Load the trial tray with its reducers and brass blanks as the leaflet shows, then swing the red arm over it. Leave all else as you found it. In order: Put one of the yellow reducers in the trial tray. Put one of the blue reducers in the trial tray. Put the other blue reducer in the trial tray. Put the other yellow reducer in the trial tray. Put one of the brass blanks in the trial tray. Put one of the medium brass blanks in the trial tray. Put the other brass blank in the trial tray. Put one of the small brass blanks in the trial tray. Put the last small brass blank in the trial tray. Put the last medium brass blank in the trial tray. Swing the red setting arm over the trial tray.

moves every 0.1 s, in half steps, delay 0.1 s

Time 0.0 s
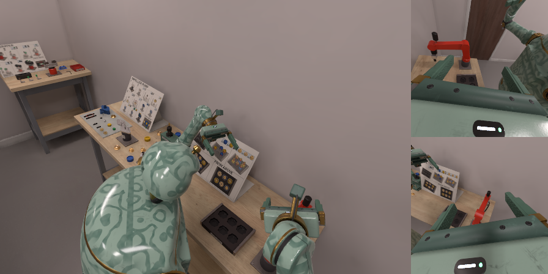C536 R565622349539540583591467473110e557657263 L529651433544529415413493452110e470698480

hold
L498498500
L498496500499500496500
L496492499497502492500e488500502
R498498498 L494486499494504487500e479498505
L490478499493504481500e471496506
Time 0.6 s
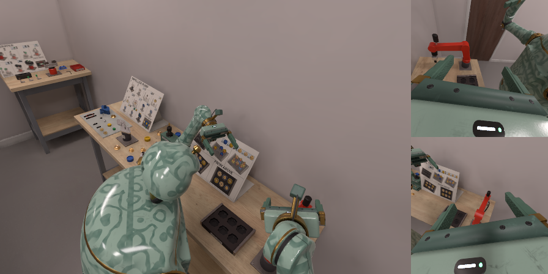C536 R565622349539540583591467473110e557657263 L528651433545527415412494452110e470699480

L488470500490504475500e466496505
L486462500488504471500e460494506
L486454502483502468500e454492507
L486444504481500466500e451488509
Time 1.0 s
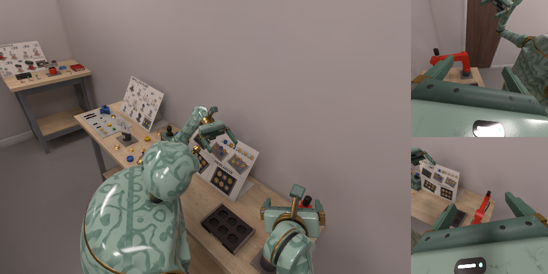C536 R565622349539540583591467473110e557657263 L526645433545513412411506455110e462697481

L487434508477496465500e449482509
L490426514473492464500e447480508
L495420521469486464500e447474508
L502416530465482469500e449468507
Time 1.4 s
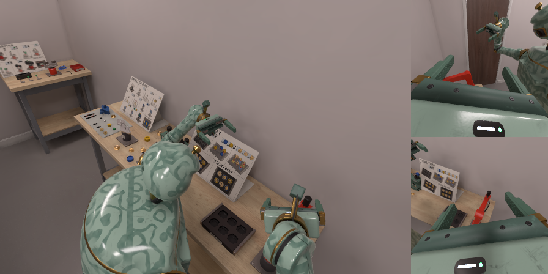C536 R565622349539540583591467473110e557657263 L524631435548488413416521451110e452693483

L512416539464476473500e451462509
L525422549463468479500e457458508
L539436559462462487500e463456507
L554452567463458497500e469448511
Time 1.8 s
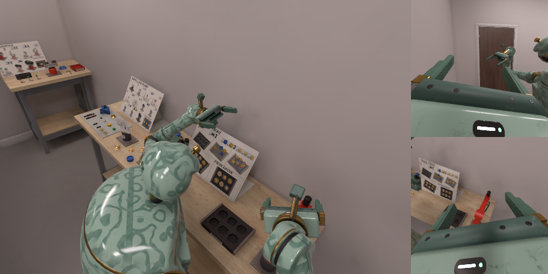C536 R565622349539540583591467473110e557657263 L526614443556458429430521432110e442685485

L567476571467454509500e475448510
L575502570473452520500e487452510
L580528567478452529500
L581556559483454539500e501450510
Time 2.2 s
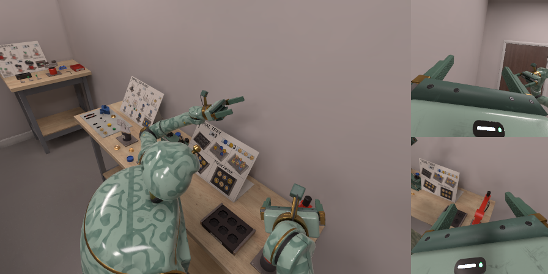C536 R565622349539540583591467473110e557657263 L540608457576448461455500411110e437674488

L576580550489456548500e505452509
R498500500 L566604537496462555500
L554616523502470558500
L542622512507478562500
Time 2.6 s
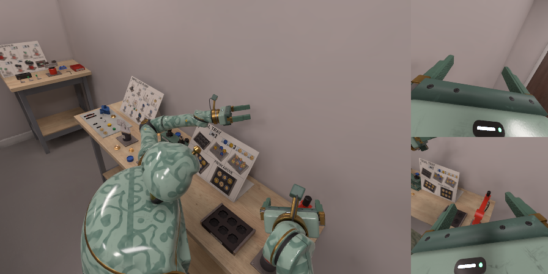C536 R565622349539540583591467473110e558657263 L556624468597475492487484402110e438664490

L527624502509484561500
L511618494510490557500
L500606488511494551500
L492592485511498547500
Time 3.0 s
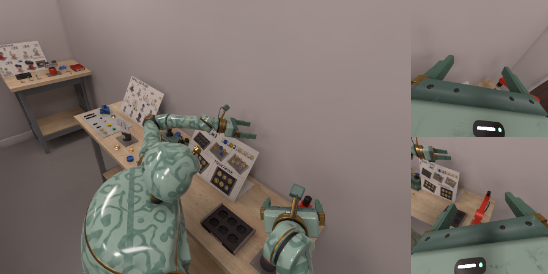C536 R565622349539540583591467473110e558657263 L562650469598518504506489401110e443659491

L488576486508502539500
L488560486507504531500
L490542489505504523500
L493524493504502514500
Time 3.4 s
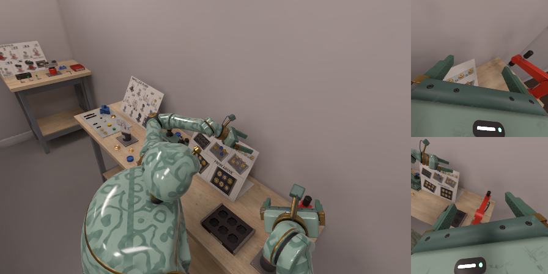C536 R565622349539540583591467473110e558657263 L560668466589546505507498400110e447656492

L496510499
L498502500500500502500
hold
hold
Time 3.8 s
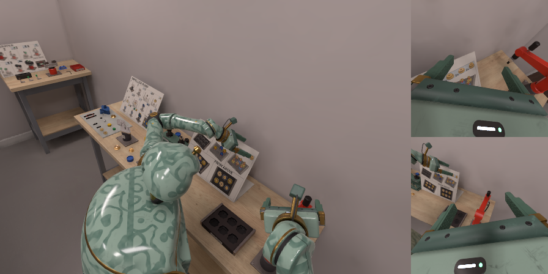C536 R565622349539540583591467473110e558657263 L559670465586550505506500400110e448656492

hold
hold
L498498500
hold
L498498500
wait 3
B495500504
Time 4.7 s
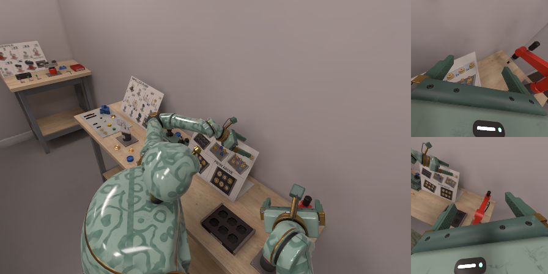C536 R565622349539540583591467473110e558657263 L559670466586550505506500400110e447656492

B484499511
L494496499 B471497520
B459496529
B449495536
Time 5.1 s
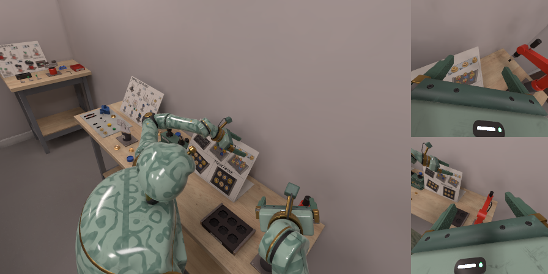C536 R560622351536540584592468476110e554657264 L550670467586550508509500400110e437656489

B442493541
B437492544
B436493544
B438493543
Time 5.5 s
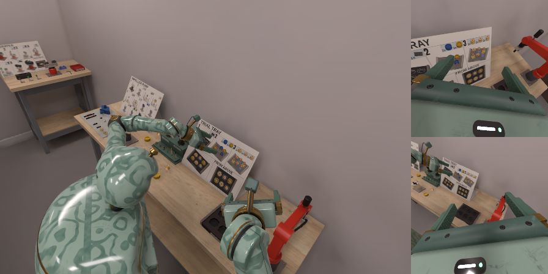C536 R533622354525540588594467488110e538657268 L508670468584550519522500403110e388656474

B444494540
B451495535
B462496526
B475498517
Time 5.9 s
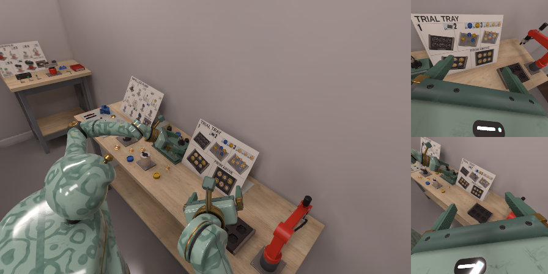C536 R513622355516540590594467498110e529657269 L476670465582550528532500405110e362656461

B488499508
hold
hold
hold
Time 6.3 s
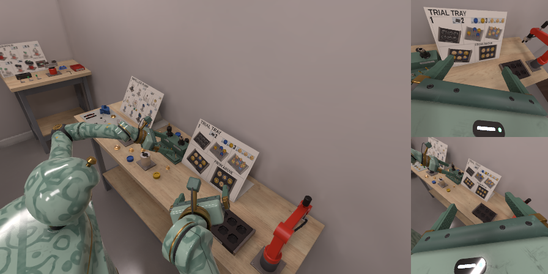C536 R507622354513540591595467501110e525657269 L467670464581550530535500406110e352656456

hold
hold
hold
L495510505500498500500
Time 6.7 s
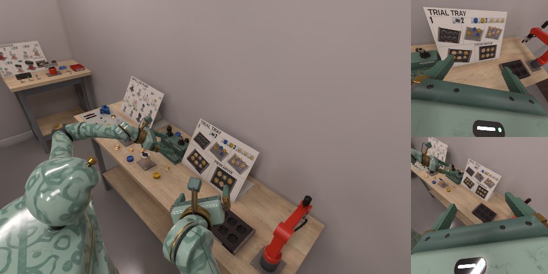C536 R506622354513540591595467501110e525657269 L467670463581550530535500406110e352656456

L488522512500496500500
L485536520500490500500
L484550527500484502484
L480568529500476502500
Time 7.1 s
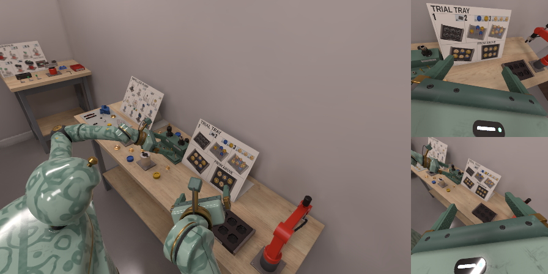C536 R507622354513540591595467501110e525657269 L465674466580550533538500408110e351658455

L474580532500472502467
L468586533498472502500
L464588533498472502494
L464588531500472502500
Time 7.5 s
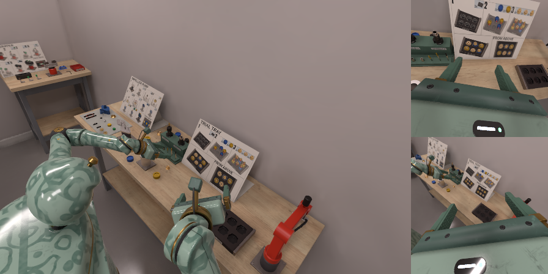C536 R507622354513540591595467501110e525657269 L460690473572551547555500416075e349660455

L464586527500470502500
L462586528500470502500
L459584526500470502500
L457584524498470502500e537484519
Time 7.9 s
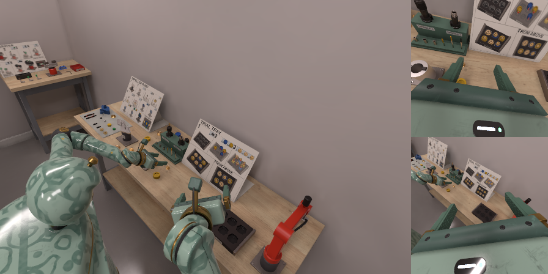C536 R507622354513540591595467501110e525657269 L453709479560552561571500430069e351660456

Re500500498 L458580520498472502500e560464526
L464570515500476502500e575456528
L472558516500480502500e576468521
L485546510498486500500e563482515
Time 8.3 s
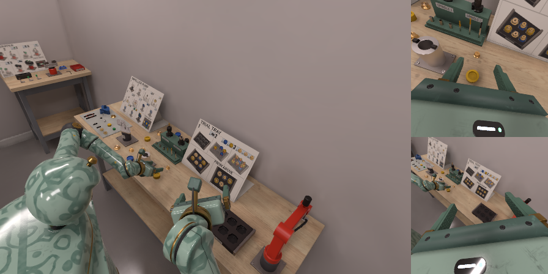C536 R507622354513540591595467501110e525657269 L445726483547554570583500445069e363655460

L493530507498492500500e546490510
L496516503e531490506
L500508500e521490503
Le516492502
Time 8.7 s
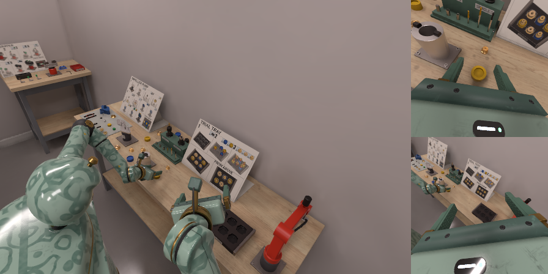C536 R507622354513540591595467501110e525657269 L442734485541555573587500451069e373652462

hold
Le508494501
hold
hold
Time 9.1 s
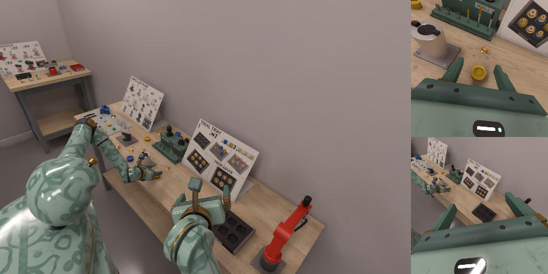C536 R507622354513540591595467501110e525657269 L443734485541555573587500451069e375650463

hold
hold
hold
L498500498
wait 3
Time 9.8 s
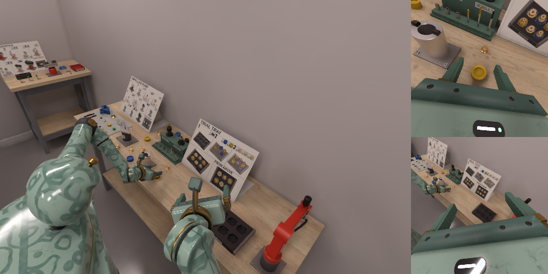C536 R507622354513540591595467501110e525657269 L443734485541555573587500451069e375650463

L504514497
L507528495502500500492e547506505
L508532499e561498505
L507528503500500500486e553496502
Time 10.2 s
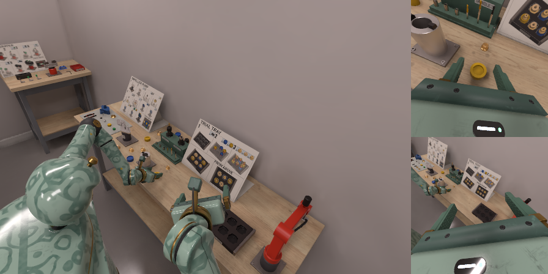C536 R507622354513540591595467501110e525657269 L443738484541554573587500451061e380651463

L503520504e533498501
L500510502
hold
hold
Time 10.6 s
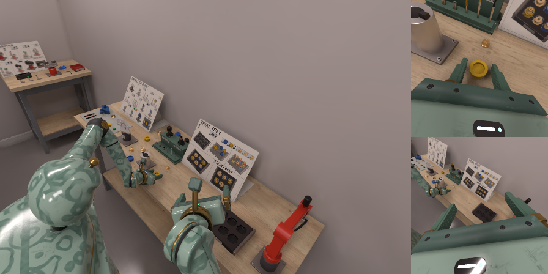C536 R507622354513540591595467501110e525657269 L444742485541555573587500451053e387651464

L500498498500500500460
L500500498500500500460
L500500500500500500490
L500500500500500500490
L500500500500500500490
hold
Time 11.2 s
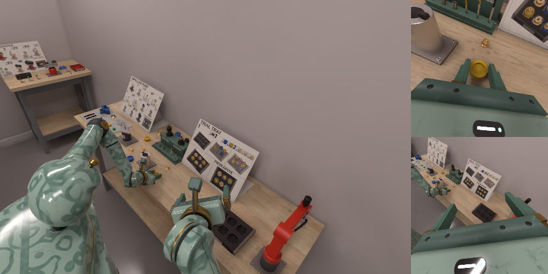C536 R507622354513540591595467501110e525657269 L444742485541555573587500451040e388651464

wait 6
L498490500500502500500
L496478499500504500500
L491464493500508500500
L486458488498510500500
L486456488498512502500
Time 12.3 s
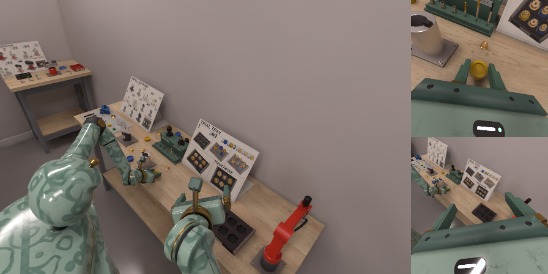C536 R507622354513540591595467501110e525657269 L443737484544555571585500447040e380646463

L486458488498512502500
L489466492500508502500
L493476495500504500500
L498488498500502500500
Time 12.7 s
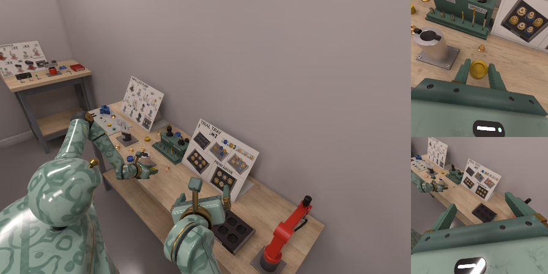C536 R507622354513540591595467501110e525657269 L441730481549556567581500441040e374640461

hold
hold
L498498500
Le492506499
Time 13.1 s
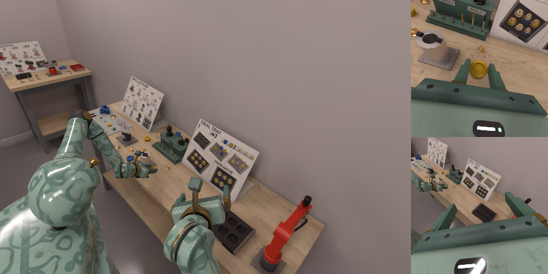C536 R507622354513540591595467501110e525657269 L441728481549557566580500440040e373639460

L498498498e478516499
L495500497502498500500e462532499
L491500495504498497500e445550496
L493500491e432566490
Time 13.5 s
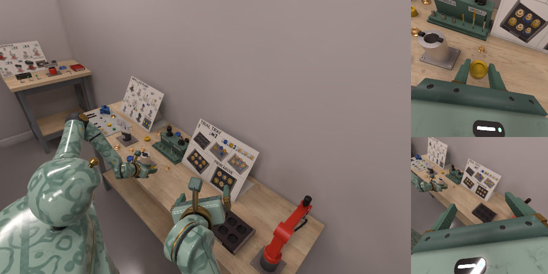C536 R507622354513540591595467501110e525657269 L440728481549556567581501441040e369642460

L498500488504500497500e429582484
L502502484504500497500e432596477
L505502481e441602470
L509500478502500498500
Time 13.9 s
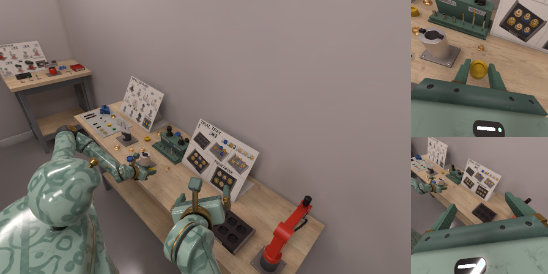C536 R507622354513540591595467501110e525657269 L440728478550553569581501441040e351664455

L511500480502500498500e467592466
L514500482e475580469
L510498486502502498500e486558474
L507498491e493536483
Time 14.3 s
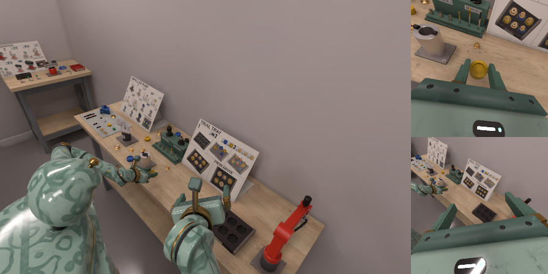C536 R507622354513540591595467501110e525657269 L442728475550552569581500441040e347678450

hold
hold
hold
L509496493
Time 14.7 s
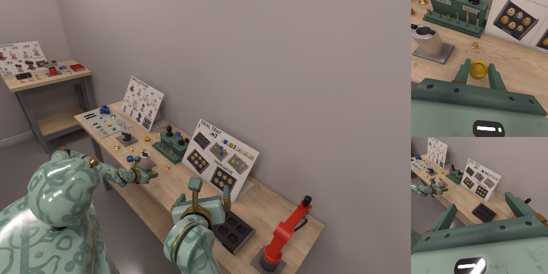C536 R507622354513540591595467501110e525657269 L443728474551551569581500441040e346682448

L522494485
L541494476500502500500
L558494465500506500500
L574494455498510498500
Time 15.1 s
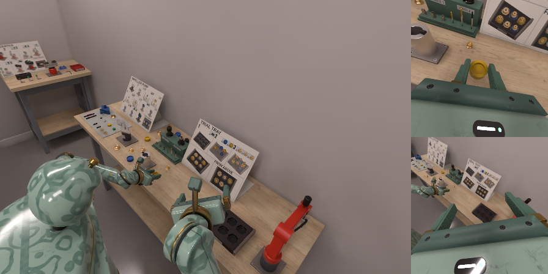C536 R507622354513540591595467501110e525657269 L449727470551551569580501440040e349690447

L587494447498514498500
L595494442500518500500
L596496440500520500500
L594498440498520500500
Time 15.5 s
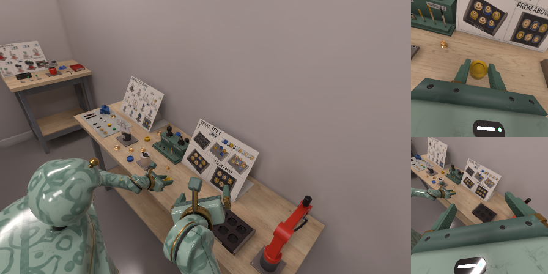C536 R507622354513540591595467501110e525657269 L470725458559552562572500431040e369710442

L592498440498520500500
L591498442498520500500
L591500442498520500500
L592500440498518500500
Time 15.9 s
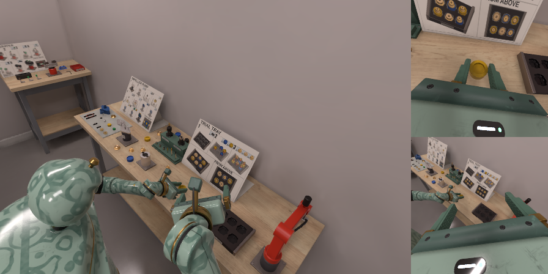C536 R507622354513540591595467501110e525657269 L488725447566553554563500422040e383715439

L592500440498518500500
L591500442498520502500
L589502445498520502500
L591504444498518500500
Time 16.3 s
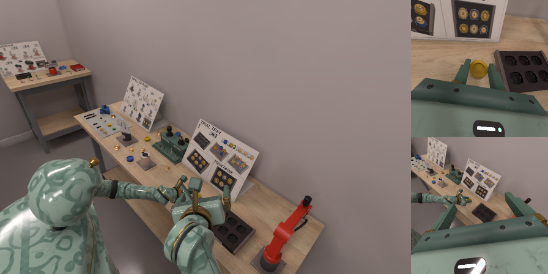C536 R507622354513540591595467501110e525657269 L510725433573554543550501414040e405717434

L589504445498518500500
L589504445498518500500
L589506445498518498500
L589506445498520498500
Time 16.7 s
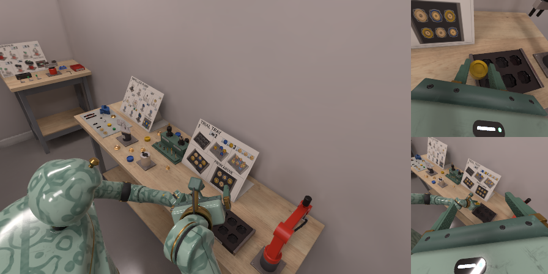C536 R507622354513540591595467501110e525657269 L527725422577555534540500408040e418715430

L589506445498520500500
L589506445498518500500
L585508447500518500500
L574512455500516498500
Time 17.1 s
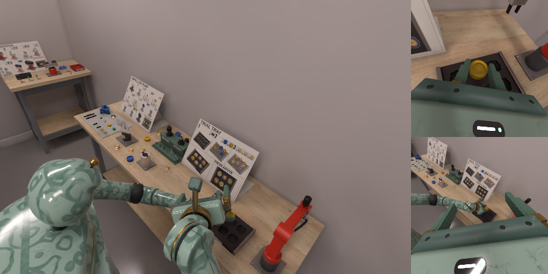C536 R507622354513540591595467501110e525657269 L547726409581555522527500404040e433709423

L560518465498512498500
L537520478498508500500
L519520489
L506516497
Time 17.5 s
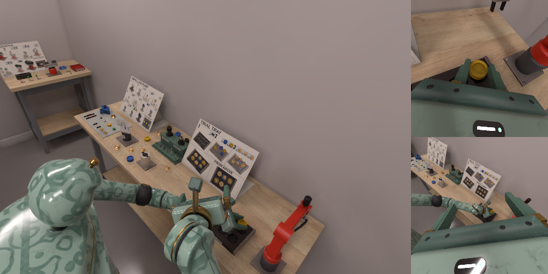C536 R507622354513540591595467501110e525657269 L558730401582555516518500402040e444703416

L500510500
hold
hold
hold
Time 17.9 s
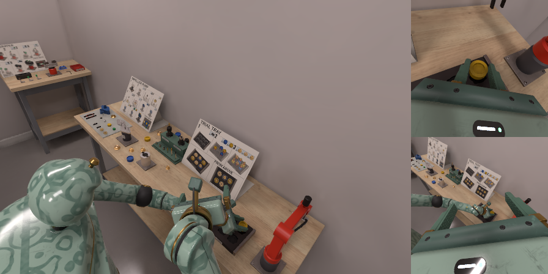C536 R507622354513540591595467501110e525657269 L559732401582555515518500402040e444703415

hold
hold
L498500502
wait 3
L499506494499500504500
L501514492497500510500
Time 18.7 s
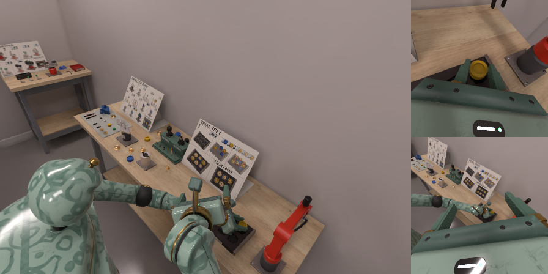C536 R507622354513540591595467501110e525657269 L559732402582555515519500402040e444702415

L503512493496500517500
L502506498497500521500
L500504498498500514500
L500504500
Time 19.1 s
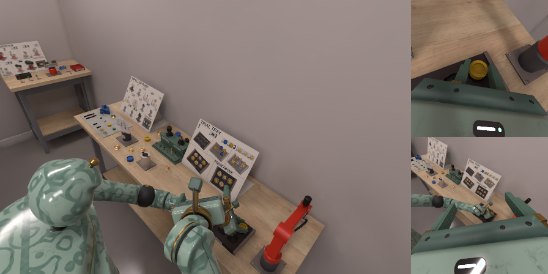C536 R507622354513540591595467501110e525657269 L559735400575565514518500402040e448699412

L500508502
L502510502500500498500
L502514502503500490500
L500518502505500481500
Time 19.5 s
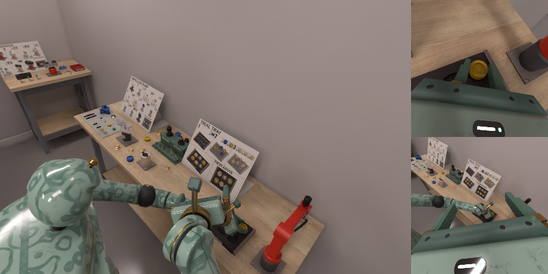C536 R506622354513540591594467501110e525657269 L559735400575565513518499402040e448699412

L500512500505500481500
L496508499502502488500
L498508498499502496500
L498506498500500500500
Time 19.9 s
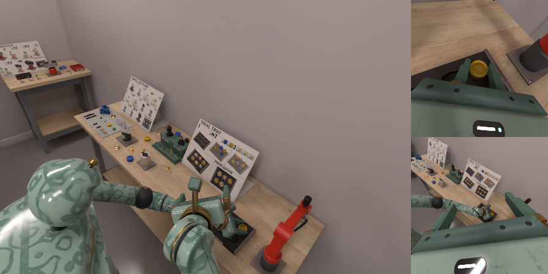C536 R507622354513540591595467501110e525657269 L559737400582554515518500402040e444703413

hold
hold
L498506498498500502510
L498506498498500502507
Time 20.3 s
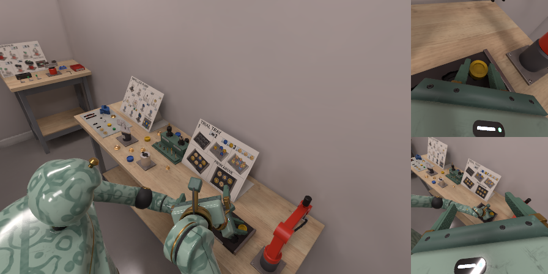C536 R507622354513540591595467501110e525657269 L559737400583554515518500402040e444704413

hold
hold
hold
L500504502
hold
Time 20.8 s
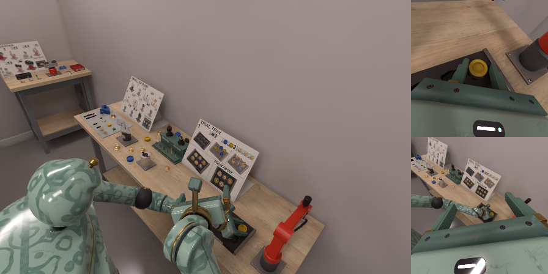C536 R507622354513540591595467501110e525657269 L559737400583554515518499402047e444704413

hold
hold
L494492503
L489480508500498502500
L472466518500494502500
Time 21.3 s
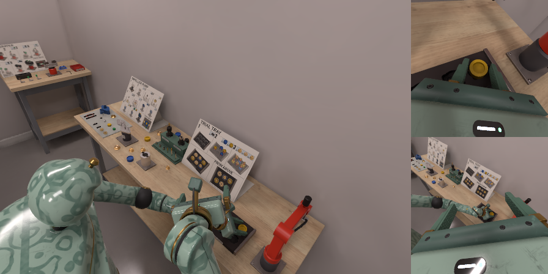C536 R507622354513540591595467501110e525657269 L558736400582555515518499402047e444704413

L454464529500488502504e469520525
L434470544501482504500e454530531
L417480554499478504507e444534532
L410488560499478504500e436534533
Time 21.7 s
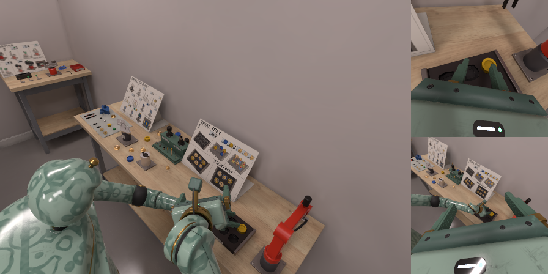C536 R507622354513540591595467501110e525657269 L548730408579556523528500404047e438708419

L406492562499476504508
L406496560501476504500
L405500558501476504500
L405502558498476502500
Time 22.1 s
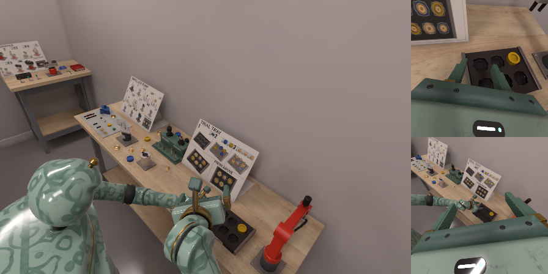C536 R507622354513540591595467501110e525657269 L528728421573558535543500410055e424714426

L404502560498474502500
L403504558500474502500
L403506556500476502500e428520508
L401506555500476502500
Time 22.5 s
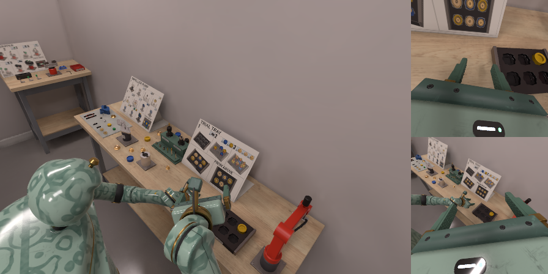C536 R507622354513540591595467501110e525657269 L505729435564560548560499420055e405720430

L401506555500474502500
L401506555500474502500
L401508553500474500500
L399508553500474500500
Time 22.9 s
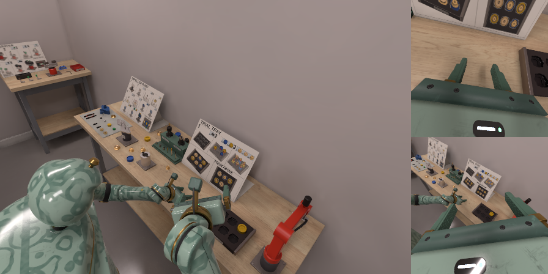C536 R507622354513540591595467501110e525657270 L485731447554561558573499432055e388721433

L399506553500476500500
L399506553500476502500
L398508551500474502500e419482502
L398506551500474500500e421480497
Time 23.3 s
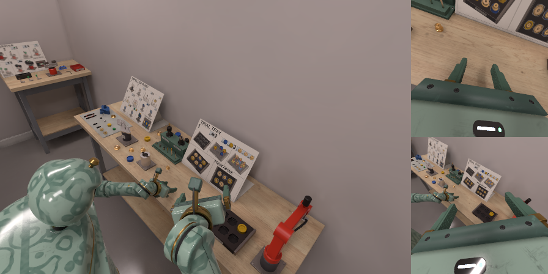C536 R507622354513540591595467501110e525657269 L464733458543561566584499446055e371717434

L396506551502474500500
L398504551502474500500
L400502551500474500500
L399502553500474502500
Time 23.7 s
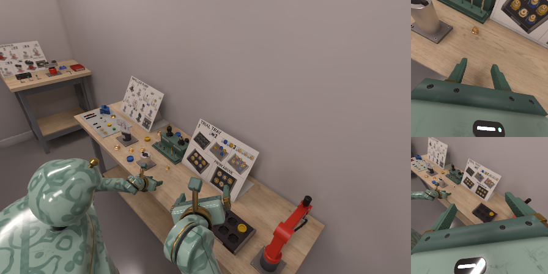C536 R507622354513540591595467501110e525657270 L445734467533561573591499460055e358712435

L399502553500474502500
L401502555500474500500e438456489
L401500557500474500500e441462482
L404498560502476500500e448466479
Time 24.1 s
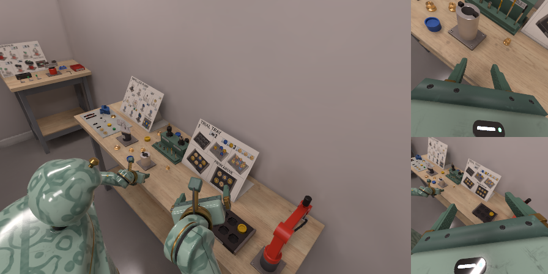C536 R507622354513540591595467501110e525657269 L424734479519561577597499476055e344702435

L406498564502476500500
L409498572502476500500
L416498577504478501500
L430498587506482501500
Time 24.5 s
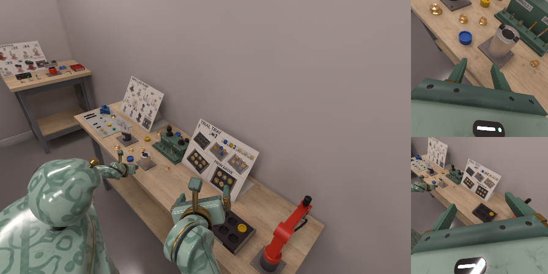C536 R507622354513540591595467501110e525657270 L405734493506560579600499493055e334695430

L443498595506486499500
L461498593508492499500
L479502578508496501500
L492506554506498501500
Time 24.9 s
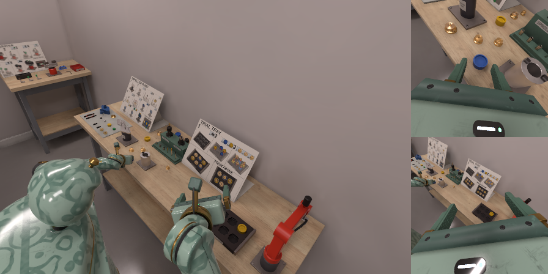C536 R507622354513540591595467501110e525657269 L395734512500557582600500501055e333691432

L497508533
L498508516502500500500
L499506506
hold
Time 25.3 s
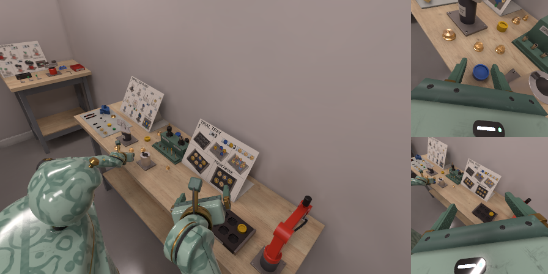C536 R507622354513540591595467501110e525657270 L395737518499555584600500501055e336690436

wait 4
L500500498
hold
hold
hold
L508498497
L516498496
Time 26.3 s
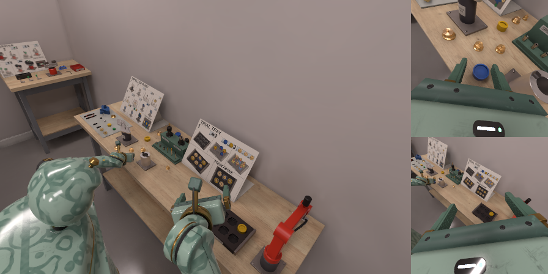C536 R507622354513540591595467501110e525657270 L395737518499555584600500501055e336690436

L512504500
L504512501
L500516502
L498518502
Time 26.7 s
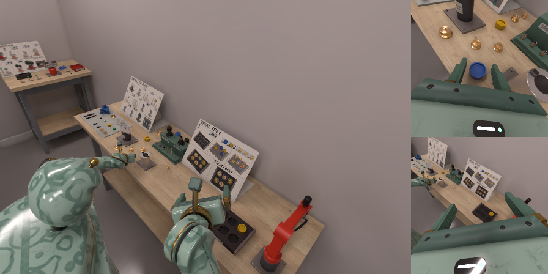C536 R507622354513540591595467501110e525657270 L397738518499555584600500501055e337691437

L498514502
L500510502
hold
hold
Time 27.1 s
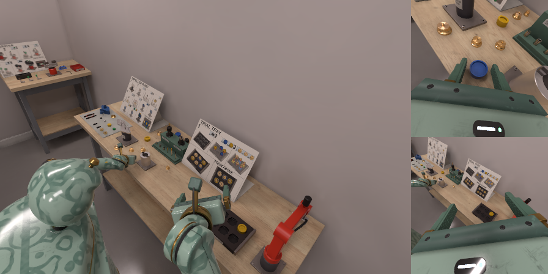C536 R507622354513540591595467501110e525657270 L397741518499555583600500501055e338692437

hold
L500498500500500500460
L500498500500500500460
L498500500500500500460
L498500498500500500490
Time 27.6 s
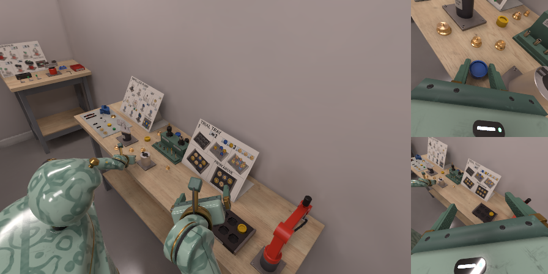C536 R507622354513540591595467501110e525657270 L397741519499555583600500501040e338692437

L500500498500500500490
L500500500500500500490
hold
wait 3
L499490496
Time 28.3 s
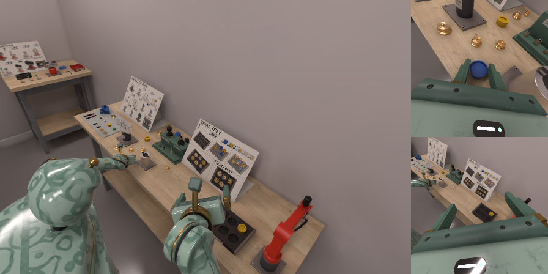C536 R507622354513540591595467501110e525657270 L397741519499555584600500501040e338692437

L503480490500502500500
L508472471498506500500
L515468447498508500500
L527474423496514501500
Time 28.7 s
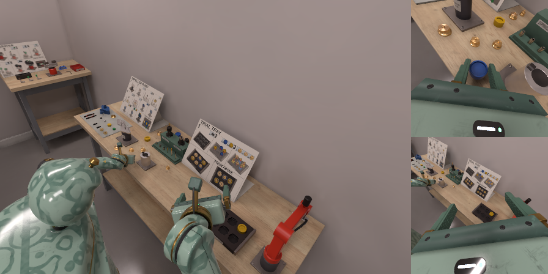C536 R507622354513540591595467501110e525657270 L398737514501556583600500498040e336690436

L541486407496518501500
L555492403496520501500
L565496406498522500500
L577498414498522500500
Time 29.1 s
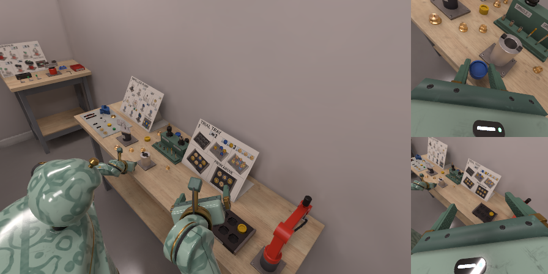C536 R507622354513540591595467501110e525657270 L407733495512558581599500485040e332692432

L586498423500522500500
L593496428500522500500
L595494432500524498500
L598494435500524498500
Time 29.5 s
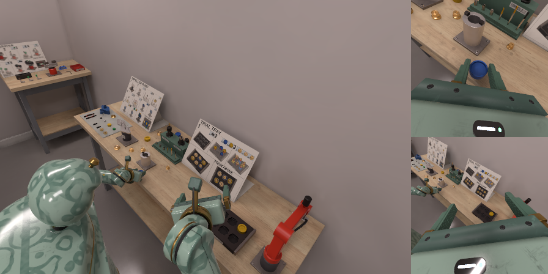C536 R507622354513540591595467501110e525657270 L425733479524558578595501470040e339696435

L598494437502522498500
L600492437502522498500
L600490437502524500500
L600490435502524500500
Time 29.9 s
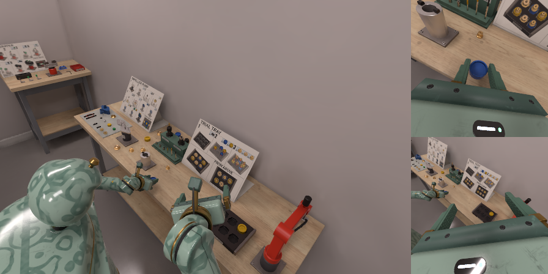C536 R507622354513540591595467501110e525657270 L448731464538556573589500454040e357711436

L599490433502524498500
L599490433502524498500
L597490433500524498500
L597490431500524498500
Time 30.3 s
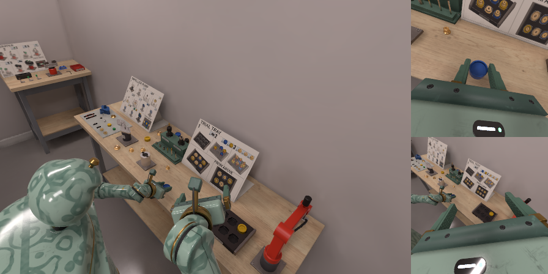C536 R507622354513540591595467501110e525657270 L466729452548555568581500442040e370718433

L597490429500524498500
L595488430500524500500
L593488430500524500500
L595490428500524498500
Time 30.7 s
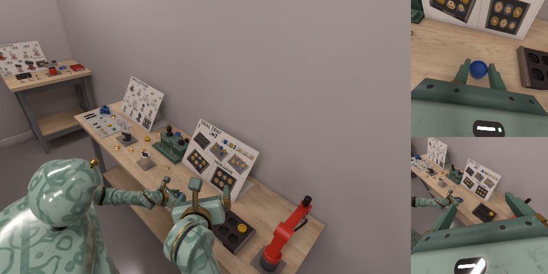C536 R507622354513540591595467501110e525657270 L489727436560555558569500428040e393724428

L595492428500524498500
L593494428500524498500
L591496428500524500500
L593496428500522500500
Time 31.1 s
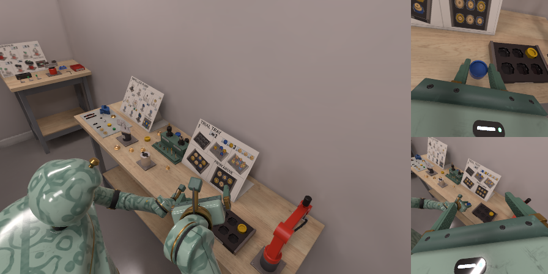C536 R507622354513540591595467501110e525657270 L508726421569555547556500417040e409723424

L595498428500522498500
L593500428500524498500
L591502428500524500500
L591504430500524500500
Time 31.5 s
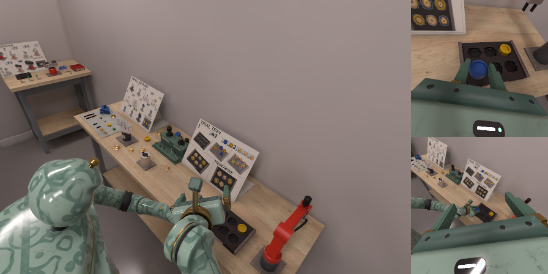C536 R507622354513540591595467501110e525657270 L527726405576555536543500410040e425718419

L589508433500522498500
L576512440500520498500
L562514451500516500500
L542516468500510500500
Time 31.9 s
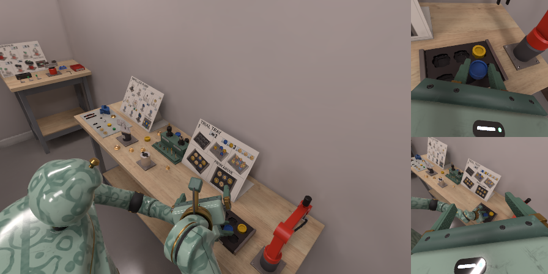C536 R507622354513540591595467501110e525657270 L542729394580555526531500405040e435713414

L523514480500506498500
L511512492500504498500
L504506497
hold
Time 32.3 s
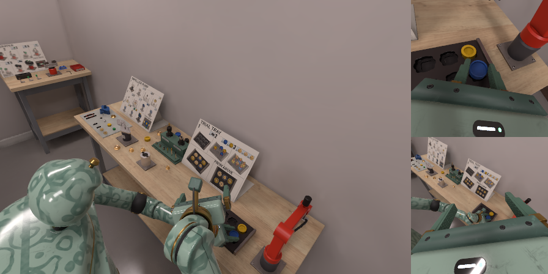C536 R507622354513540591595467501110e525657270 L547732390581554523527500404040e439711412

L500500498
hold
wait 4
L500498502
hold
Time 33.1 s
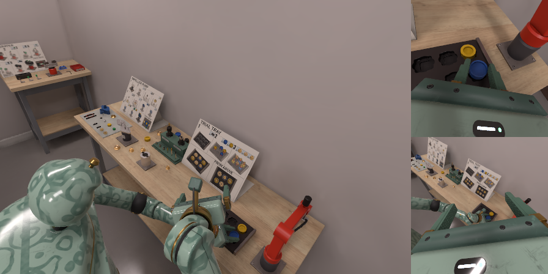C536 R507622354513540591595467501110e525657270 L547732389581554522527500404040e439711411

hold
L498498500
hold
L498500500498500502500
L500504500496500515500
L500506498492500527500
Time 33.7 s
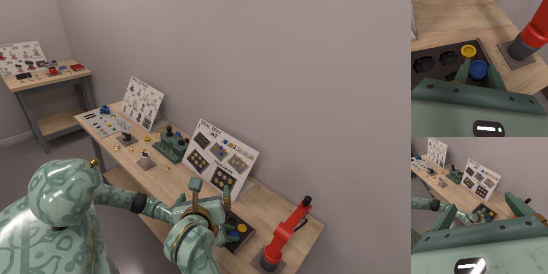C536 R507622354513540591595467501110e525657270 L547732390581555522527500404040e439710412

L500506498493500521500
L500508498
L502508500
L502508502502500498500
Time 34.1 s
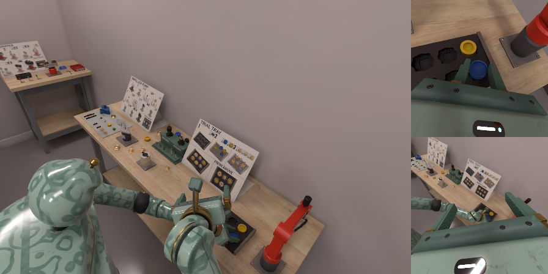C536 R507622354513540591595467501110e525657270 L548734390573566520527499404040e442708410

L500508500505500489500
L496510499507500481500
L496508499505500479500
L496506499502502486500
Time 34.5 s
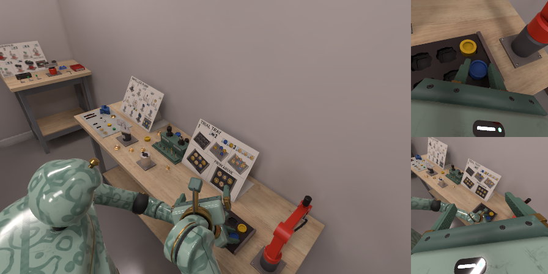C536 R507622354513540591595467501110e525657270 L548736389577560522527500404040e440710410

L498500498501502494500
L498500498
hold
hold
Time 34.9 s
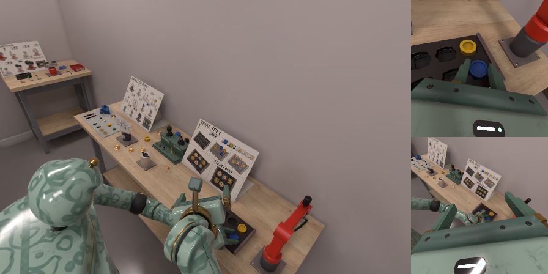C536 R507622354513540591595467501110e525657270 L547736389581554522526500404040e438711411

L500500500500500500510
L500500500500500500507
hold
hold
hold
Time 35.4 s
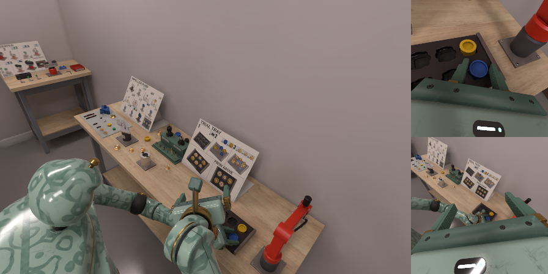C536 R507622354513540591595467501110e525657270 L547737389581554522526500404047e438711411

hold
L498488500
L498474500
L500454498
L499438496
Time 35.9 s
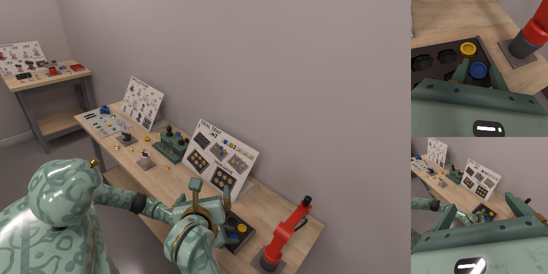C536 R507622354513540591595467501110e525657270 L547733389581554522526500403047e438711412

L501420494500498502500
L499408494
L499402494e524478486
L499402494
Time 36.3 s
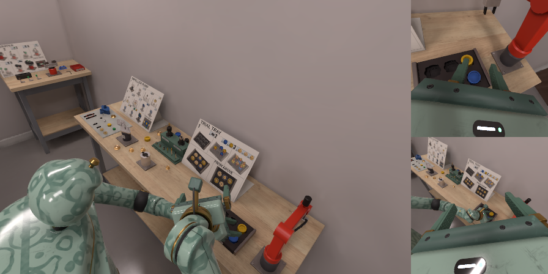C536 R507622354513540591595467501110e525657270 L547713389580555522527500404047e443706411

L497412492
L497424492
L497444496500500498500
L497462496
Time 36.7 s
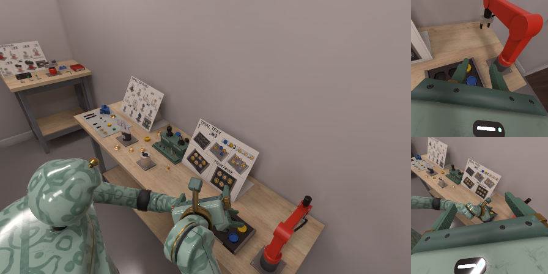C536 R507622354513540591595467501110e525657269 L546698388581555522527500404047e447702409

L498482498
hold
hold
hold
L498498500 B501503503
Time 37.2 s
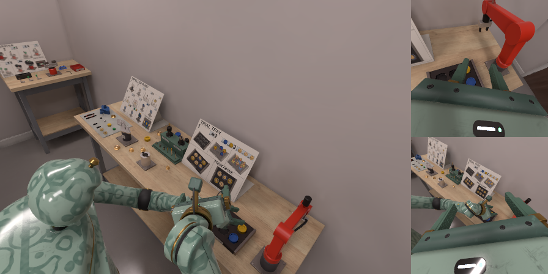C536 R507622354513540591595467501110e525657269 L546695387581554522527500404047e448701409

B503507507
B505512512
B507517517
B509523522
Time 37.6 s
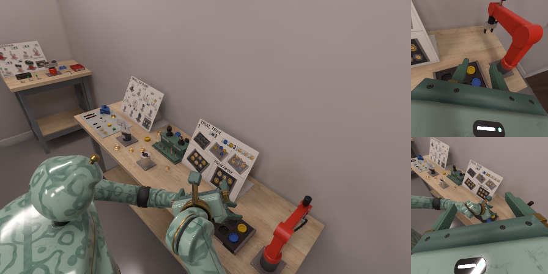C536 R505622362510540591594467504110e526657279 L543695397580554525530500405047e444701415

B512528526
B514532531
B515536536
B516541540
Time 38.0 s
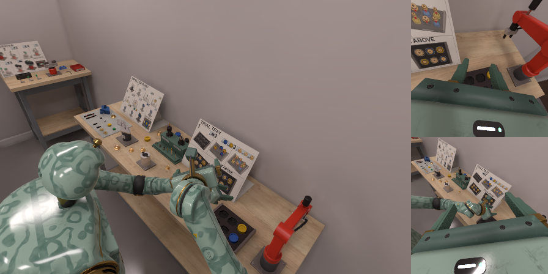C536 R500622382503540592594467511110e527657296 L536695420578554531537500407047e437701428

B518546543
B520549547
B521552550
B521555552
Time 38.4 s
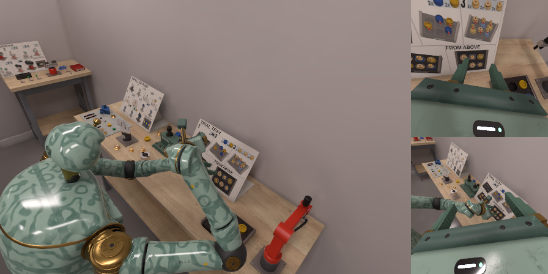C536 R488622416491540591592467523110e526657333 L518695457573554541549500413047e421701451

B522558555
B523560557
B524561559
B524562560
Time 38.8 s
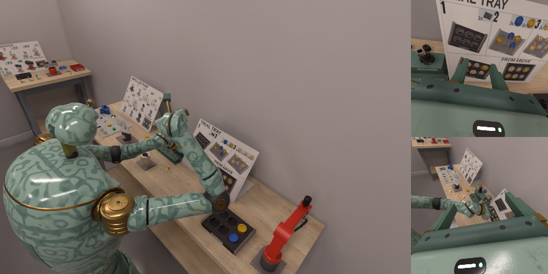C536 R464622460474540588586467540110e515657390 L486695506564554554564500423047e387701485

B524563560
B525564560
B525564560
B524563560
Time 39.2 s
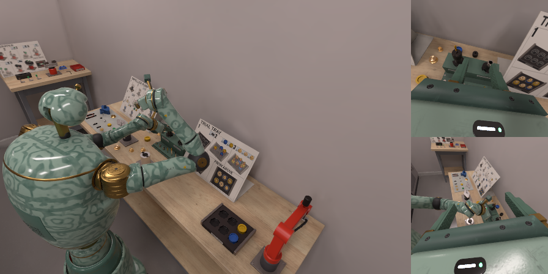C536 R433622497459540582577467555110e496657438 L446695546554554564577500436047e353701508

B523561559
B523560557
B523558555
B522555553
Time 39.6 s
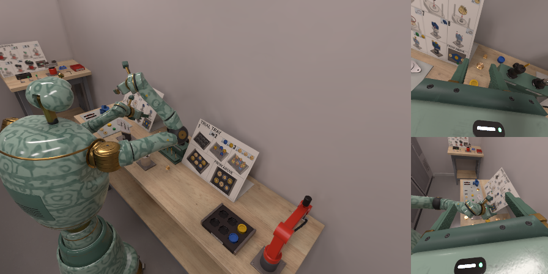C536 R402622523447540575568467565110e477657469 L408695574544554572586500448047e326701520

B521553551
B519550548
B518546544
B517542540
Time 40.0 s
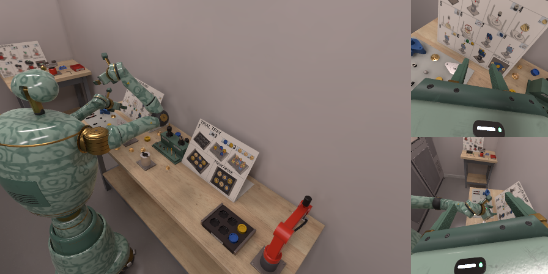C536 R365622546436540565557467576110e444657509 L362695597531554578593499463047e286701532

B516538537
B514534533
B512529528
B510524523
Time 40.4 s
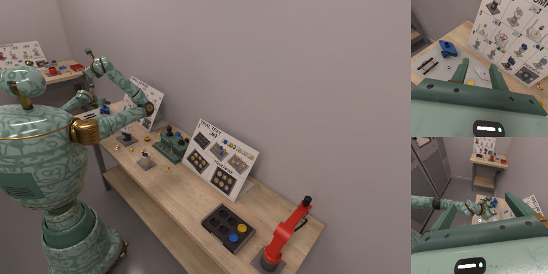C536 R341622557430540559549467581110e423657528 L333695608524554581596499472047e264701535

B508519518
B506513512
B504508508
hold
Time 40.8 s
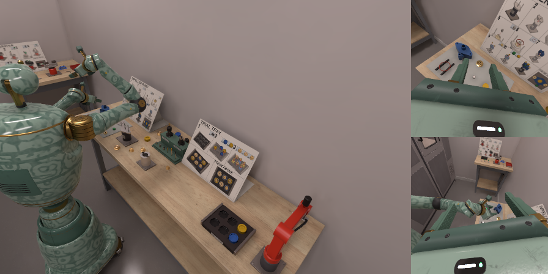C536 R331622561428540556546467583110e415657534 L321695611520554581597500476047e256701536

hold
hold
hold
hold
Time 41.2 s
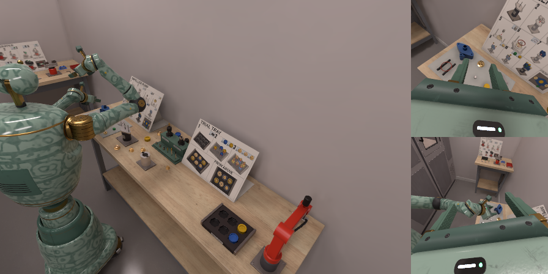C536 R331622561427540556546467583110e413657535 L321695611520554582597500476047e254701536

hold
R500500498500498500500
R495500495500496500500
R491500493500492502500e504504497
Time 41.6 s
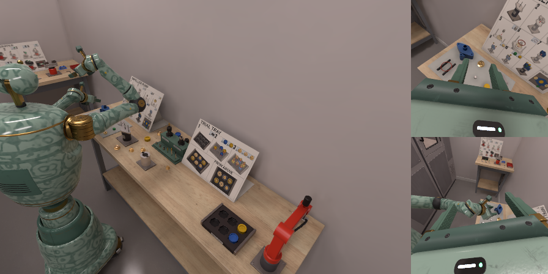C536 R331622561427540555545467583110e413657535 L321695611520554582597500476047e254701536

R486500490500488502500e507504495
R484502488501482504500e505508495
R479502483501478506500e509508493
R477500481499476508500e509508493
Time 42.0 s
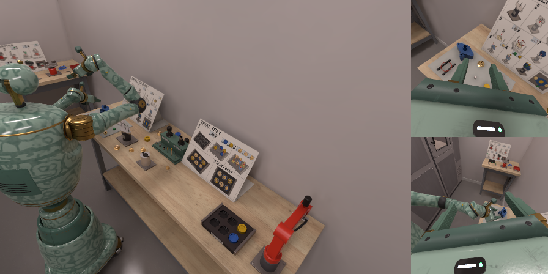C536 R327622558421538547537468587110e414658535 L321695611520554582597500476047e254701536

R476494475500472512500e511508490
R474490471498470516500e511512490
R476484471495470521500e513516490
R480476471494470527500e514516488
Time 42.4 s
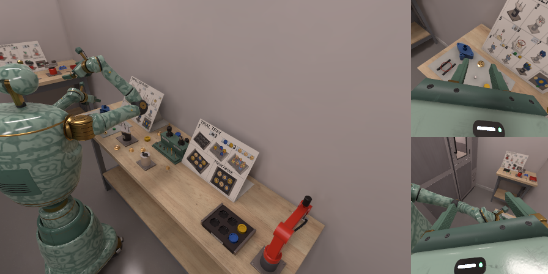C536 R322621553410531530521471593110e416660533 L321695611520554582597500476047e254701536

R484468474491470536500e514520486
R491456481488472542500e516518484
R501446490485478547500e518516481
R511438505481486551500e518516481
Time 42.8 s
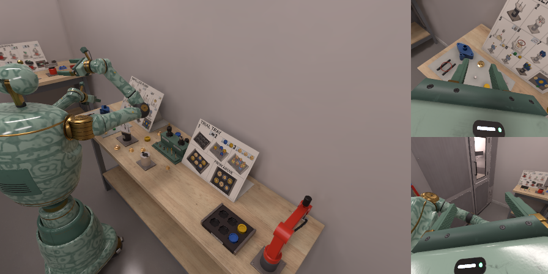C536 R320613549401507509508482598110e419663530 L321695611520554582597500476047e254701536

R524432523478492558500e516518482
R537434547472500561500e517518479
R553438573466510561500e517518479
R569452597460522560500e517518477
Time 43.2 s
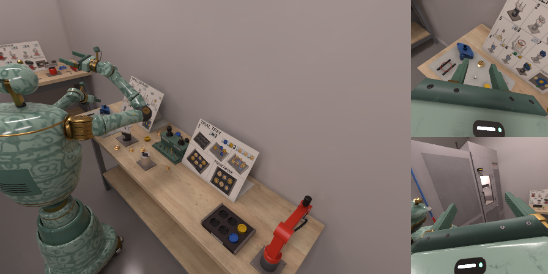C536 R327598558408463510508507599110e424667525 L321695611520554581597500476047e254701536

R584472621454532557500e519518475
R597500640449540554500
R607536652442546547500e517514475
R615572653437552537500e518510473
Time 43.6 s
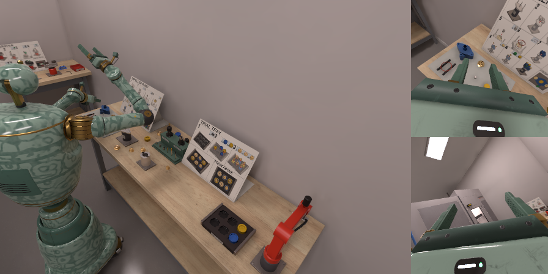C536 R344596582431442543521542589110e427669521 L321695611520554582597500476047e254701536

R620610648431556528500e518508473
R624642628428556518500e516508473
R622672606423554509500e514508474
R616690576421552501500e513506476
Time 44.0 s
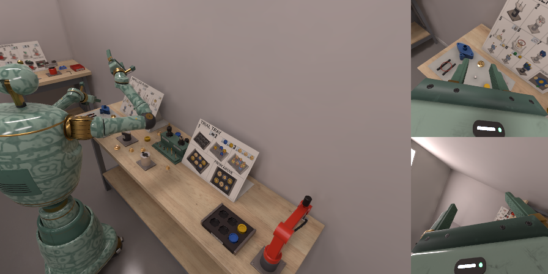C536 R370620612466467588536582545110e430671516 L321695611520554581597500476047e254701536

R610696545422550493500e511500480
R605694515423546487500e510498484
R601688485423542483500
R593678460424536481500
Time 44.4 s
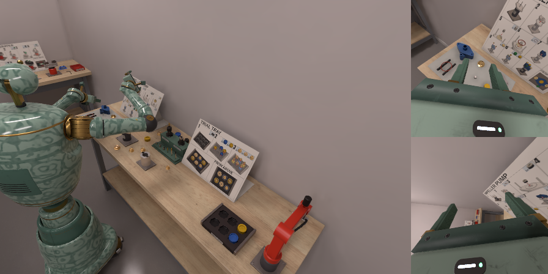C536 R392662620498521598545587482110e433672511 L321695611520554581597500476047e254701536

R584658441428530480500
R577640430432524479500
R569622421436520479500
R561602416441514480500
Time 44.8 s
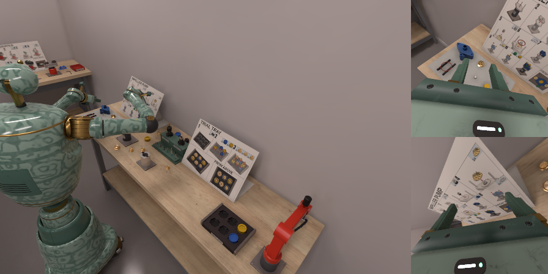C536 R409694607522564574548559435110e435671507 L321695611520554582597500476047e254701536

R553582418445510482500
R547566422451508483500
R541552431458506486500
R532540439462504487500
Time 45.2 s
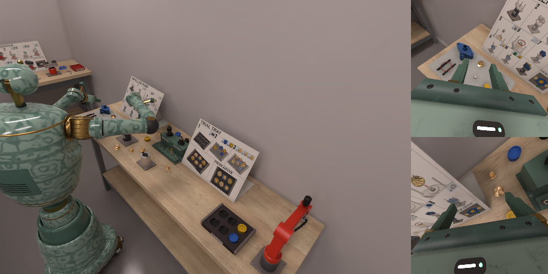C536 R420711591535583544548524416110e436671505 L321695611520554582597500476047e254701536

R525528450468502490500
R521520461477500493500
R516512471483500494500
R507508481490500497500
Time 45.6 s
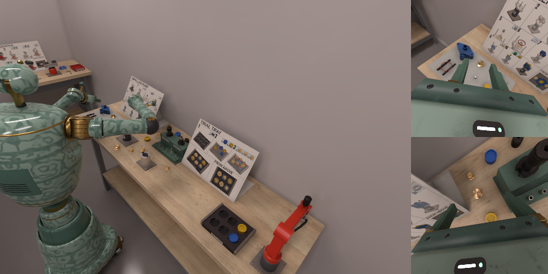C536 R425717581541588526549504413110e437671504 L321695611520554582597500476047e254701536

hold
R500500498
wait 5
R498498498
hold
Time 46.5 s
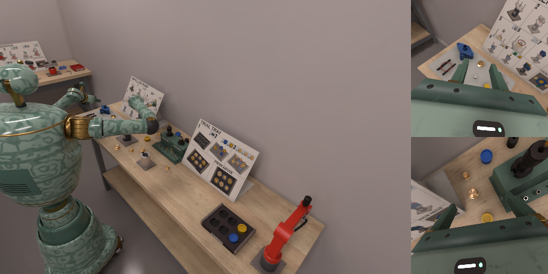C536 R425718580541588523549500413110e437670503 L321695611520554582597500476047e254701536

hold
hold
R512492502
R525484506498502500500
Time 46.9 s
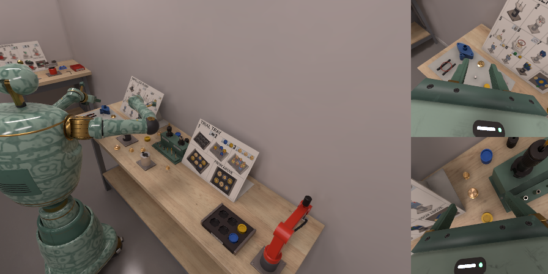C536 R425718580541588523549500413110e437670503 L321695611520554582597500476047e254701536

R540474514498506502500
R552470523498510502481
R570484534497514505500
R583504543497516505469
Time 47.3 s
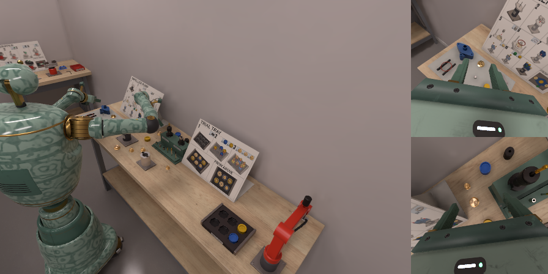C536 R437713585540590519543500410091e436670506 L321695611520554582597500476047e254701536

R587532542499518506500
R584554534499518506500
R579566515497518508500
R572566496497518510500
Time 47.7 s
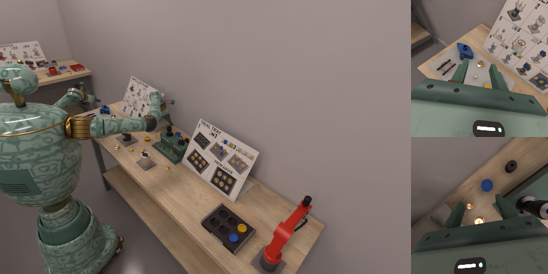C536 R455723592536593511530499405070e431674514 L321695611520554582597500476047e254701536

R556556484497514510500
R538544480499510508500
R520530487
R511520492500502502500
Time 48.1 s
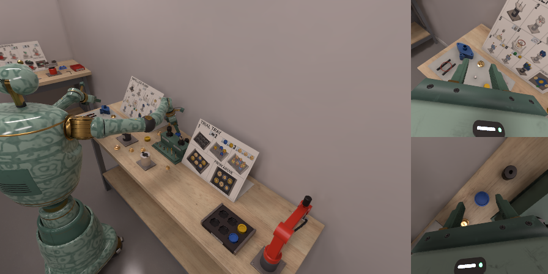C536 R463733589531595507523500403070e429676515 L321695611520554582597500476047e254701536

R506510497
R502504500
hold
hold
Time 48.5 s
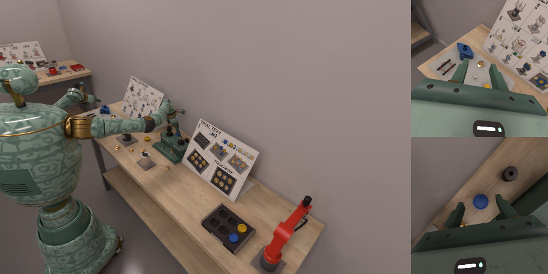C536 R465735589530595507522500403070e429677515 L321695611520554582597500476047e254701536

hold
R500512500
R502526502500500500491
R504530501
R506526501500500498492
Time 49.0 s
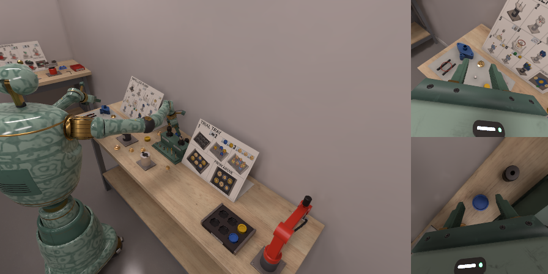C536 R465738589530595507522500402061e428678516 L321695611520554582597500476047e254701536

R506518501
R502510500
hold
hold
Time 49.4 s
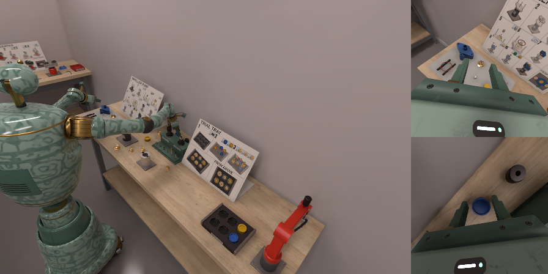C536 R466742589531595506522499402053e426680518 L321695611520554582597500476047e254701536

hold
R500498500500500500460
R500498500500500500460
R500498500500500500460
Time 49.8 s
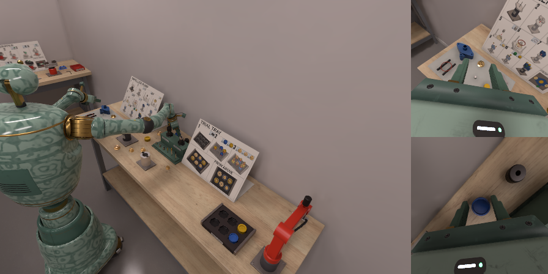C536 R466742589531595506522499402040e426680518 L321695611520554582597500476047e254701536

hold
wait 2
R498492498
R496482499500498500500
R492468501502496500500
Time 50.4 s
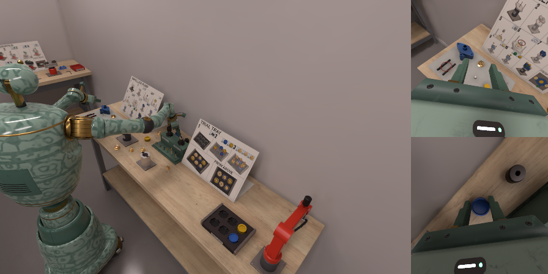C536 R466741589531595506522499403040e426680518 L321695611520554582597500476047e254701536

R485458506502492498500
R469450511501484494500
R454446517503478492500
R444450516505472489500
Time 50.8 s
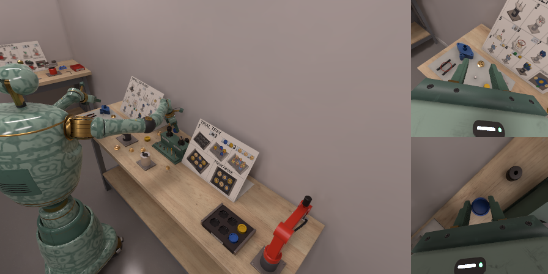C536 R460731592534593512533500406040e430676514 L321695611520554582597500476047e254701536

R435456513504468487500
R432460504506468487500
R427460496506468489500
R424460491507468491500
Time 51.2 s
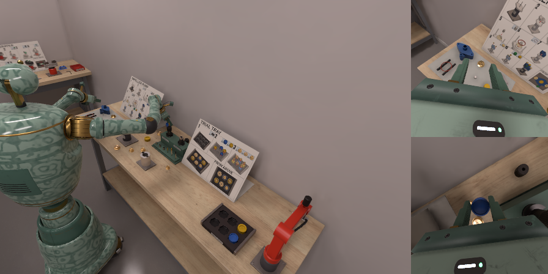C536 R448723593539589523551500414040e433675510 L321695611520554581597500476047e254701536

R421460487507468491500
R419462483507470493500
R419464481507470493500
R417466484509470493500
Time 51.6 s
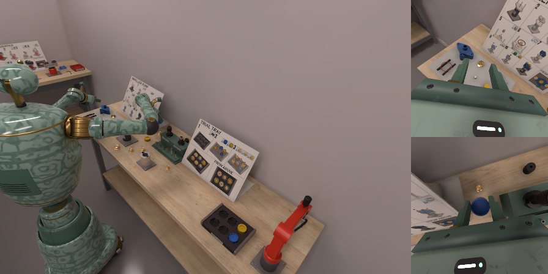C536 R431714590538585536569500428040e436672504 L321695611520554582597500476047e254701536

R415466486509470493500
R413468488509468493500
R414470490509468495500
R414472492511468494500
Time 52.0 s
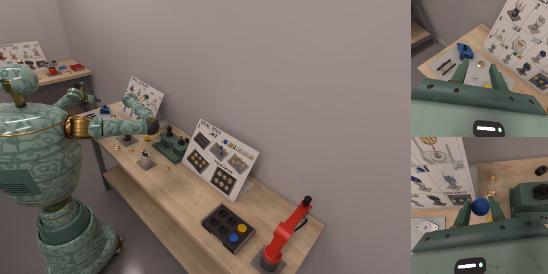C536 R411706587533579552585499448040e437671502 L321695611520554582597500476047e254701536

R414472494512468496500
R413472496512468496500
R415474496512468496500
R415476498512466496500
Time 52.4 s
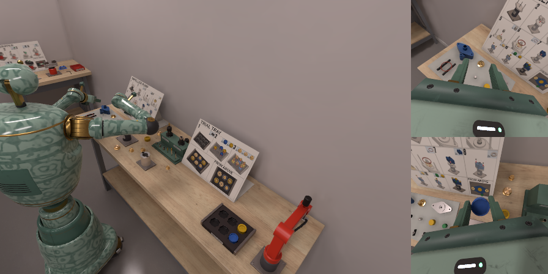C536 R395701586523573564594500466040e436672504 L321695611520554582597500476047e254701536

R413476498510466499500e489504522
R411474497510468499500
R409472497510470499500
R415472496510474501500
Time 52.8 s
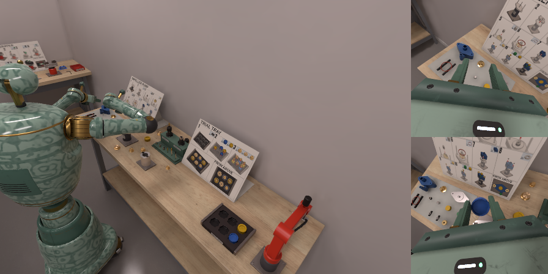C536 R374696586507567574600499491040e432674511 L321695611520554582597500476047e254701536

R423472497508480501500
R443478496504488501500
R461482498
R479490497500498500500
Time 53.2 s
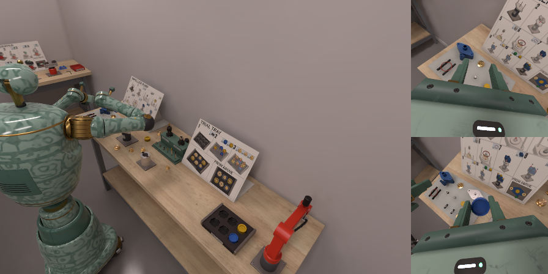C536 R362692585499565576600500501040e428675517 L321695611520554582597500476047e254701536

hold
hold
hold
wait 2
B499497498
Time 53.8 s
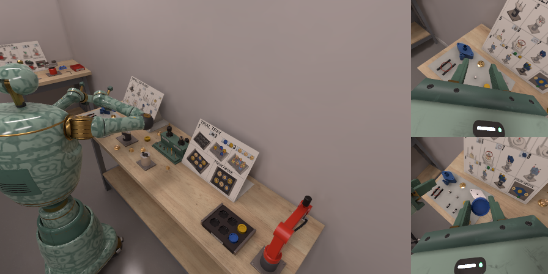C536 R361691585499565576600500502040e426675520 L321695611520554582597500476047e254701536

B496492493
B493486488
B490481483
B487475478
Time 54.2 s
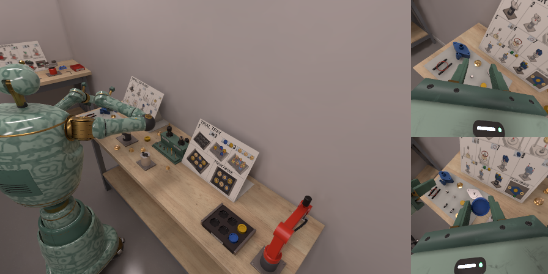C536 R368691582501565576600499499040e434675513 L329695609522554581597500474047e262701535

B484471474
B482467470
B480463467
B479460465
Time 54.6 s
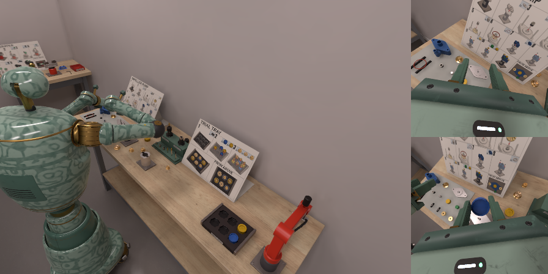C536 R387691572506565576600500492040e447675500 L350695601528554579595500467047e277701532

B478459464
B477458463
B476458463
R500498498 B477459463
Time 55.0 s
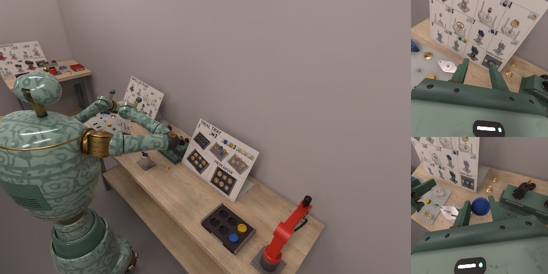C536 R417691553514565575598500482040e468675475 L383695586536554576591500458047e303701525

B478460464
B480462466
B482465470
B483469473
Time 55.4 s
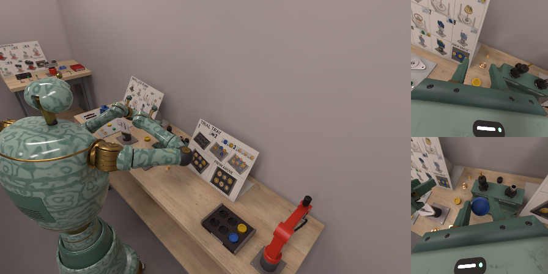C536 R446691529523565573596500471040e490675443 L416695566544554571585500447047e332701514

B486473477
B489479481
B492484486
B495490491
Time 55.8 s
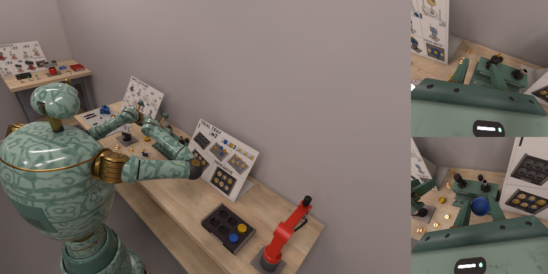C536 R460691515527565571594500465040e497675430 L433695554548554569582500442047e343701508

B497495496
B499495496
B499490492
B499482485
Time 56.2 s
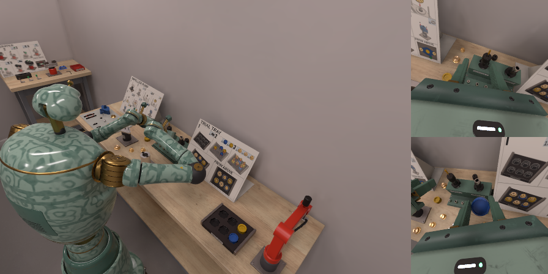C536 R464691511528565571593499463040e500675425 L437695550550554568581500441047e347701506

B498474479
B497467474
B496461469
B495457465
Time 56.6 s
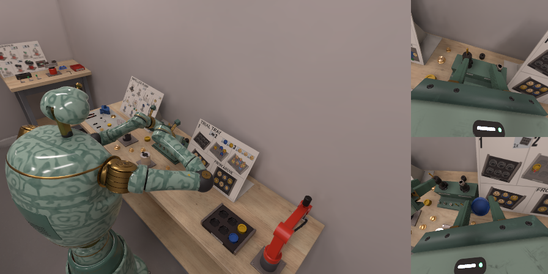C536 R479691500533565569591500458040e509675412 L455695541554554564577500436047e362701502

B495453462
B495450460
B494449459
B494448458
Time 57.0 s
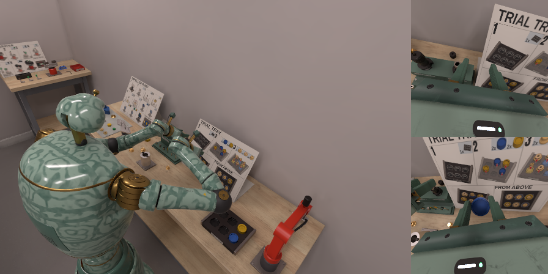C536 R509691474541565564585500447040e530675379 L490695518561554557568500427047e396701489

B494449459
B495452461
B495456465
B496460468
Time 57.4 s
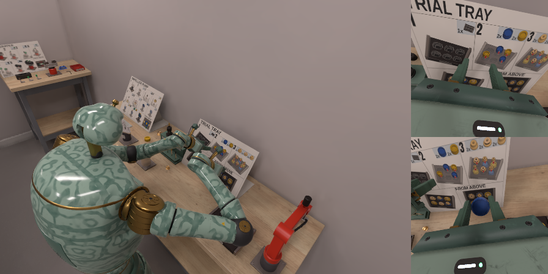C536 R531691449547565560579500438040e540675357 L517695494567554551560500420047e417701478

B497466473
B497473478
B498480484
B499488491
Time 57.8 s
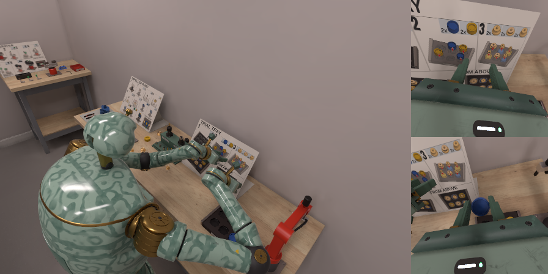C536 R547691428552565556573500432040e548675335 L536695474571554545554500416047e436701466

hold
hold
hold
hold
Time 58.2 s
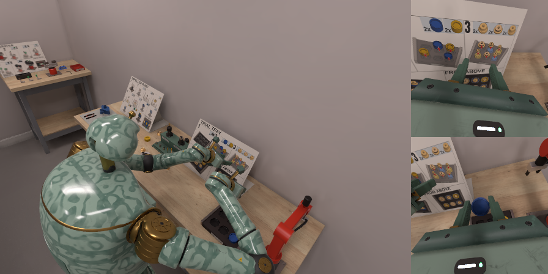C536 R549691424553565555572500431040e549675331 L539695471572554544552500415047e439701464

hold
hold
hold
R500508498498498502500 L489500508
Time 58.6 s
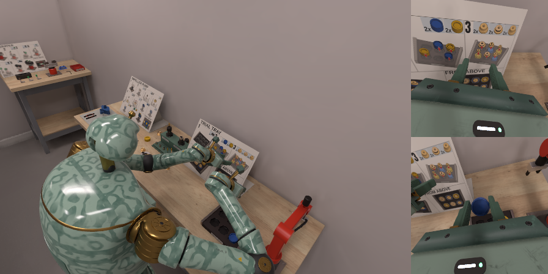C536 R549691424553565555572500431040e549675331 L539695470572554544552500415047e439701464

R499518496497496505500 L476500518
R499530496493492507500 L458502530500498500500
R499538496487490510500 L443506543500494500509
R497552494482488515500 L429510555498492502500
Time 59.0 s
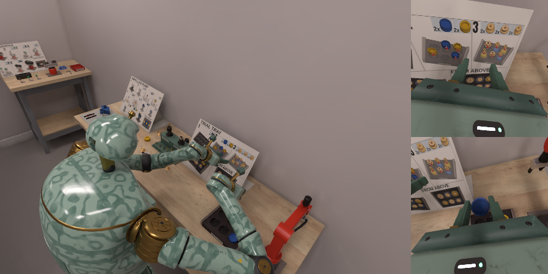C536 R549695424549568555574500433040e549676329 L534695474571554544553500415047e435703467

R497562490480486515500 L417512567498488502515
R494566487480484515500 L409512572498486502500
R491568483478484515500 L407512570498484502500e432526522
R491566483478484515500 L407514570498484502500e432524518
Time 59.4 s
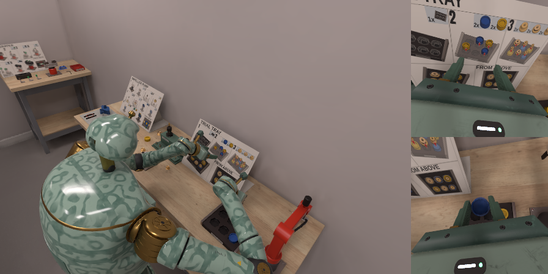C536 R549707422536579549581499441040e548678327 L518698488567555549559500419068e422708473

R493566483478484515500 L407516572498482502500e430520518
R495564482478484513500 L407516572498482502500e430514518
R495560482476484514500 L407516572498482502500
R498552484479486511500 L407518570498482502500
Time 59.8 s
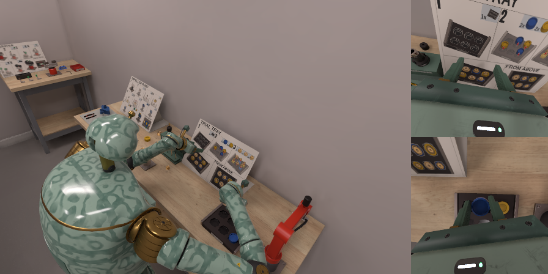C536 R548723418520591537588500453040e547681327 L496702505559557557569499428068e403713478

R500548488483490509500 L407518570498482502500
R499538492490494503500 L407518568496482503500e427500511
R499526496496498501500 L409516568496482503500e428498506
R499514496 L407518570498482502500e428492506
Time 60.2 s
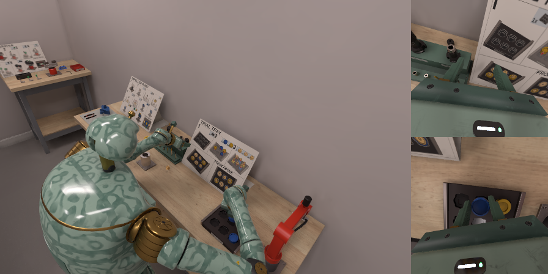C536 R548732416513595529591500458040e547683329 L479705518552559562577499436068e391713481

R500506498500500500500 L407516570498482502500e426488507
L407516570498482502500e430484506
L409514570498482502500e434482503
L409514572498480502500e439480501
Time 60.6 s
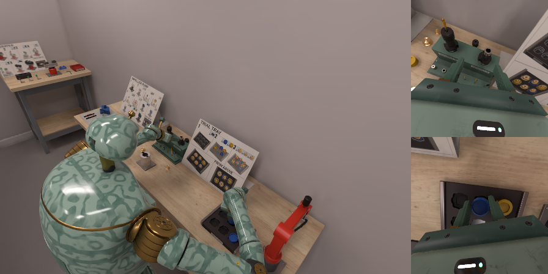C536 R548734416513595528591500459040e547684329 L458710535542561568585500448068e371710482

L410512574498480500500e443478500
L412510575498482500500e450476501
L412510575498482502500e456478500
L412512575500480502500e464478499
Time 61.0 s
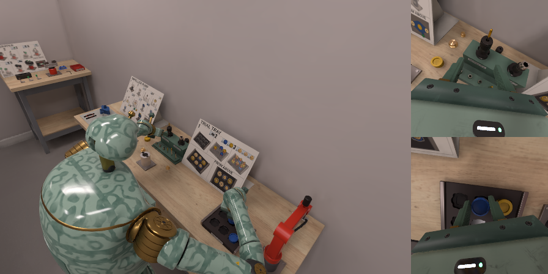C536 R548734416513595528591500459040e547684329 L441712549533562571591499458068e363706482

L415518571500480500500e467482499
L418534564498484500500e471490494
L423552556498486500500
L444564534498490502500
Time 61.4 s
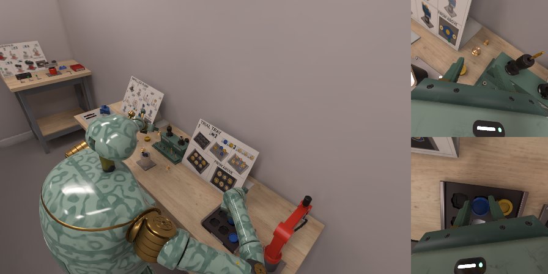C536 R547734416513595528591500459040e547684329 L422719566522563574596499472068e354702481

L466566513
L486556502
L494542499
L500526500
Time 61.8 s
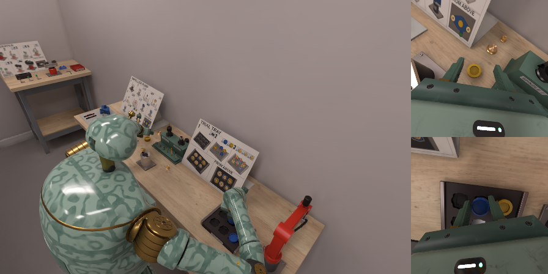C536 R547734416513595528591500459040e547684329 L415730569519564574597500475068e353703479

L500518500
L500508500
L500504500
hold
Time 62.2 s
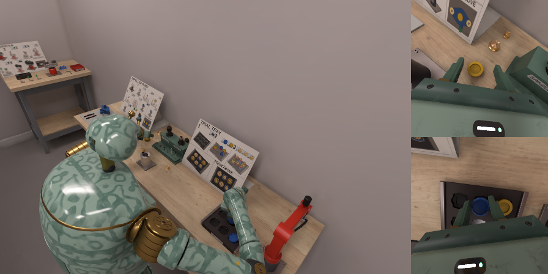C536 R548734416513595528591500459040e547684329 L415735569519564574597500475068e353705478

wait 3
L500500498
R500500498 L502500498
hold
hold
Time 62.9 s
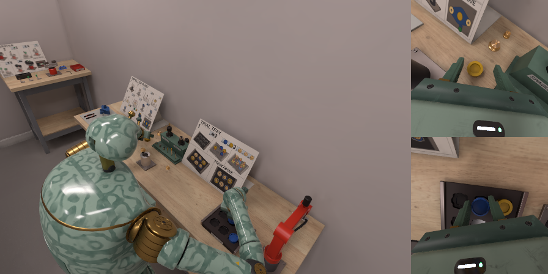C536 R548734416513595528591500459040e547684328 L416735569519564574597500475068e353705478

hold
R502506498485500506500
R504512497473500512500
R502510502479500509500
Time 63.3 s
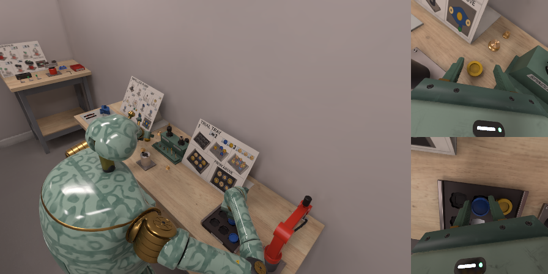C536 R548735416510597522591500459040e547684330 L416735569519564574597500475068e353705478

R500508502
R500508500
R500508500502500498500
R500510500511500494500
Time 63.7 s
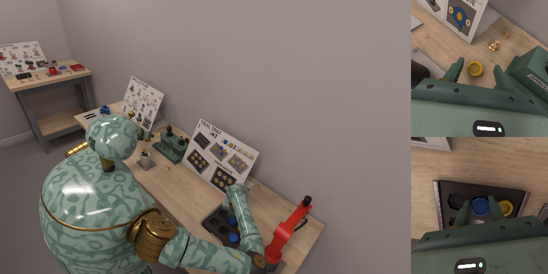C536 R548737416507598516591500459040e547684335 L416735569519564574597500475068e353705478

R498510498519500491500
R499504496519500493500
R497506496512498496500
R500504498506500497500
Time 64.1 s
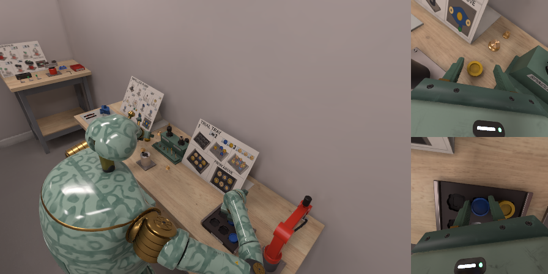C536 R548738416512595527591500459040e546686330 L416735569519564574597500475068e353705478

hold
hold
R498504498498500502510
R498504498498500502507
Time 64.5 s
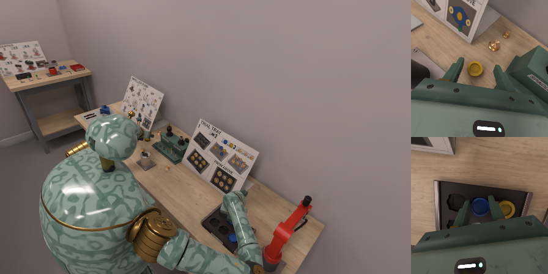C536 R548738416514595529591499459040e546686328 L416735569519564574597500475068e353705478

hold
hold
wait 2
L493508505
L487520510500500500493
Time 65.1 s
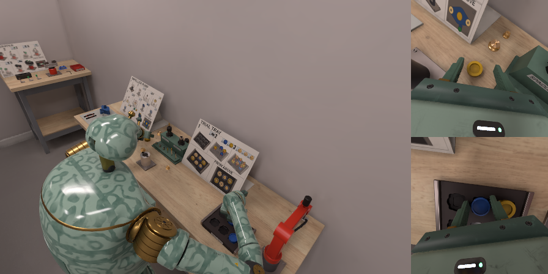C536 R548739416513595528591500459047e546686328 L416735569519564574597500475068e353705478

L492526511e508510497
L499526508500500500491
R502502500 L503518504
L500510502
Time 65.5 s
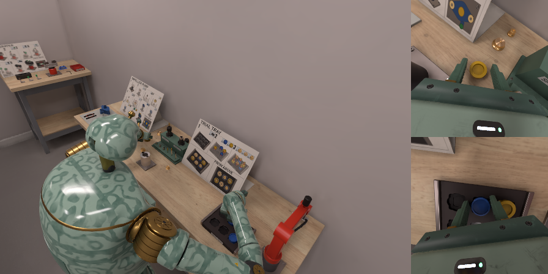C536 R548739416512595528591500459047e546686328 L414740572519564574597500475053e354706478

hold
hold
hold
L500500498500500500460
L500500498500500500460
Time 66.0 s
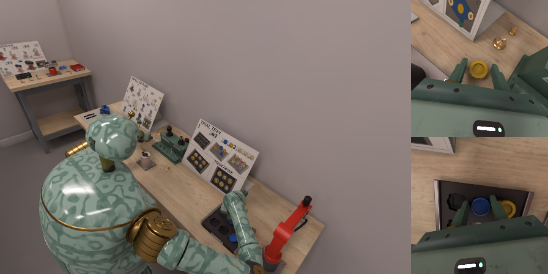C536 R548739416512595528591501459047e546686328 L414741572519564574597500475053e355707478

L500500500500500500460
L500500500500500500490
L500500500500500500490
L500500500500500500490
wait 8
R502490500 L500494500
R502474500502500498500 L502486500
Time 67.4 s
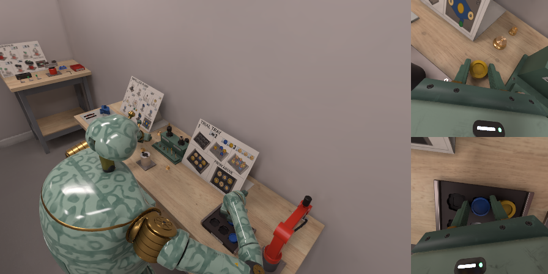C536 R548739416512595528591501459047e546686328 L414741572519564574597500475040e355707478

R500450502504500497500 L502476498
R501432504508498497500 L503466493500502500500
R502416512517496493500 L507454491500504500500
R502406516525496490500 L513444490498506500500
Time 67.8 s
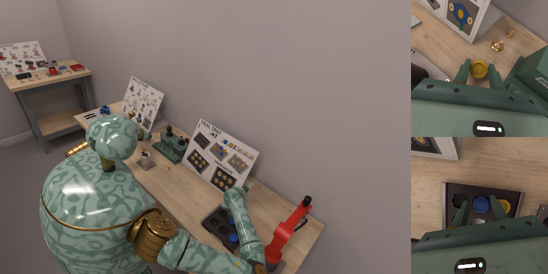C536 R548730416514594531591500459047e547682328 L415737571520564574597500474040e354705479

R503400518527496488500 L524434482498510500500e495480511
R505398518527494488500 L533426475500514500500
R503396518527494490500 L543428463500516500500
R500398516527494490500 L552436454498520500500
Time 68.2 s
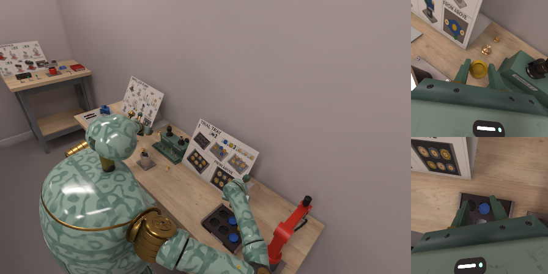C536 R549709420520585548593500462047e548676323 L419724568524564573595500468040e352701481

R500396516529494490500 L560446441500522500500
R500400514529494492500 L563460430500524498500e505498505
R500406512525496492500 L565470422500524498500e508506503
R501420510519496493500 L567480418498524500500e514508502
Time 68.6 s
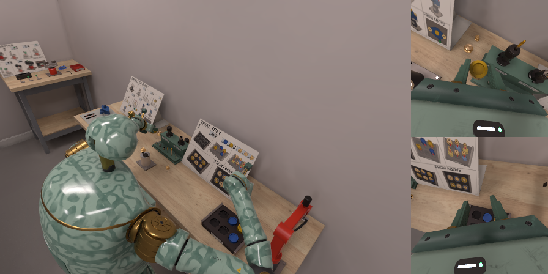C536 R549687423523572565594500466047e548671320 L431712555535564568589500454040e352698483

R501440508514498496500 L568490413498522500500e518512501
R501460504 L570498411500522500500e522518499
R498478502502500500500 L568504409500524500500e526522498
L567506407500524498500e530524496
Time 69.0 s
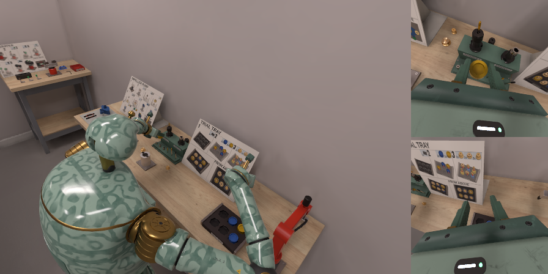C536 R549673424525564572595500468047e549667320 L447709535547564561579501438040e357702483

L565508408500522498500e536528495
L566510410500520500500e542530494
L565512408500522500500e547530491
L564512410500522500500e549530489
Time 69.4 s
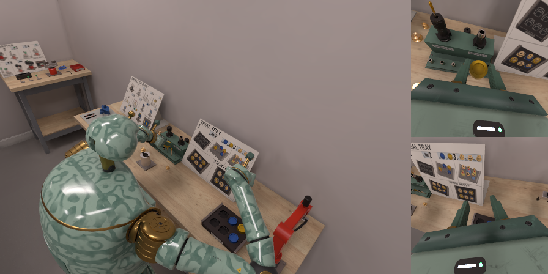C536 R549673425525564572595500468047e549667321 L459711518555564554569500428040e363707482

L563514408498522500500e553532486
L563514408500520500500e556532484
L563514408500520500500e556530482
L563514408500522500500e557528478
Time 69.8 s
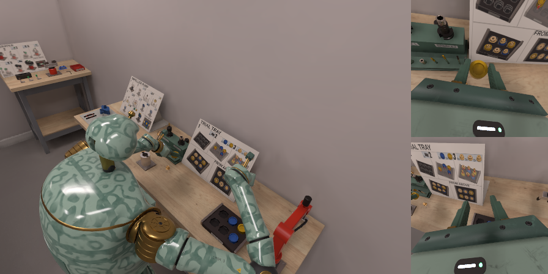C536 R549673425525565572595500468047e549667321 L474714496563564544556501417040e378715478

L563514408500522498500e557526476
L562514408500522498500e557524474
L561514406500522500500e559522471
L560514409500520500500e559518471
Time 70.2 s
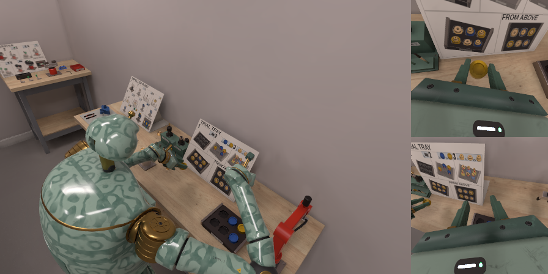C536 R549673425525565572595500468047e549667321 L487717477570563533543500410040e390720472

L559516407500520500500e556514470
L559516407498522500500e556512470
L557514407498522500500e556508470
L557514407500522500500e554506468
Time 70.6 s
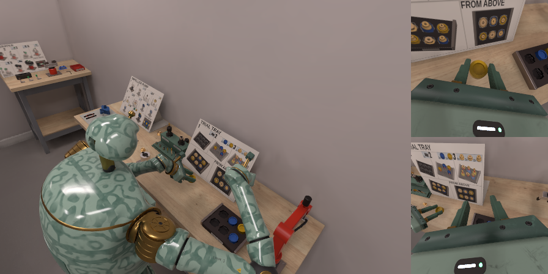C536 R549673425525564572595500468047e549667321 L499720459573564524531500405040e400722467

L557514405500522500500
L555514405500520500500
L553514407498520500500
L555516405498522500500
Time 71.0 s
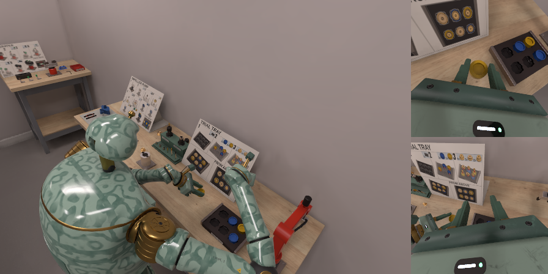C536 R549673425525564572595500468047e549667321 L512723437576564511514501401040e415723459

L555516405500522500500e551494464
L552520410500520500500e547494461
L543520423498518500500
L533520437498514498500
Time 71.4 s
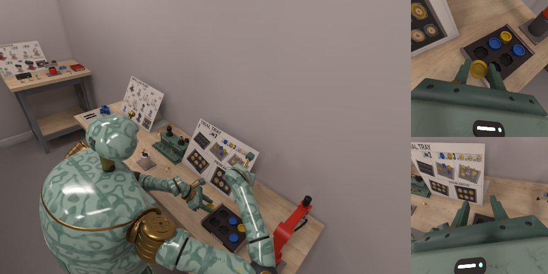C536 R549673424525565572595500468047e549667321 L524727417576565500499501400040e425721451

L522520456498510498500
L513518476500506500500
L505512491
L502506498
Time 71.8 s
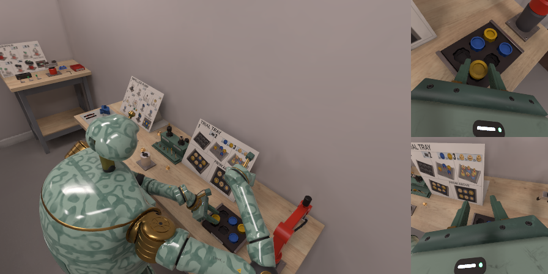C536 R549673425525564572595500468047e549667321 L528731409576564494493500400040e428720449

hold
L498502500
hold
hold
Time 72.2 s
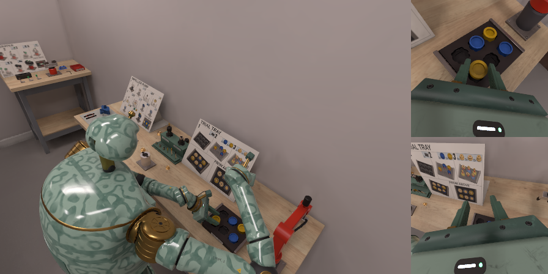C536 R549673425525564572595500468047e549667321 L528731409576564494492500400040e428720449

hold
hold
hold
L498498500
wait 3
L498502500500500516500
L496506503502500528500
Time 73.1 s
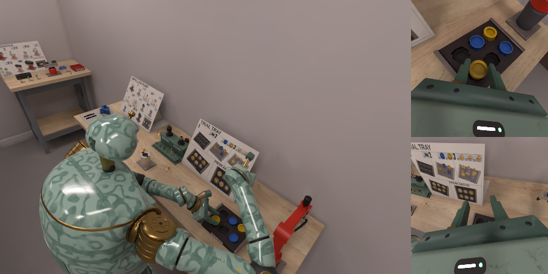C536 R549673425525564572595500468047e549667321 L528732409576565494493500400040e428720449

L498506500501500522500
L500506500
L500508500
L502508500500500498500
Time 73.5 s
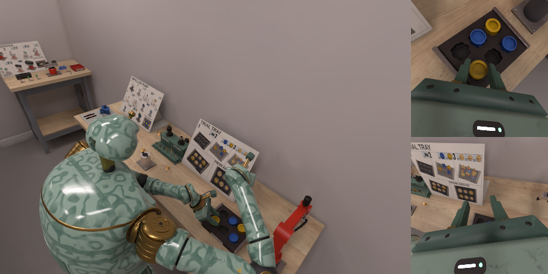C536 R549673425525564572595500468047e549667321 L528733409567574495492500400040e432718447

L500510500500500488500
L496510499499500478500
L494508499499500480500
L496504499498502486500
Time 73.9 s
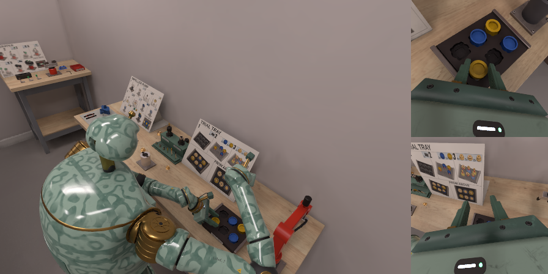C536 R549673425524564572595500468047e549667321 L528735409574567495493500400040e429719448

hold
L498500500500500498500
hold
hold
L500500500500500500510
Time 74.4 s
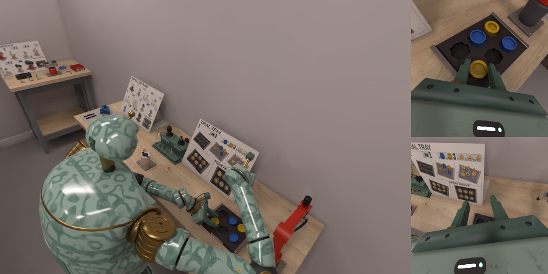C536 R549673425525564572595500468047e549667321 L528736409577564494492500400040e426721450

L500500500500500500507
hold
hold
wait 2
L496488503
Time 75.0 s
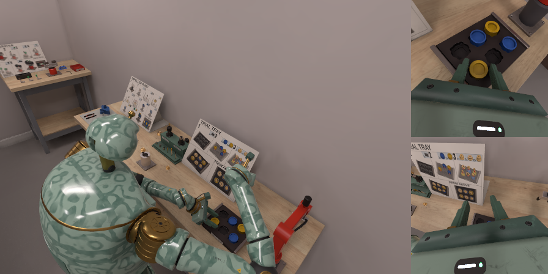C536 R549673425525564572595500468047e549667321 L528736409577564494492500400047e426721450

L493474507500498500500
L485464524500492500500e494504501
L476460542500486500500e486506504
L462462562500482500500e474510514
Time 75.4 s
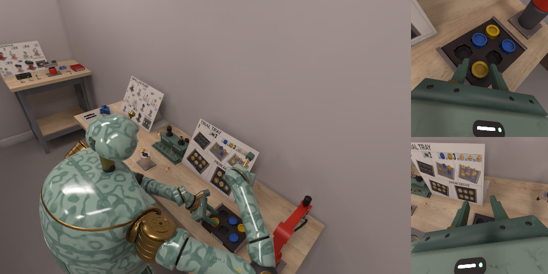C536 R549673425524564572595500468047e549667321 L525730412577564497496499400047e425721451

L453468580502478500497e462512520
L448476588502474500500
L446480589500474500500
L444484591500474500500
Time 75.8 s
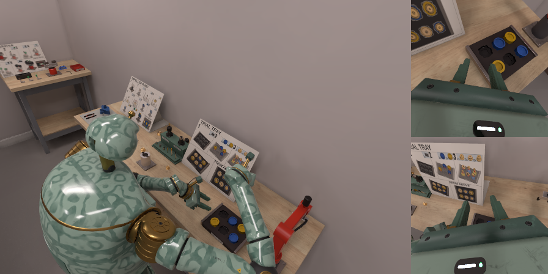C536 R549673425524564572595500468047e549667320 L517725427577564507510500400044e418723454

L442486591502474500500e450512519
L442488591502472500500e450510515
L442490591502472500500e450506517
L440488589502474498500e450504519
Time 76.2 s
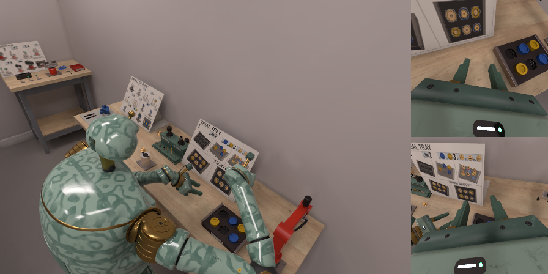C536 R549673425524564572595500468047e549667320 L504722448574564523531500405044e405725460

L438488590502474498500e448502520
R500498500 L436488590500474500500e448500520
L436488588500472500500
L434490586502472500500
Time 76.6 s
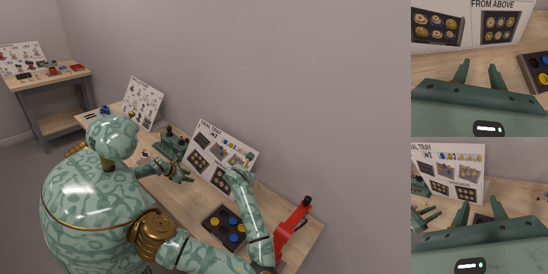C536 R549673425524564572595500468047e549667321 L493720465570563535545499411044e397726463

L433490584502474498500
L429490583502474498500e443492514
L427490583502472500500e447492510
L427490579502472500500e447488510
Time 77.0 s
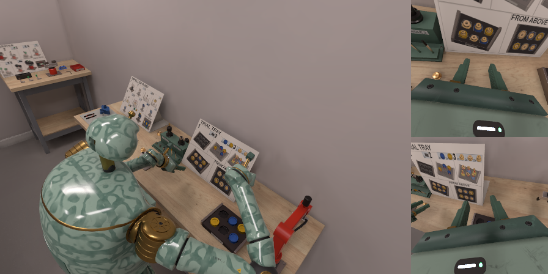C536 R549673425524564572595500468047e549667321 L477718485561562549563499423044e382724468

L424492578502474500500e443484512
L422494574502474500500e439484509
L420494572502472500500e440482507
L417496569502472500500e438480503
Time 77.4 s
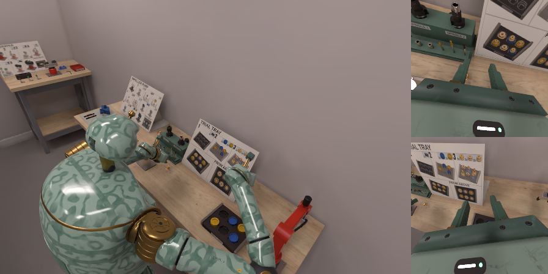C536 R549673425524564572595500468047e549667320 L461716501551561561577500436044e369720470

L414498565502474500500e436480501
L412500563502474500500e435478497
L412502559502474500500e438476493
L409504556502472500500e437474487
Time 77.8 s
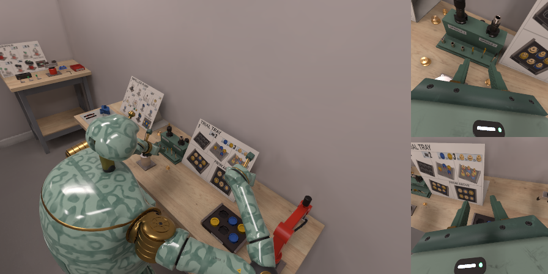C536 R549673425524564572595500468047e549667321 L445716514540561569586500450044e359716470

L406506552502472500500e441476482
L406508548502472500500e442478478
L404512546502472500500e443482472
L403516542504474499500e451484467
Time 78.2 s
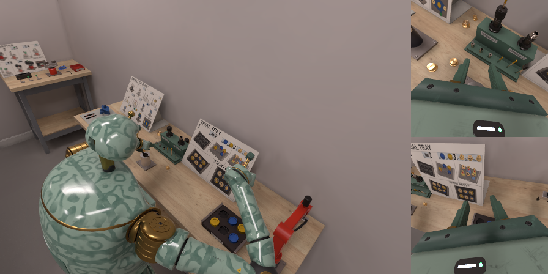C536 R549673425524564572595500468047e549667320 L425718525527560576595499467044e346710467

L402518536502474500500e456488462
L400520533502472500500e464492459
L401524530504472499500e469498456
L401528528504472501500e473502455
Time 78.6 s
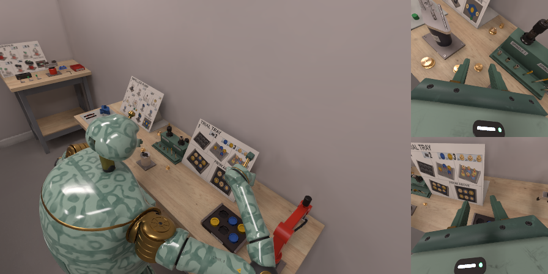C536 R549673425524564572595500468047e549667320 L402722534510558581599499488044e334707457

L400530524504472501500e480502456
L400534521504474501500e484504456
L402538518502474500500
L415536516502476500500
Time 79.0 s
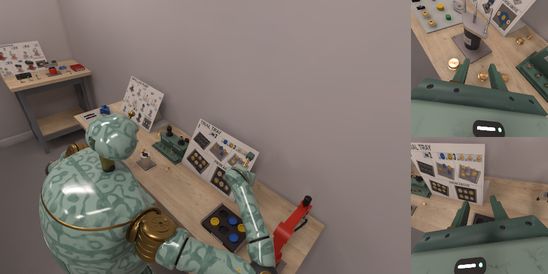C536 R549673425524564572595500468047e549667320 L381729540494556583600500508044e330707448

L433532512502482502500
L454526507502488502500
L472520504502492500500
L486512502
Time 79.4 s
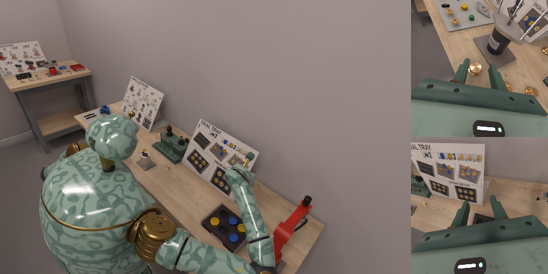C536 R549673425525564572595500468047e549667321 L369734542484555582598500519044e329708445

L496508501
hold
hold
hold
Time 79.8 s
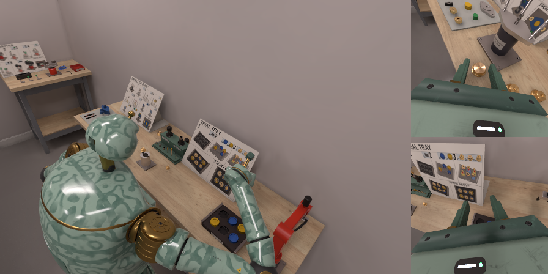C536 R549673425525564572595500468047e549667321 L367736542483554582598500520044e329708444

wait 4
L503498508
L504500516
L502506514
L499512506
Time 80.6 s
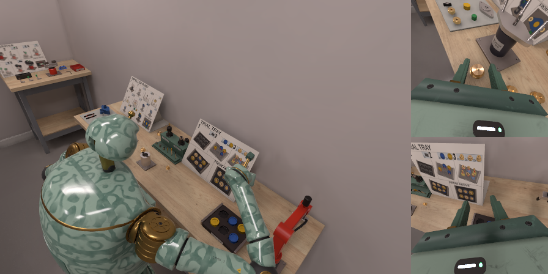C536 R549673425525564572595500468047e549667321 L368737545483555582598500520044e330708446

L498516502
L498518502
L498514502
L500508502
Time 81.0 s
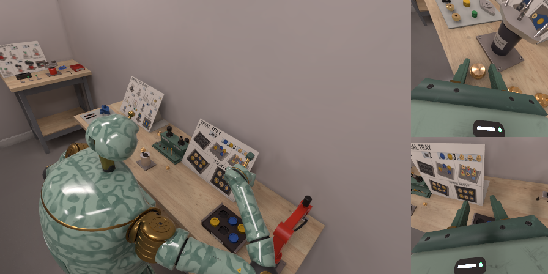C536 R549673425525564572595500468047e549667321 L368740545483555582598500520044e330709446

hold
hold
L500500498500500500460
L500500498500500500460
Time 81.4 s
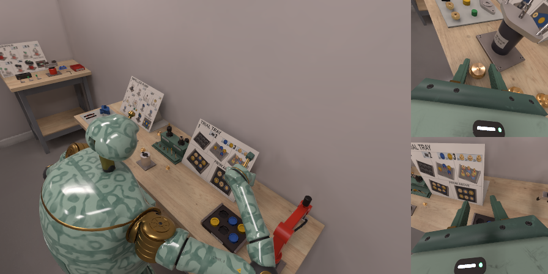C536 R549673425525564572595500468047e549667321 L368741546483555582598499520044e331709446

L500500500500500500465
hold
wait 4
L504486499
L512472498500502500500
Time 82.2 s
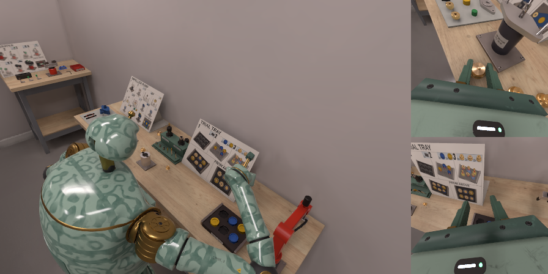C536 R549673425525564572595500468047e549667321 L368740545483555582598500520030e331709446

L530460496500508500500
L549452491500512500500
L571446488500518502500
L589446485500522502500
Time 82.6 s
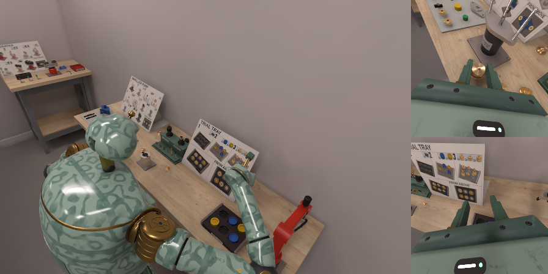C536 R549673425525564572595500468047e549667321 L378731544490555583599500512030e331707450

L599452484502526500500e520500538
L602456479502526500500e524504539
L603462475500526500500e528502542
L603466471500528498500e530502540
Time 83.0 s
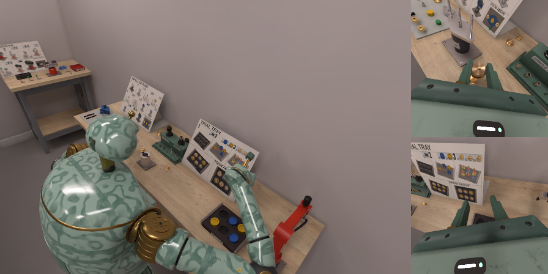C536 R549673425525565572595500468047e549667321 L397723540503554584600501496030e334708456

L602470467500528498500
L603474461500528500500
L603476457500528500500
L600480451500528500500e552520525
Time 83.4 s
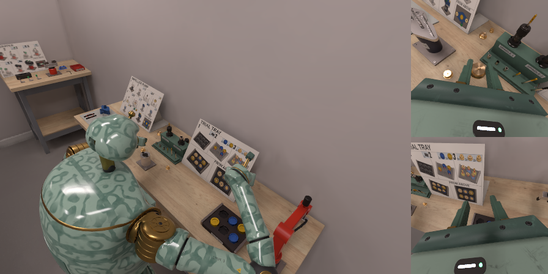C536 R549673425525565572595500468047e549667321 L419717533520554582597500476030e342709465

L599484445500526498500
L599488441500526498500
L596492440500528498500
L594494436500528500500
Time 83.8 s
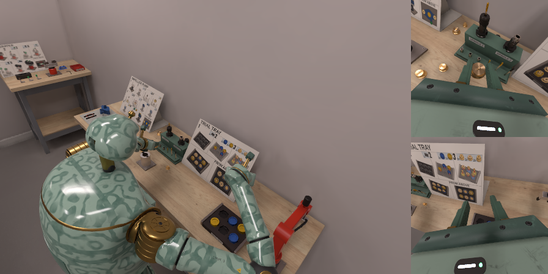C536 R549673425525565572595500468047e549667321 L440713521535554577591500458030e354714470

L591498432500528500500e563526501
L591500430500528498500e564528495
L590504426500526498500e562524493
L588506425500526500500e562520493
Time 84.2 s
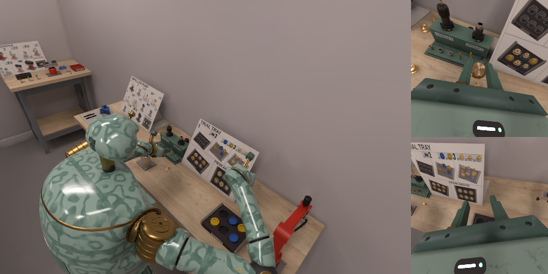C536 R549673425525565572595500468047e549667321 L459713507550554568581500441030e367719470

L584508423500528500500e559516491
L584510421500528500500
L581512420500526500500
L579512420498526500500
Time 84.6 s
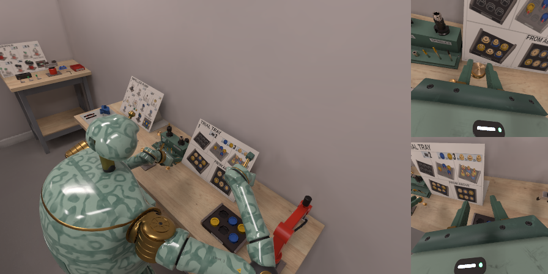C536 R549673425525565572595500468047e549667321 L477715491561554558568501427030e381723468

L579512418498528498500
L579514416498528498500
L575516416498526500500
L575516416500526500500e554502480
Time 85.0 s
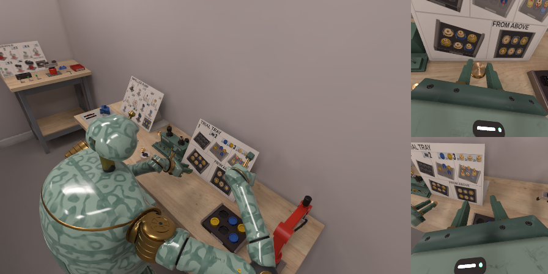C536 R549673425525565572595500468047e549667321 L494717473571554545553500415030e393725466

L575516416500526500500e554500480
L575516414498526500500e554498482
L573516415498526500500e554494484
L573516415498526500500e554490484
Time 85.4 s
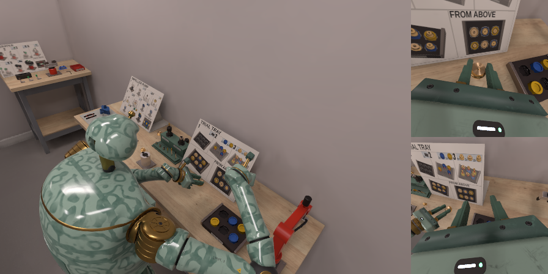C536 R549673425525565572595500468047e549667321 L512721453579554529534500406030e408724461

L571516415498526500500e554488484
L571516415500526498500e556486484
L571520415500526498500e556484482
L569522417498526500500e556480480
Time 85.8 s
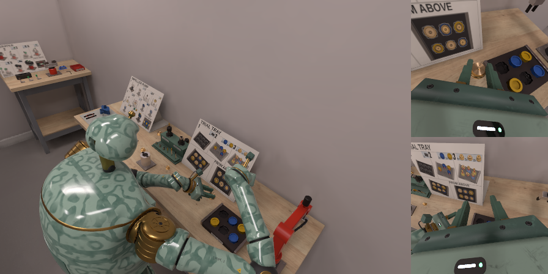C536 R549673425525565572595500468047e549667321 L527725435583554514516501401030e420721457

L558522427498522500500
L546522441498518500500
L531522461498512500500
L517518479498508500500
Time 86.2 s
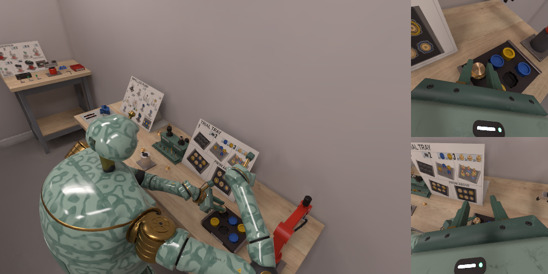C536 R549673425525564572595500468047e549667321 L537729422584555503504500400030e427718454

L507512491
L501506496
hold
hold
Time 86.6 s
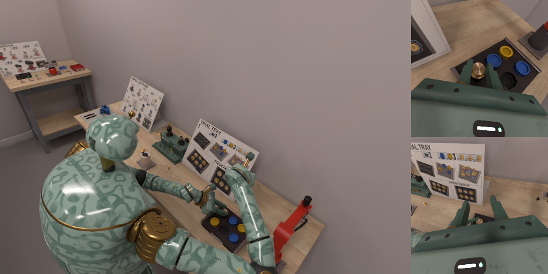C536 R549673425525564572595500468047e549667321 L538731420584555501501500400030e429717453

hold
hold
hold
L498500500
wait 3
L500502500500500514500
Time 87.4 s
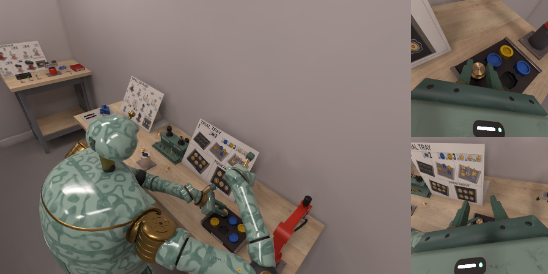C536 R549673425525564572595500468047e549667321 L538732421584555501501500400030e429717453

L500504500500500526500
L502504500501500522500
L500506500
L500506500
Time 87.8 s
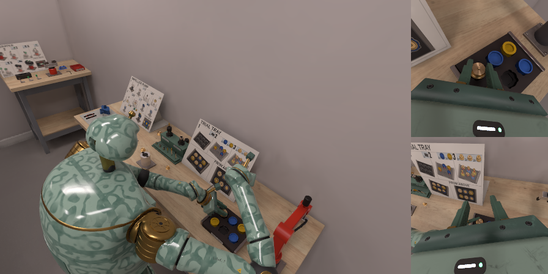C536 R549673425525564572595500468047e549667321 L539733421575566501501500400030e434714452

L502508500500500498500
L500510500500500488500
L496510499501500478500
L494508499499500480500
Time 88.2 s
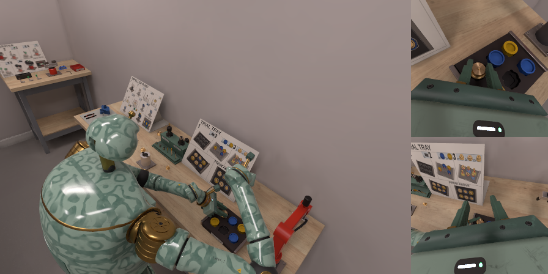C536 R549673424524564572595500468047e549667321 L539735421580559501501500400030e431716452

L496502499500502486500
L498500498
L498500498500500498500
hold
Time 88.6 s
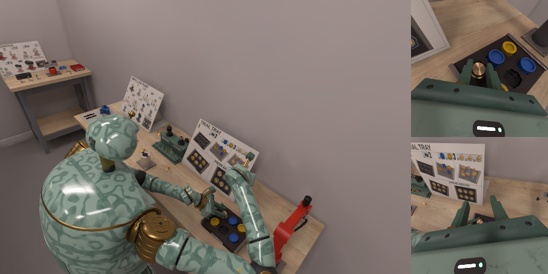C536 R549673425525564572595500468047e549667321 L538736420584554501501500400030e428718453

hold
L500500500500500502510
hold
hold
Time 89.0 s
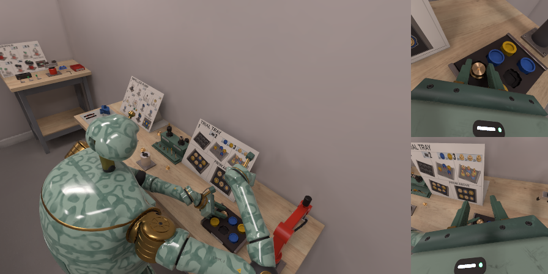C536 R549673425525564572595500468047e549667321 L538736420584555501501500400040e428718453

hold
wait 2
L496488503
L491474507500498500500
L479466521500496500500e485504508
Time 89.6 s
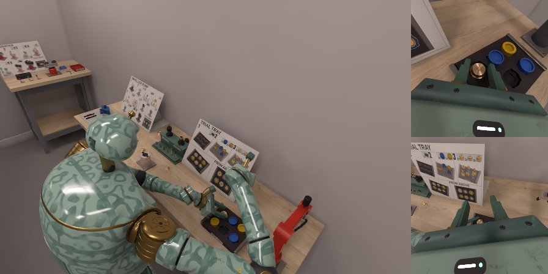C536 R549673425525564572595500468047e549667321 L538734421584555501501500400040e428718453

L465464537500492502505
L446466556500488502500
L431472571500486502507
L427480579498484502500
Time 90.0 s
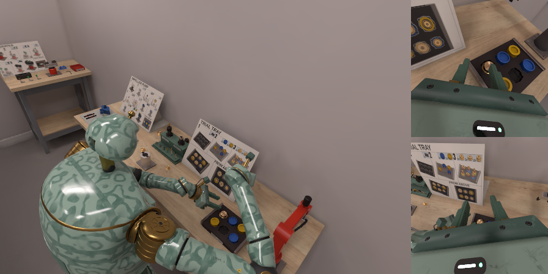C536 R549673425524564572595500468047e549667320 L529727430583556506508500400051e423719457

L423486582499484504500e434512534
L423490582501484504500
L423492582501484504500
L423492582500482502500
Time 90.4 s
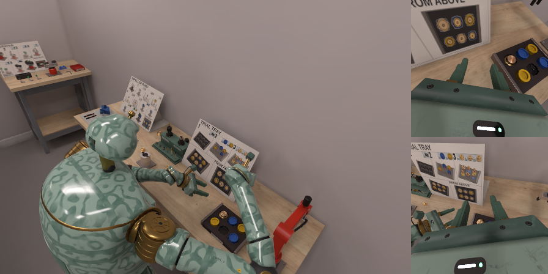C536 R549673425524564572595500468047e549667320 L513724448580557515519500402051e409721465

L423492580498482502500e425496529
L421492582500482502500e423492529
L421492582500484502500e422486532
L421490582500484502500e419478530
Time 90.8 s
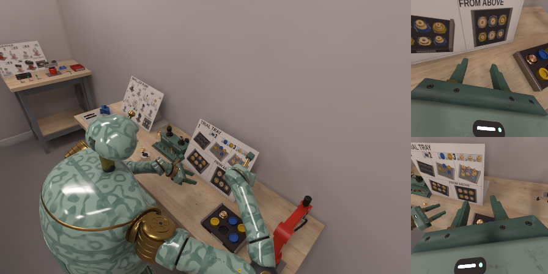C536 R549673425524564572595500468047e549667321 L495723467577559526532500405051e389719474

L419488582500482502500e417470528
L419490580500482500500e415464526
L418490578500484500500e413460525
L420490578498484500500e414452521
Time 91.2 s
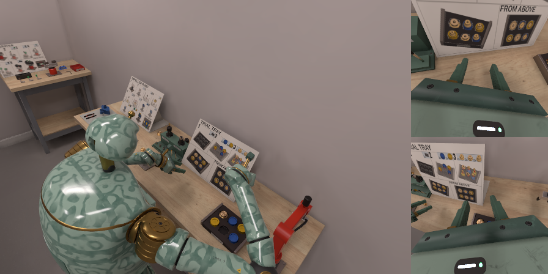C536 R549673425524564572595500468047e549667320 L480721482573559534542500409051e375714478

L419488580498484502500e413444517
L418488578500484502500
L418488578500484500500
L416488579500484500500
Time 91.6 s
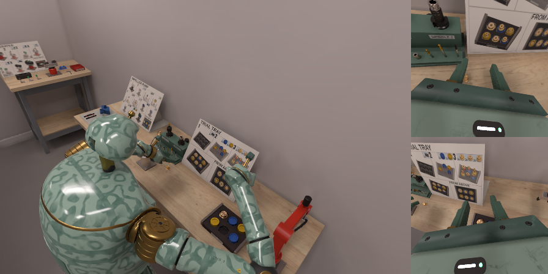C536 R549673425524564572595500468047e549667320 L463719498569560541552500414051e357703482

L416490577500484500500
L414492577500484502500
L414494577502484502500e441392496
L412496575502482500500
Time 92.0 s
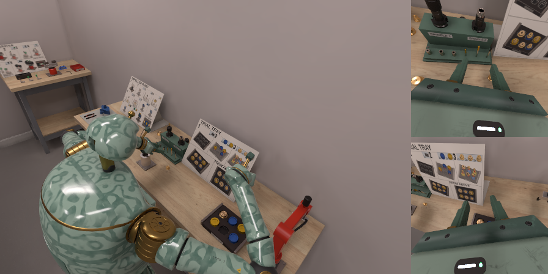C536 R549673425524564572595500468047e549667320 L445718515563561548561500421051e340682483

L413500571502482500500
L413506567502484500500
L410518562500484502500
L407534554500480502500
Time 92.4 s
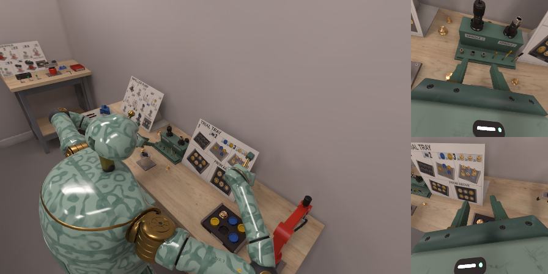C536 R549673425525564572595500468047e549667320 L425721531556561556571500430051e335648484

L412546545502480500500
L430552532502484500500
L454548519500488500500
L477536509500492500500
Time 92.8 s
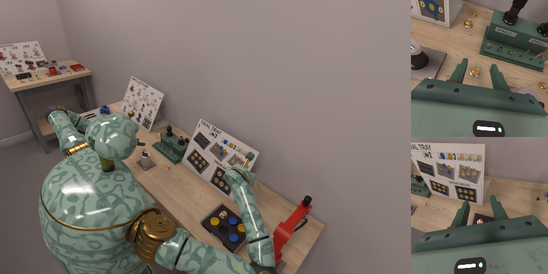C536 R549673425525564572595500468047e549667320 L412730538550560562578500437051e334648482

L491524505
L496516503500498500500
hold
L500502500
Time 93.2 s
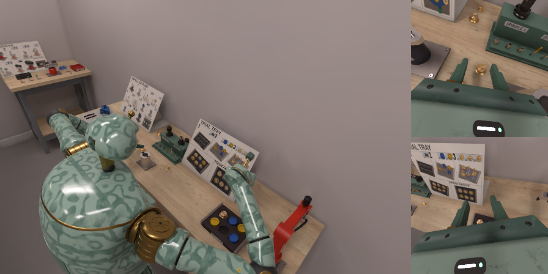C536 R549673425525564572595500468047e549667320 L410735540548560563580500440051e333653482

hold
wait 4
L502500498
hold
hold
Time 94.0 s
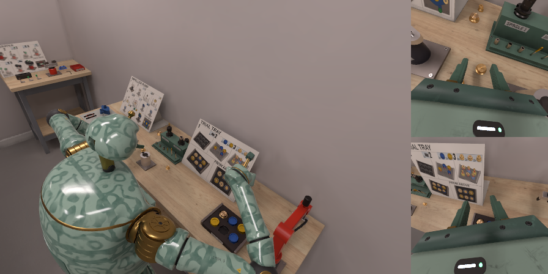C536 R549673425525564572595500468047e549667320 L410735540548560563580500440051e333654482

hold
L514504500
L526510500
L521516503
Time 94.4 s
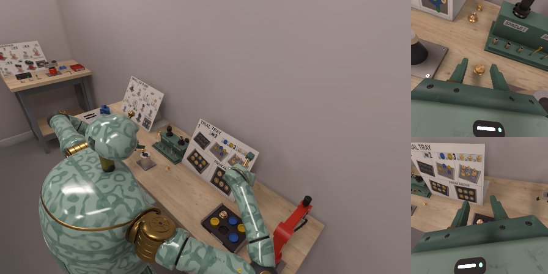C536 R549673425525564572595500468047e549667320 L413736540548560564580500440051e333657483

L511518505500500500493
L505522505
L505524503500500500485
L503518504
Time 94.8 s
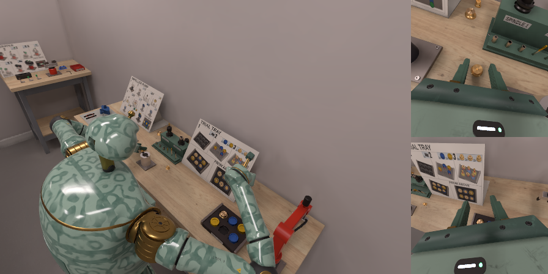C536 R549673425525564572595500468047e549667320 L414740541548560564580500440036e334663483

L500510502
L500504500
hold
hold
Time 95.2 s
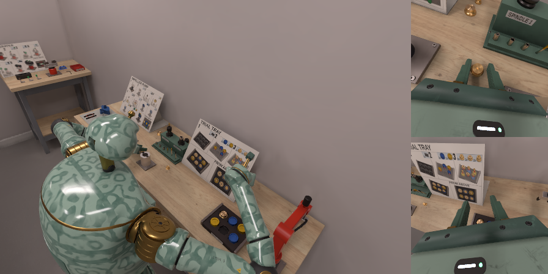C536 R549673425525564572595500468047e549667320 L415742541548560564580500440036e334666483

L500498500500500500464
hold
hold
hold
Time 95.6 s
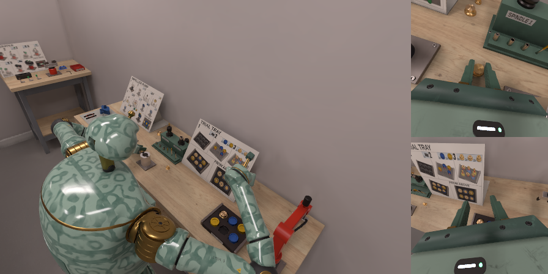C536 R549673425525564572595500468047e549667320 L415742541548560564580500440023e334666483

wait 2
L500492498
L498484498
L500472498502502500500
L501460496
L505448493500508500500
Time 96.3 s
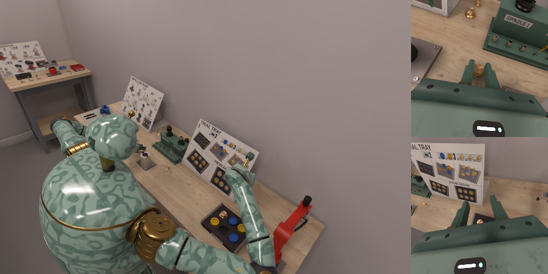C536 R549673425525564572595500468047e549667320 L415739541548560564580500440023e334663483

L515442490500514500500
L534440481500520500500
L554442468500524500500
L572452455500524500500
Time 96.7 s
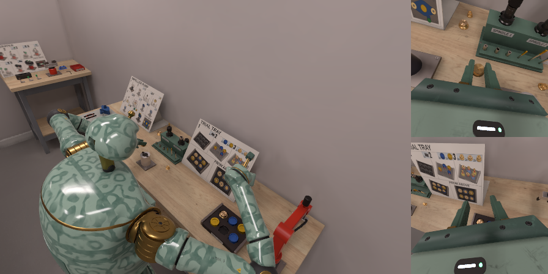C536 R549673425525564572595500468047e549667320 L418728538554560559574500433023e334652483

L581460446500522498500
L584466441500522498500
L582470440498522500500e502604498
L580472436498522500500e510618497
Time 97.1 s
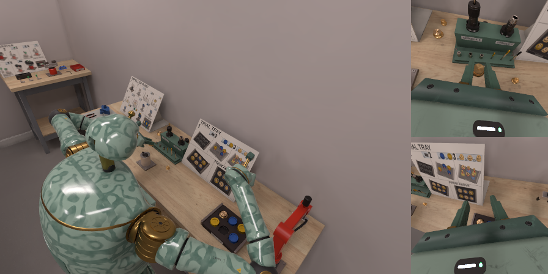C536 R549673425525565572595500468047e549667320 L434719528563560550562500421023e335656484

L583472433500524498500
L581476432500526498500
L579478432498526500500
L568480440498520500500
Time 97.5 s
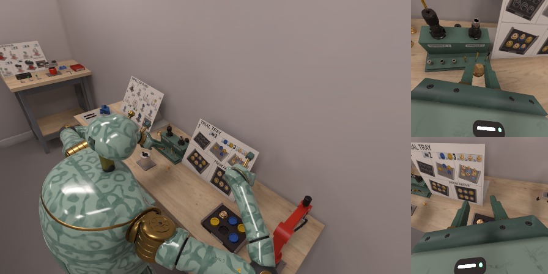C536 R549673425525564572595500468047e549667321 L451713514571560538547500412023e340679484

L557480447500514500500
L541482462500510500500
L529486476
L514492488
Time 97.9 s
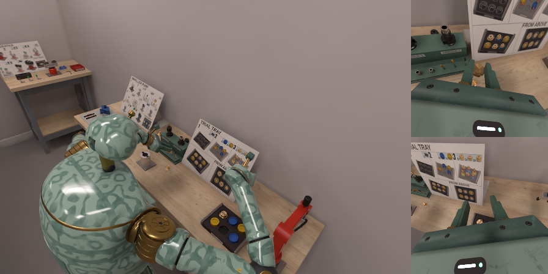C536 R549673425525565572595500468047e549667321 L463708503574560529537500407023e351689487

hold
hold
hold
hold
hold
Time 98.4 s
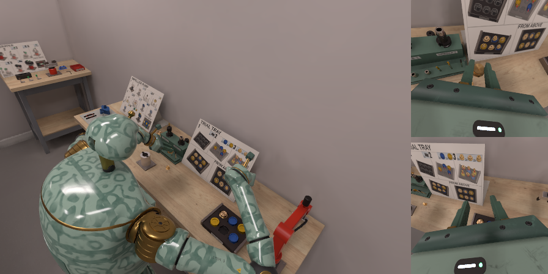C536 R549673425525564572595500468047e549667320 L465708502574560529536500407023e353690488

hold
L498498500
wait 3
B500501496
B499503487
B497507473
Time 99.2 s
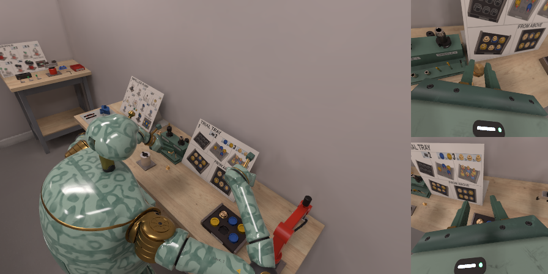C536 R549673423526565572594500466047e547667319 L466708501575560528535500406023e354690489

B496511459
B495514446
B495516437
B495518429
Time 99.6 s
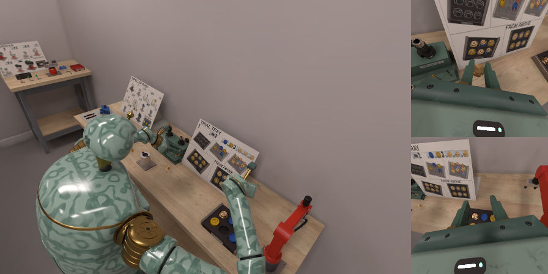C536 R550673408534564568589500455047e538667308 L477708496578560518523500403023e363690497

B494519426
B494519426
B494519428
B494517434
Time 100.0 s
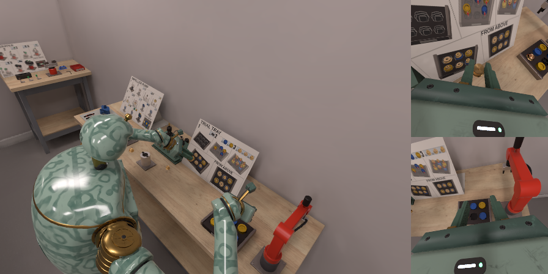C536 R547673380550564558576500435047e508667284 L498707483580560499499500400023e389690512

B495515444
B496512455
B497508468
B499504483
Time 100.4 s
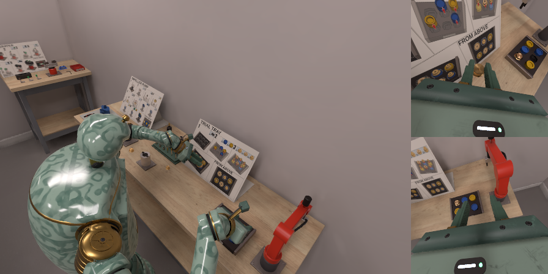C536 R542673365557564551566500425047e490667275 L507708474579560488485500401023e404690517

hold
L500500500
hold
hold
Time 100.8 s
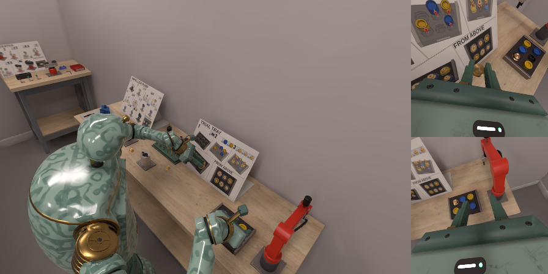C536 R542673364558564550565500424047e489667274 L508708473579560487484500401023e405690517

hold
L500498498
L506496489
L513494476500502500500
L527490462500504502500
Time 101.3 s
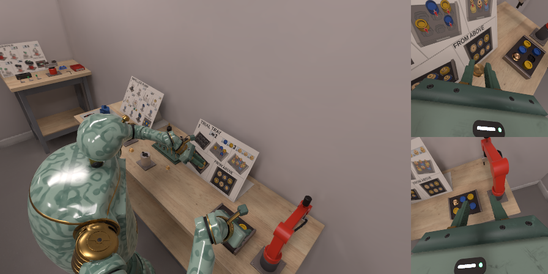C536 R542673364558564550565500424047e489667274 L509707472579560487484500401023e407692516

L539484450501508504500
L554476438501514508500
L563474430501518508500
L567480422501518508500
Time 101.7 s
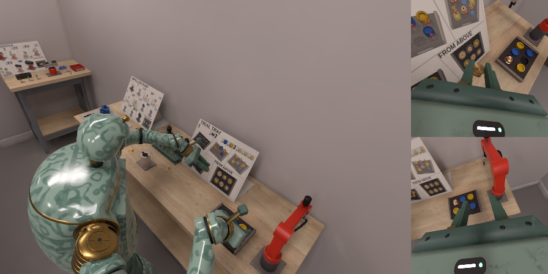C536 R542673364558565550565500424047e489667274 L518704460575564482476500403023e426696510

L565490416501518506500
L556504409503516504500
L547516406502512500500e569524433
L539528405499506496500
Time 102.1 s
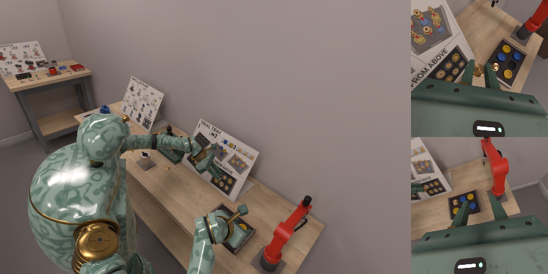C536 R542673364558565550565500424047e489667274 L532703442569567474465500406023e445698498

L533538404497504494500
L528544403497502492500
L524546404497500492500
L522546404499498492500
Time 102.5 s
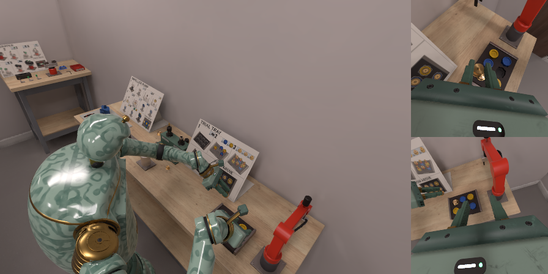C536 R542673364558565550565500424047e489667274 L538710424571565471462500407023e451703487

L522546404499496494500e518532417
L522546404497496494500e516530413
L521544406497496496500
L515544421499496496500
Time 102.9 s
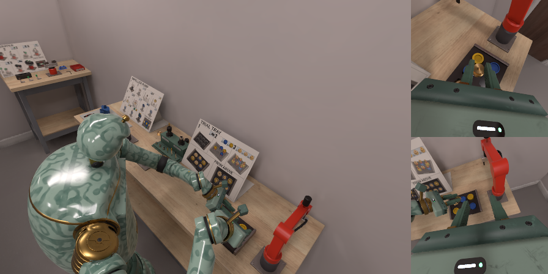C536 R542673364558564550565500424047e489667274 L543719404574562472464500407023e456709470

L511540438499496496500
L507534463
L501528482
L499518494
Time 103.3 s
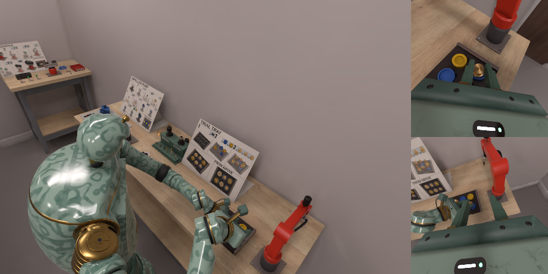C536 R542673364558564550565500424047e489667274 L546727390575560474466501406023e458711458

L498510498
hold
hold
L500500502
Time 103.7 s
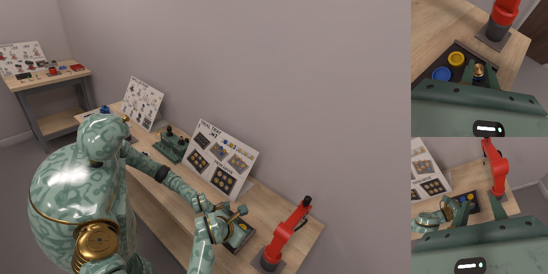C536 R542673364558564550565500424047e489667274 L546730389575560473466500406023e458711457

hold
hold
hold
L500502498504498516500
L502506498508498527500
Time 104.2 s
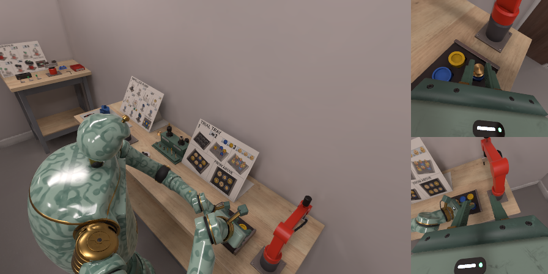C536 R542673364558564550565500424047e489667274 L546730389575561474467500406023e459710456

L501506496507500521500
L500506498
L500506500
L500506500500500498500
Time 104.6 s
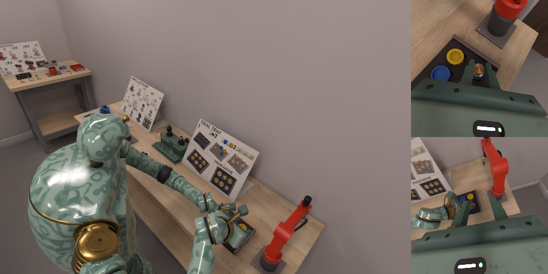C536 R542673364558564550565500424047e489667274 L547732388567571476467500406023e462708453

L500504500496500488500
L496502501493500479500
L494502501493500481500
L496502501496502486500
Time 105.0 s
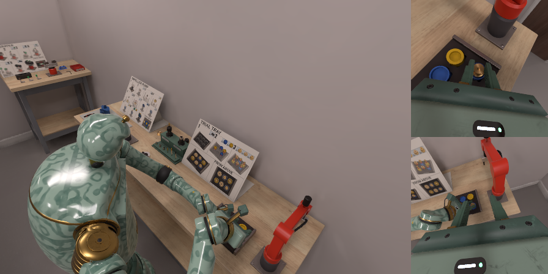C536 R542673364558564550566500424047e489667274 L547733388573563475467500406023e458711456

hold
hold
L498498500
hold
L498500500500500500511
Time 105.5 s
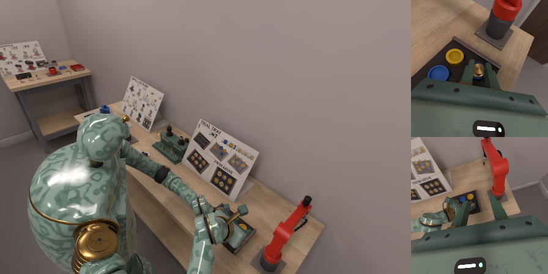C536 R542673364558564550565500424047e489667274 L547733388575560473466500406023e457712457

hold
hold
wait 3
L499486504500498500500
L497472510
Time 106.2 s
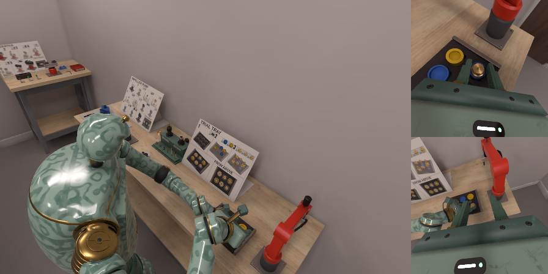C536 R542673364558564550565500424047e489667274 L546733388575560473466500406034e457712457

L496458525500496502500
L490450542500494502504e497498521
L485444563501490504500
L479442582501486504508
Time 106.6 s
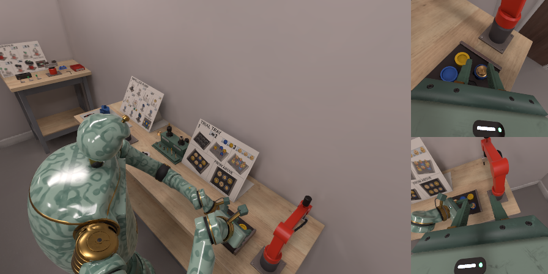C536 R542673364558564550566500424047e489667274 L545725394576561476469500405034e457711460

L477444592501486504500
L474450599501486506500
L474454599501484506500e485494549
L472456599503484506500e483494547
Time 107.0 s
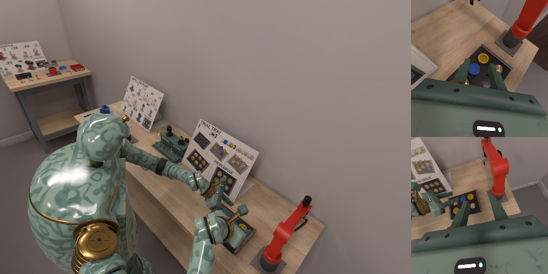C536 R542673364558564550566500424047e489667274 L540713415575564484480500402042e454710473

L470460601501484506500e479492550
L470460603501484506500e477488552
L468464602501484506500
L464466602501484504500
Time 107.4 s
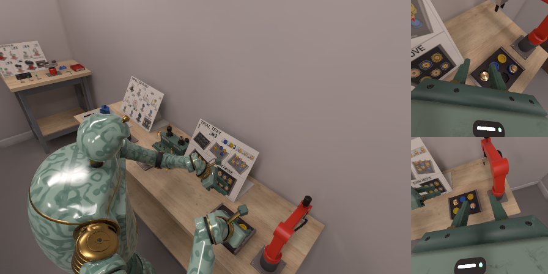C536 R542673364558564550566500424047e489667274 L535706434575566492489500401042e450708481

L462468602501484504500
L461470605501484504500e464480556
L460472603501484504500e459480552
L458474603499484504500e453476555
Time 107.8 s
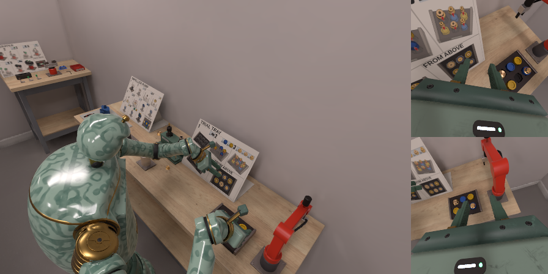C536 R542673364558564550566500424047e489667274 L527699456573568501501500400042e443704494

L456476603499484504500e447474556
L454480604499484504500e443474553
L452480602501484504500e438472549
L450482602501484504500e434472546
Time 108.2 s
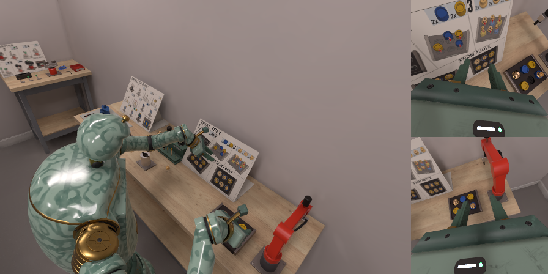C536 R542673364558564550566500424047e489667274 L519695477571570508512499401042e432700505

L450484600501484504500e431472540
L448486599498484502500e428472535
L446486599500484502500e426472531
L445490597500484502500e427474525
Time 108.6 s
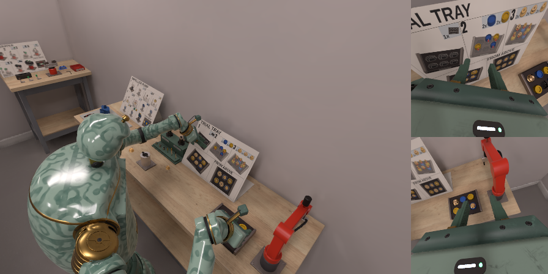C536 R542673364558564550566500424047e489667274 L508691499568571516523500403042e417694514

L445492597500484502500e428476518
L443492597500484502500e433480512
L443494597500484502500e440488505
L443498595500484502500e449500497
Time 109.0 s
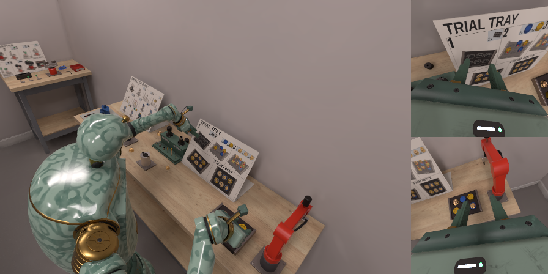C536 R542673364558564550566500425047e489667274 L495690522565572524535500406042e399688518

L441502593500484502500e458512492
L439504594500484502500e468520488
L439506594500484502500e476524485
L438510592500484502500e482524484
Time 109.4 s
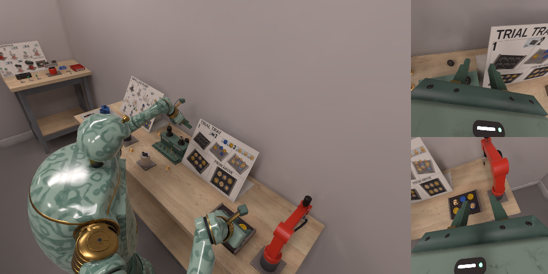C536 R542673364558564550566500424047e489667274 L485690540561573530544500410042e392691517

L436514590500482502500e486522486
L434518588498482502500e488522486
L432524587498482502500
L431532583500482502500
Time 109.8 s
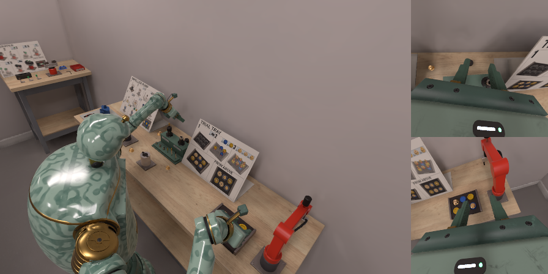C536 R542673364558564550566500424047e489667274 L469693562556574537556499417042e389696513

L430540577500482502500
L430548573500482502500
L429558565498480502500
L429568557498482502500e497534476
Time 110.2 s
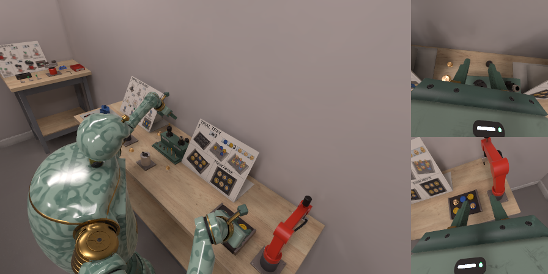C536 R542673364558564550566500424047e489667274 L457700576551574543564500424042e387699511

L432576546498482502500e498538472
L434584536499482504500e494536471
L437590527499484504500e491534469
L442594518496486503500e491534469
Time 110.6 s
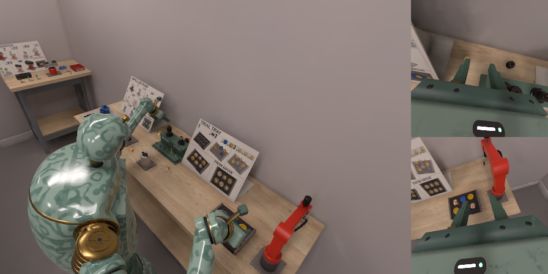C536 R542673364558564550566500424047e489667274 L440717588543576549575500433042e385708504

L451586511496488503500e494530473
L465574507498490502500e497524476
L480548503e500514484
L490530501500498502500
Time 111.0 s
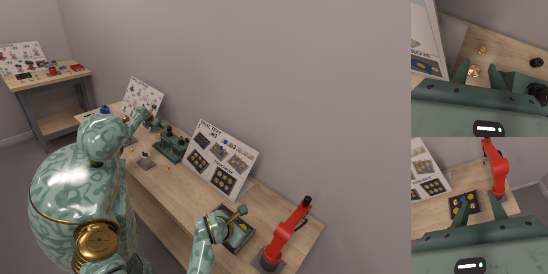C536 R542673364558564550566500424047e489667274 L431734590539577550580500439042e384712499

L496516501
hold
hold
hold
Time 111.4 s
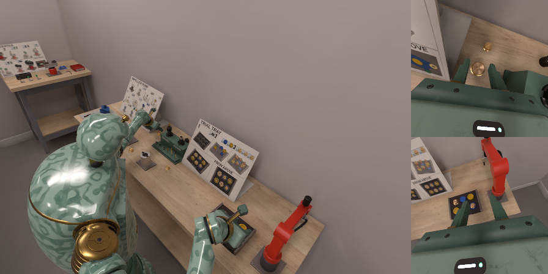C536 R542673364558564550566500424047e489667274 L430737591538578551580500440042e384713499

L500500498
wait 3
L503508504
L505518505e495496505
L505522503e488494504
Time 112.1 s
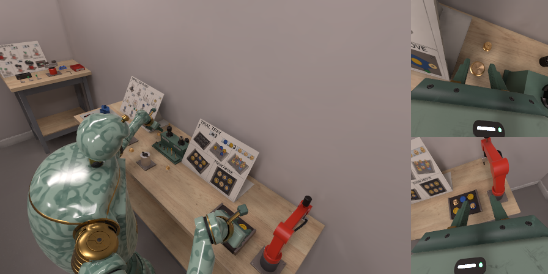C536 R542673364558564550565500424047e489667274 L430737591538578551580500440042e384713499

L502520502e488494502
L500514502e490494503
Le488492504
L500504500
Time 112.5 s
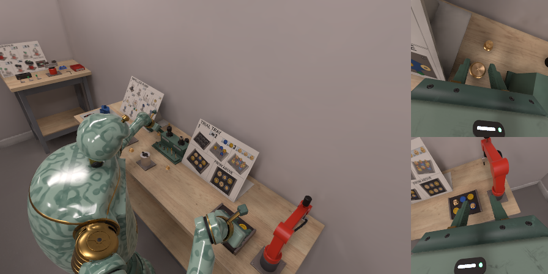C536 R542673364558564550566500424047e489667274 L431742591538578550580500440042e381711500

L500500500
hold
L500498500500500500460
L500498500500500500460
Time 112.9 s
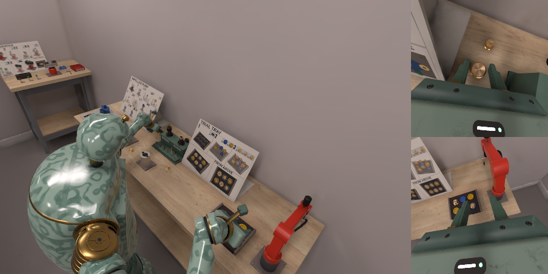C536 R542673364558564550565500424047e489667274 L431742592538578550580500440042e381711500

L498500500500500500470
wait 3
L500498500
Le520514495
Le533522491
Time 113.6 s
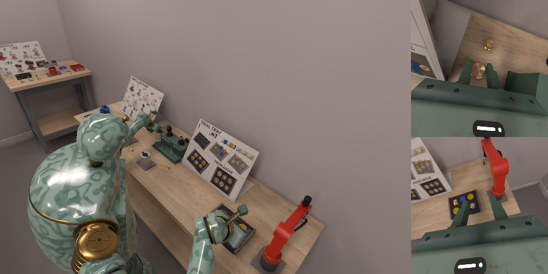C536 R542673364558564550565500424047e489667274 L431742592538578550580500440030e382712499

L502496498
L500490498
L500482498
L504472499e482480513
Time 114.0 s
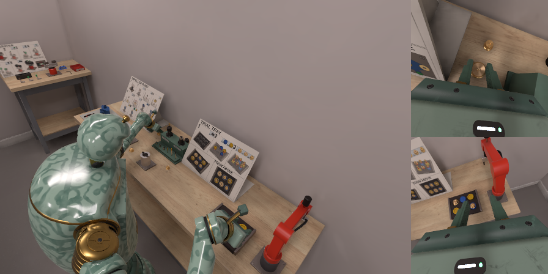C536 R542673364558564550565500424047e489667274 L431741591538578550580500440030e385714499

L512454496500502500500e475470520
L523432491500506500500
L534416487500510500500
L546406483500512500500
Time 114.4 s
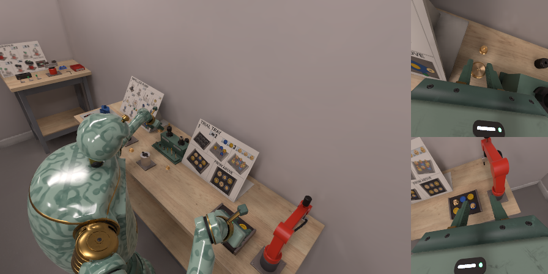C536 R542673364558564550565500424047e489667274 L435730590539578550578500438030e381707503

L551404478500514498500
L555408472500514498500
L558412465500516500500
L562416457500516500500e514460530
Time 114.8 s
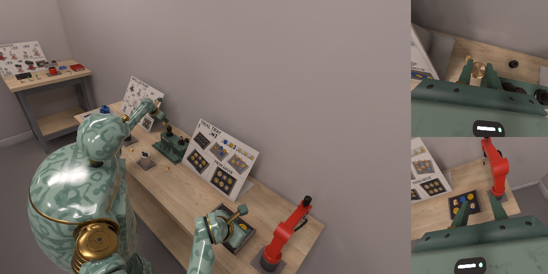C536 R542673364558564550565500424047e489667274 L446711585544577546572500430030e383698510

L564424450500516498500
L564434442500516498500
L567440432500518498500
L566450424500518500500
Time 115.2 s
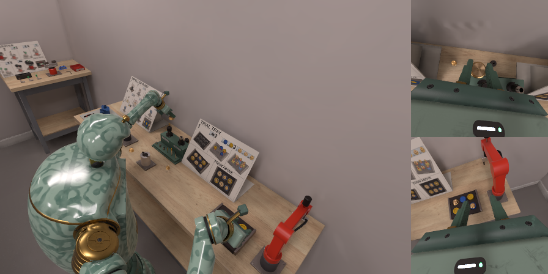C536 R542673364558564550565500424047e489667274 L460696574549577540563500422030e385690515

L565460418500516500500e516472516
L564468414500516498500e518478514
L562474412500516498500e514470514
L560482411500516498500e510462515
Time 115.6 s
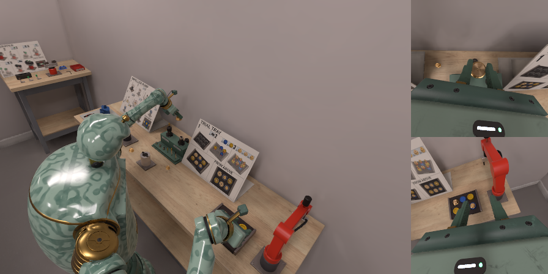C536 R542673364558565550565500424047e489667274 L474688556554577535554501416030e387684519

L559488407500516498500e510458515
L559494405498516498500e514450516
L557498403498514500500e521442517
L551502406500514500500e530464512
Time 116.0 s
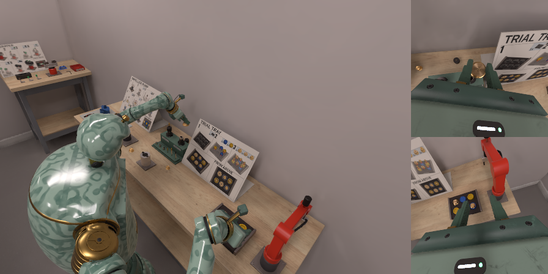C536 R542673364558564550565500424047e489667274 L486687537557577528544500410030e390673522

L551508406500514498500e549506505
L553512403498514498500
L554514401498514500500
L552514400500514500500
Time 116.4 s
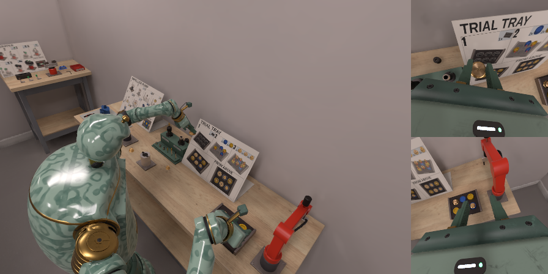C536 R542673364558565550565500424047e489667274 L496689519559577523536500407030e399675523

L550518398500514500500
L546520400500512500500
L544524401500512500500
L545526403500512500500e573538463
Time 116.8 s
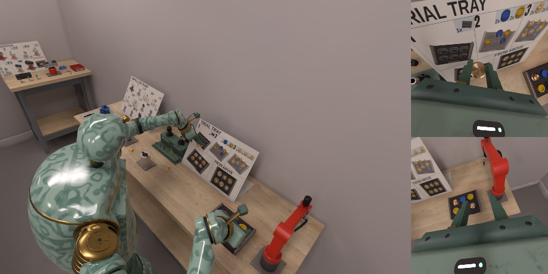C536 R542673364558565550565500424047e489667274 L507693495561578517526501403030e421685517

L542528401500514500500e573540457
L540528399500512500500
L538530402500512500500
L538532400500512500500
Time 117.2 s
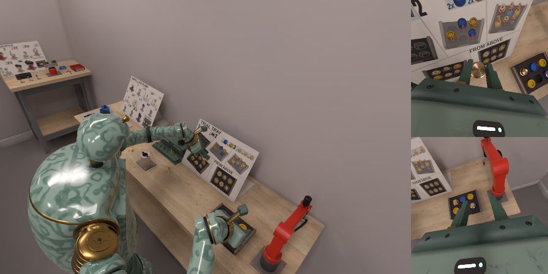C536 R542673364558565550565500424047e489667274 L515698476562578512518501402030e433691510

L536532400500512500500
L534534400500512500500e552534438
L532536400498510498500
L528538401498510498500
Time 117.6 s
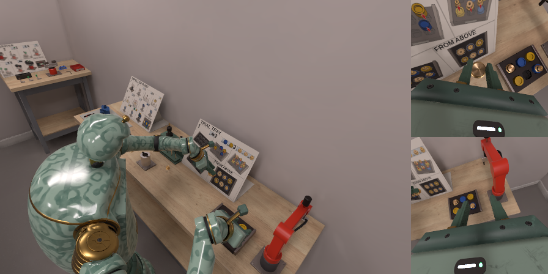C536 R542673364558565550565500424047e489667274 L523705455562578507510501400030e445697498

L528540401500510500500
L526540401500510500500
L526540401500510500500
L524542402500510498500e526520430
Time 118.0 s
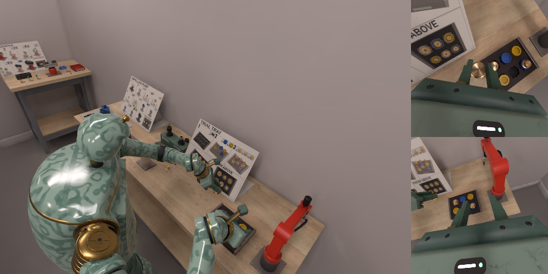C536 R542673364558565550565500424047e489667274 L529713434563578502503500400030e454702484

L522544402500510498500
L520548404500508500500
L519548410500508500500
L516544427498508498500
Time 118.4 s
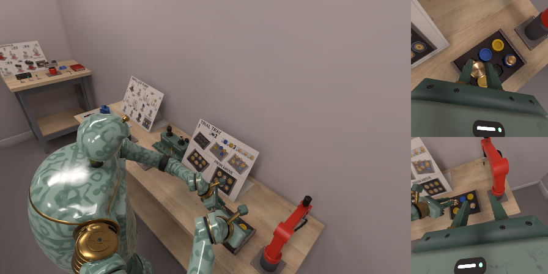C536 R542673364558565550565500424047e489667274 L535724410562578498496501400030e461705466

L510538446498506498500
L505530465
L501520482500502500500
L499514494
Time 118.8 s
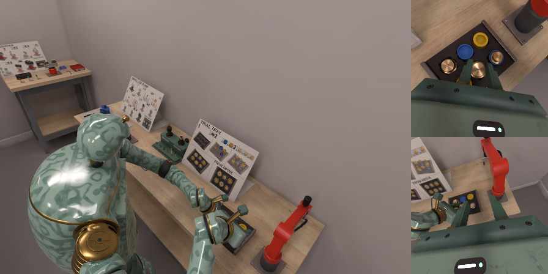C536 R542673364558564550565500424047e489667274 L537731399563578496493500400030e462706460

hold
hold
hold
L500500500
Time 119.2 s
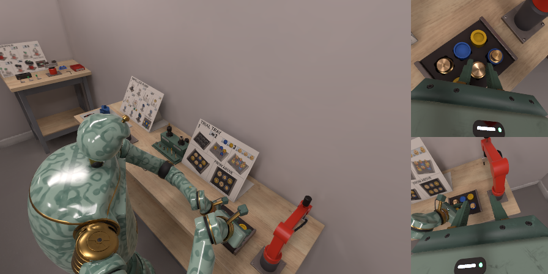C536 R542673364558564550565500424047e489667274 L537733399563578495492500400030e462706460

hold
hold
hold
L498502498500500514500
L497508496502498528500
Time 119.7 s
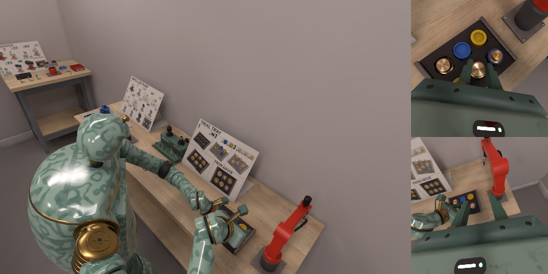C536 R542673364558564550565500424047e489667274 L537733399562578495492500400030e462706459

L499508496501498522500
L500506498
L500506500
L502508500
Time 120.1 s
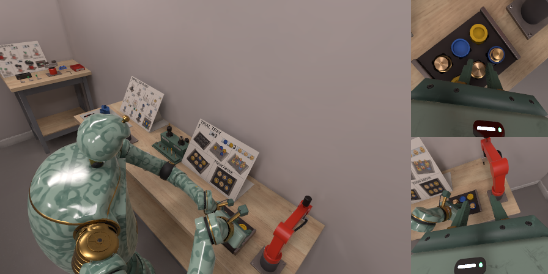C536 R542673364558564550565500424047e489667274 L537735398552586496493500400030e464704456

L500510500499502490500
L498508500499502478500
L494506501499500478500
L494502501498500486500
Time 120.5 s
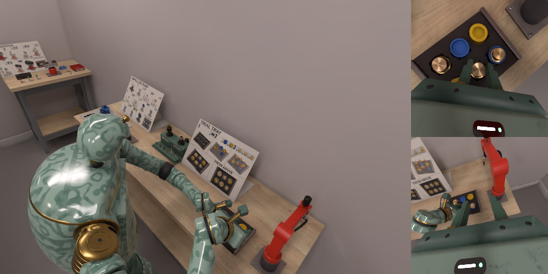C536 R542673364558564550566500424047e489667274 L537737398560580496492500400030e461707459

hold
hold
hold
L500502500502500500510
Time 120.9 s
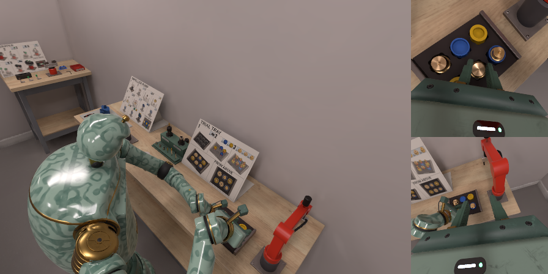C536 R542673364558564550565500424047e489667274 L537737398563578495492499400030e461708460

hold
hold
hold
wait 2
L499486504
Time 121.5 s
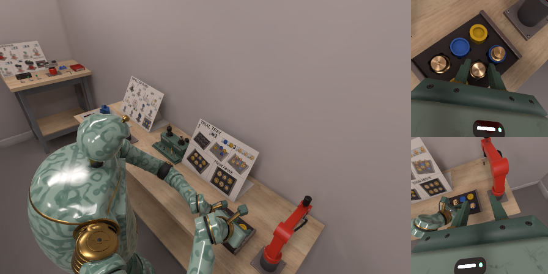C536 R542673364558564550565500424047e489667274 L537737398563578495492500400040e461708460

L497472510
L498458527500498500500
L496450545500496500503
L494444570500494500500
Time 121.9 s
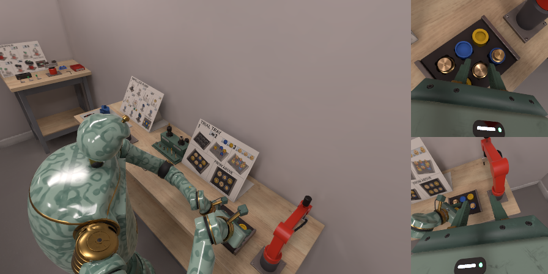C536 R542673364558564550566500424047e489667274 L537732401563577496493500400040e461707462

L493444588500492498504e484494557
L490448598500490498500
L485452603500490500500
L483454606500490500500
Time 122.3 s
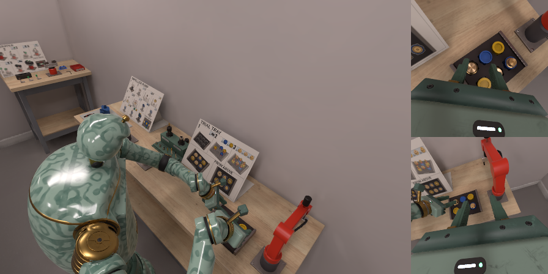C536 R542673364558564550566500424047e489667274 L535720421564577499499500400047e457704477

L481458608500488498500
L477462608500486498500
L473466609500486500500e459486563
L469468608500486500500e456484559
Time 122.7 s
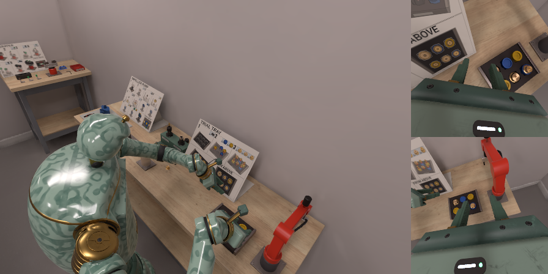C536 R542673364558564550566500424047e489667274 L532712441565576504506500400047e452701488

L465468606500484500500e452480559
L461470607500482500500e448476560
L457472607500482502500e444474559
L454476604500482502500e439474555
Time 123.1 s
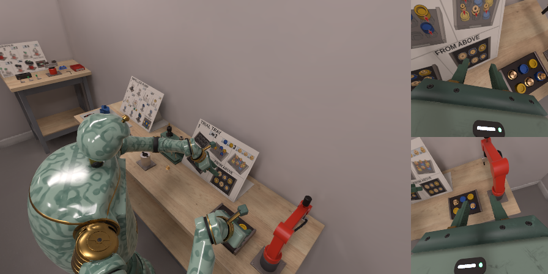C536 R542673364558564550566500424047e489667274 L524705466564576512519500402047e438696504

L450476602500482500500e435472552
L448478602500480500500e430468548
L446480601500480502500e428466545
L444480601500480502500e423462539
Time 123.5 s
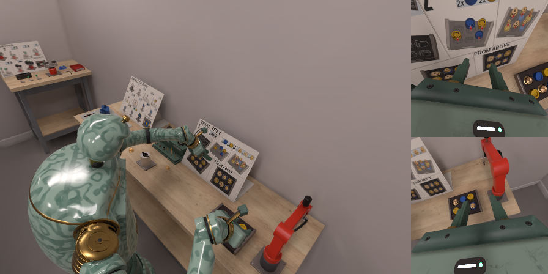C536 R542673364558564550566500424047e489667274 L515701485562576519530500405047e427692512

L442484599500480500500e420460534
L440484600500478500500e417454530
L437486598500478500500e415446526
L439488598500478500500e416440520
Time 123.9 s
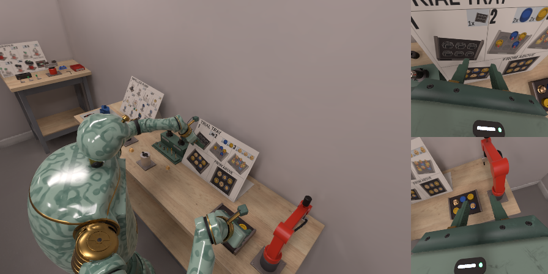C536 R542673364558564550566500424047e489667274 L503698507558576528544500410047e410683520

L438490600500478502500
L440490600500478500500
L440490600502478500500
L439492596502478500500
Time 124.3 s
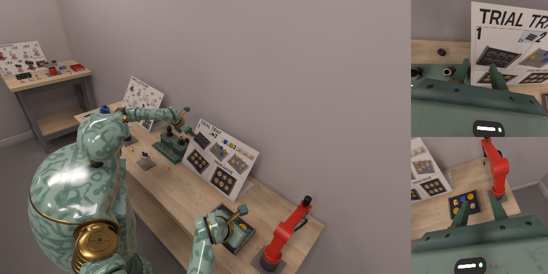C536 R542673364558564550566500425047e489667274 L489696530552577538559499419047e388660523

L439494598502478500500
L439496598500478500500
L438502600500478498500
L438508600500478500500
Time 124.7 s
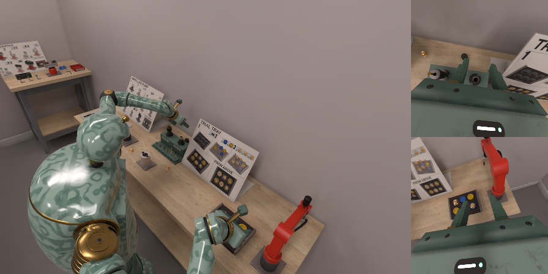C536 R542673364558564550566500424047e489667274 L477696551545577546571500430047e380639519

L439512596500478500500
L441520593500478502500
L440528589498478502500
L442540585496478503500
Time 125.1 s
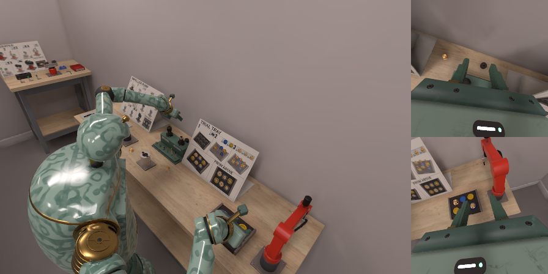C536 R542673364558564550566500424047e489667274 L467699569538577551580500440047e379637518

L443550581496478503500
L446564572496478503500
L451576564495478505500
L455586555493480505500
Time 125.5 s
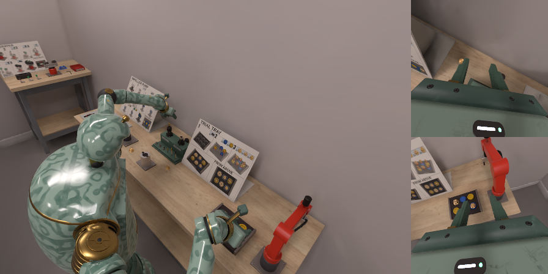C536 R542673364558564550566500424047e489667274 L455710587529579554589499454047e381642520

L462592546491482505500
L470586533490486503500
L479574521492488503500
L490554512
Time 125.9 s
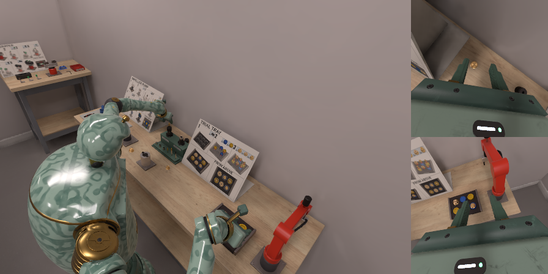C536 R542673364558564550566500424047e489667274 L447728597519584551594500465047e385657523

L497536505498496502500
L500518502
L500508502500500500500
hold
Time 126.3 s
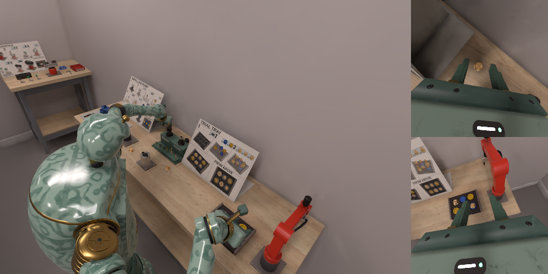C536 R542673364558564550565500424047e489667274 L445737599516585550595500469047e388665523

L500502498
hold
hold
hold
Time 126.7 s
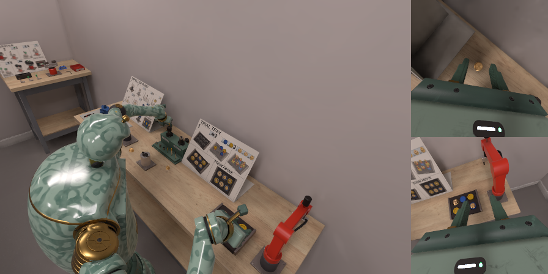C536 R542673364558564550565500424047e489667274 L445737599516585550595500469047e388665523

L502512502
L505524505500500500492
L505530507
L503526506500500500492
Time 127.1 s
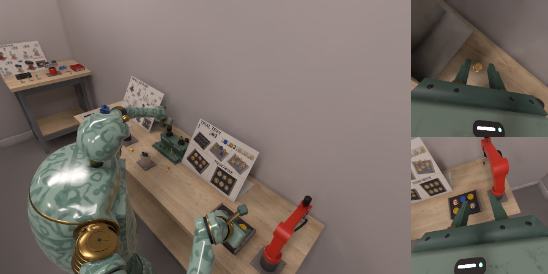C536 R542673364558564550566500424047e489667274 L446741600516585550595500469039e390670523

L501518504
L501510504
hold
hold
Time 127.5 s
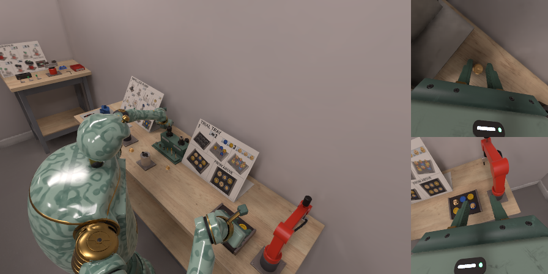C536 R542673364558564550565500424047e489667274 L447744601517585550595500469030e392672522

hold
L498498498500500500470
hold
hold
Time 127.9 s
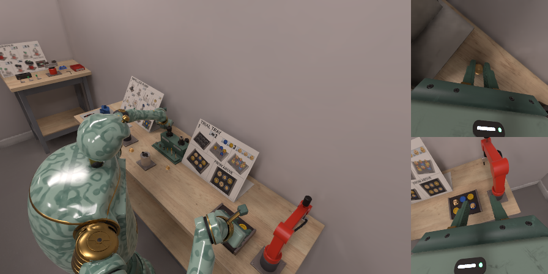C536 R542673364558564550565500424047e489667274 L446744601517585550595500469018e392672522

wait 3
L500492500
L500480498
L503462493502502500500
L506446489504506499500
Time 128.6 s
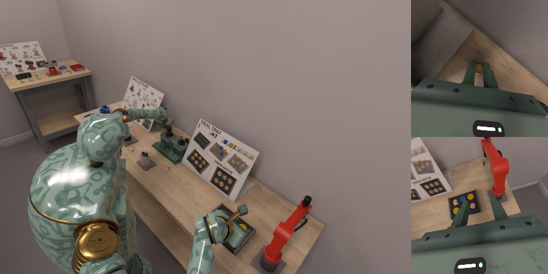C536 R542673364558564550565500424047e489667274 L447740601517585551595500468018e390669523

L514422484506512497500
L523406476507516495500
L532402467509522495500
L536408458509524495500
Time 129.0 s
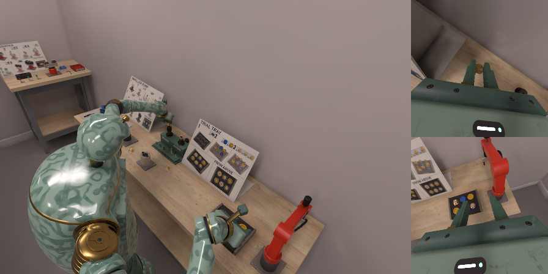C536 R542673364558564550565500424047e489667274 L451722596525581553591500458018e384653522

L539418450509528495500e474434486
L542426441509530495500e475440483
L545438433509530493500
L545450423509530493500
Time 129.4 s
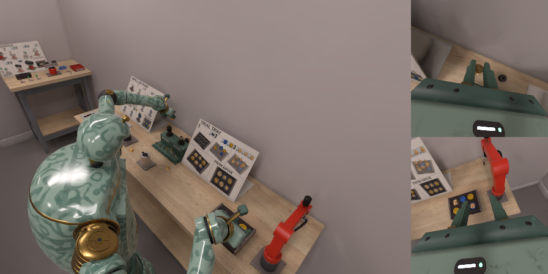C536 R542673364558564550565500424047e489667274 L460707584539576553580500440018e380640519

L547462416507530493500
L546472413505530495500
L547482406503530495500
L547488404503530493500
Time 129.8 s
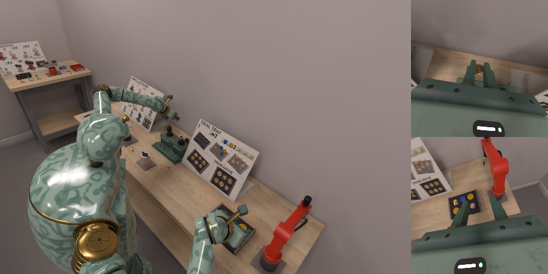C536 R542673364558565550565500424047e489667274 L469700565552571546566501425018e376633516

L547494402503530493500e490506497
L546498400503530493500e494516503
L546504398501530496500e499520506
L544506399501530496500
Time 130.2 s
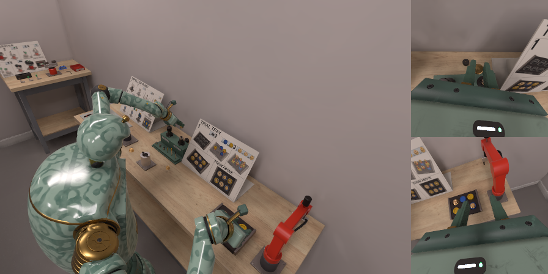C536 R542673364558564550565500424047e489667274 L477699547563568537550500414018e375635516

L544510401501528496500
L546514400501528496500
L544516401501530496500
L544518401500530498500
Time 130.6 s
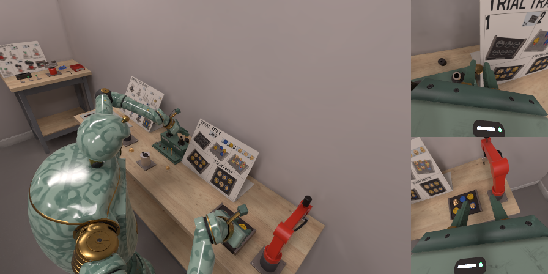C536 R542673364558564550565500424047e489667274 L486701525571566524532500405018e377641519

L544518401500530498500
L542520401500530498500
L543520403500530498500
L545522403498530500500
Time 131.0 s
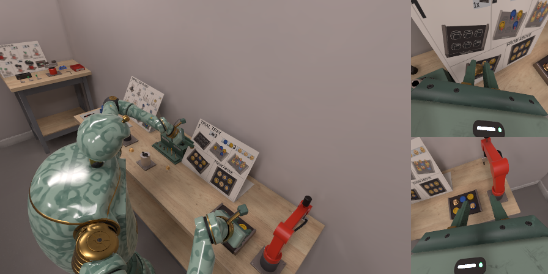C536 R542673364558565550565500424047e489667274 L495705505576564508510501401018e384653522

L544518401498530500500e555592502
L544514401500528500500
L539508409500522500500
L535502422500514500500
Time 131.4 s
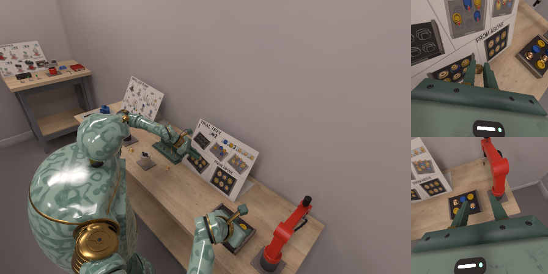C536 R542673364558564550565500424047e489667274 L504708484576564492490500401018e396673523

L526496442500508500500
L516494459500504500500
L507496479
hold
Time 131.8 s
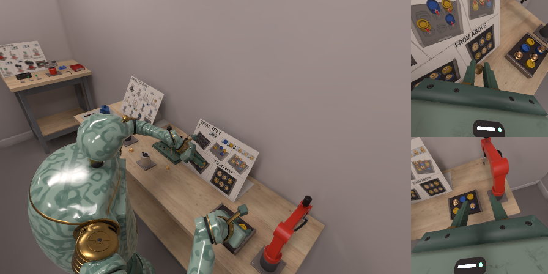C536 R542673364558564550565500424047e489667274 L509708473576564488484500401018e407683520

hold
hold
B501497503
B503489513
B506478528
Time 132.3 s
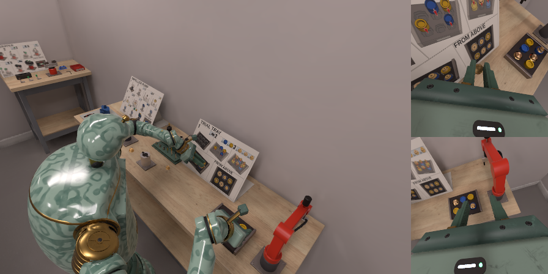C536 R543673365557564551567500425047e492667274 L508708473576564489486500401018e407684518

B510467543
L502498498500500500500 B514457555
B517450565
B518445571
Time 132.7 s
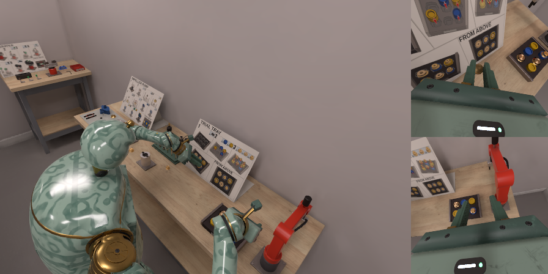C536 R553673370550564558576500434047e510667274 L505708473577564499499500400018e400684508

B519443574
B519443574
L500500500 B518446570
B516451563
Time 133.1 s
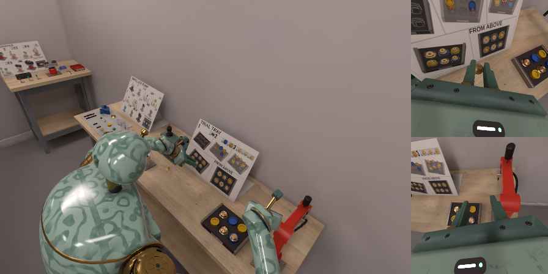C536 R569673384535564568589500454047e554667281 L498708473575564517523500403018e386684479

B514459553
B510469540
B506480525
hold
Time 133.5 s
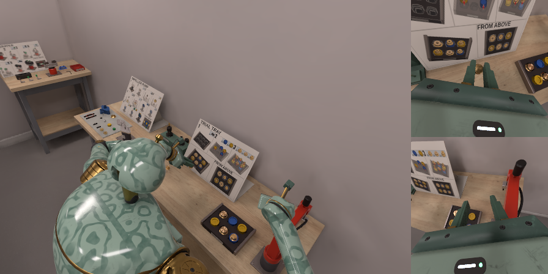C536 R576673393526565572594500465047e571667288 L495708472572564526534500406018e383684466

hold
hold
hold
hold
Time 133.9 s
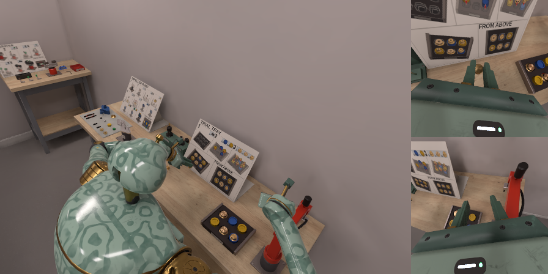C536 R576673393526564572594500466047e574667289 L494708472572564527535500406018e383684464

hold
hold
L505498489
L515498476500502500500
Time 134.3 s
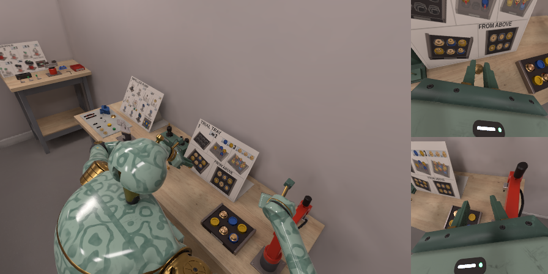C536 R576673393526564572594500466047e574667289 L494708472572564527535500406018e383684464

L524504458499506504500
L532512443497510507500
L540522428497514508500
L547528418498518512500
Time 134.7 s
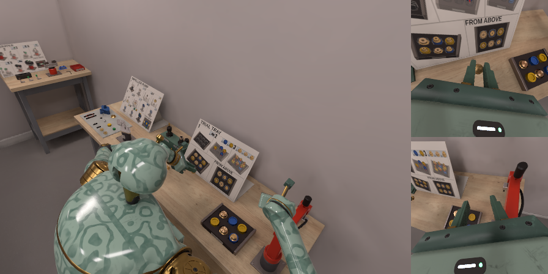C536 R576673393526565572594500466047e574667289 L500709462571567522530500405018e390688465

L548530414496518513500
L548532412496518513500
L548534410498518512500
L548532412498518512500
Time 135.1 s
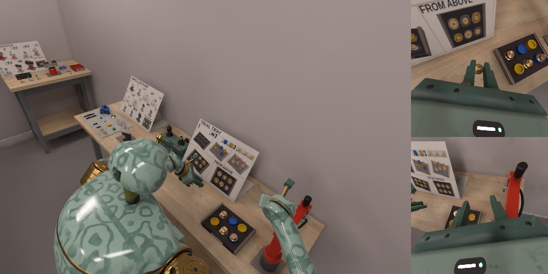C536 R576673393526565572594500466047e574667289 L510716444567573512517500401018e406696465

L546530413498518512500
L546526413498518514500e589524475
L546524411498518514500
L544522413500518512500
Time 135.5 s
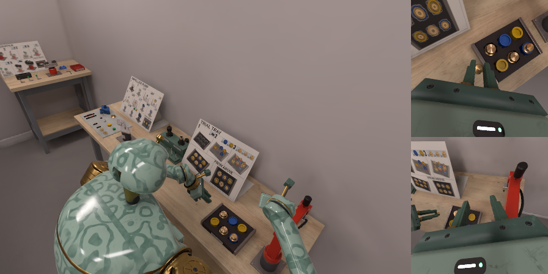C536 R576673393526565572594500466047e574667289 L521723423559581501502500400018e430702459

L537524424501516510500
L530524441499512510500
L517524463499508506500
L507522481
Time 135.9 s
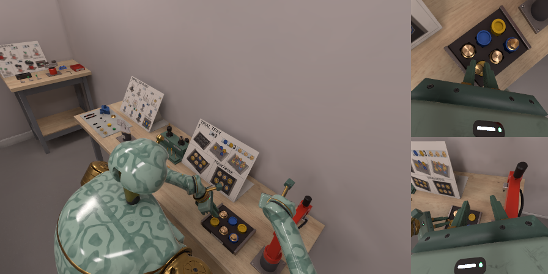C536 R576673393526564572594500466047e574667289 L528728410553585496493500400018e442704453

L501514492500502500500
L500506498
L500502500
hold
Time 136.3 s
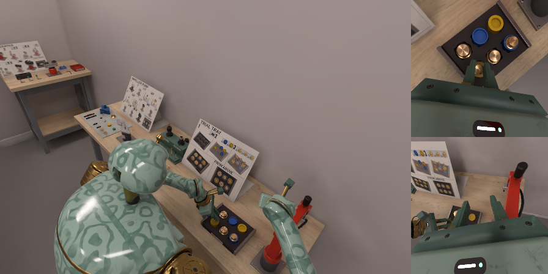C536 R576673393526564572594500466047e574667289 L528730409553585496492500400018e442705452

L498500500
hold
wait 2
L497502494501500506500
L497506490502500512500
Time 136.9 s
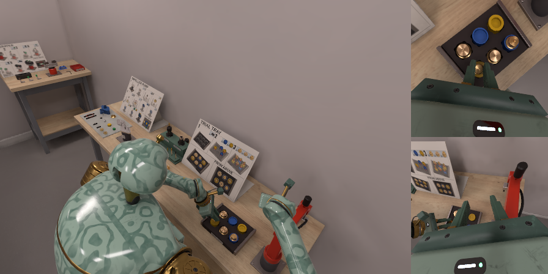C536 R576673393526564572594500466047e574667289 L528731409553585496492500400018e442705452

L499506492501500518500
L499504496501500520500
L500504500502500514500
L500506500
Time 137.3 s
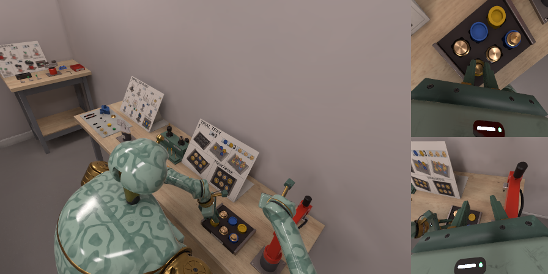C536 R576673393526564572594500466047e574667289 L528732408542591497492500400018e448702452

L502506500
L502506498500500498500
L500504498498500488500
L496502499499500478500e459532496
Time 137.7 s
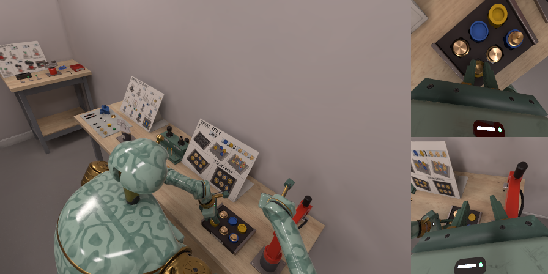C536 R576673393526564572594500466047e574667289 L528734408543590497492500400018e447703451

L496502501499500480500
L496502501498500486500
L498502498499500494500
hold
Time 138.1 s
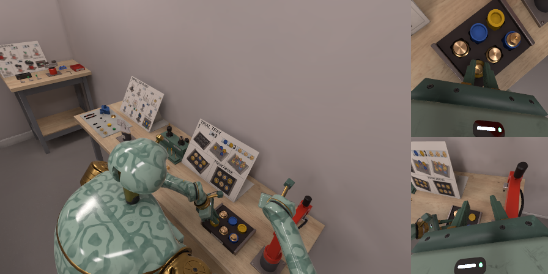C536 R576673393526564572594500466047e574667289 L528734408553585496492500400018e441707451

hold
L500502498500500502511
hold
hold
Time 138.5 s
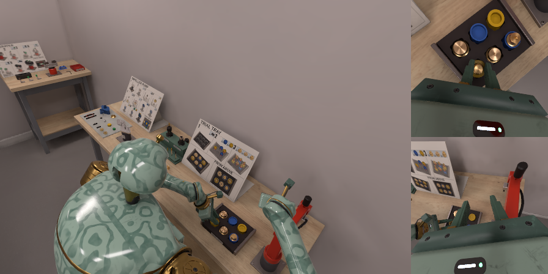C536 R576673393526564572594500466047e574667289 L528734408553585496492500400029e441707451

hold
L498498500
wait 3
L500486502
L497474507500498498500
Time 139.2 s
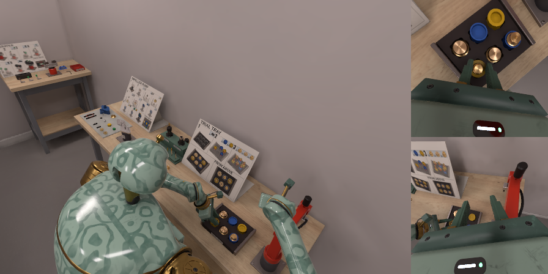C536 R576673393526564572594500466047e574667289 L528734408553585496492500400029e442707451

L489464520499492496500
L477464536499484496507
L464476556499478494500
L456492571501472492514e435502524
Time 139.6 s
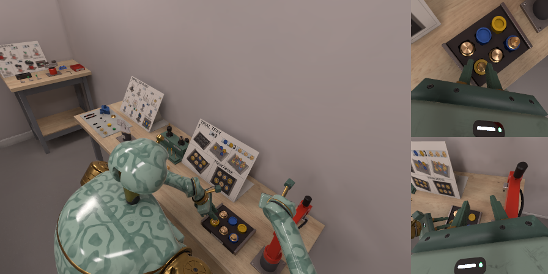C536 R576673393526564572594500466047e574667289 L525728412555584499498500400031e439704454

L451502578501470492500e424508517
L449508578503470492500
L449510578503470492500
L446510576503470490500
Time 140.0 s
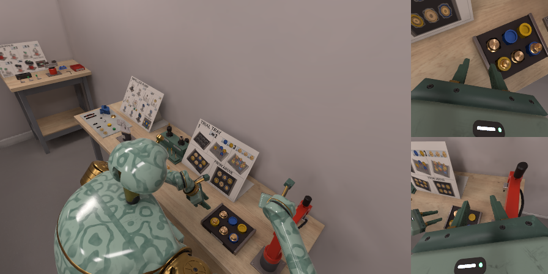C536 R576673393526564572594500466047e574667289 L514728430559580513522500402045e420705459

L444508577505470489500
L444508575505470491503
L442508575507470491500
L440506575507470491500
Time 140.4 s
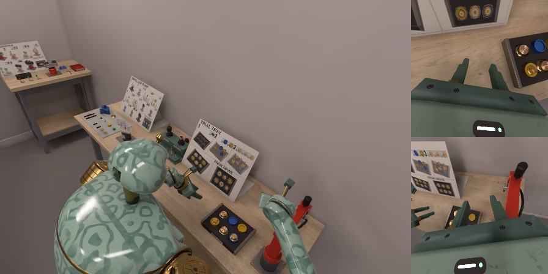C536 R576673393526564572594500466047e574667289 L504730445560576526540499408048e407703460

L438504576507470491500
L438504574507470493500
L436502574507470493500
L434502574507470493500
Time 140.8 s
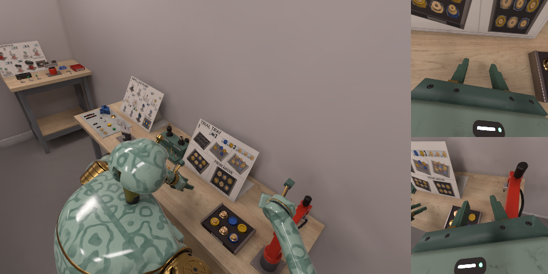C536 R576673393526564572594500466047e574667289 L492731461557571542559500420048e391698460

L432500574507470493500
L432498573507470495500
L430496573507470495500
L431496571509470495500
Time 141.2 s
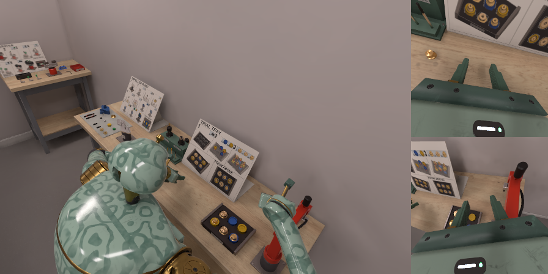C536 R576673393526564572594500466047e574667289 L476732478548565558577500436048e377688459

L429496571509470495500
L431496571509470495500
L440500561508474497500
L453506549508480497500
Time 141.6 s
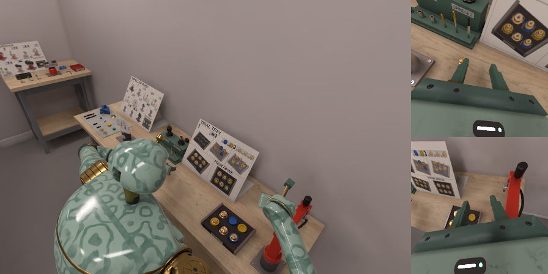C536 R576673393526564572594500466047e574667289 L462731493537560571589499454048e371681458

L469510535506486499500
L483512521
L494510511502496500500
L499506504
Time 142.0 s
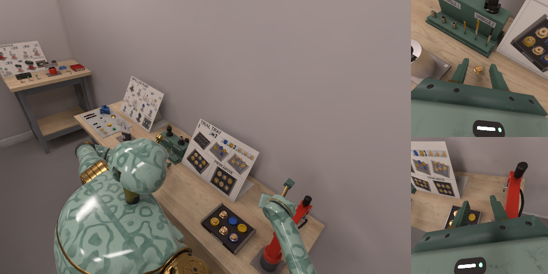C536 R576673393526564572594500466047e574667289 L457733500531558575592500462048e370680458

hold
hold
L500500500
hold
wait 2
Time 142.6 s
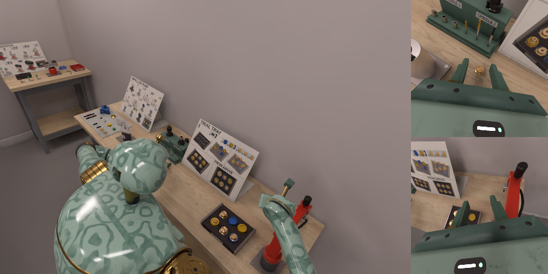C536 R576673393526564572594500466047e574667289 L457734501531557576593500463048e370681458

L508512503
L517524508500500500491
L516528510
L507526507500500500483
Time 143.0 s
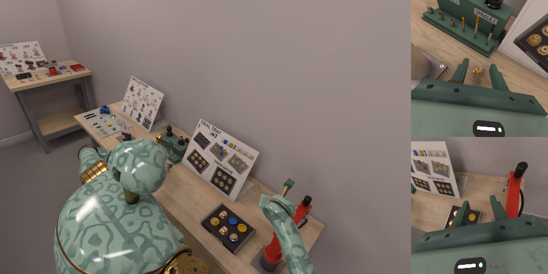C536 R576673393526564572594500466047e574667289 L459738502531557576593500463039e372684458

L501520504
L500512502
hold
hold
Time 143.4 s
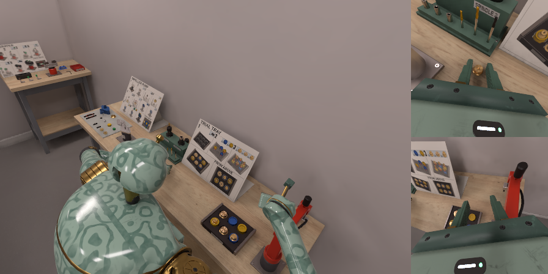C536 R576673393526564572594500466047e574667289 L460742503530557576593500463031e373687457

L498498500500500500469
hold
hold
L500498498
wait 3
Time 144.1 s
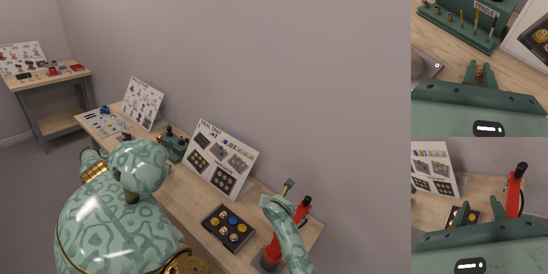C536 R576673393526564572594500466047e574667289 L459741503530557576593500463018e373687457

L502488498500502500500
L507474491
L519464477500506500500
L535464463500510500500
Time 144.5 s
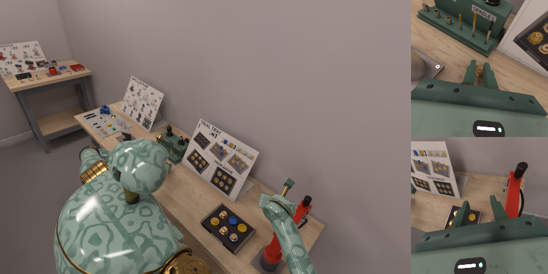C536 R576673393526564572594500466047e574667289 L461737501532557575592500461018e373686458

L555472448500514500500
L571480435500520500500
L579486428500522500500
L580490426500522500500
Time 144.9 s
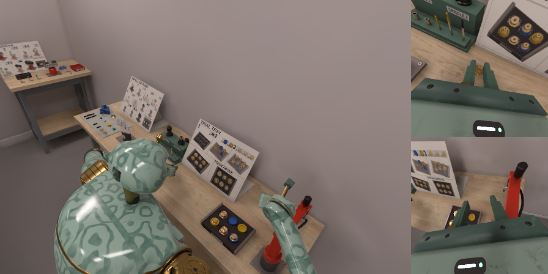C536 R576673393526565572594500466047e574667289 L473732490540557571587500451018e377690458

L580492426500522500500
L580494426500522498500
L582492425500522498500
L580490426500522500500
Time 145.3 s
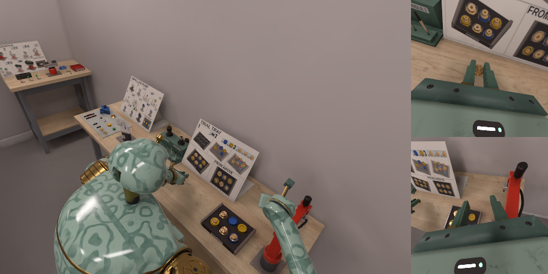C536 R576673393526565572594500466047e574667289 L489731474551557564578500438018e389701457

L580488426500522500500
L580486424500522498500
L578486424500522498500
L576488424500522500500
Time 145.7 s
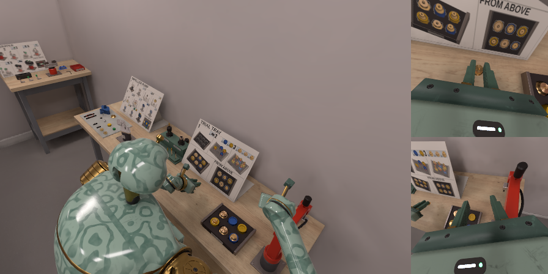C536 R576673393526565572594500466047e574667289 L508727456562556555566500425018e408711454

L574488423500522500500
L574488423500522498500
L574488423500524498500
L574490423500524500500
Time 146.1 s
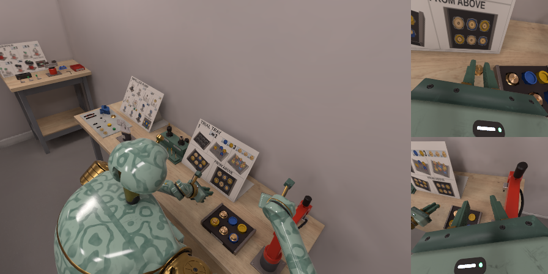C536 R576673393526565572594500466047e574667289 L522725442569556546555500417018e421714451

L573492421500522500500
L573494421500522500500
L571496421498524500500
L569498421498524500500
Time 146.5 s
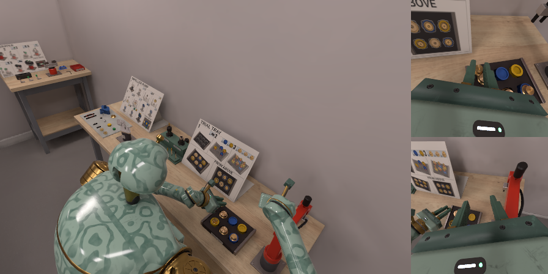C536 R576673393526565572594500466047e574667289 L538724425575556534541501409018e436715446

L569504421498522500500
L567508422498522500500
L559512433500520500500
L545516449500516500500
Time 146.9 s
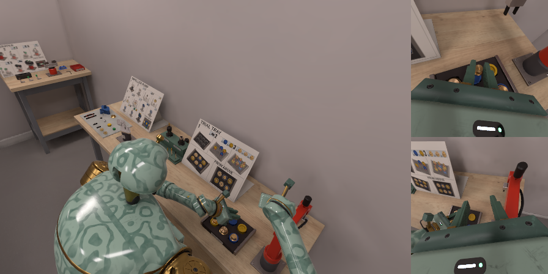C536 R576673393526565572594500466047e574667289 L554725407580557520524501403018e453711438

L530520467498512500500
L516518484
L505514493
L500508498
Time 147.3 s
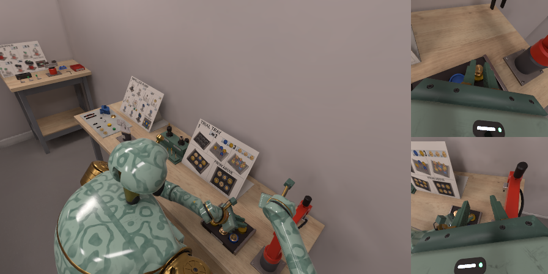C536 R576673393526564572594500466047e574667289 L558729401581557515519500402018e456710436

L498504500
hold
hold
hold
L502506500498500516500
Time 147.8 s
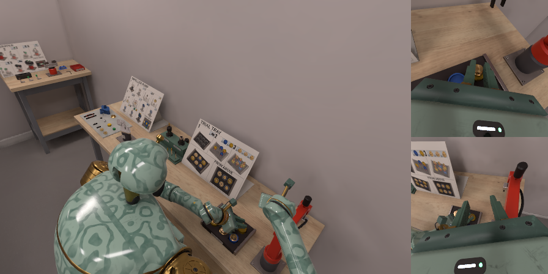C536 R576673393526564572594500466047e574667289 L558729401581557515519500402018e456711436

L504510499494500529500
L504508499495500521500
L500506500499500508500
L500506500
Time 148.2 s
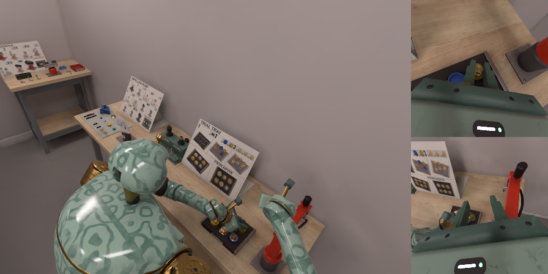C536 R576673393526564572594500466047e574667289 L559731401572568513518500402018e460708435

L502504500500500498500
L500504500502500488500
L496504499503500479500
L494504499503502479500
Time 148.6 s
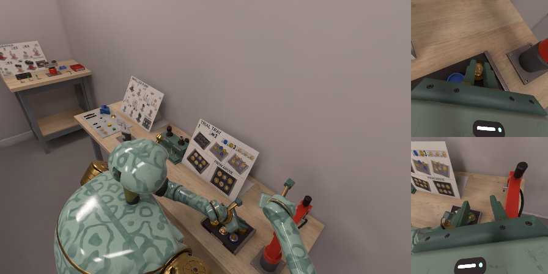C536 R576673393526564572594500466047e574667289 L560733401574566514519500402018e459709435

L496502499502502486500
hold
hold
hold
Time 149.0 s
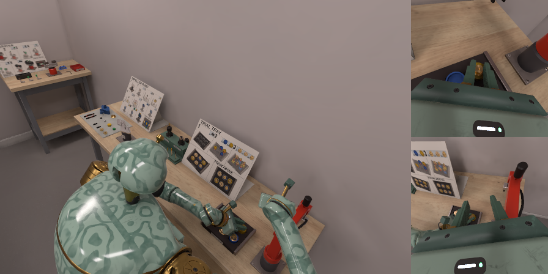C536 R576673393526564572594500466047e574667289 L559733401581557515518500402018e455711436

L500502500500500502511
hold
hold
hold
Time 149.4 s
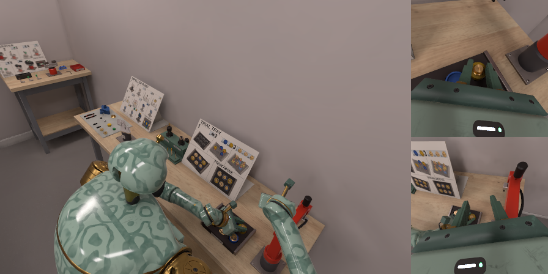C536 R576673393526564572594500466047e574667289 L559733401580558515518500402029e455711436

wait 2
L496486503500498500500
L491472507
L477464524500494500500
L463464540500488500510
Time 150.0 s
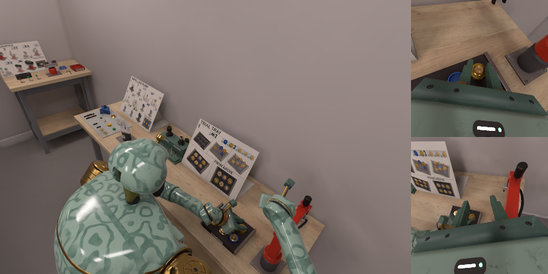C536 R576673393526564572594500466047e574667289 L557730403580558516519500402029e454711437

L446468558500484500500
L432474573500480500513e443514528
L423482582500478500500e434516530
L421486584500478500500
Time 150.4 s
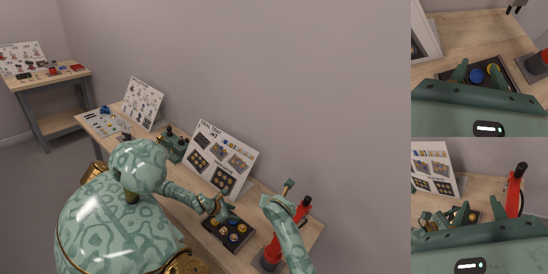C536 R576673393526564572594500466047e574667289 L547724414578558524529500404050e447712442

L421490582500478500500
L421492582500476502500
L419494582500476502500
L419494582502478500503
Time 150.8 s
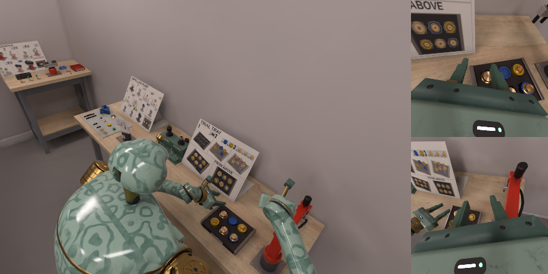C536 R576673393526564572594500466047e574667289 L531722432573558535544499410050e432713449

L417494583502478500500
L415494583500476500500
L415492581500476500500
L415494581500478500500
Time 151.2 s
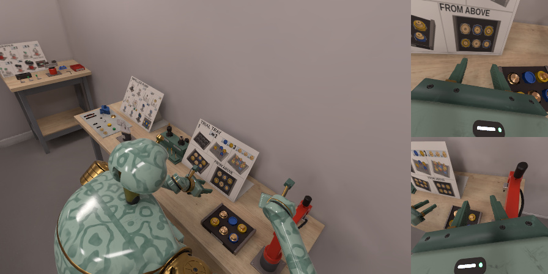C536 R576673393526564572594500466047e574667289 L512720451566558548559499419053e411709456

L414494579500478500500
L412492579500478502500
L412490577500478500500
L412490575502478500500
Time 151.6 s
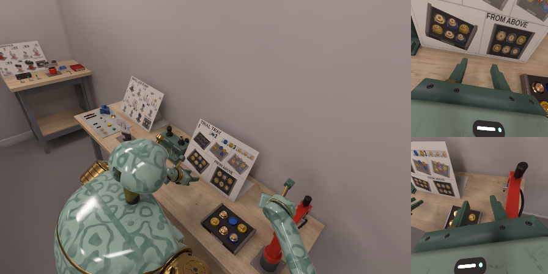C536 R576673393526564572594500466047e574667289 L496719466559558556569500428053e397702459

L410492576502478500500
L410490574500478500500
L408490574500480500500
L407490572500480500500
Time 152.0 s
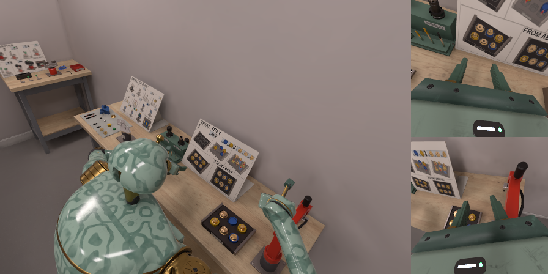C536 R576673393526564572594500466047e574667289 L475718484548558566581499441053e375684460

L407490568500480500500
L405488568502478500500
L405488566500480502500
L404488564500480502500
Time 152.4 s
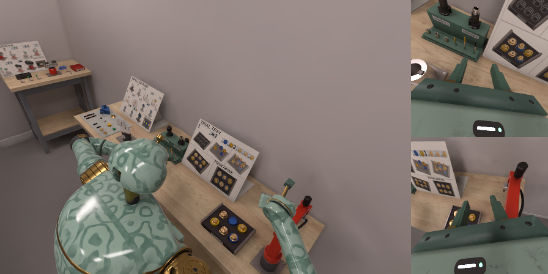C536 R576673393526564572594500466047e574667289 L458716497540558572588499452053e366668458

L402490563500480500500
L400492561500480500500
L399494559500480500500
L399496557500480500500
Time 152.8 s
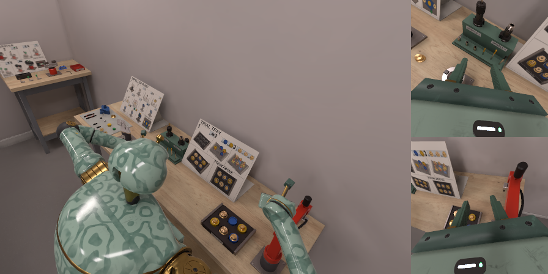C536 R576673393526564572594500466047e574667289 L439715511529558576594500465053e360649453

L399500555500478500500
L399506555502478500500
L401516553502476502500
L402526551502474502500
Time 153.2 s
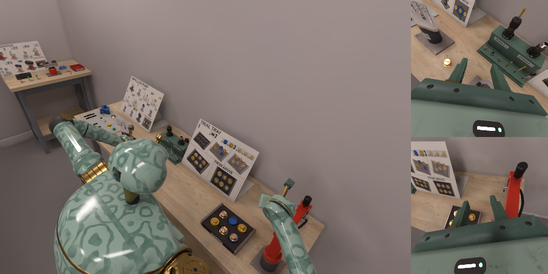C536 R576673393526564572594500466047e574667289 L418716523517558580598499479053e358639449

L412540545504474499500
L421552540504474499500
L440558531504478501500
L457556522504482501500
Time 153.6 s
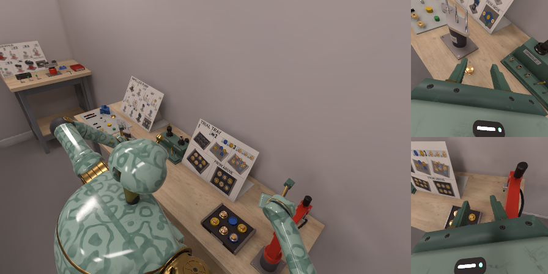C536 R576673393526564572594500466047e574667289 L399724533502557582600499498053e358644451

L476544514504488501500
L489532508
L498518502502498500500
L500508502
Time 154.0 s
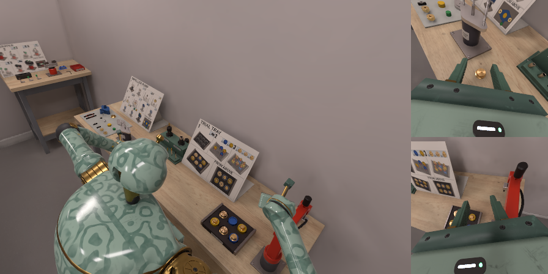C536 R576673393526564572594500466047e574667289 L393734537494555584600500507053e359653453

hold
L500500500
hold
hold
L512508500
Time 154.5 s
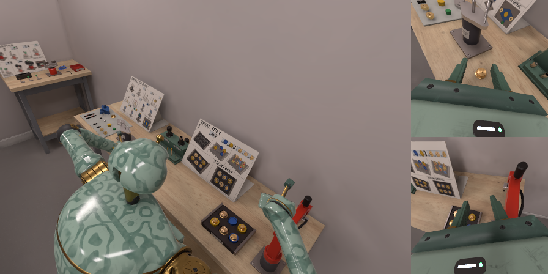C536 R576673393526564572594500466047e574667289 L392735538494554584600500507053e360654453

L525516503
L519520503
L507520505500500500491
L499522506
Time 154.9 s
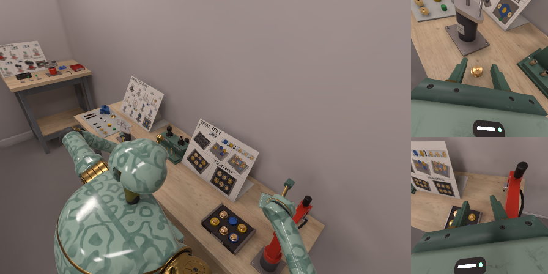C536 R576673393526564572594500466047e574667289 L396739539494554584600500507044e361659455

L499524506500500500492
L499520504
L498510502
L500504500
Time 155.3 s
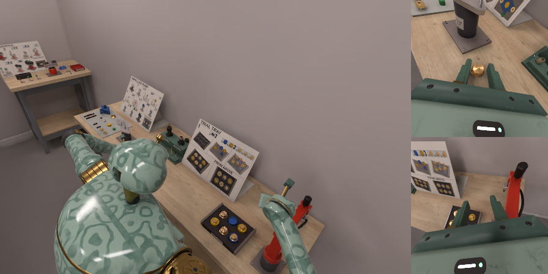C536 R576673393526564572594500466047e574667289 L396743540494554584600500507036e362663455

hold
hold
L500498500500500500464
hold
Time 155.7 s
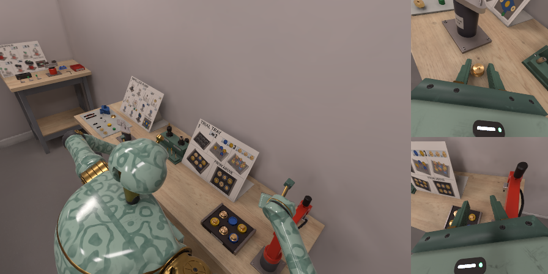C536 R576673393526564572594500466047e574667289 L396743540494554584600500507036e362663455

hold
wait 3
L500490498
L499480496
L502464498498502500500
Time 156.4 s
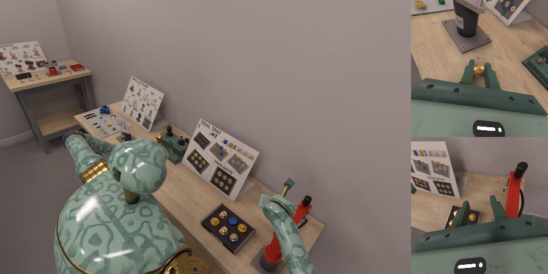C536 R576673393526564572594500466047e574667289 L396743540494554584600500507023e362663455

L508450497498504500500
L523428495496510501500
L539414490494516499500
L558418482494522499500
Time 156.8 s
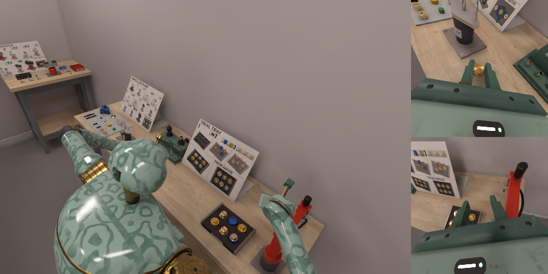C536 R576673393526564572594500466047e574667289 L399730539498556583600500502023e359651453

L571434472496524501500
L583452462498526500500
L590464455498524500500
L596474448500524500500
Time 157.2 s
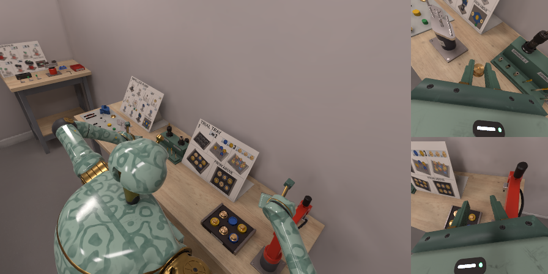C536 R576673393526564572594500466047e574667289 L415717532513558580599500484023e359644451

L595482444500522500500
L594490440500520498500
L594494438500520498500
L594498436502520500500
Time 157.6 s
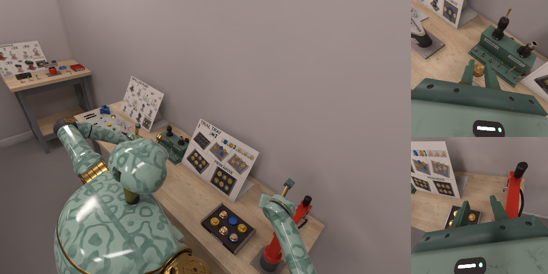C536 R576673393526564572594500466047e574667289 L432714521523559578596500471023e360647453

L592500436502520500500
L592502434502520498500
L591504432500520498500
L589506433500518500500e537588519
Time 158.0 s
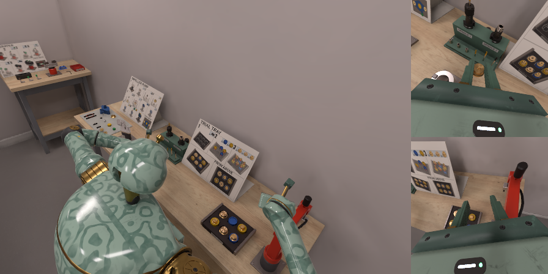C536 R576673393526565572594500466047e574667289 L453713505536557574590500456023e364665457

L589508431500518500500
L591508428502520500500
L588512425500520500500
L586510425500518500500
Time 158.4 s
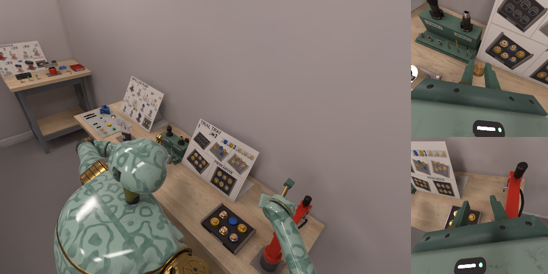C536 R576673393526565572594500466047e574667289 L469714492544557569584500446023e372679460

L584510425500518498500
L582512425500520498500
L584512423500520500500
L582512424502518500500
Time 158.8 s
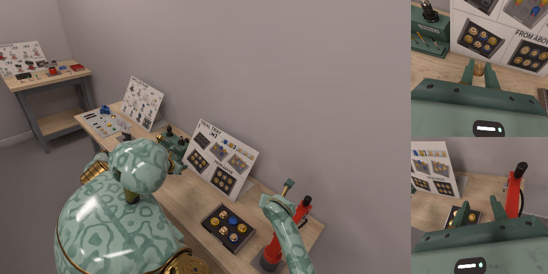C536 R576673393526565572594500466047e574667289 L489717475555557562575500434023e392699460

L582512422502518498500
L579512420500518498500
L579510420500520500500
L577510420500520500500
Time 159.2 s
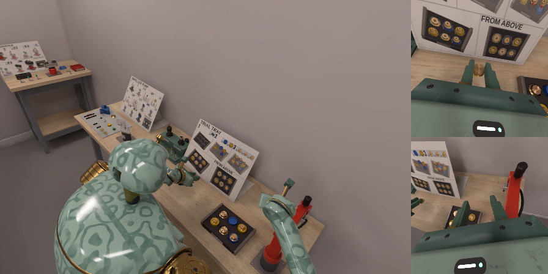C536 R576673393526565572594500466047e574667289 L504719460561556556567500426023e406708456

L577510418500520500500
L575512418500518498500
L575512418500518498500
L573512419500520498500
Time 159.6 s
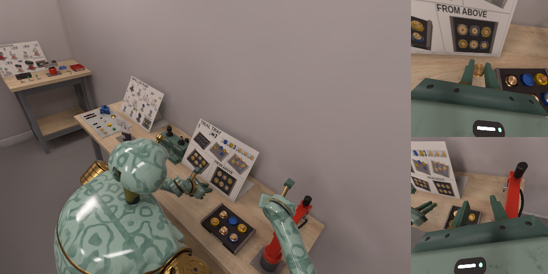C536 R576673393526565572594500466047e574667289 L521721443568556547557500418023e423714451

L573512419500520498500
L571514417500520498500
L569516419500518500500
L561518431500516500500
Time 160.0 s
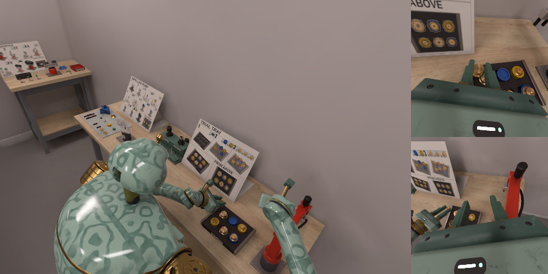C536 R576673393526565572594500466047e574667289 L536724426575555538545500411023e437716444

L548520443500514498500
L531520461500510498500
L517516479
L507512491
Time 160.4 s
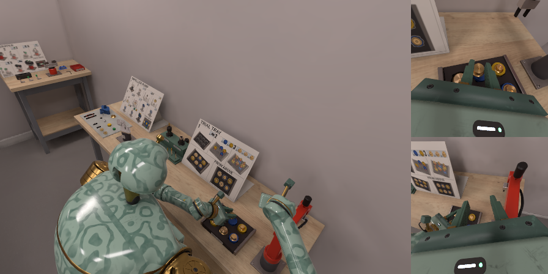C536 R576673393526564572594500466047e574667289 L548728412578554530536500407023e447715438

L502506498
L498504500
L498502500500502500500
L498500500
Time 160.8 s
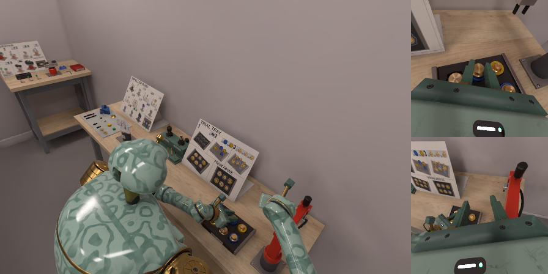C536 R576673393526564572594500466047e574667289 L548730412579554530535500406023e447715438

L498498500500500500500
hold
hold
L502504498494500515500
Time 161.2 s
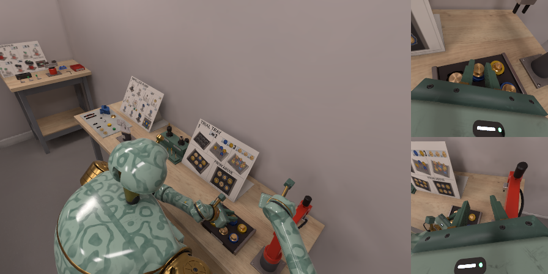C536 R576673393526564572594500466047e574667289 L548730412579554530535500406023e447715438

L505508495490498526500
L505508495491498520500
L502506498497500508500
L500506500
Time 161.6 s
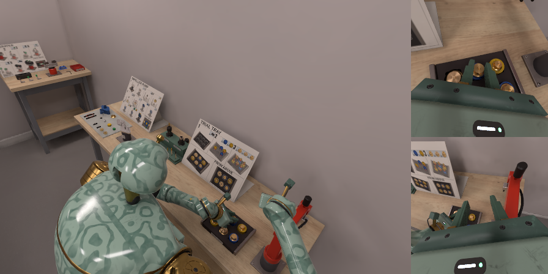C536 R576673393526564572594500466047e574667289 L549732411571565527535500407023e451714436

L500504500502500498500
L500504500505500489500
L498504498507500481500
L496502499507502481500
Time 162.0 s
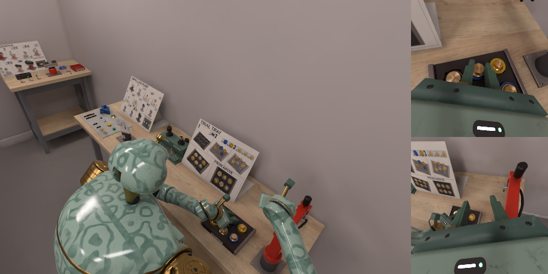C536 R576673393526564572594500466047e574667289 L549733411574562528535500406023e451715436

L496502499504502487500
hold
L498500498502500498500
hold
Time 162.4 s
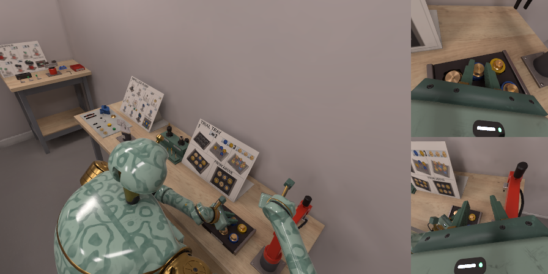C536 R576673393526564572594500466047e574667289 L549733411579554529535500406023e447716437

hold
L500500500500500500511
hold
hold
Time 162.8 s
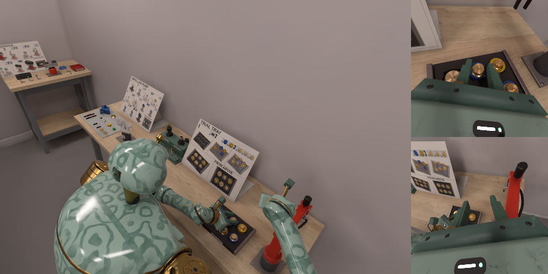C536 R576673393526564572594500466047e574667289 L549733411579554530535500406034e447716437

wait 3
R508494503500502500500 L498488500
R519488505500506500500 L496474503
R531486508502512500500 L489456506
R540490508504518497505 L477446511498502502500
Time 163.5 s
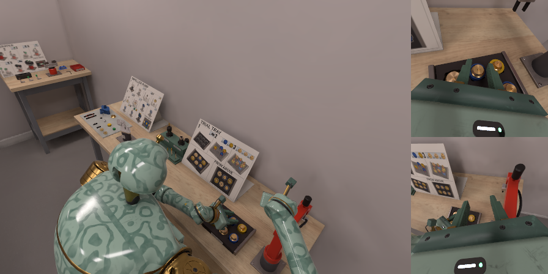C536 R578672394527565571593500464047e574667290 L548731411579554529535500406034e447716437

R548494507503526495500 L457444522498504502500
R556498510503532495510 L436446535498508502500
R560502512504534497500 L425446541500508500500
R565506513506534497513 L425444539500508500500
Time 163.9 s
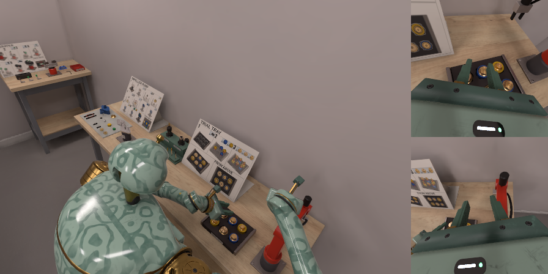C536 R588671396540562567586500449047e575667295 L540719416579555526532500405034e442714444

R565506515505534495500 L434450532500506500500
R561506515503534493500 L443458524500506500500
R553502515503536493500 L458468520
R540500514503536495500 L472476514
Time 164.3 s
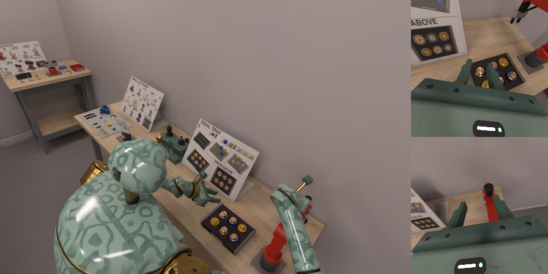C536 R602672399557560557571500429060e576669302 L526709423581554522527500404034e430709453

R528498512502536498500 L485488506
R520496509500536498500 L494496501
R511496508501534496500
R507500507501534496500
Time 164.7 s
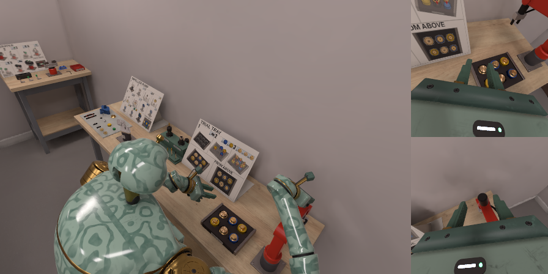C536 R609673401570559540550500413060e577669314 L522706425581554522526500403034e427708456

R509508507500530498500
R511512508500524498500
R511516506500516498500
R508514503
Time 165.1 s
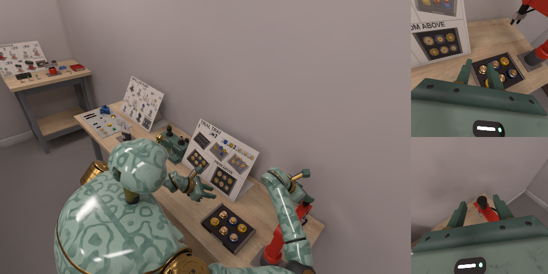C536 R612675404578557523529500404060e576670324 L522706425581555522526500403034e427708456

R506508499
R502504500
R500502500
hold
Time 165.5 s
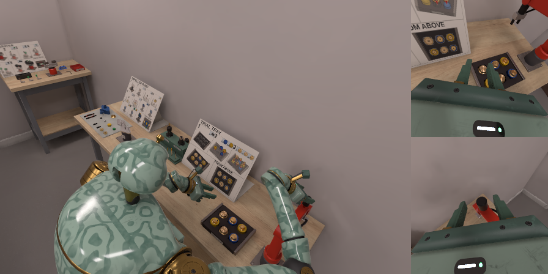C536 R613677404579557522527500404060e576670325 L522706425581555522526500403034e427708456

hold
R506512499
R514526498
R520534499
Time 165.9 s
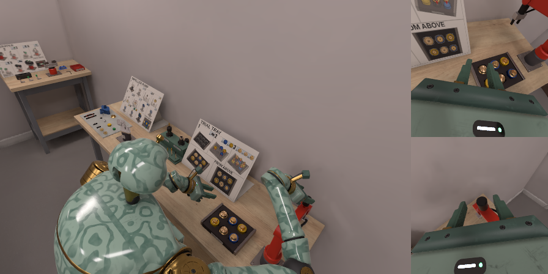C536 R613678404579557522527500404060e576671324 L522706425581554522526500403034e427708456

R523532503500500500496
R517526504
R510516503500500500496
hold
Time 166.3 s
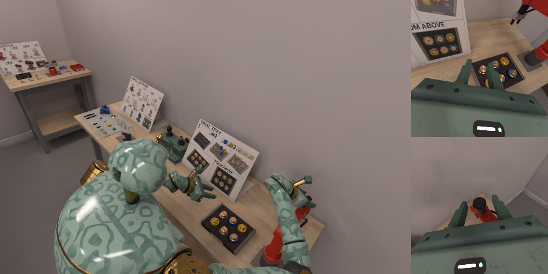C536 R618685404579558522527500404056e575673323 L522706425581555522526500403034e427708456

R500500500502500500496
hold
R500498500500500500496
hold
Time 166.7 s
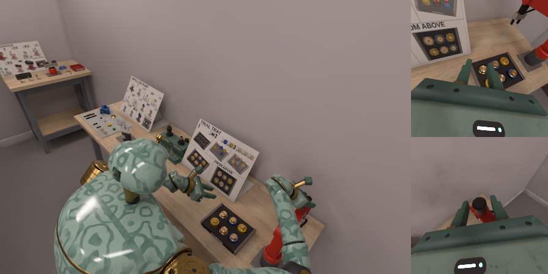C536 R618685405579557522527500404044e575674323 L522706425581555522526500403034e427708456

R498500498500500500496
R498500498
R500498498500500500496
R500498500
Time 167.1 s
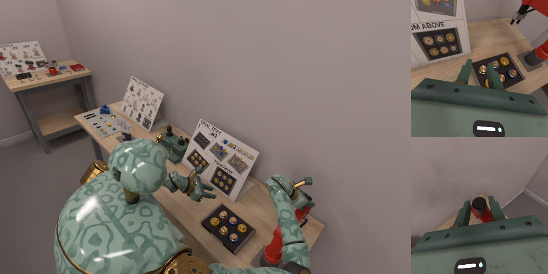C536 R618686404579557522527500404036e575674323 L522706425581555522526500403034e427708456

R500498500500500500496
hold
R498498498500500500496
hold
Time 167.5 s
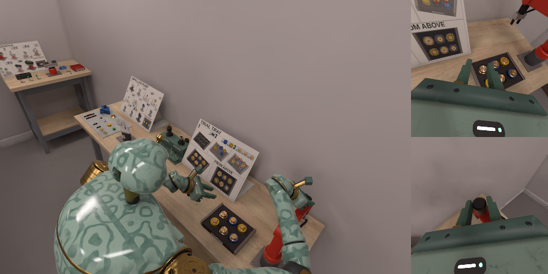C536 R618685404579557522527500404028e575674323 L522706425581555522526500403034e427708456

R500500500500500500496
hold
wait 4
R497500505500498500500
R491500509500494500500
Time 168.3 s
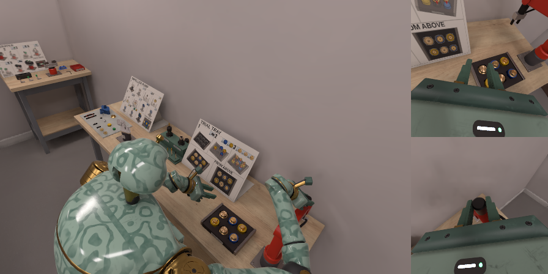C536 R618685404579557522527500404028e575674323 L522706425581555522526500403034e427708456

R482500517500490500500
R475500522498486500500
R464500529498480500500
R456502533498476498500
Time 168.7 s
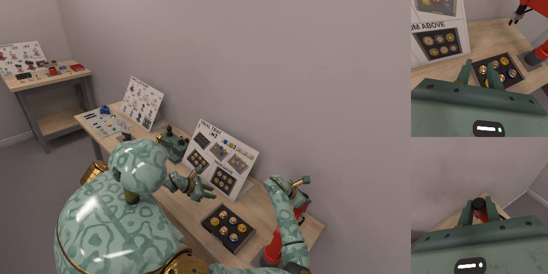C536 R615685407577558528533501406028e575674323 L522706425581555522526500403034e427708456

R448502534500472498500
R448502530498472500500
R445502526498474500500
R443502524498474500500
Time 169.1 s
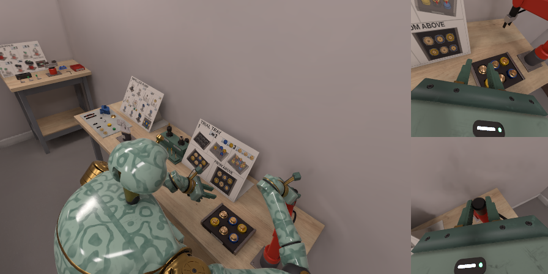C536 R604685415569557544553501415028e575675322 L522706425581555522526500403034e427708456

R442502520498474498506
R442502516498474498500
R441502513498474500500
R439504511498474500500
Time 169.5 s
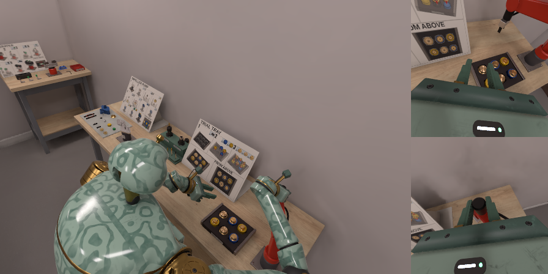C536 R594685419561557555567501425028e575675321 L522706425581555522526500403034e427708456

R438504507500474498500
R438504503500474498500
R441504498498474498500
R441504496498474500500
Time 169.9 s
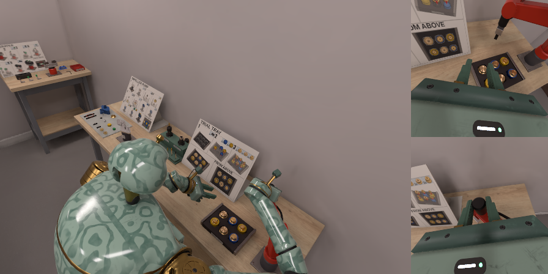C536 R581685420549557566580501440028e575676318 L522706425581555522526500403034e427708456

R440504492498474500500
R440504488498474498500
R441504486498474498500
R443504482498474498500
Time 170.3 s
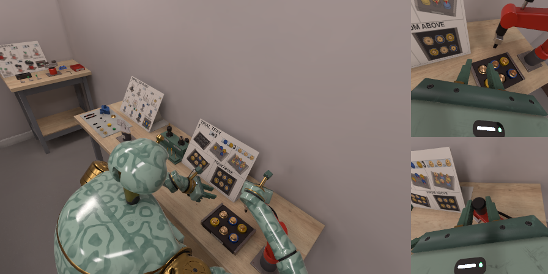C536 R567685418533557575592501460028e576675313 L522706425581555522526500403034e427708456

R442504478500474498500
R446504475500474500500
R447504471498474500500
R449504471498474498500
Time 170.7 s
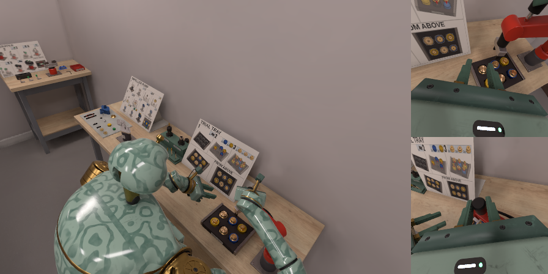C536 R556685414517557580598501479028e576675306 L522706425581555522526500403034e427708456

R455504470500476498500
R462504473500480500500
R468504476498484500500
R477504481498488498500
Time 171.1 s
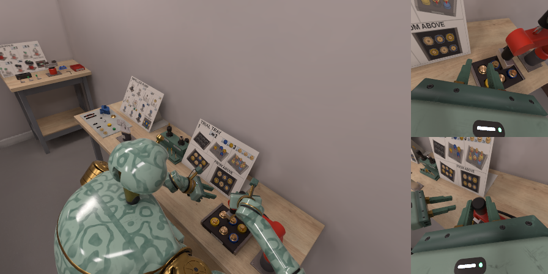C536 R547685408504557582600500495028e575674300 L522706425581555522526500403034e427708456

R484504486500492500500
R489504492500496500500
hold
hold
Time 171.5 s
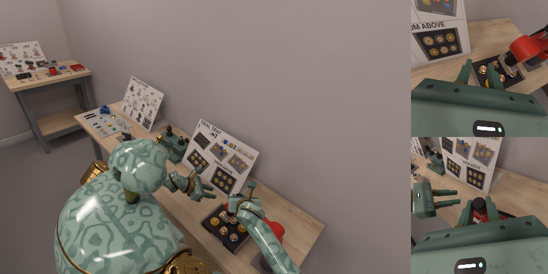C536 R545685406500557582600500500028e575674298 L522706425581555522526500403034e427708456

hold
R493504495498498498532 L495498509
R493502495 L493498519
R500484500 L488496532
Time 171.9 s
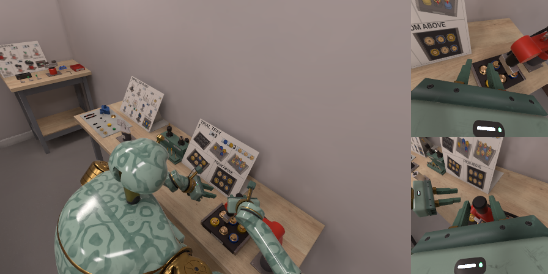C536 R544685405499557582600500501060e575674298 L521706427581555522526500403034e426707457

R505470505500500500515 L484498545500500500540
R505452505 L480500559500500500540
R502438502500500500535 L479498568500500498540
R500432500 L481498563500500498536
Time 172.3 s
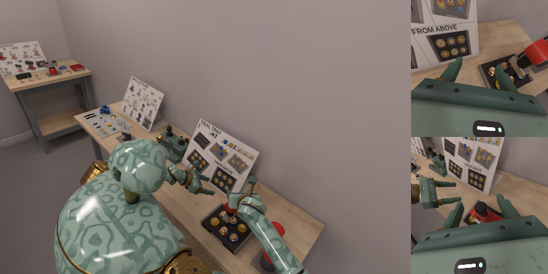C536 R545678406499557582600500501090e576671299 L518706436581555522526500403088e418703460

R500436500 L483498551
R500450500 L489498534
R500466500 L493498521
R500484500 L495498511
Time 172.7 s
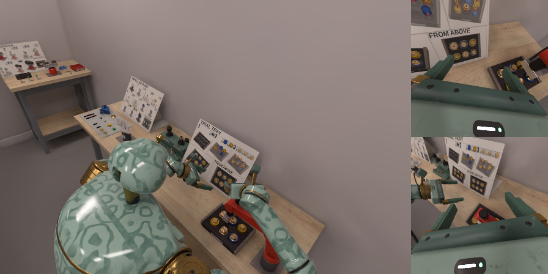C536 R545665406499557582600500501110e577663303 L516706447581554522526500403110e408697464

hold
hold
hold
hold
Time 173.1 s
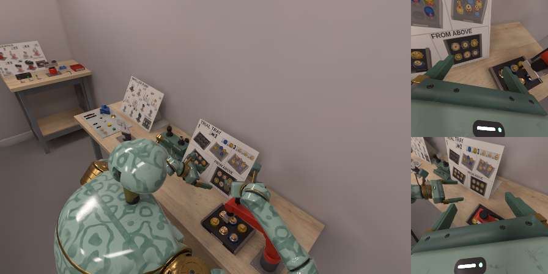C536 R545665406499557582600500501110e577663303 L515706447581554522526500403110e407697464

hold
hold
hold
hold
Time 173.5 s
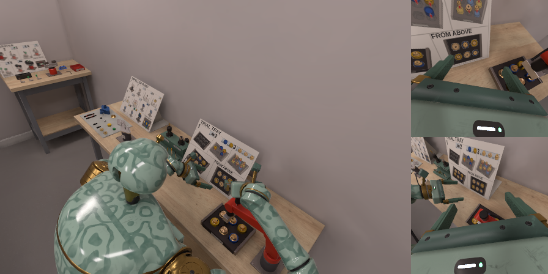C536 R545665406499557582600500501110e577663303 L515706447581554522526500403110e407697464

hold
hold
hold
hold
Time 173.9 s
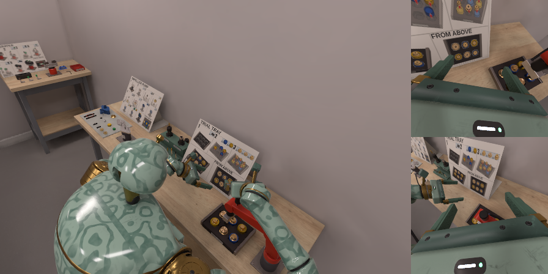C536 R545665406499557582600500501110e577663303 L515706447581554522526500403110e407697464

done
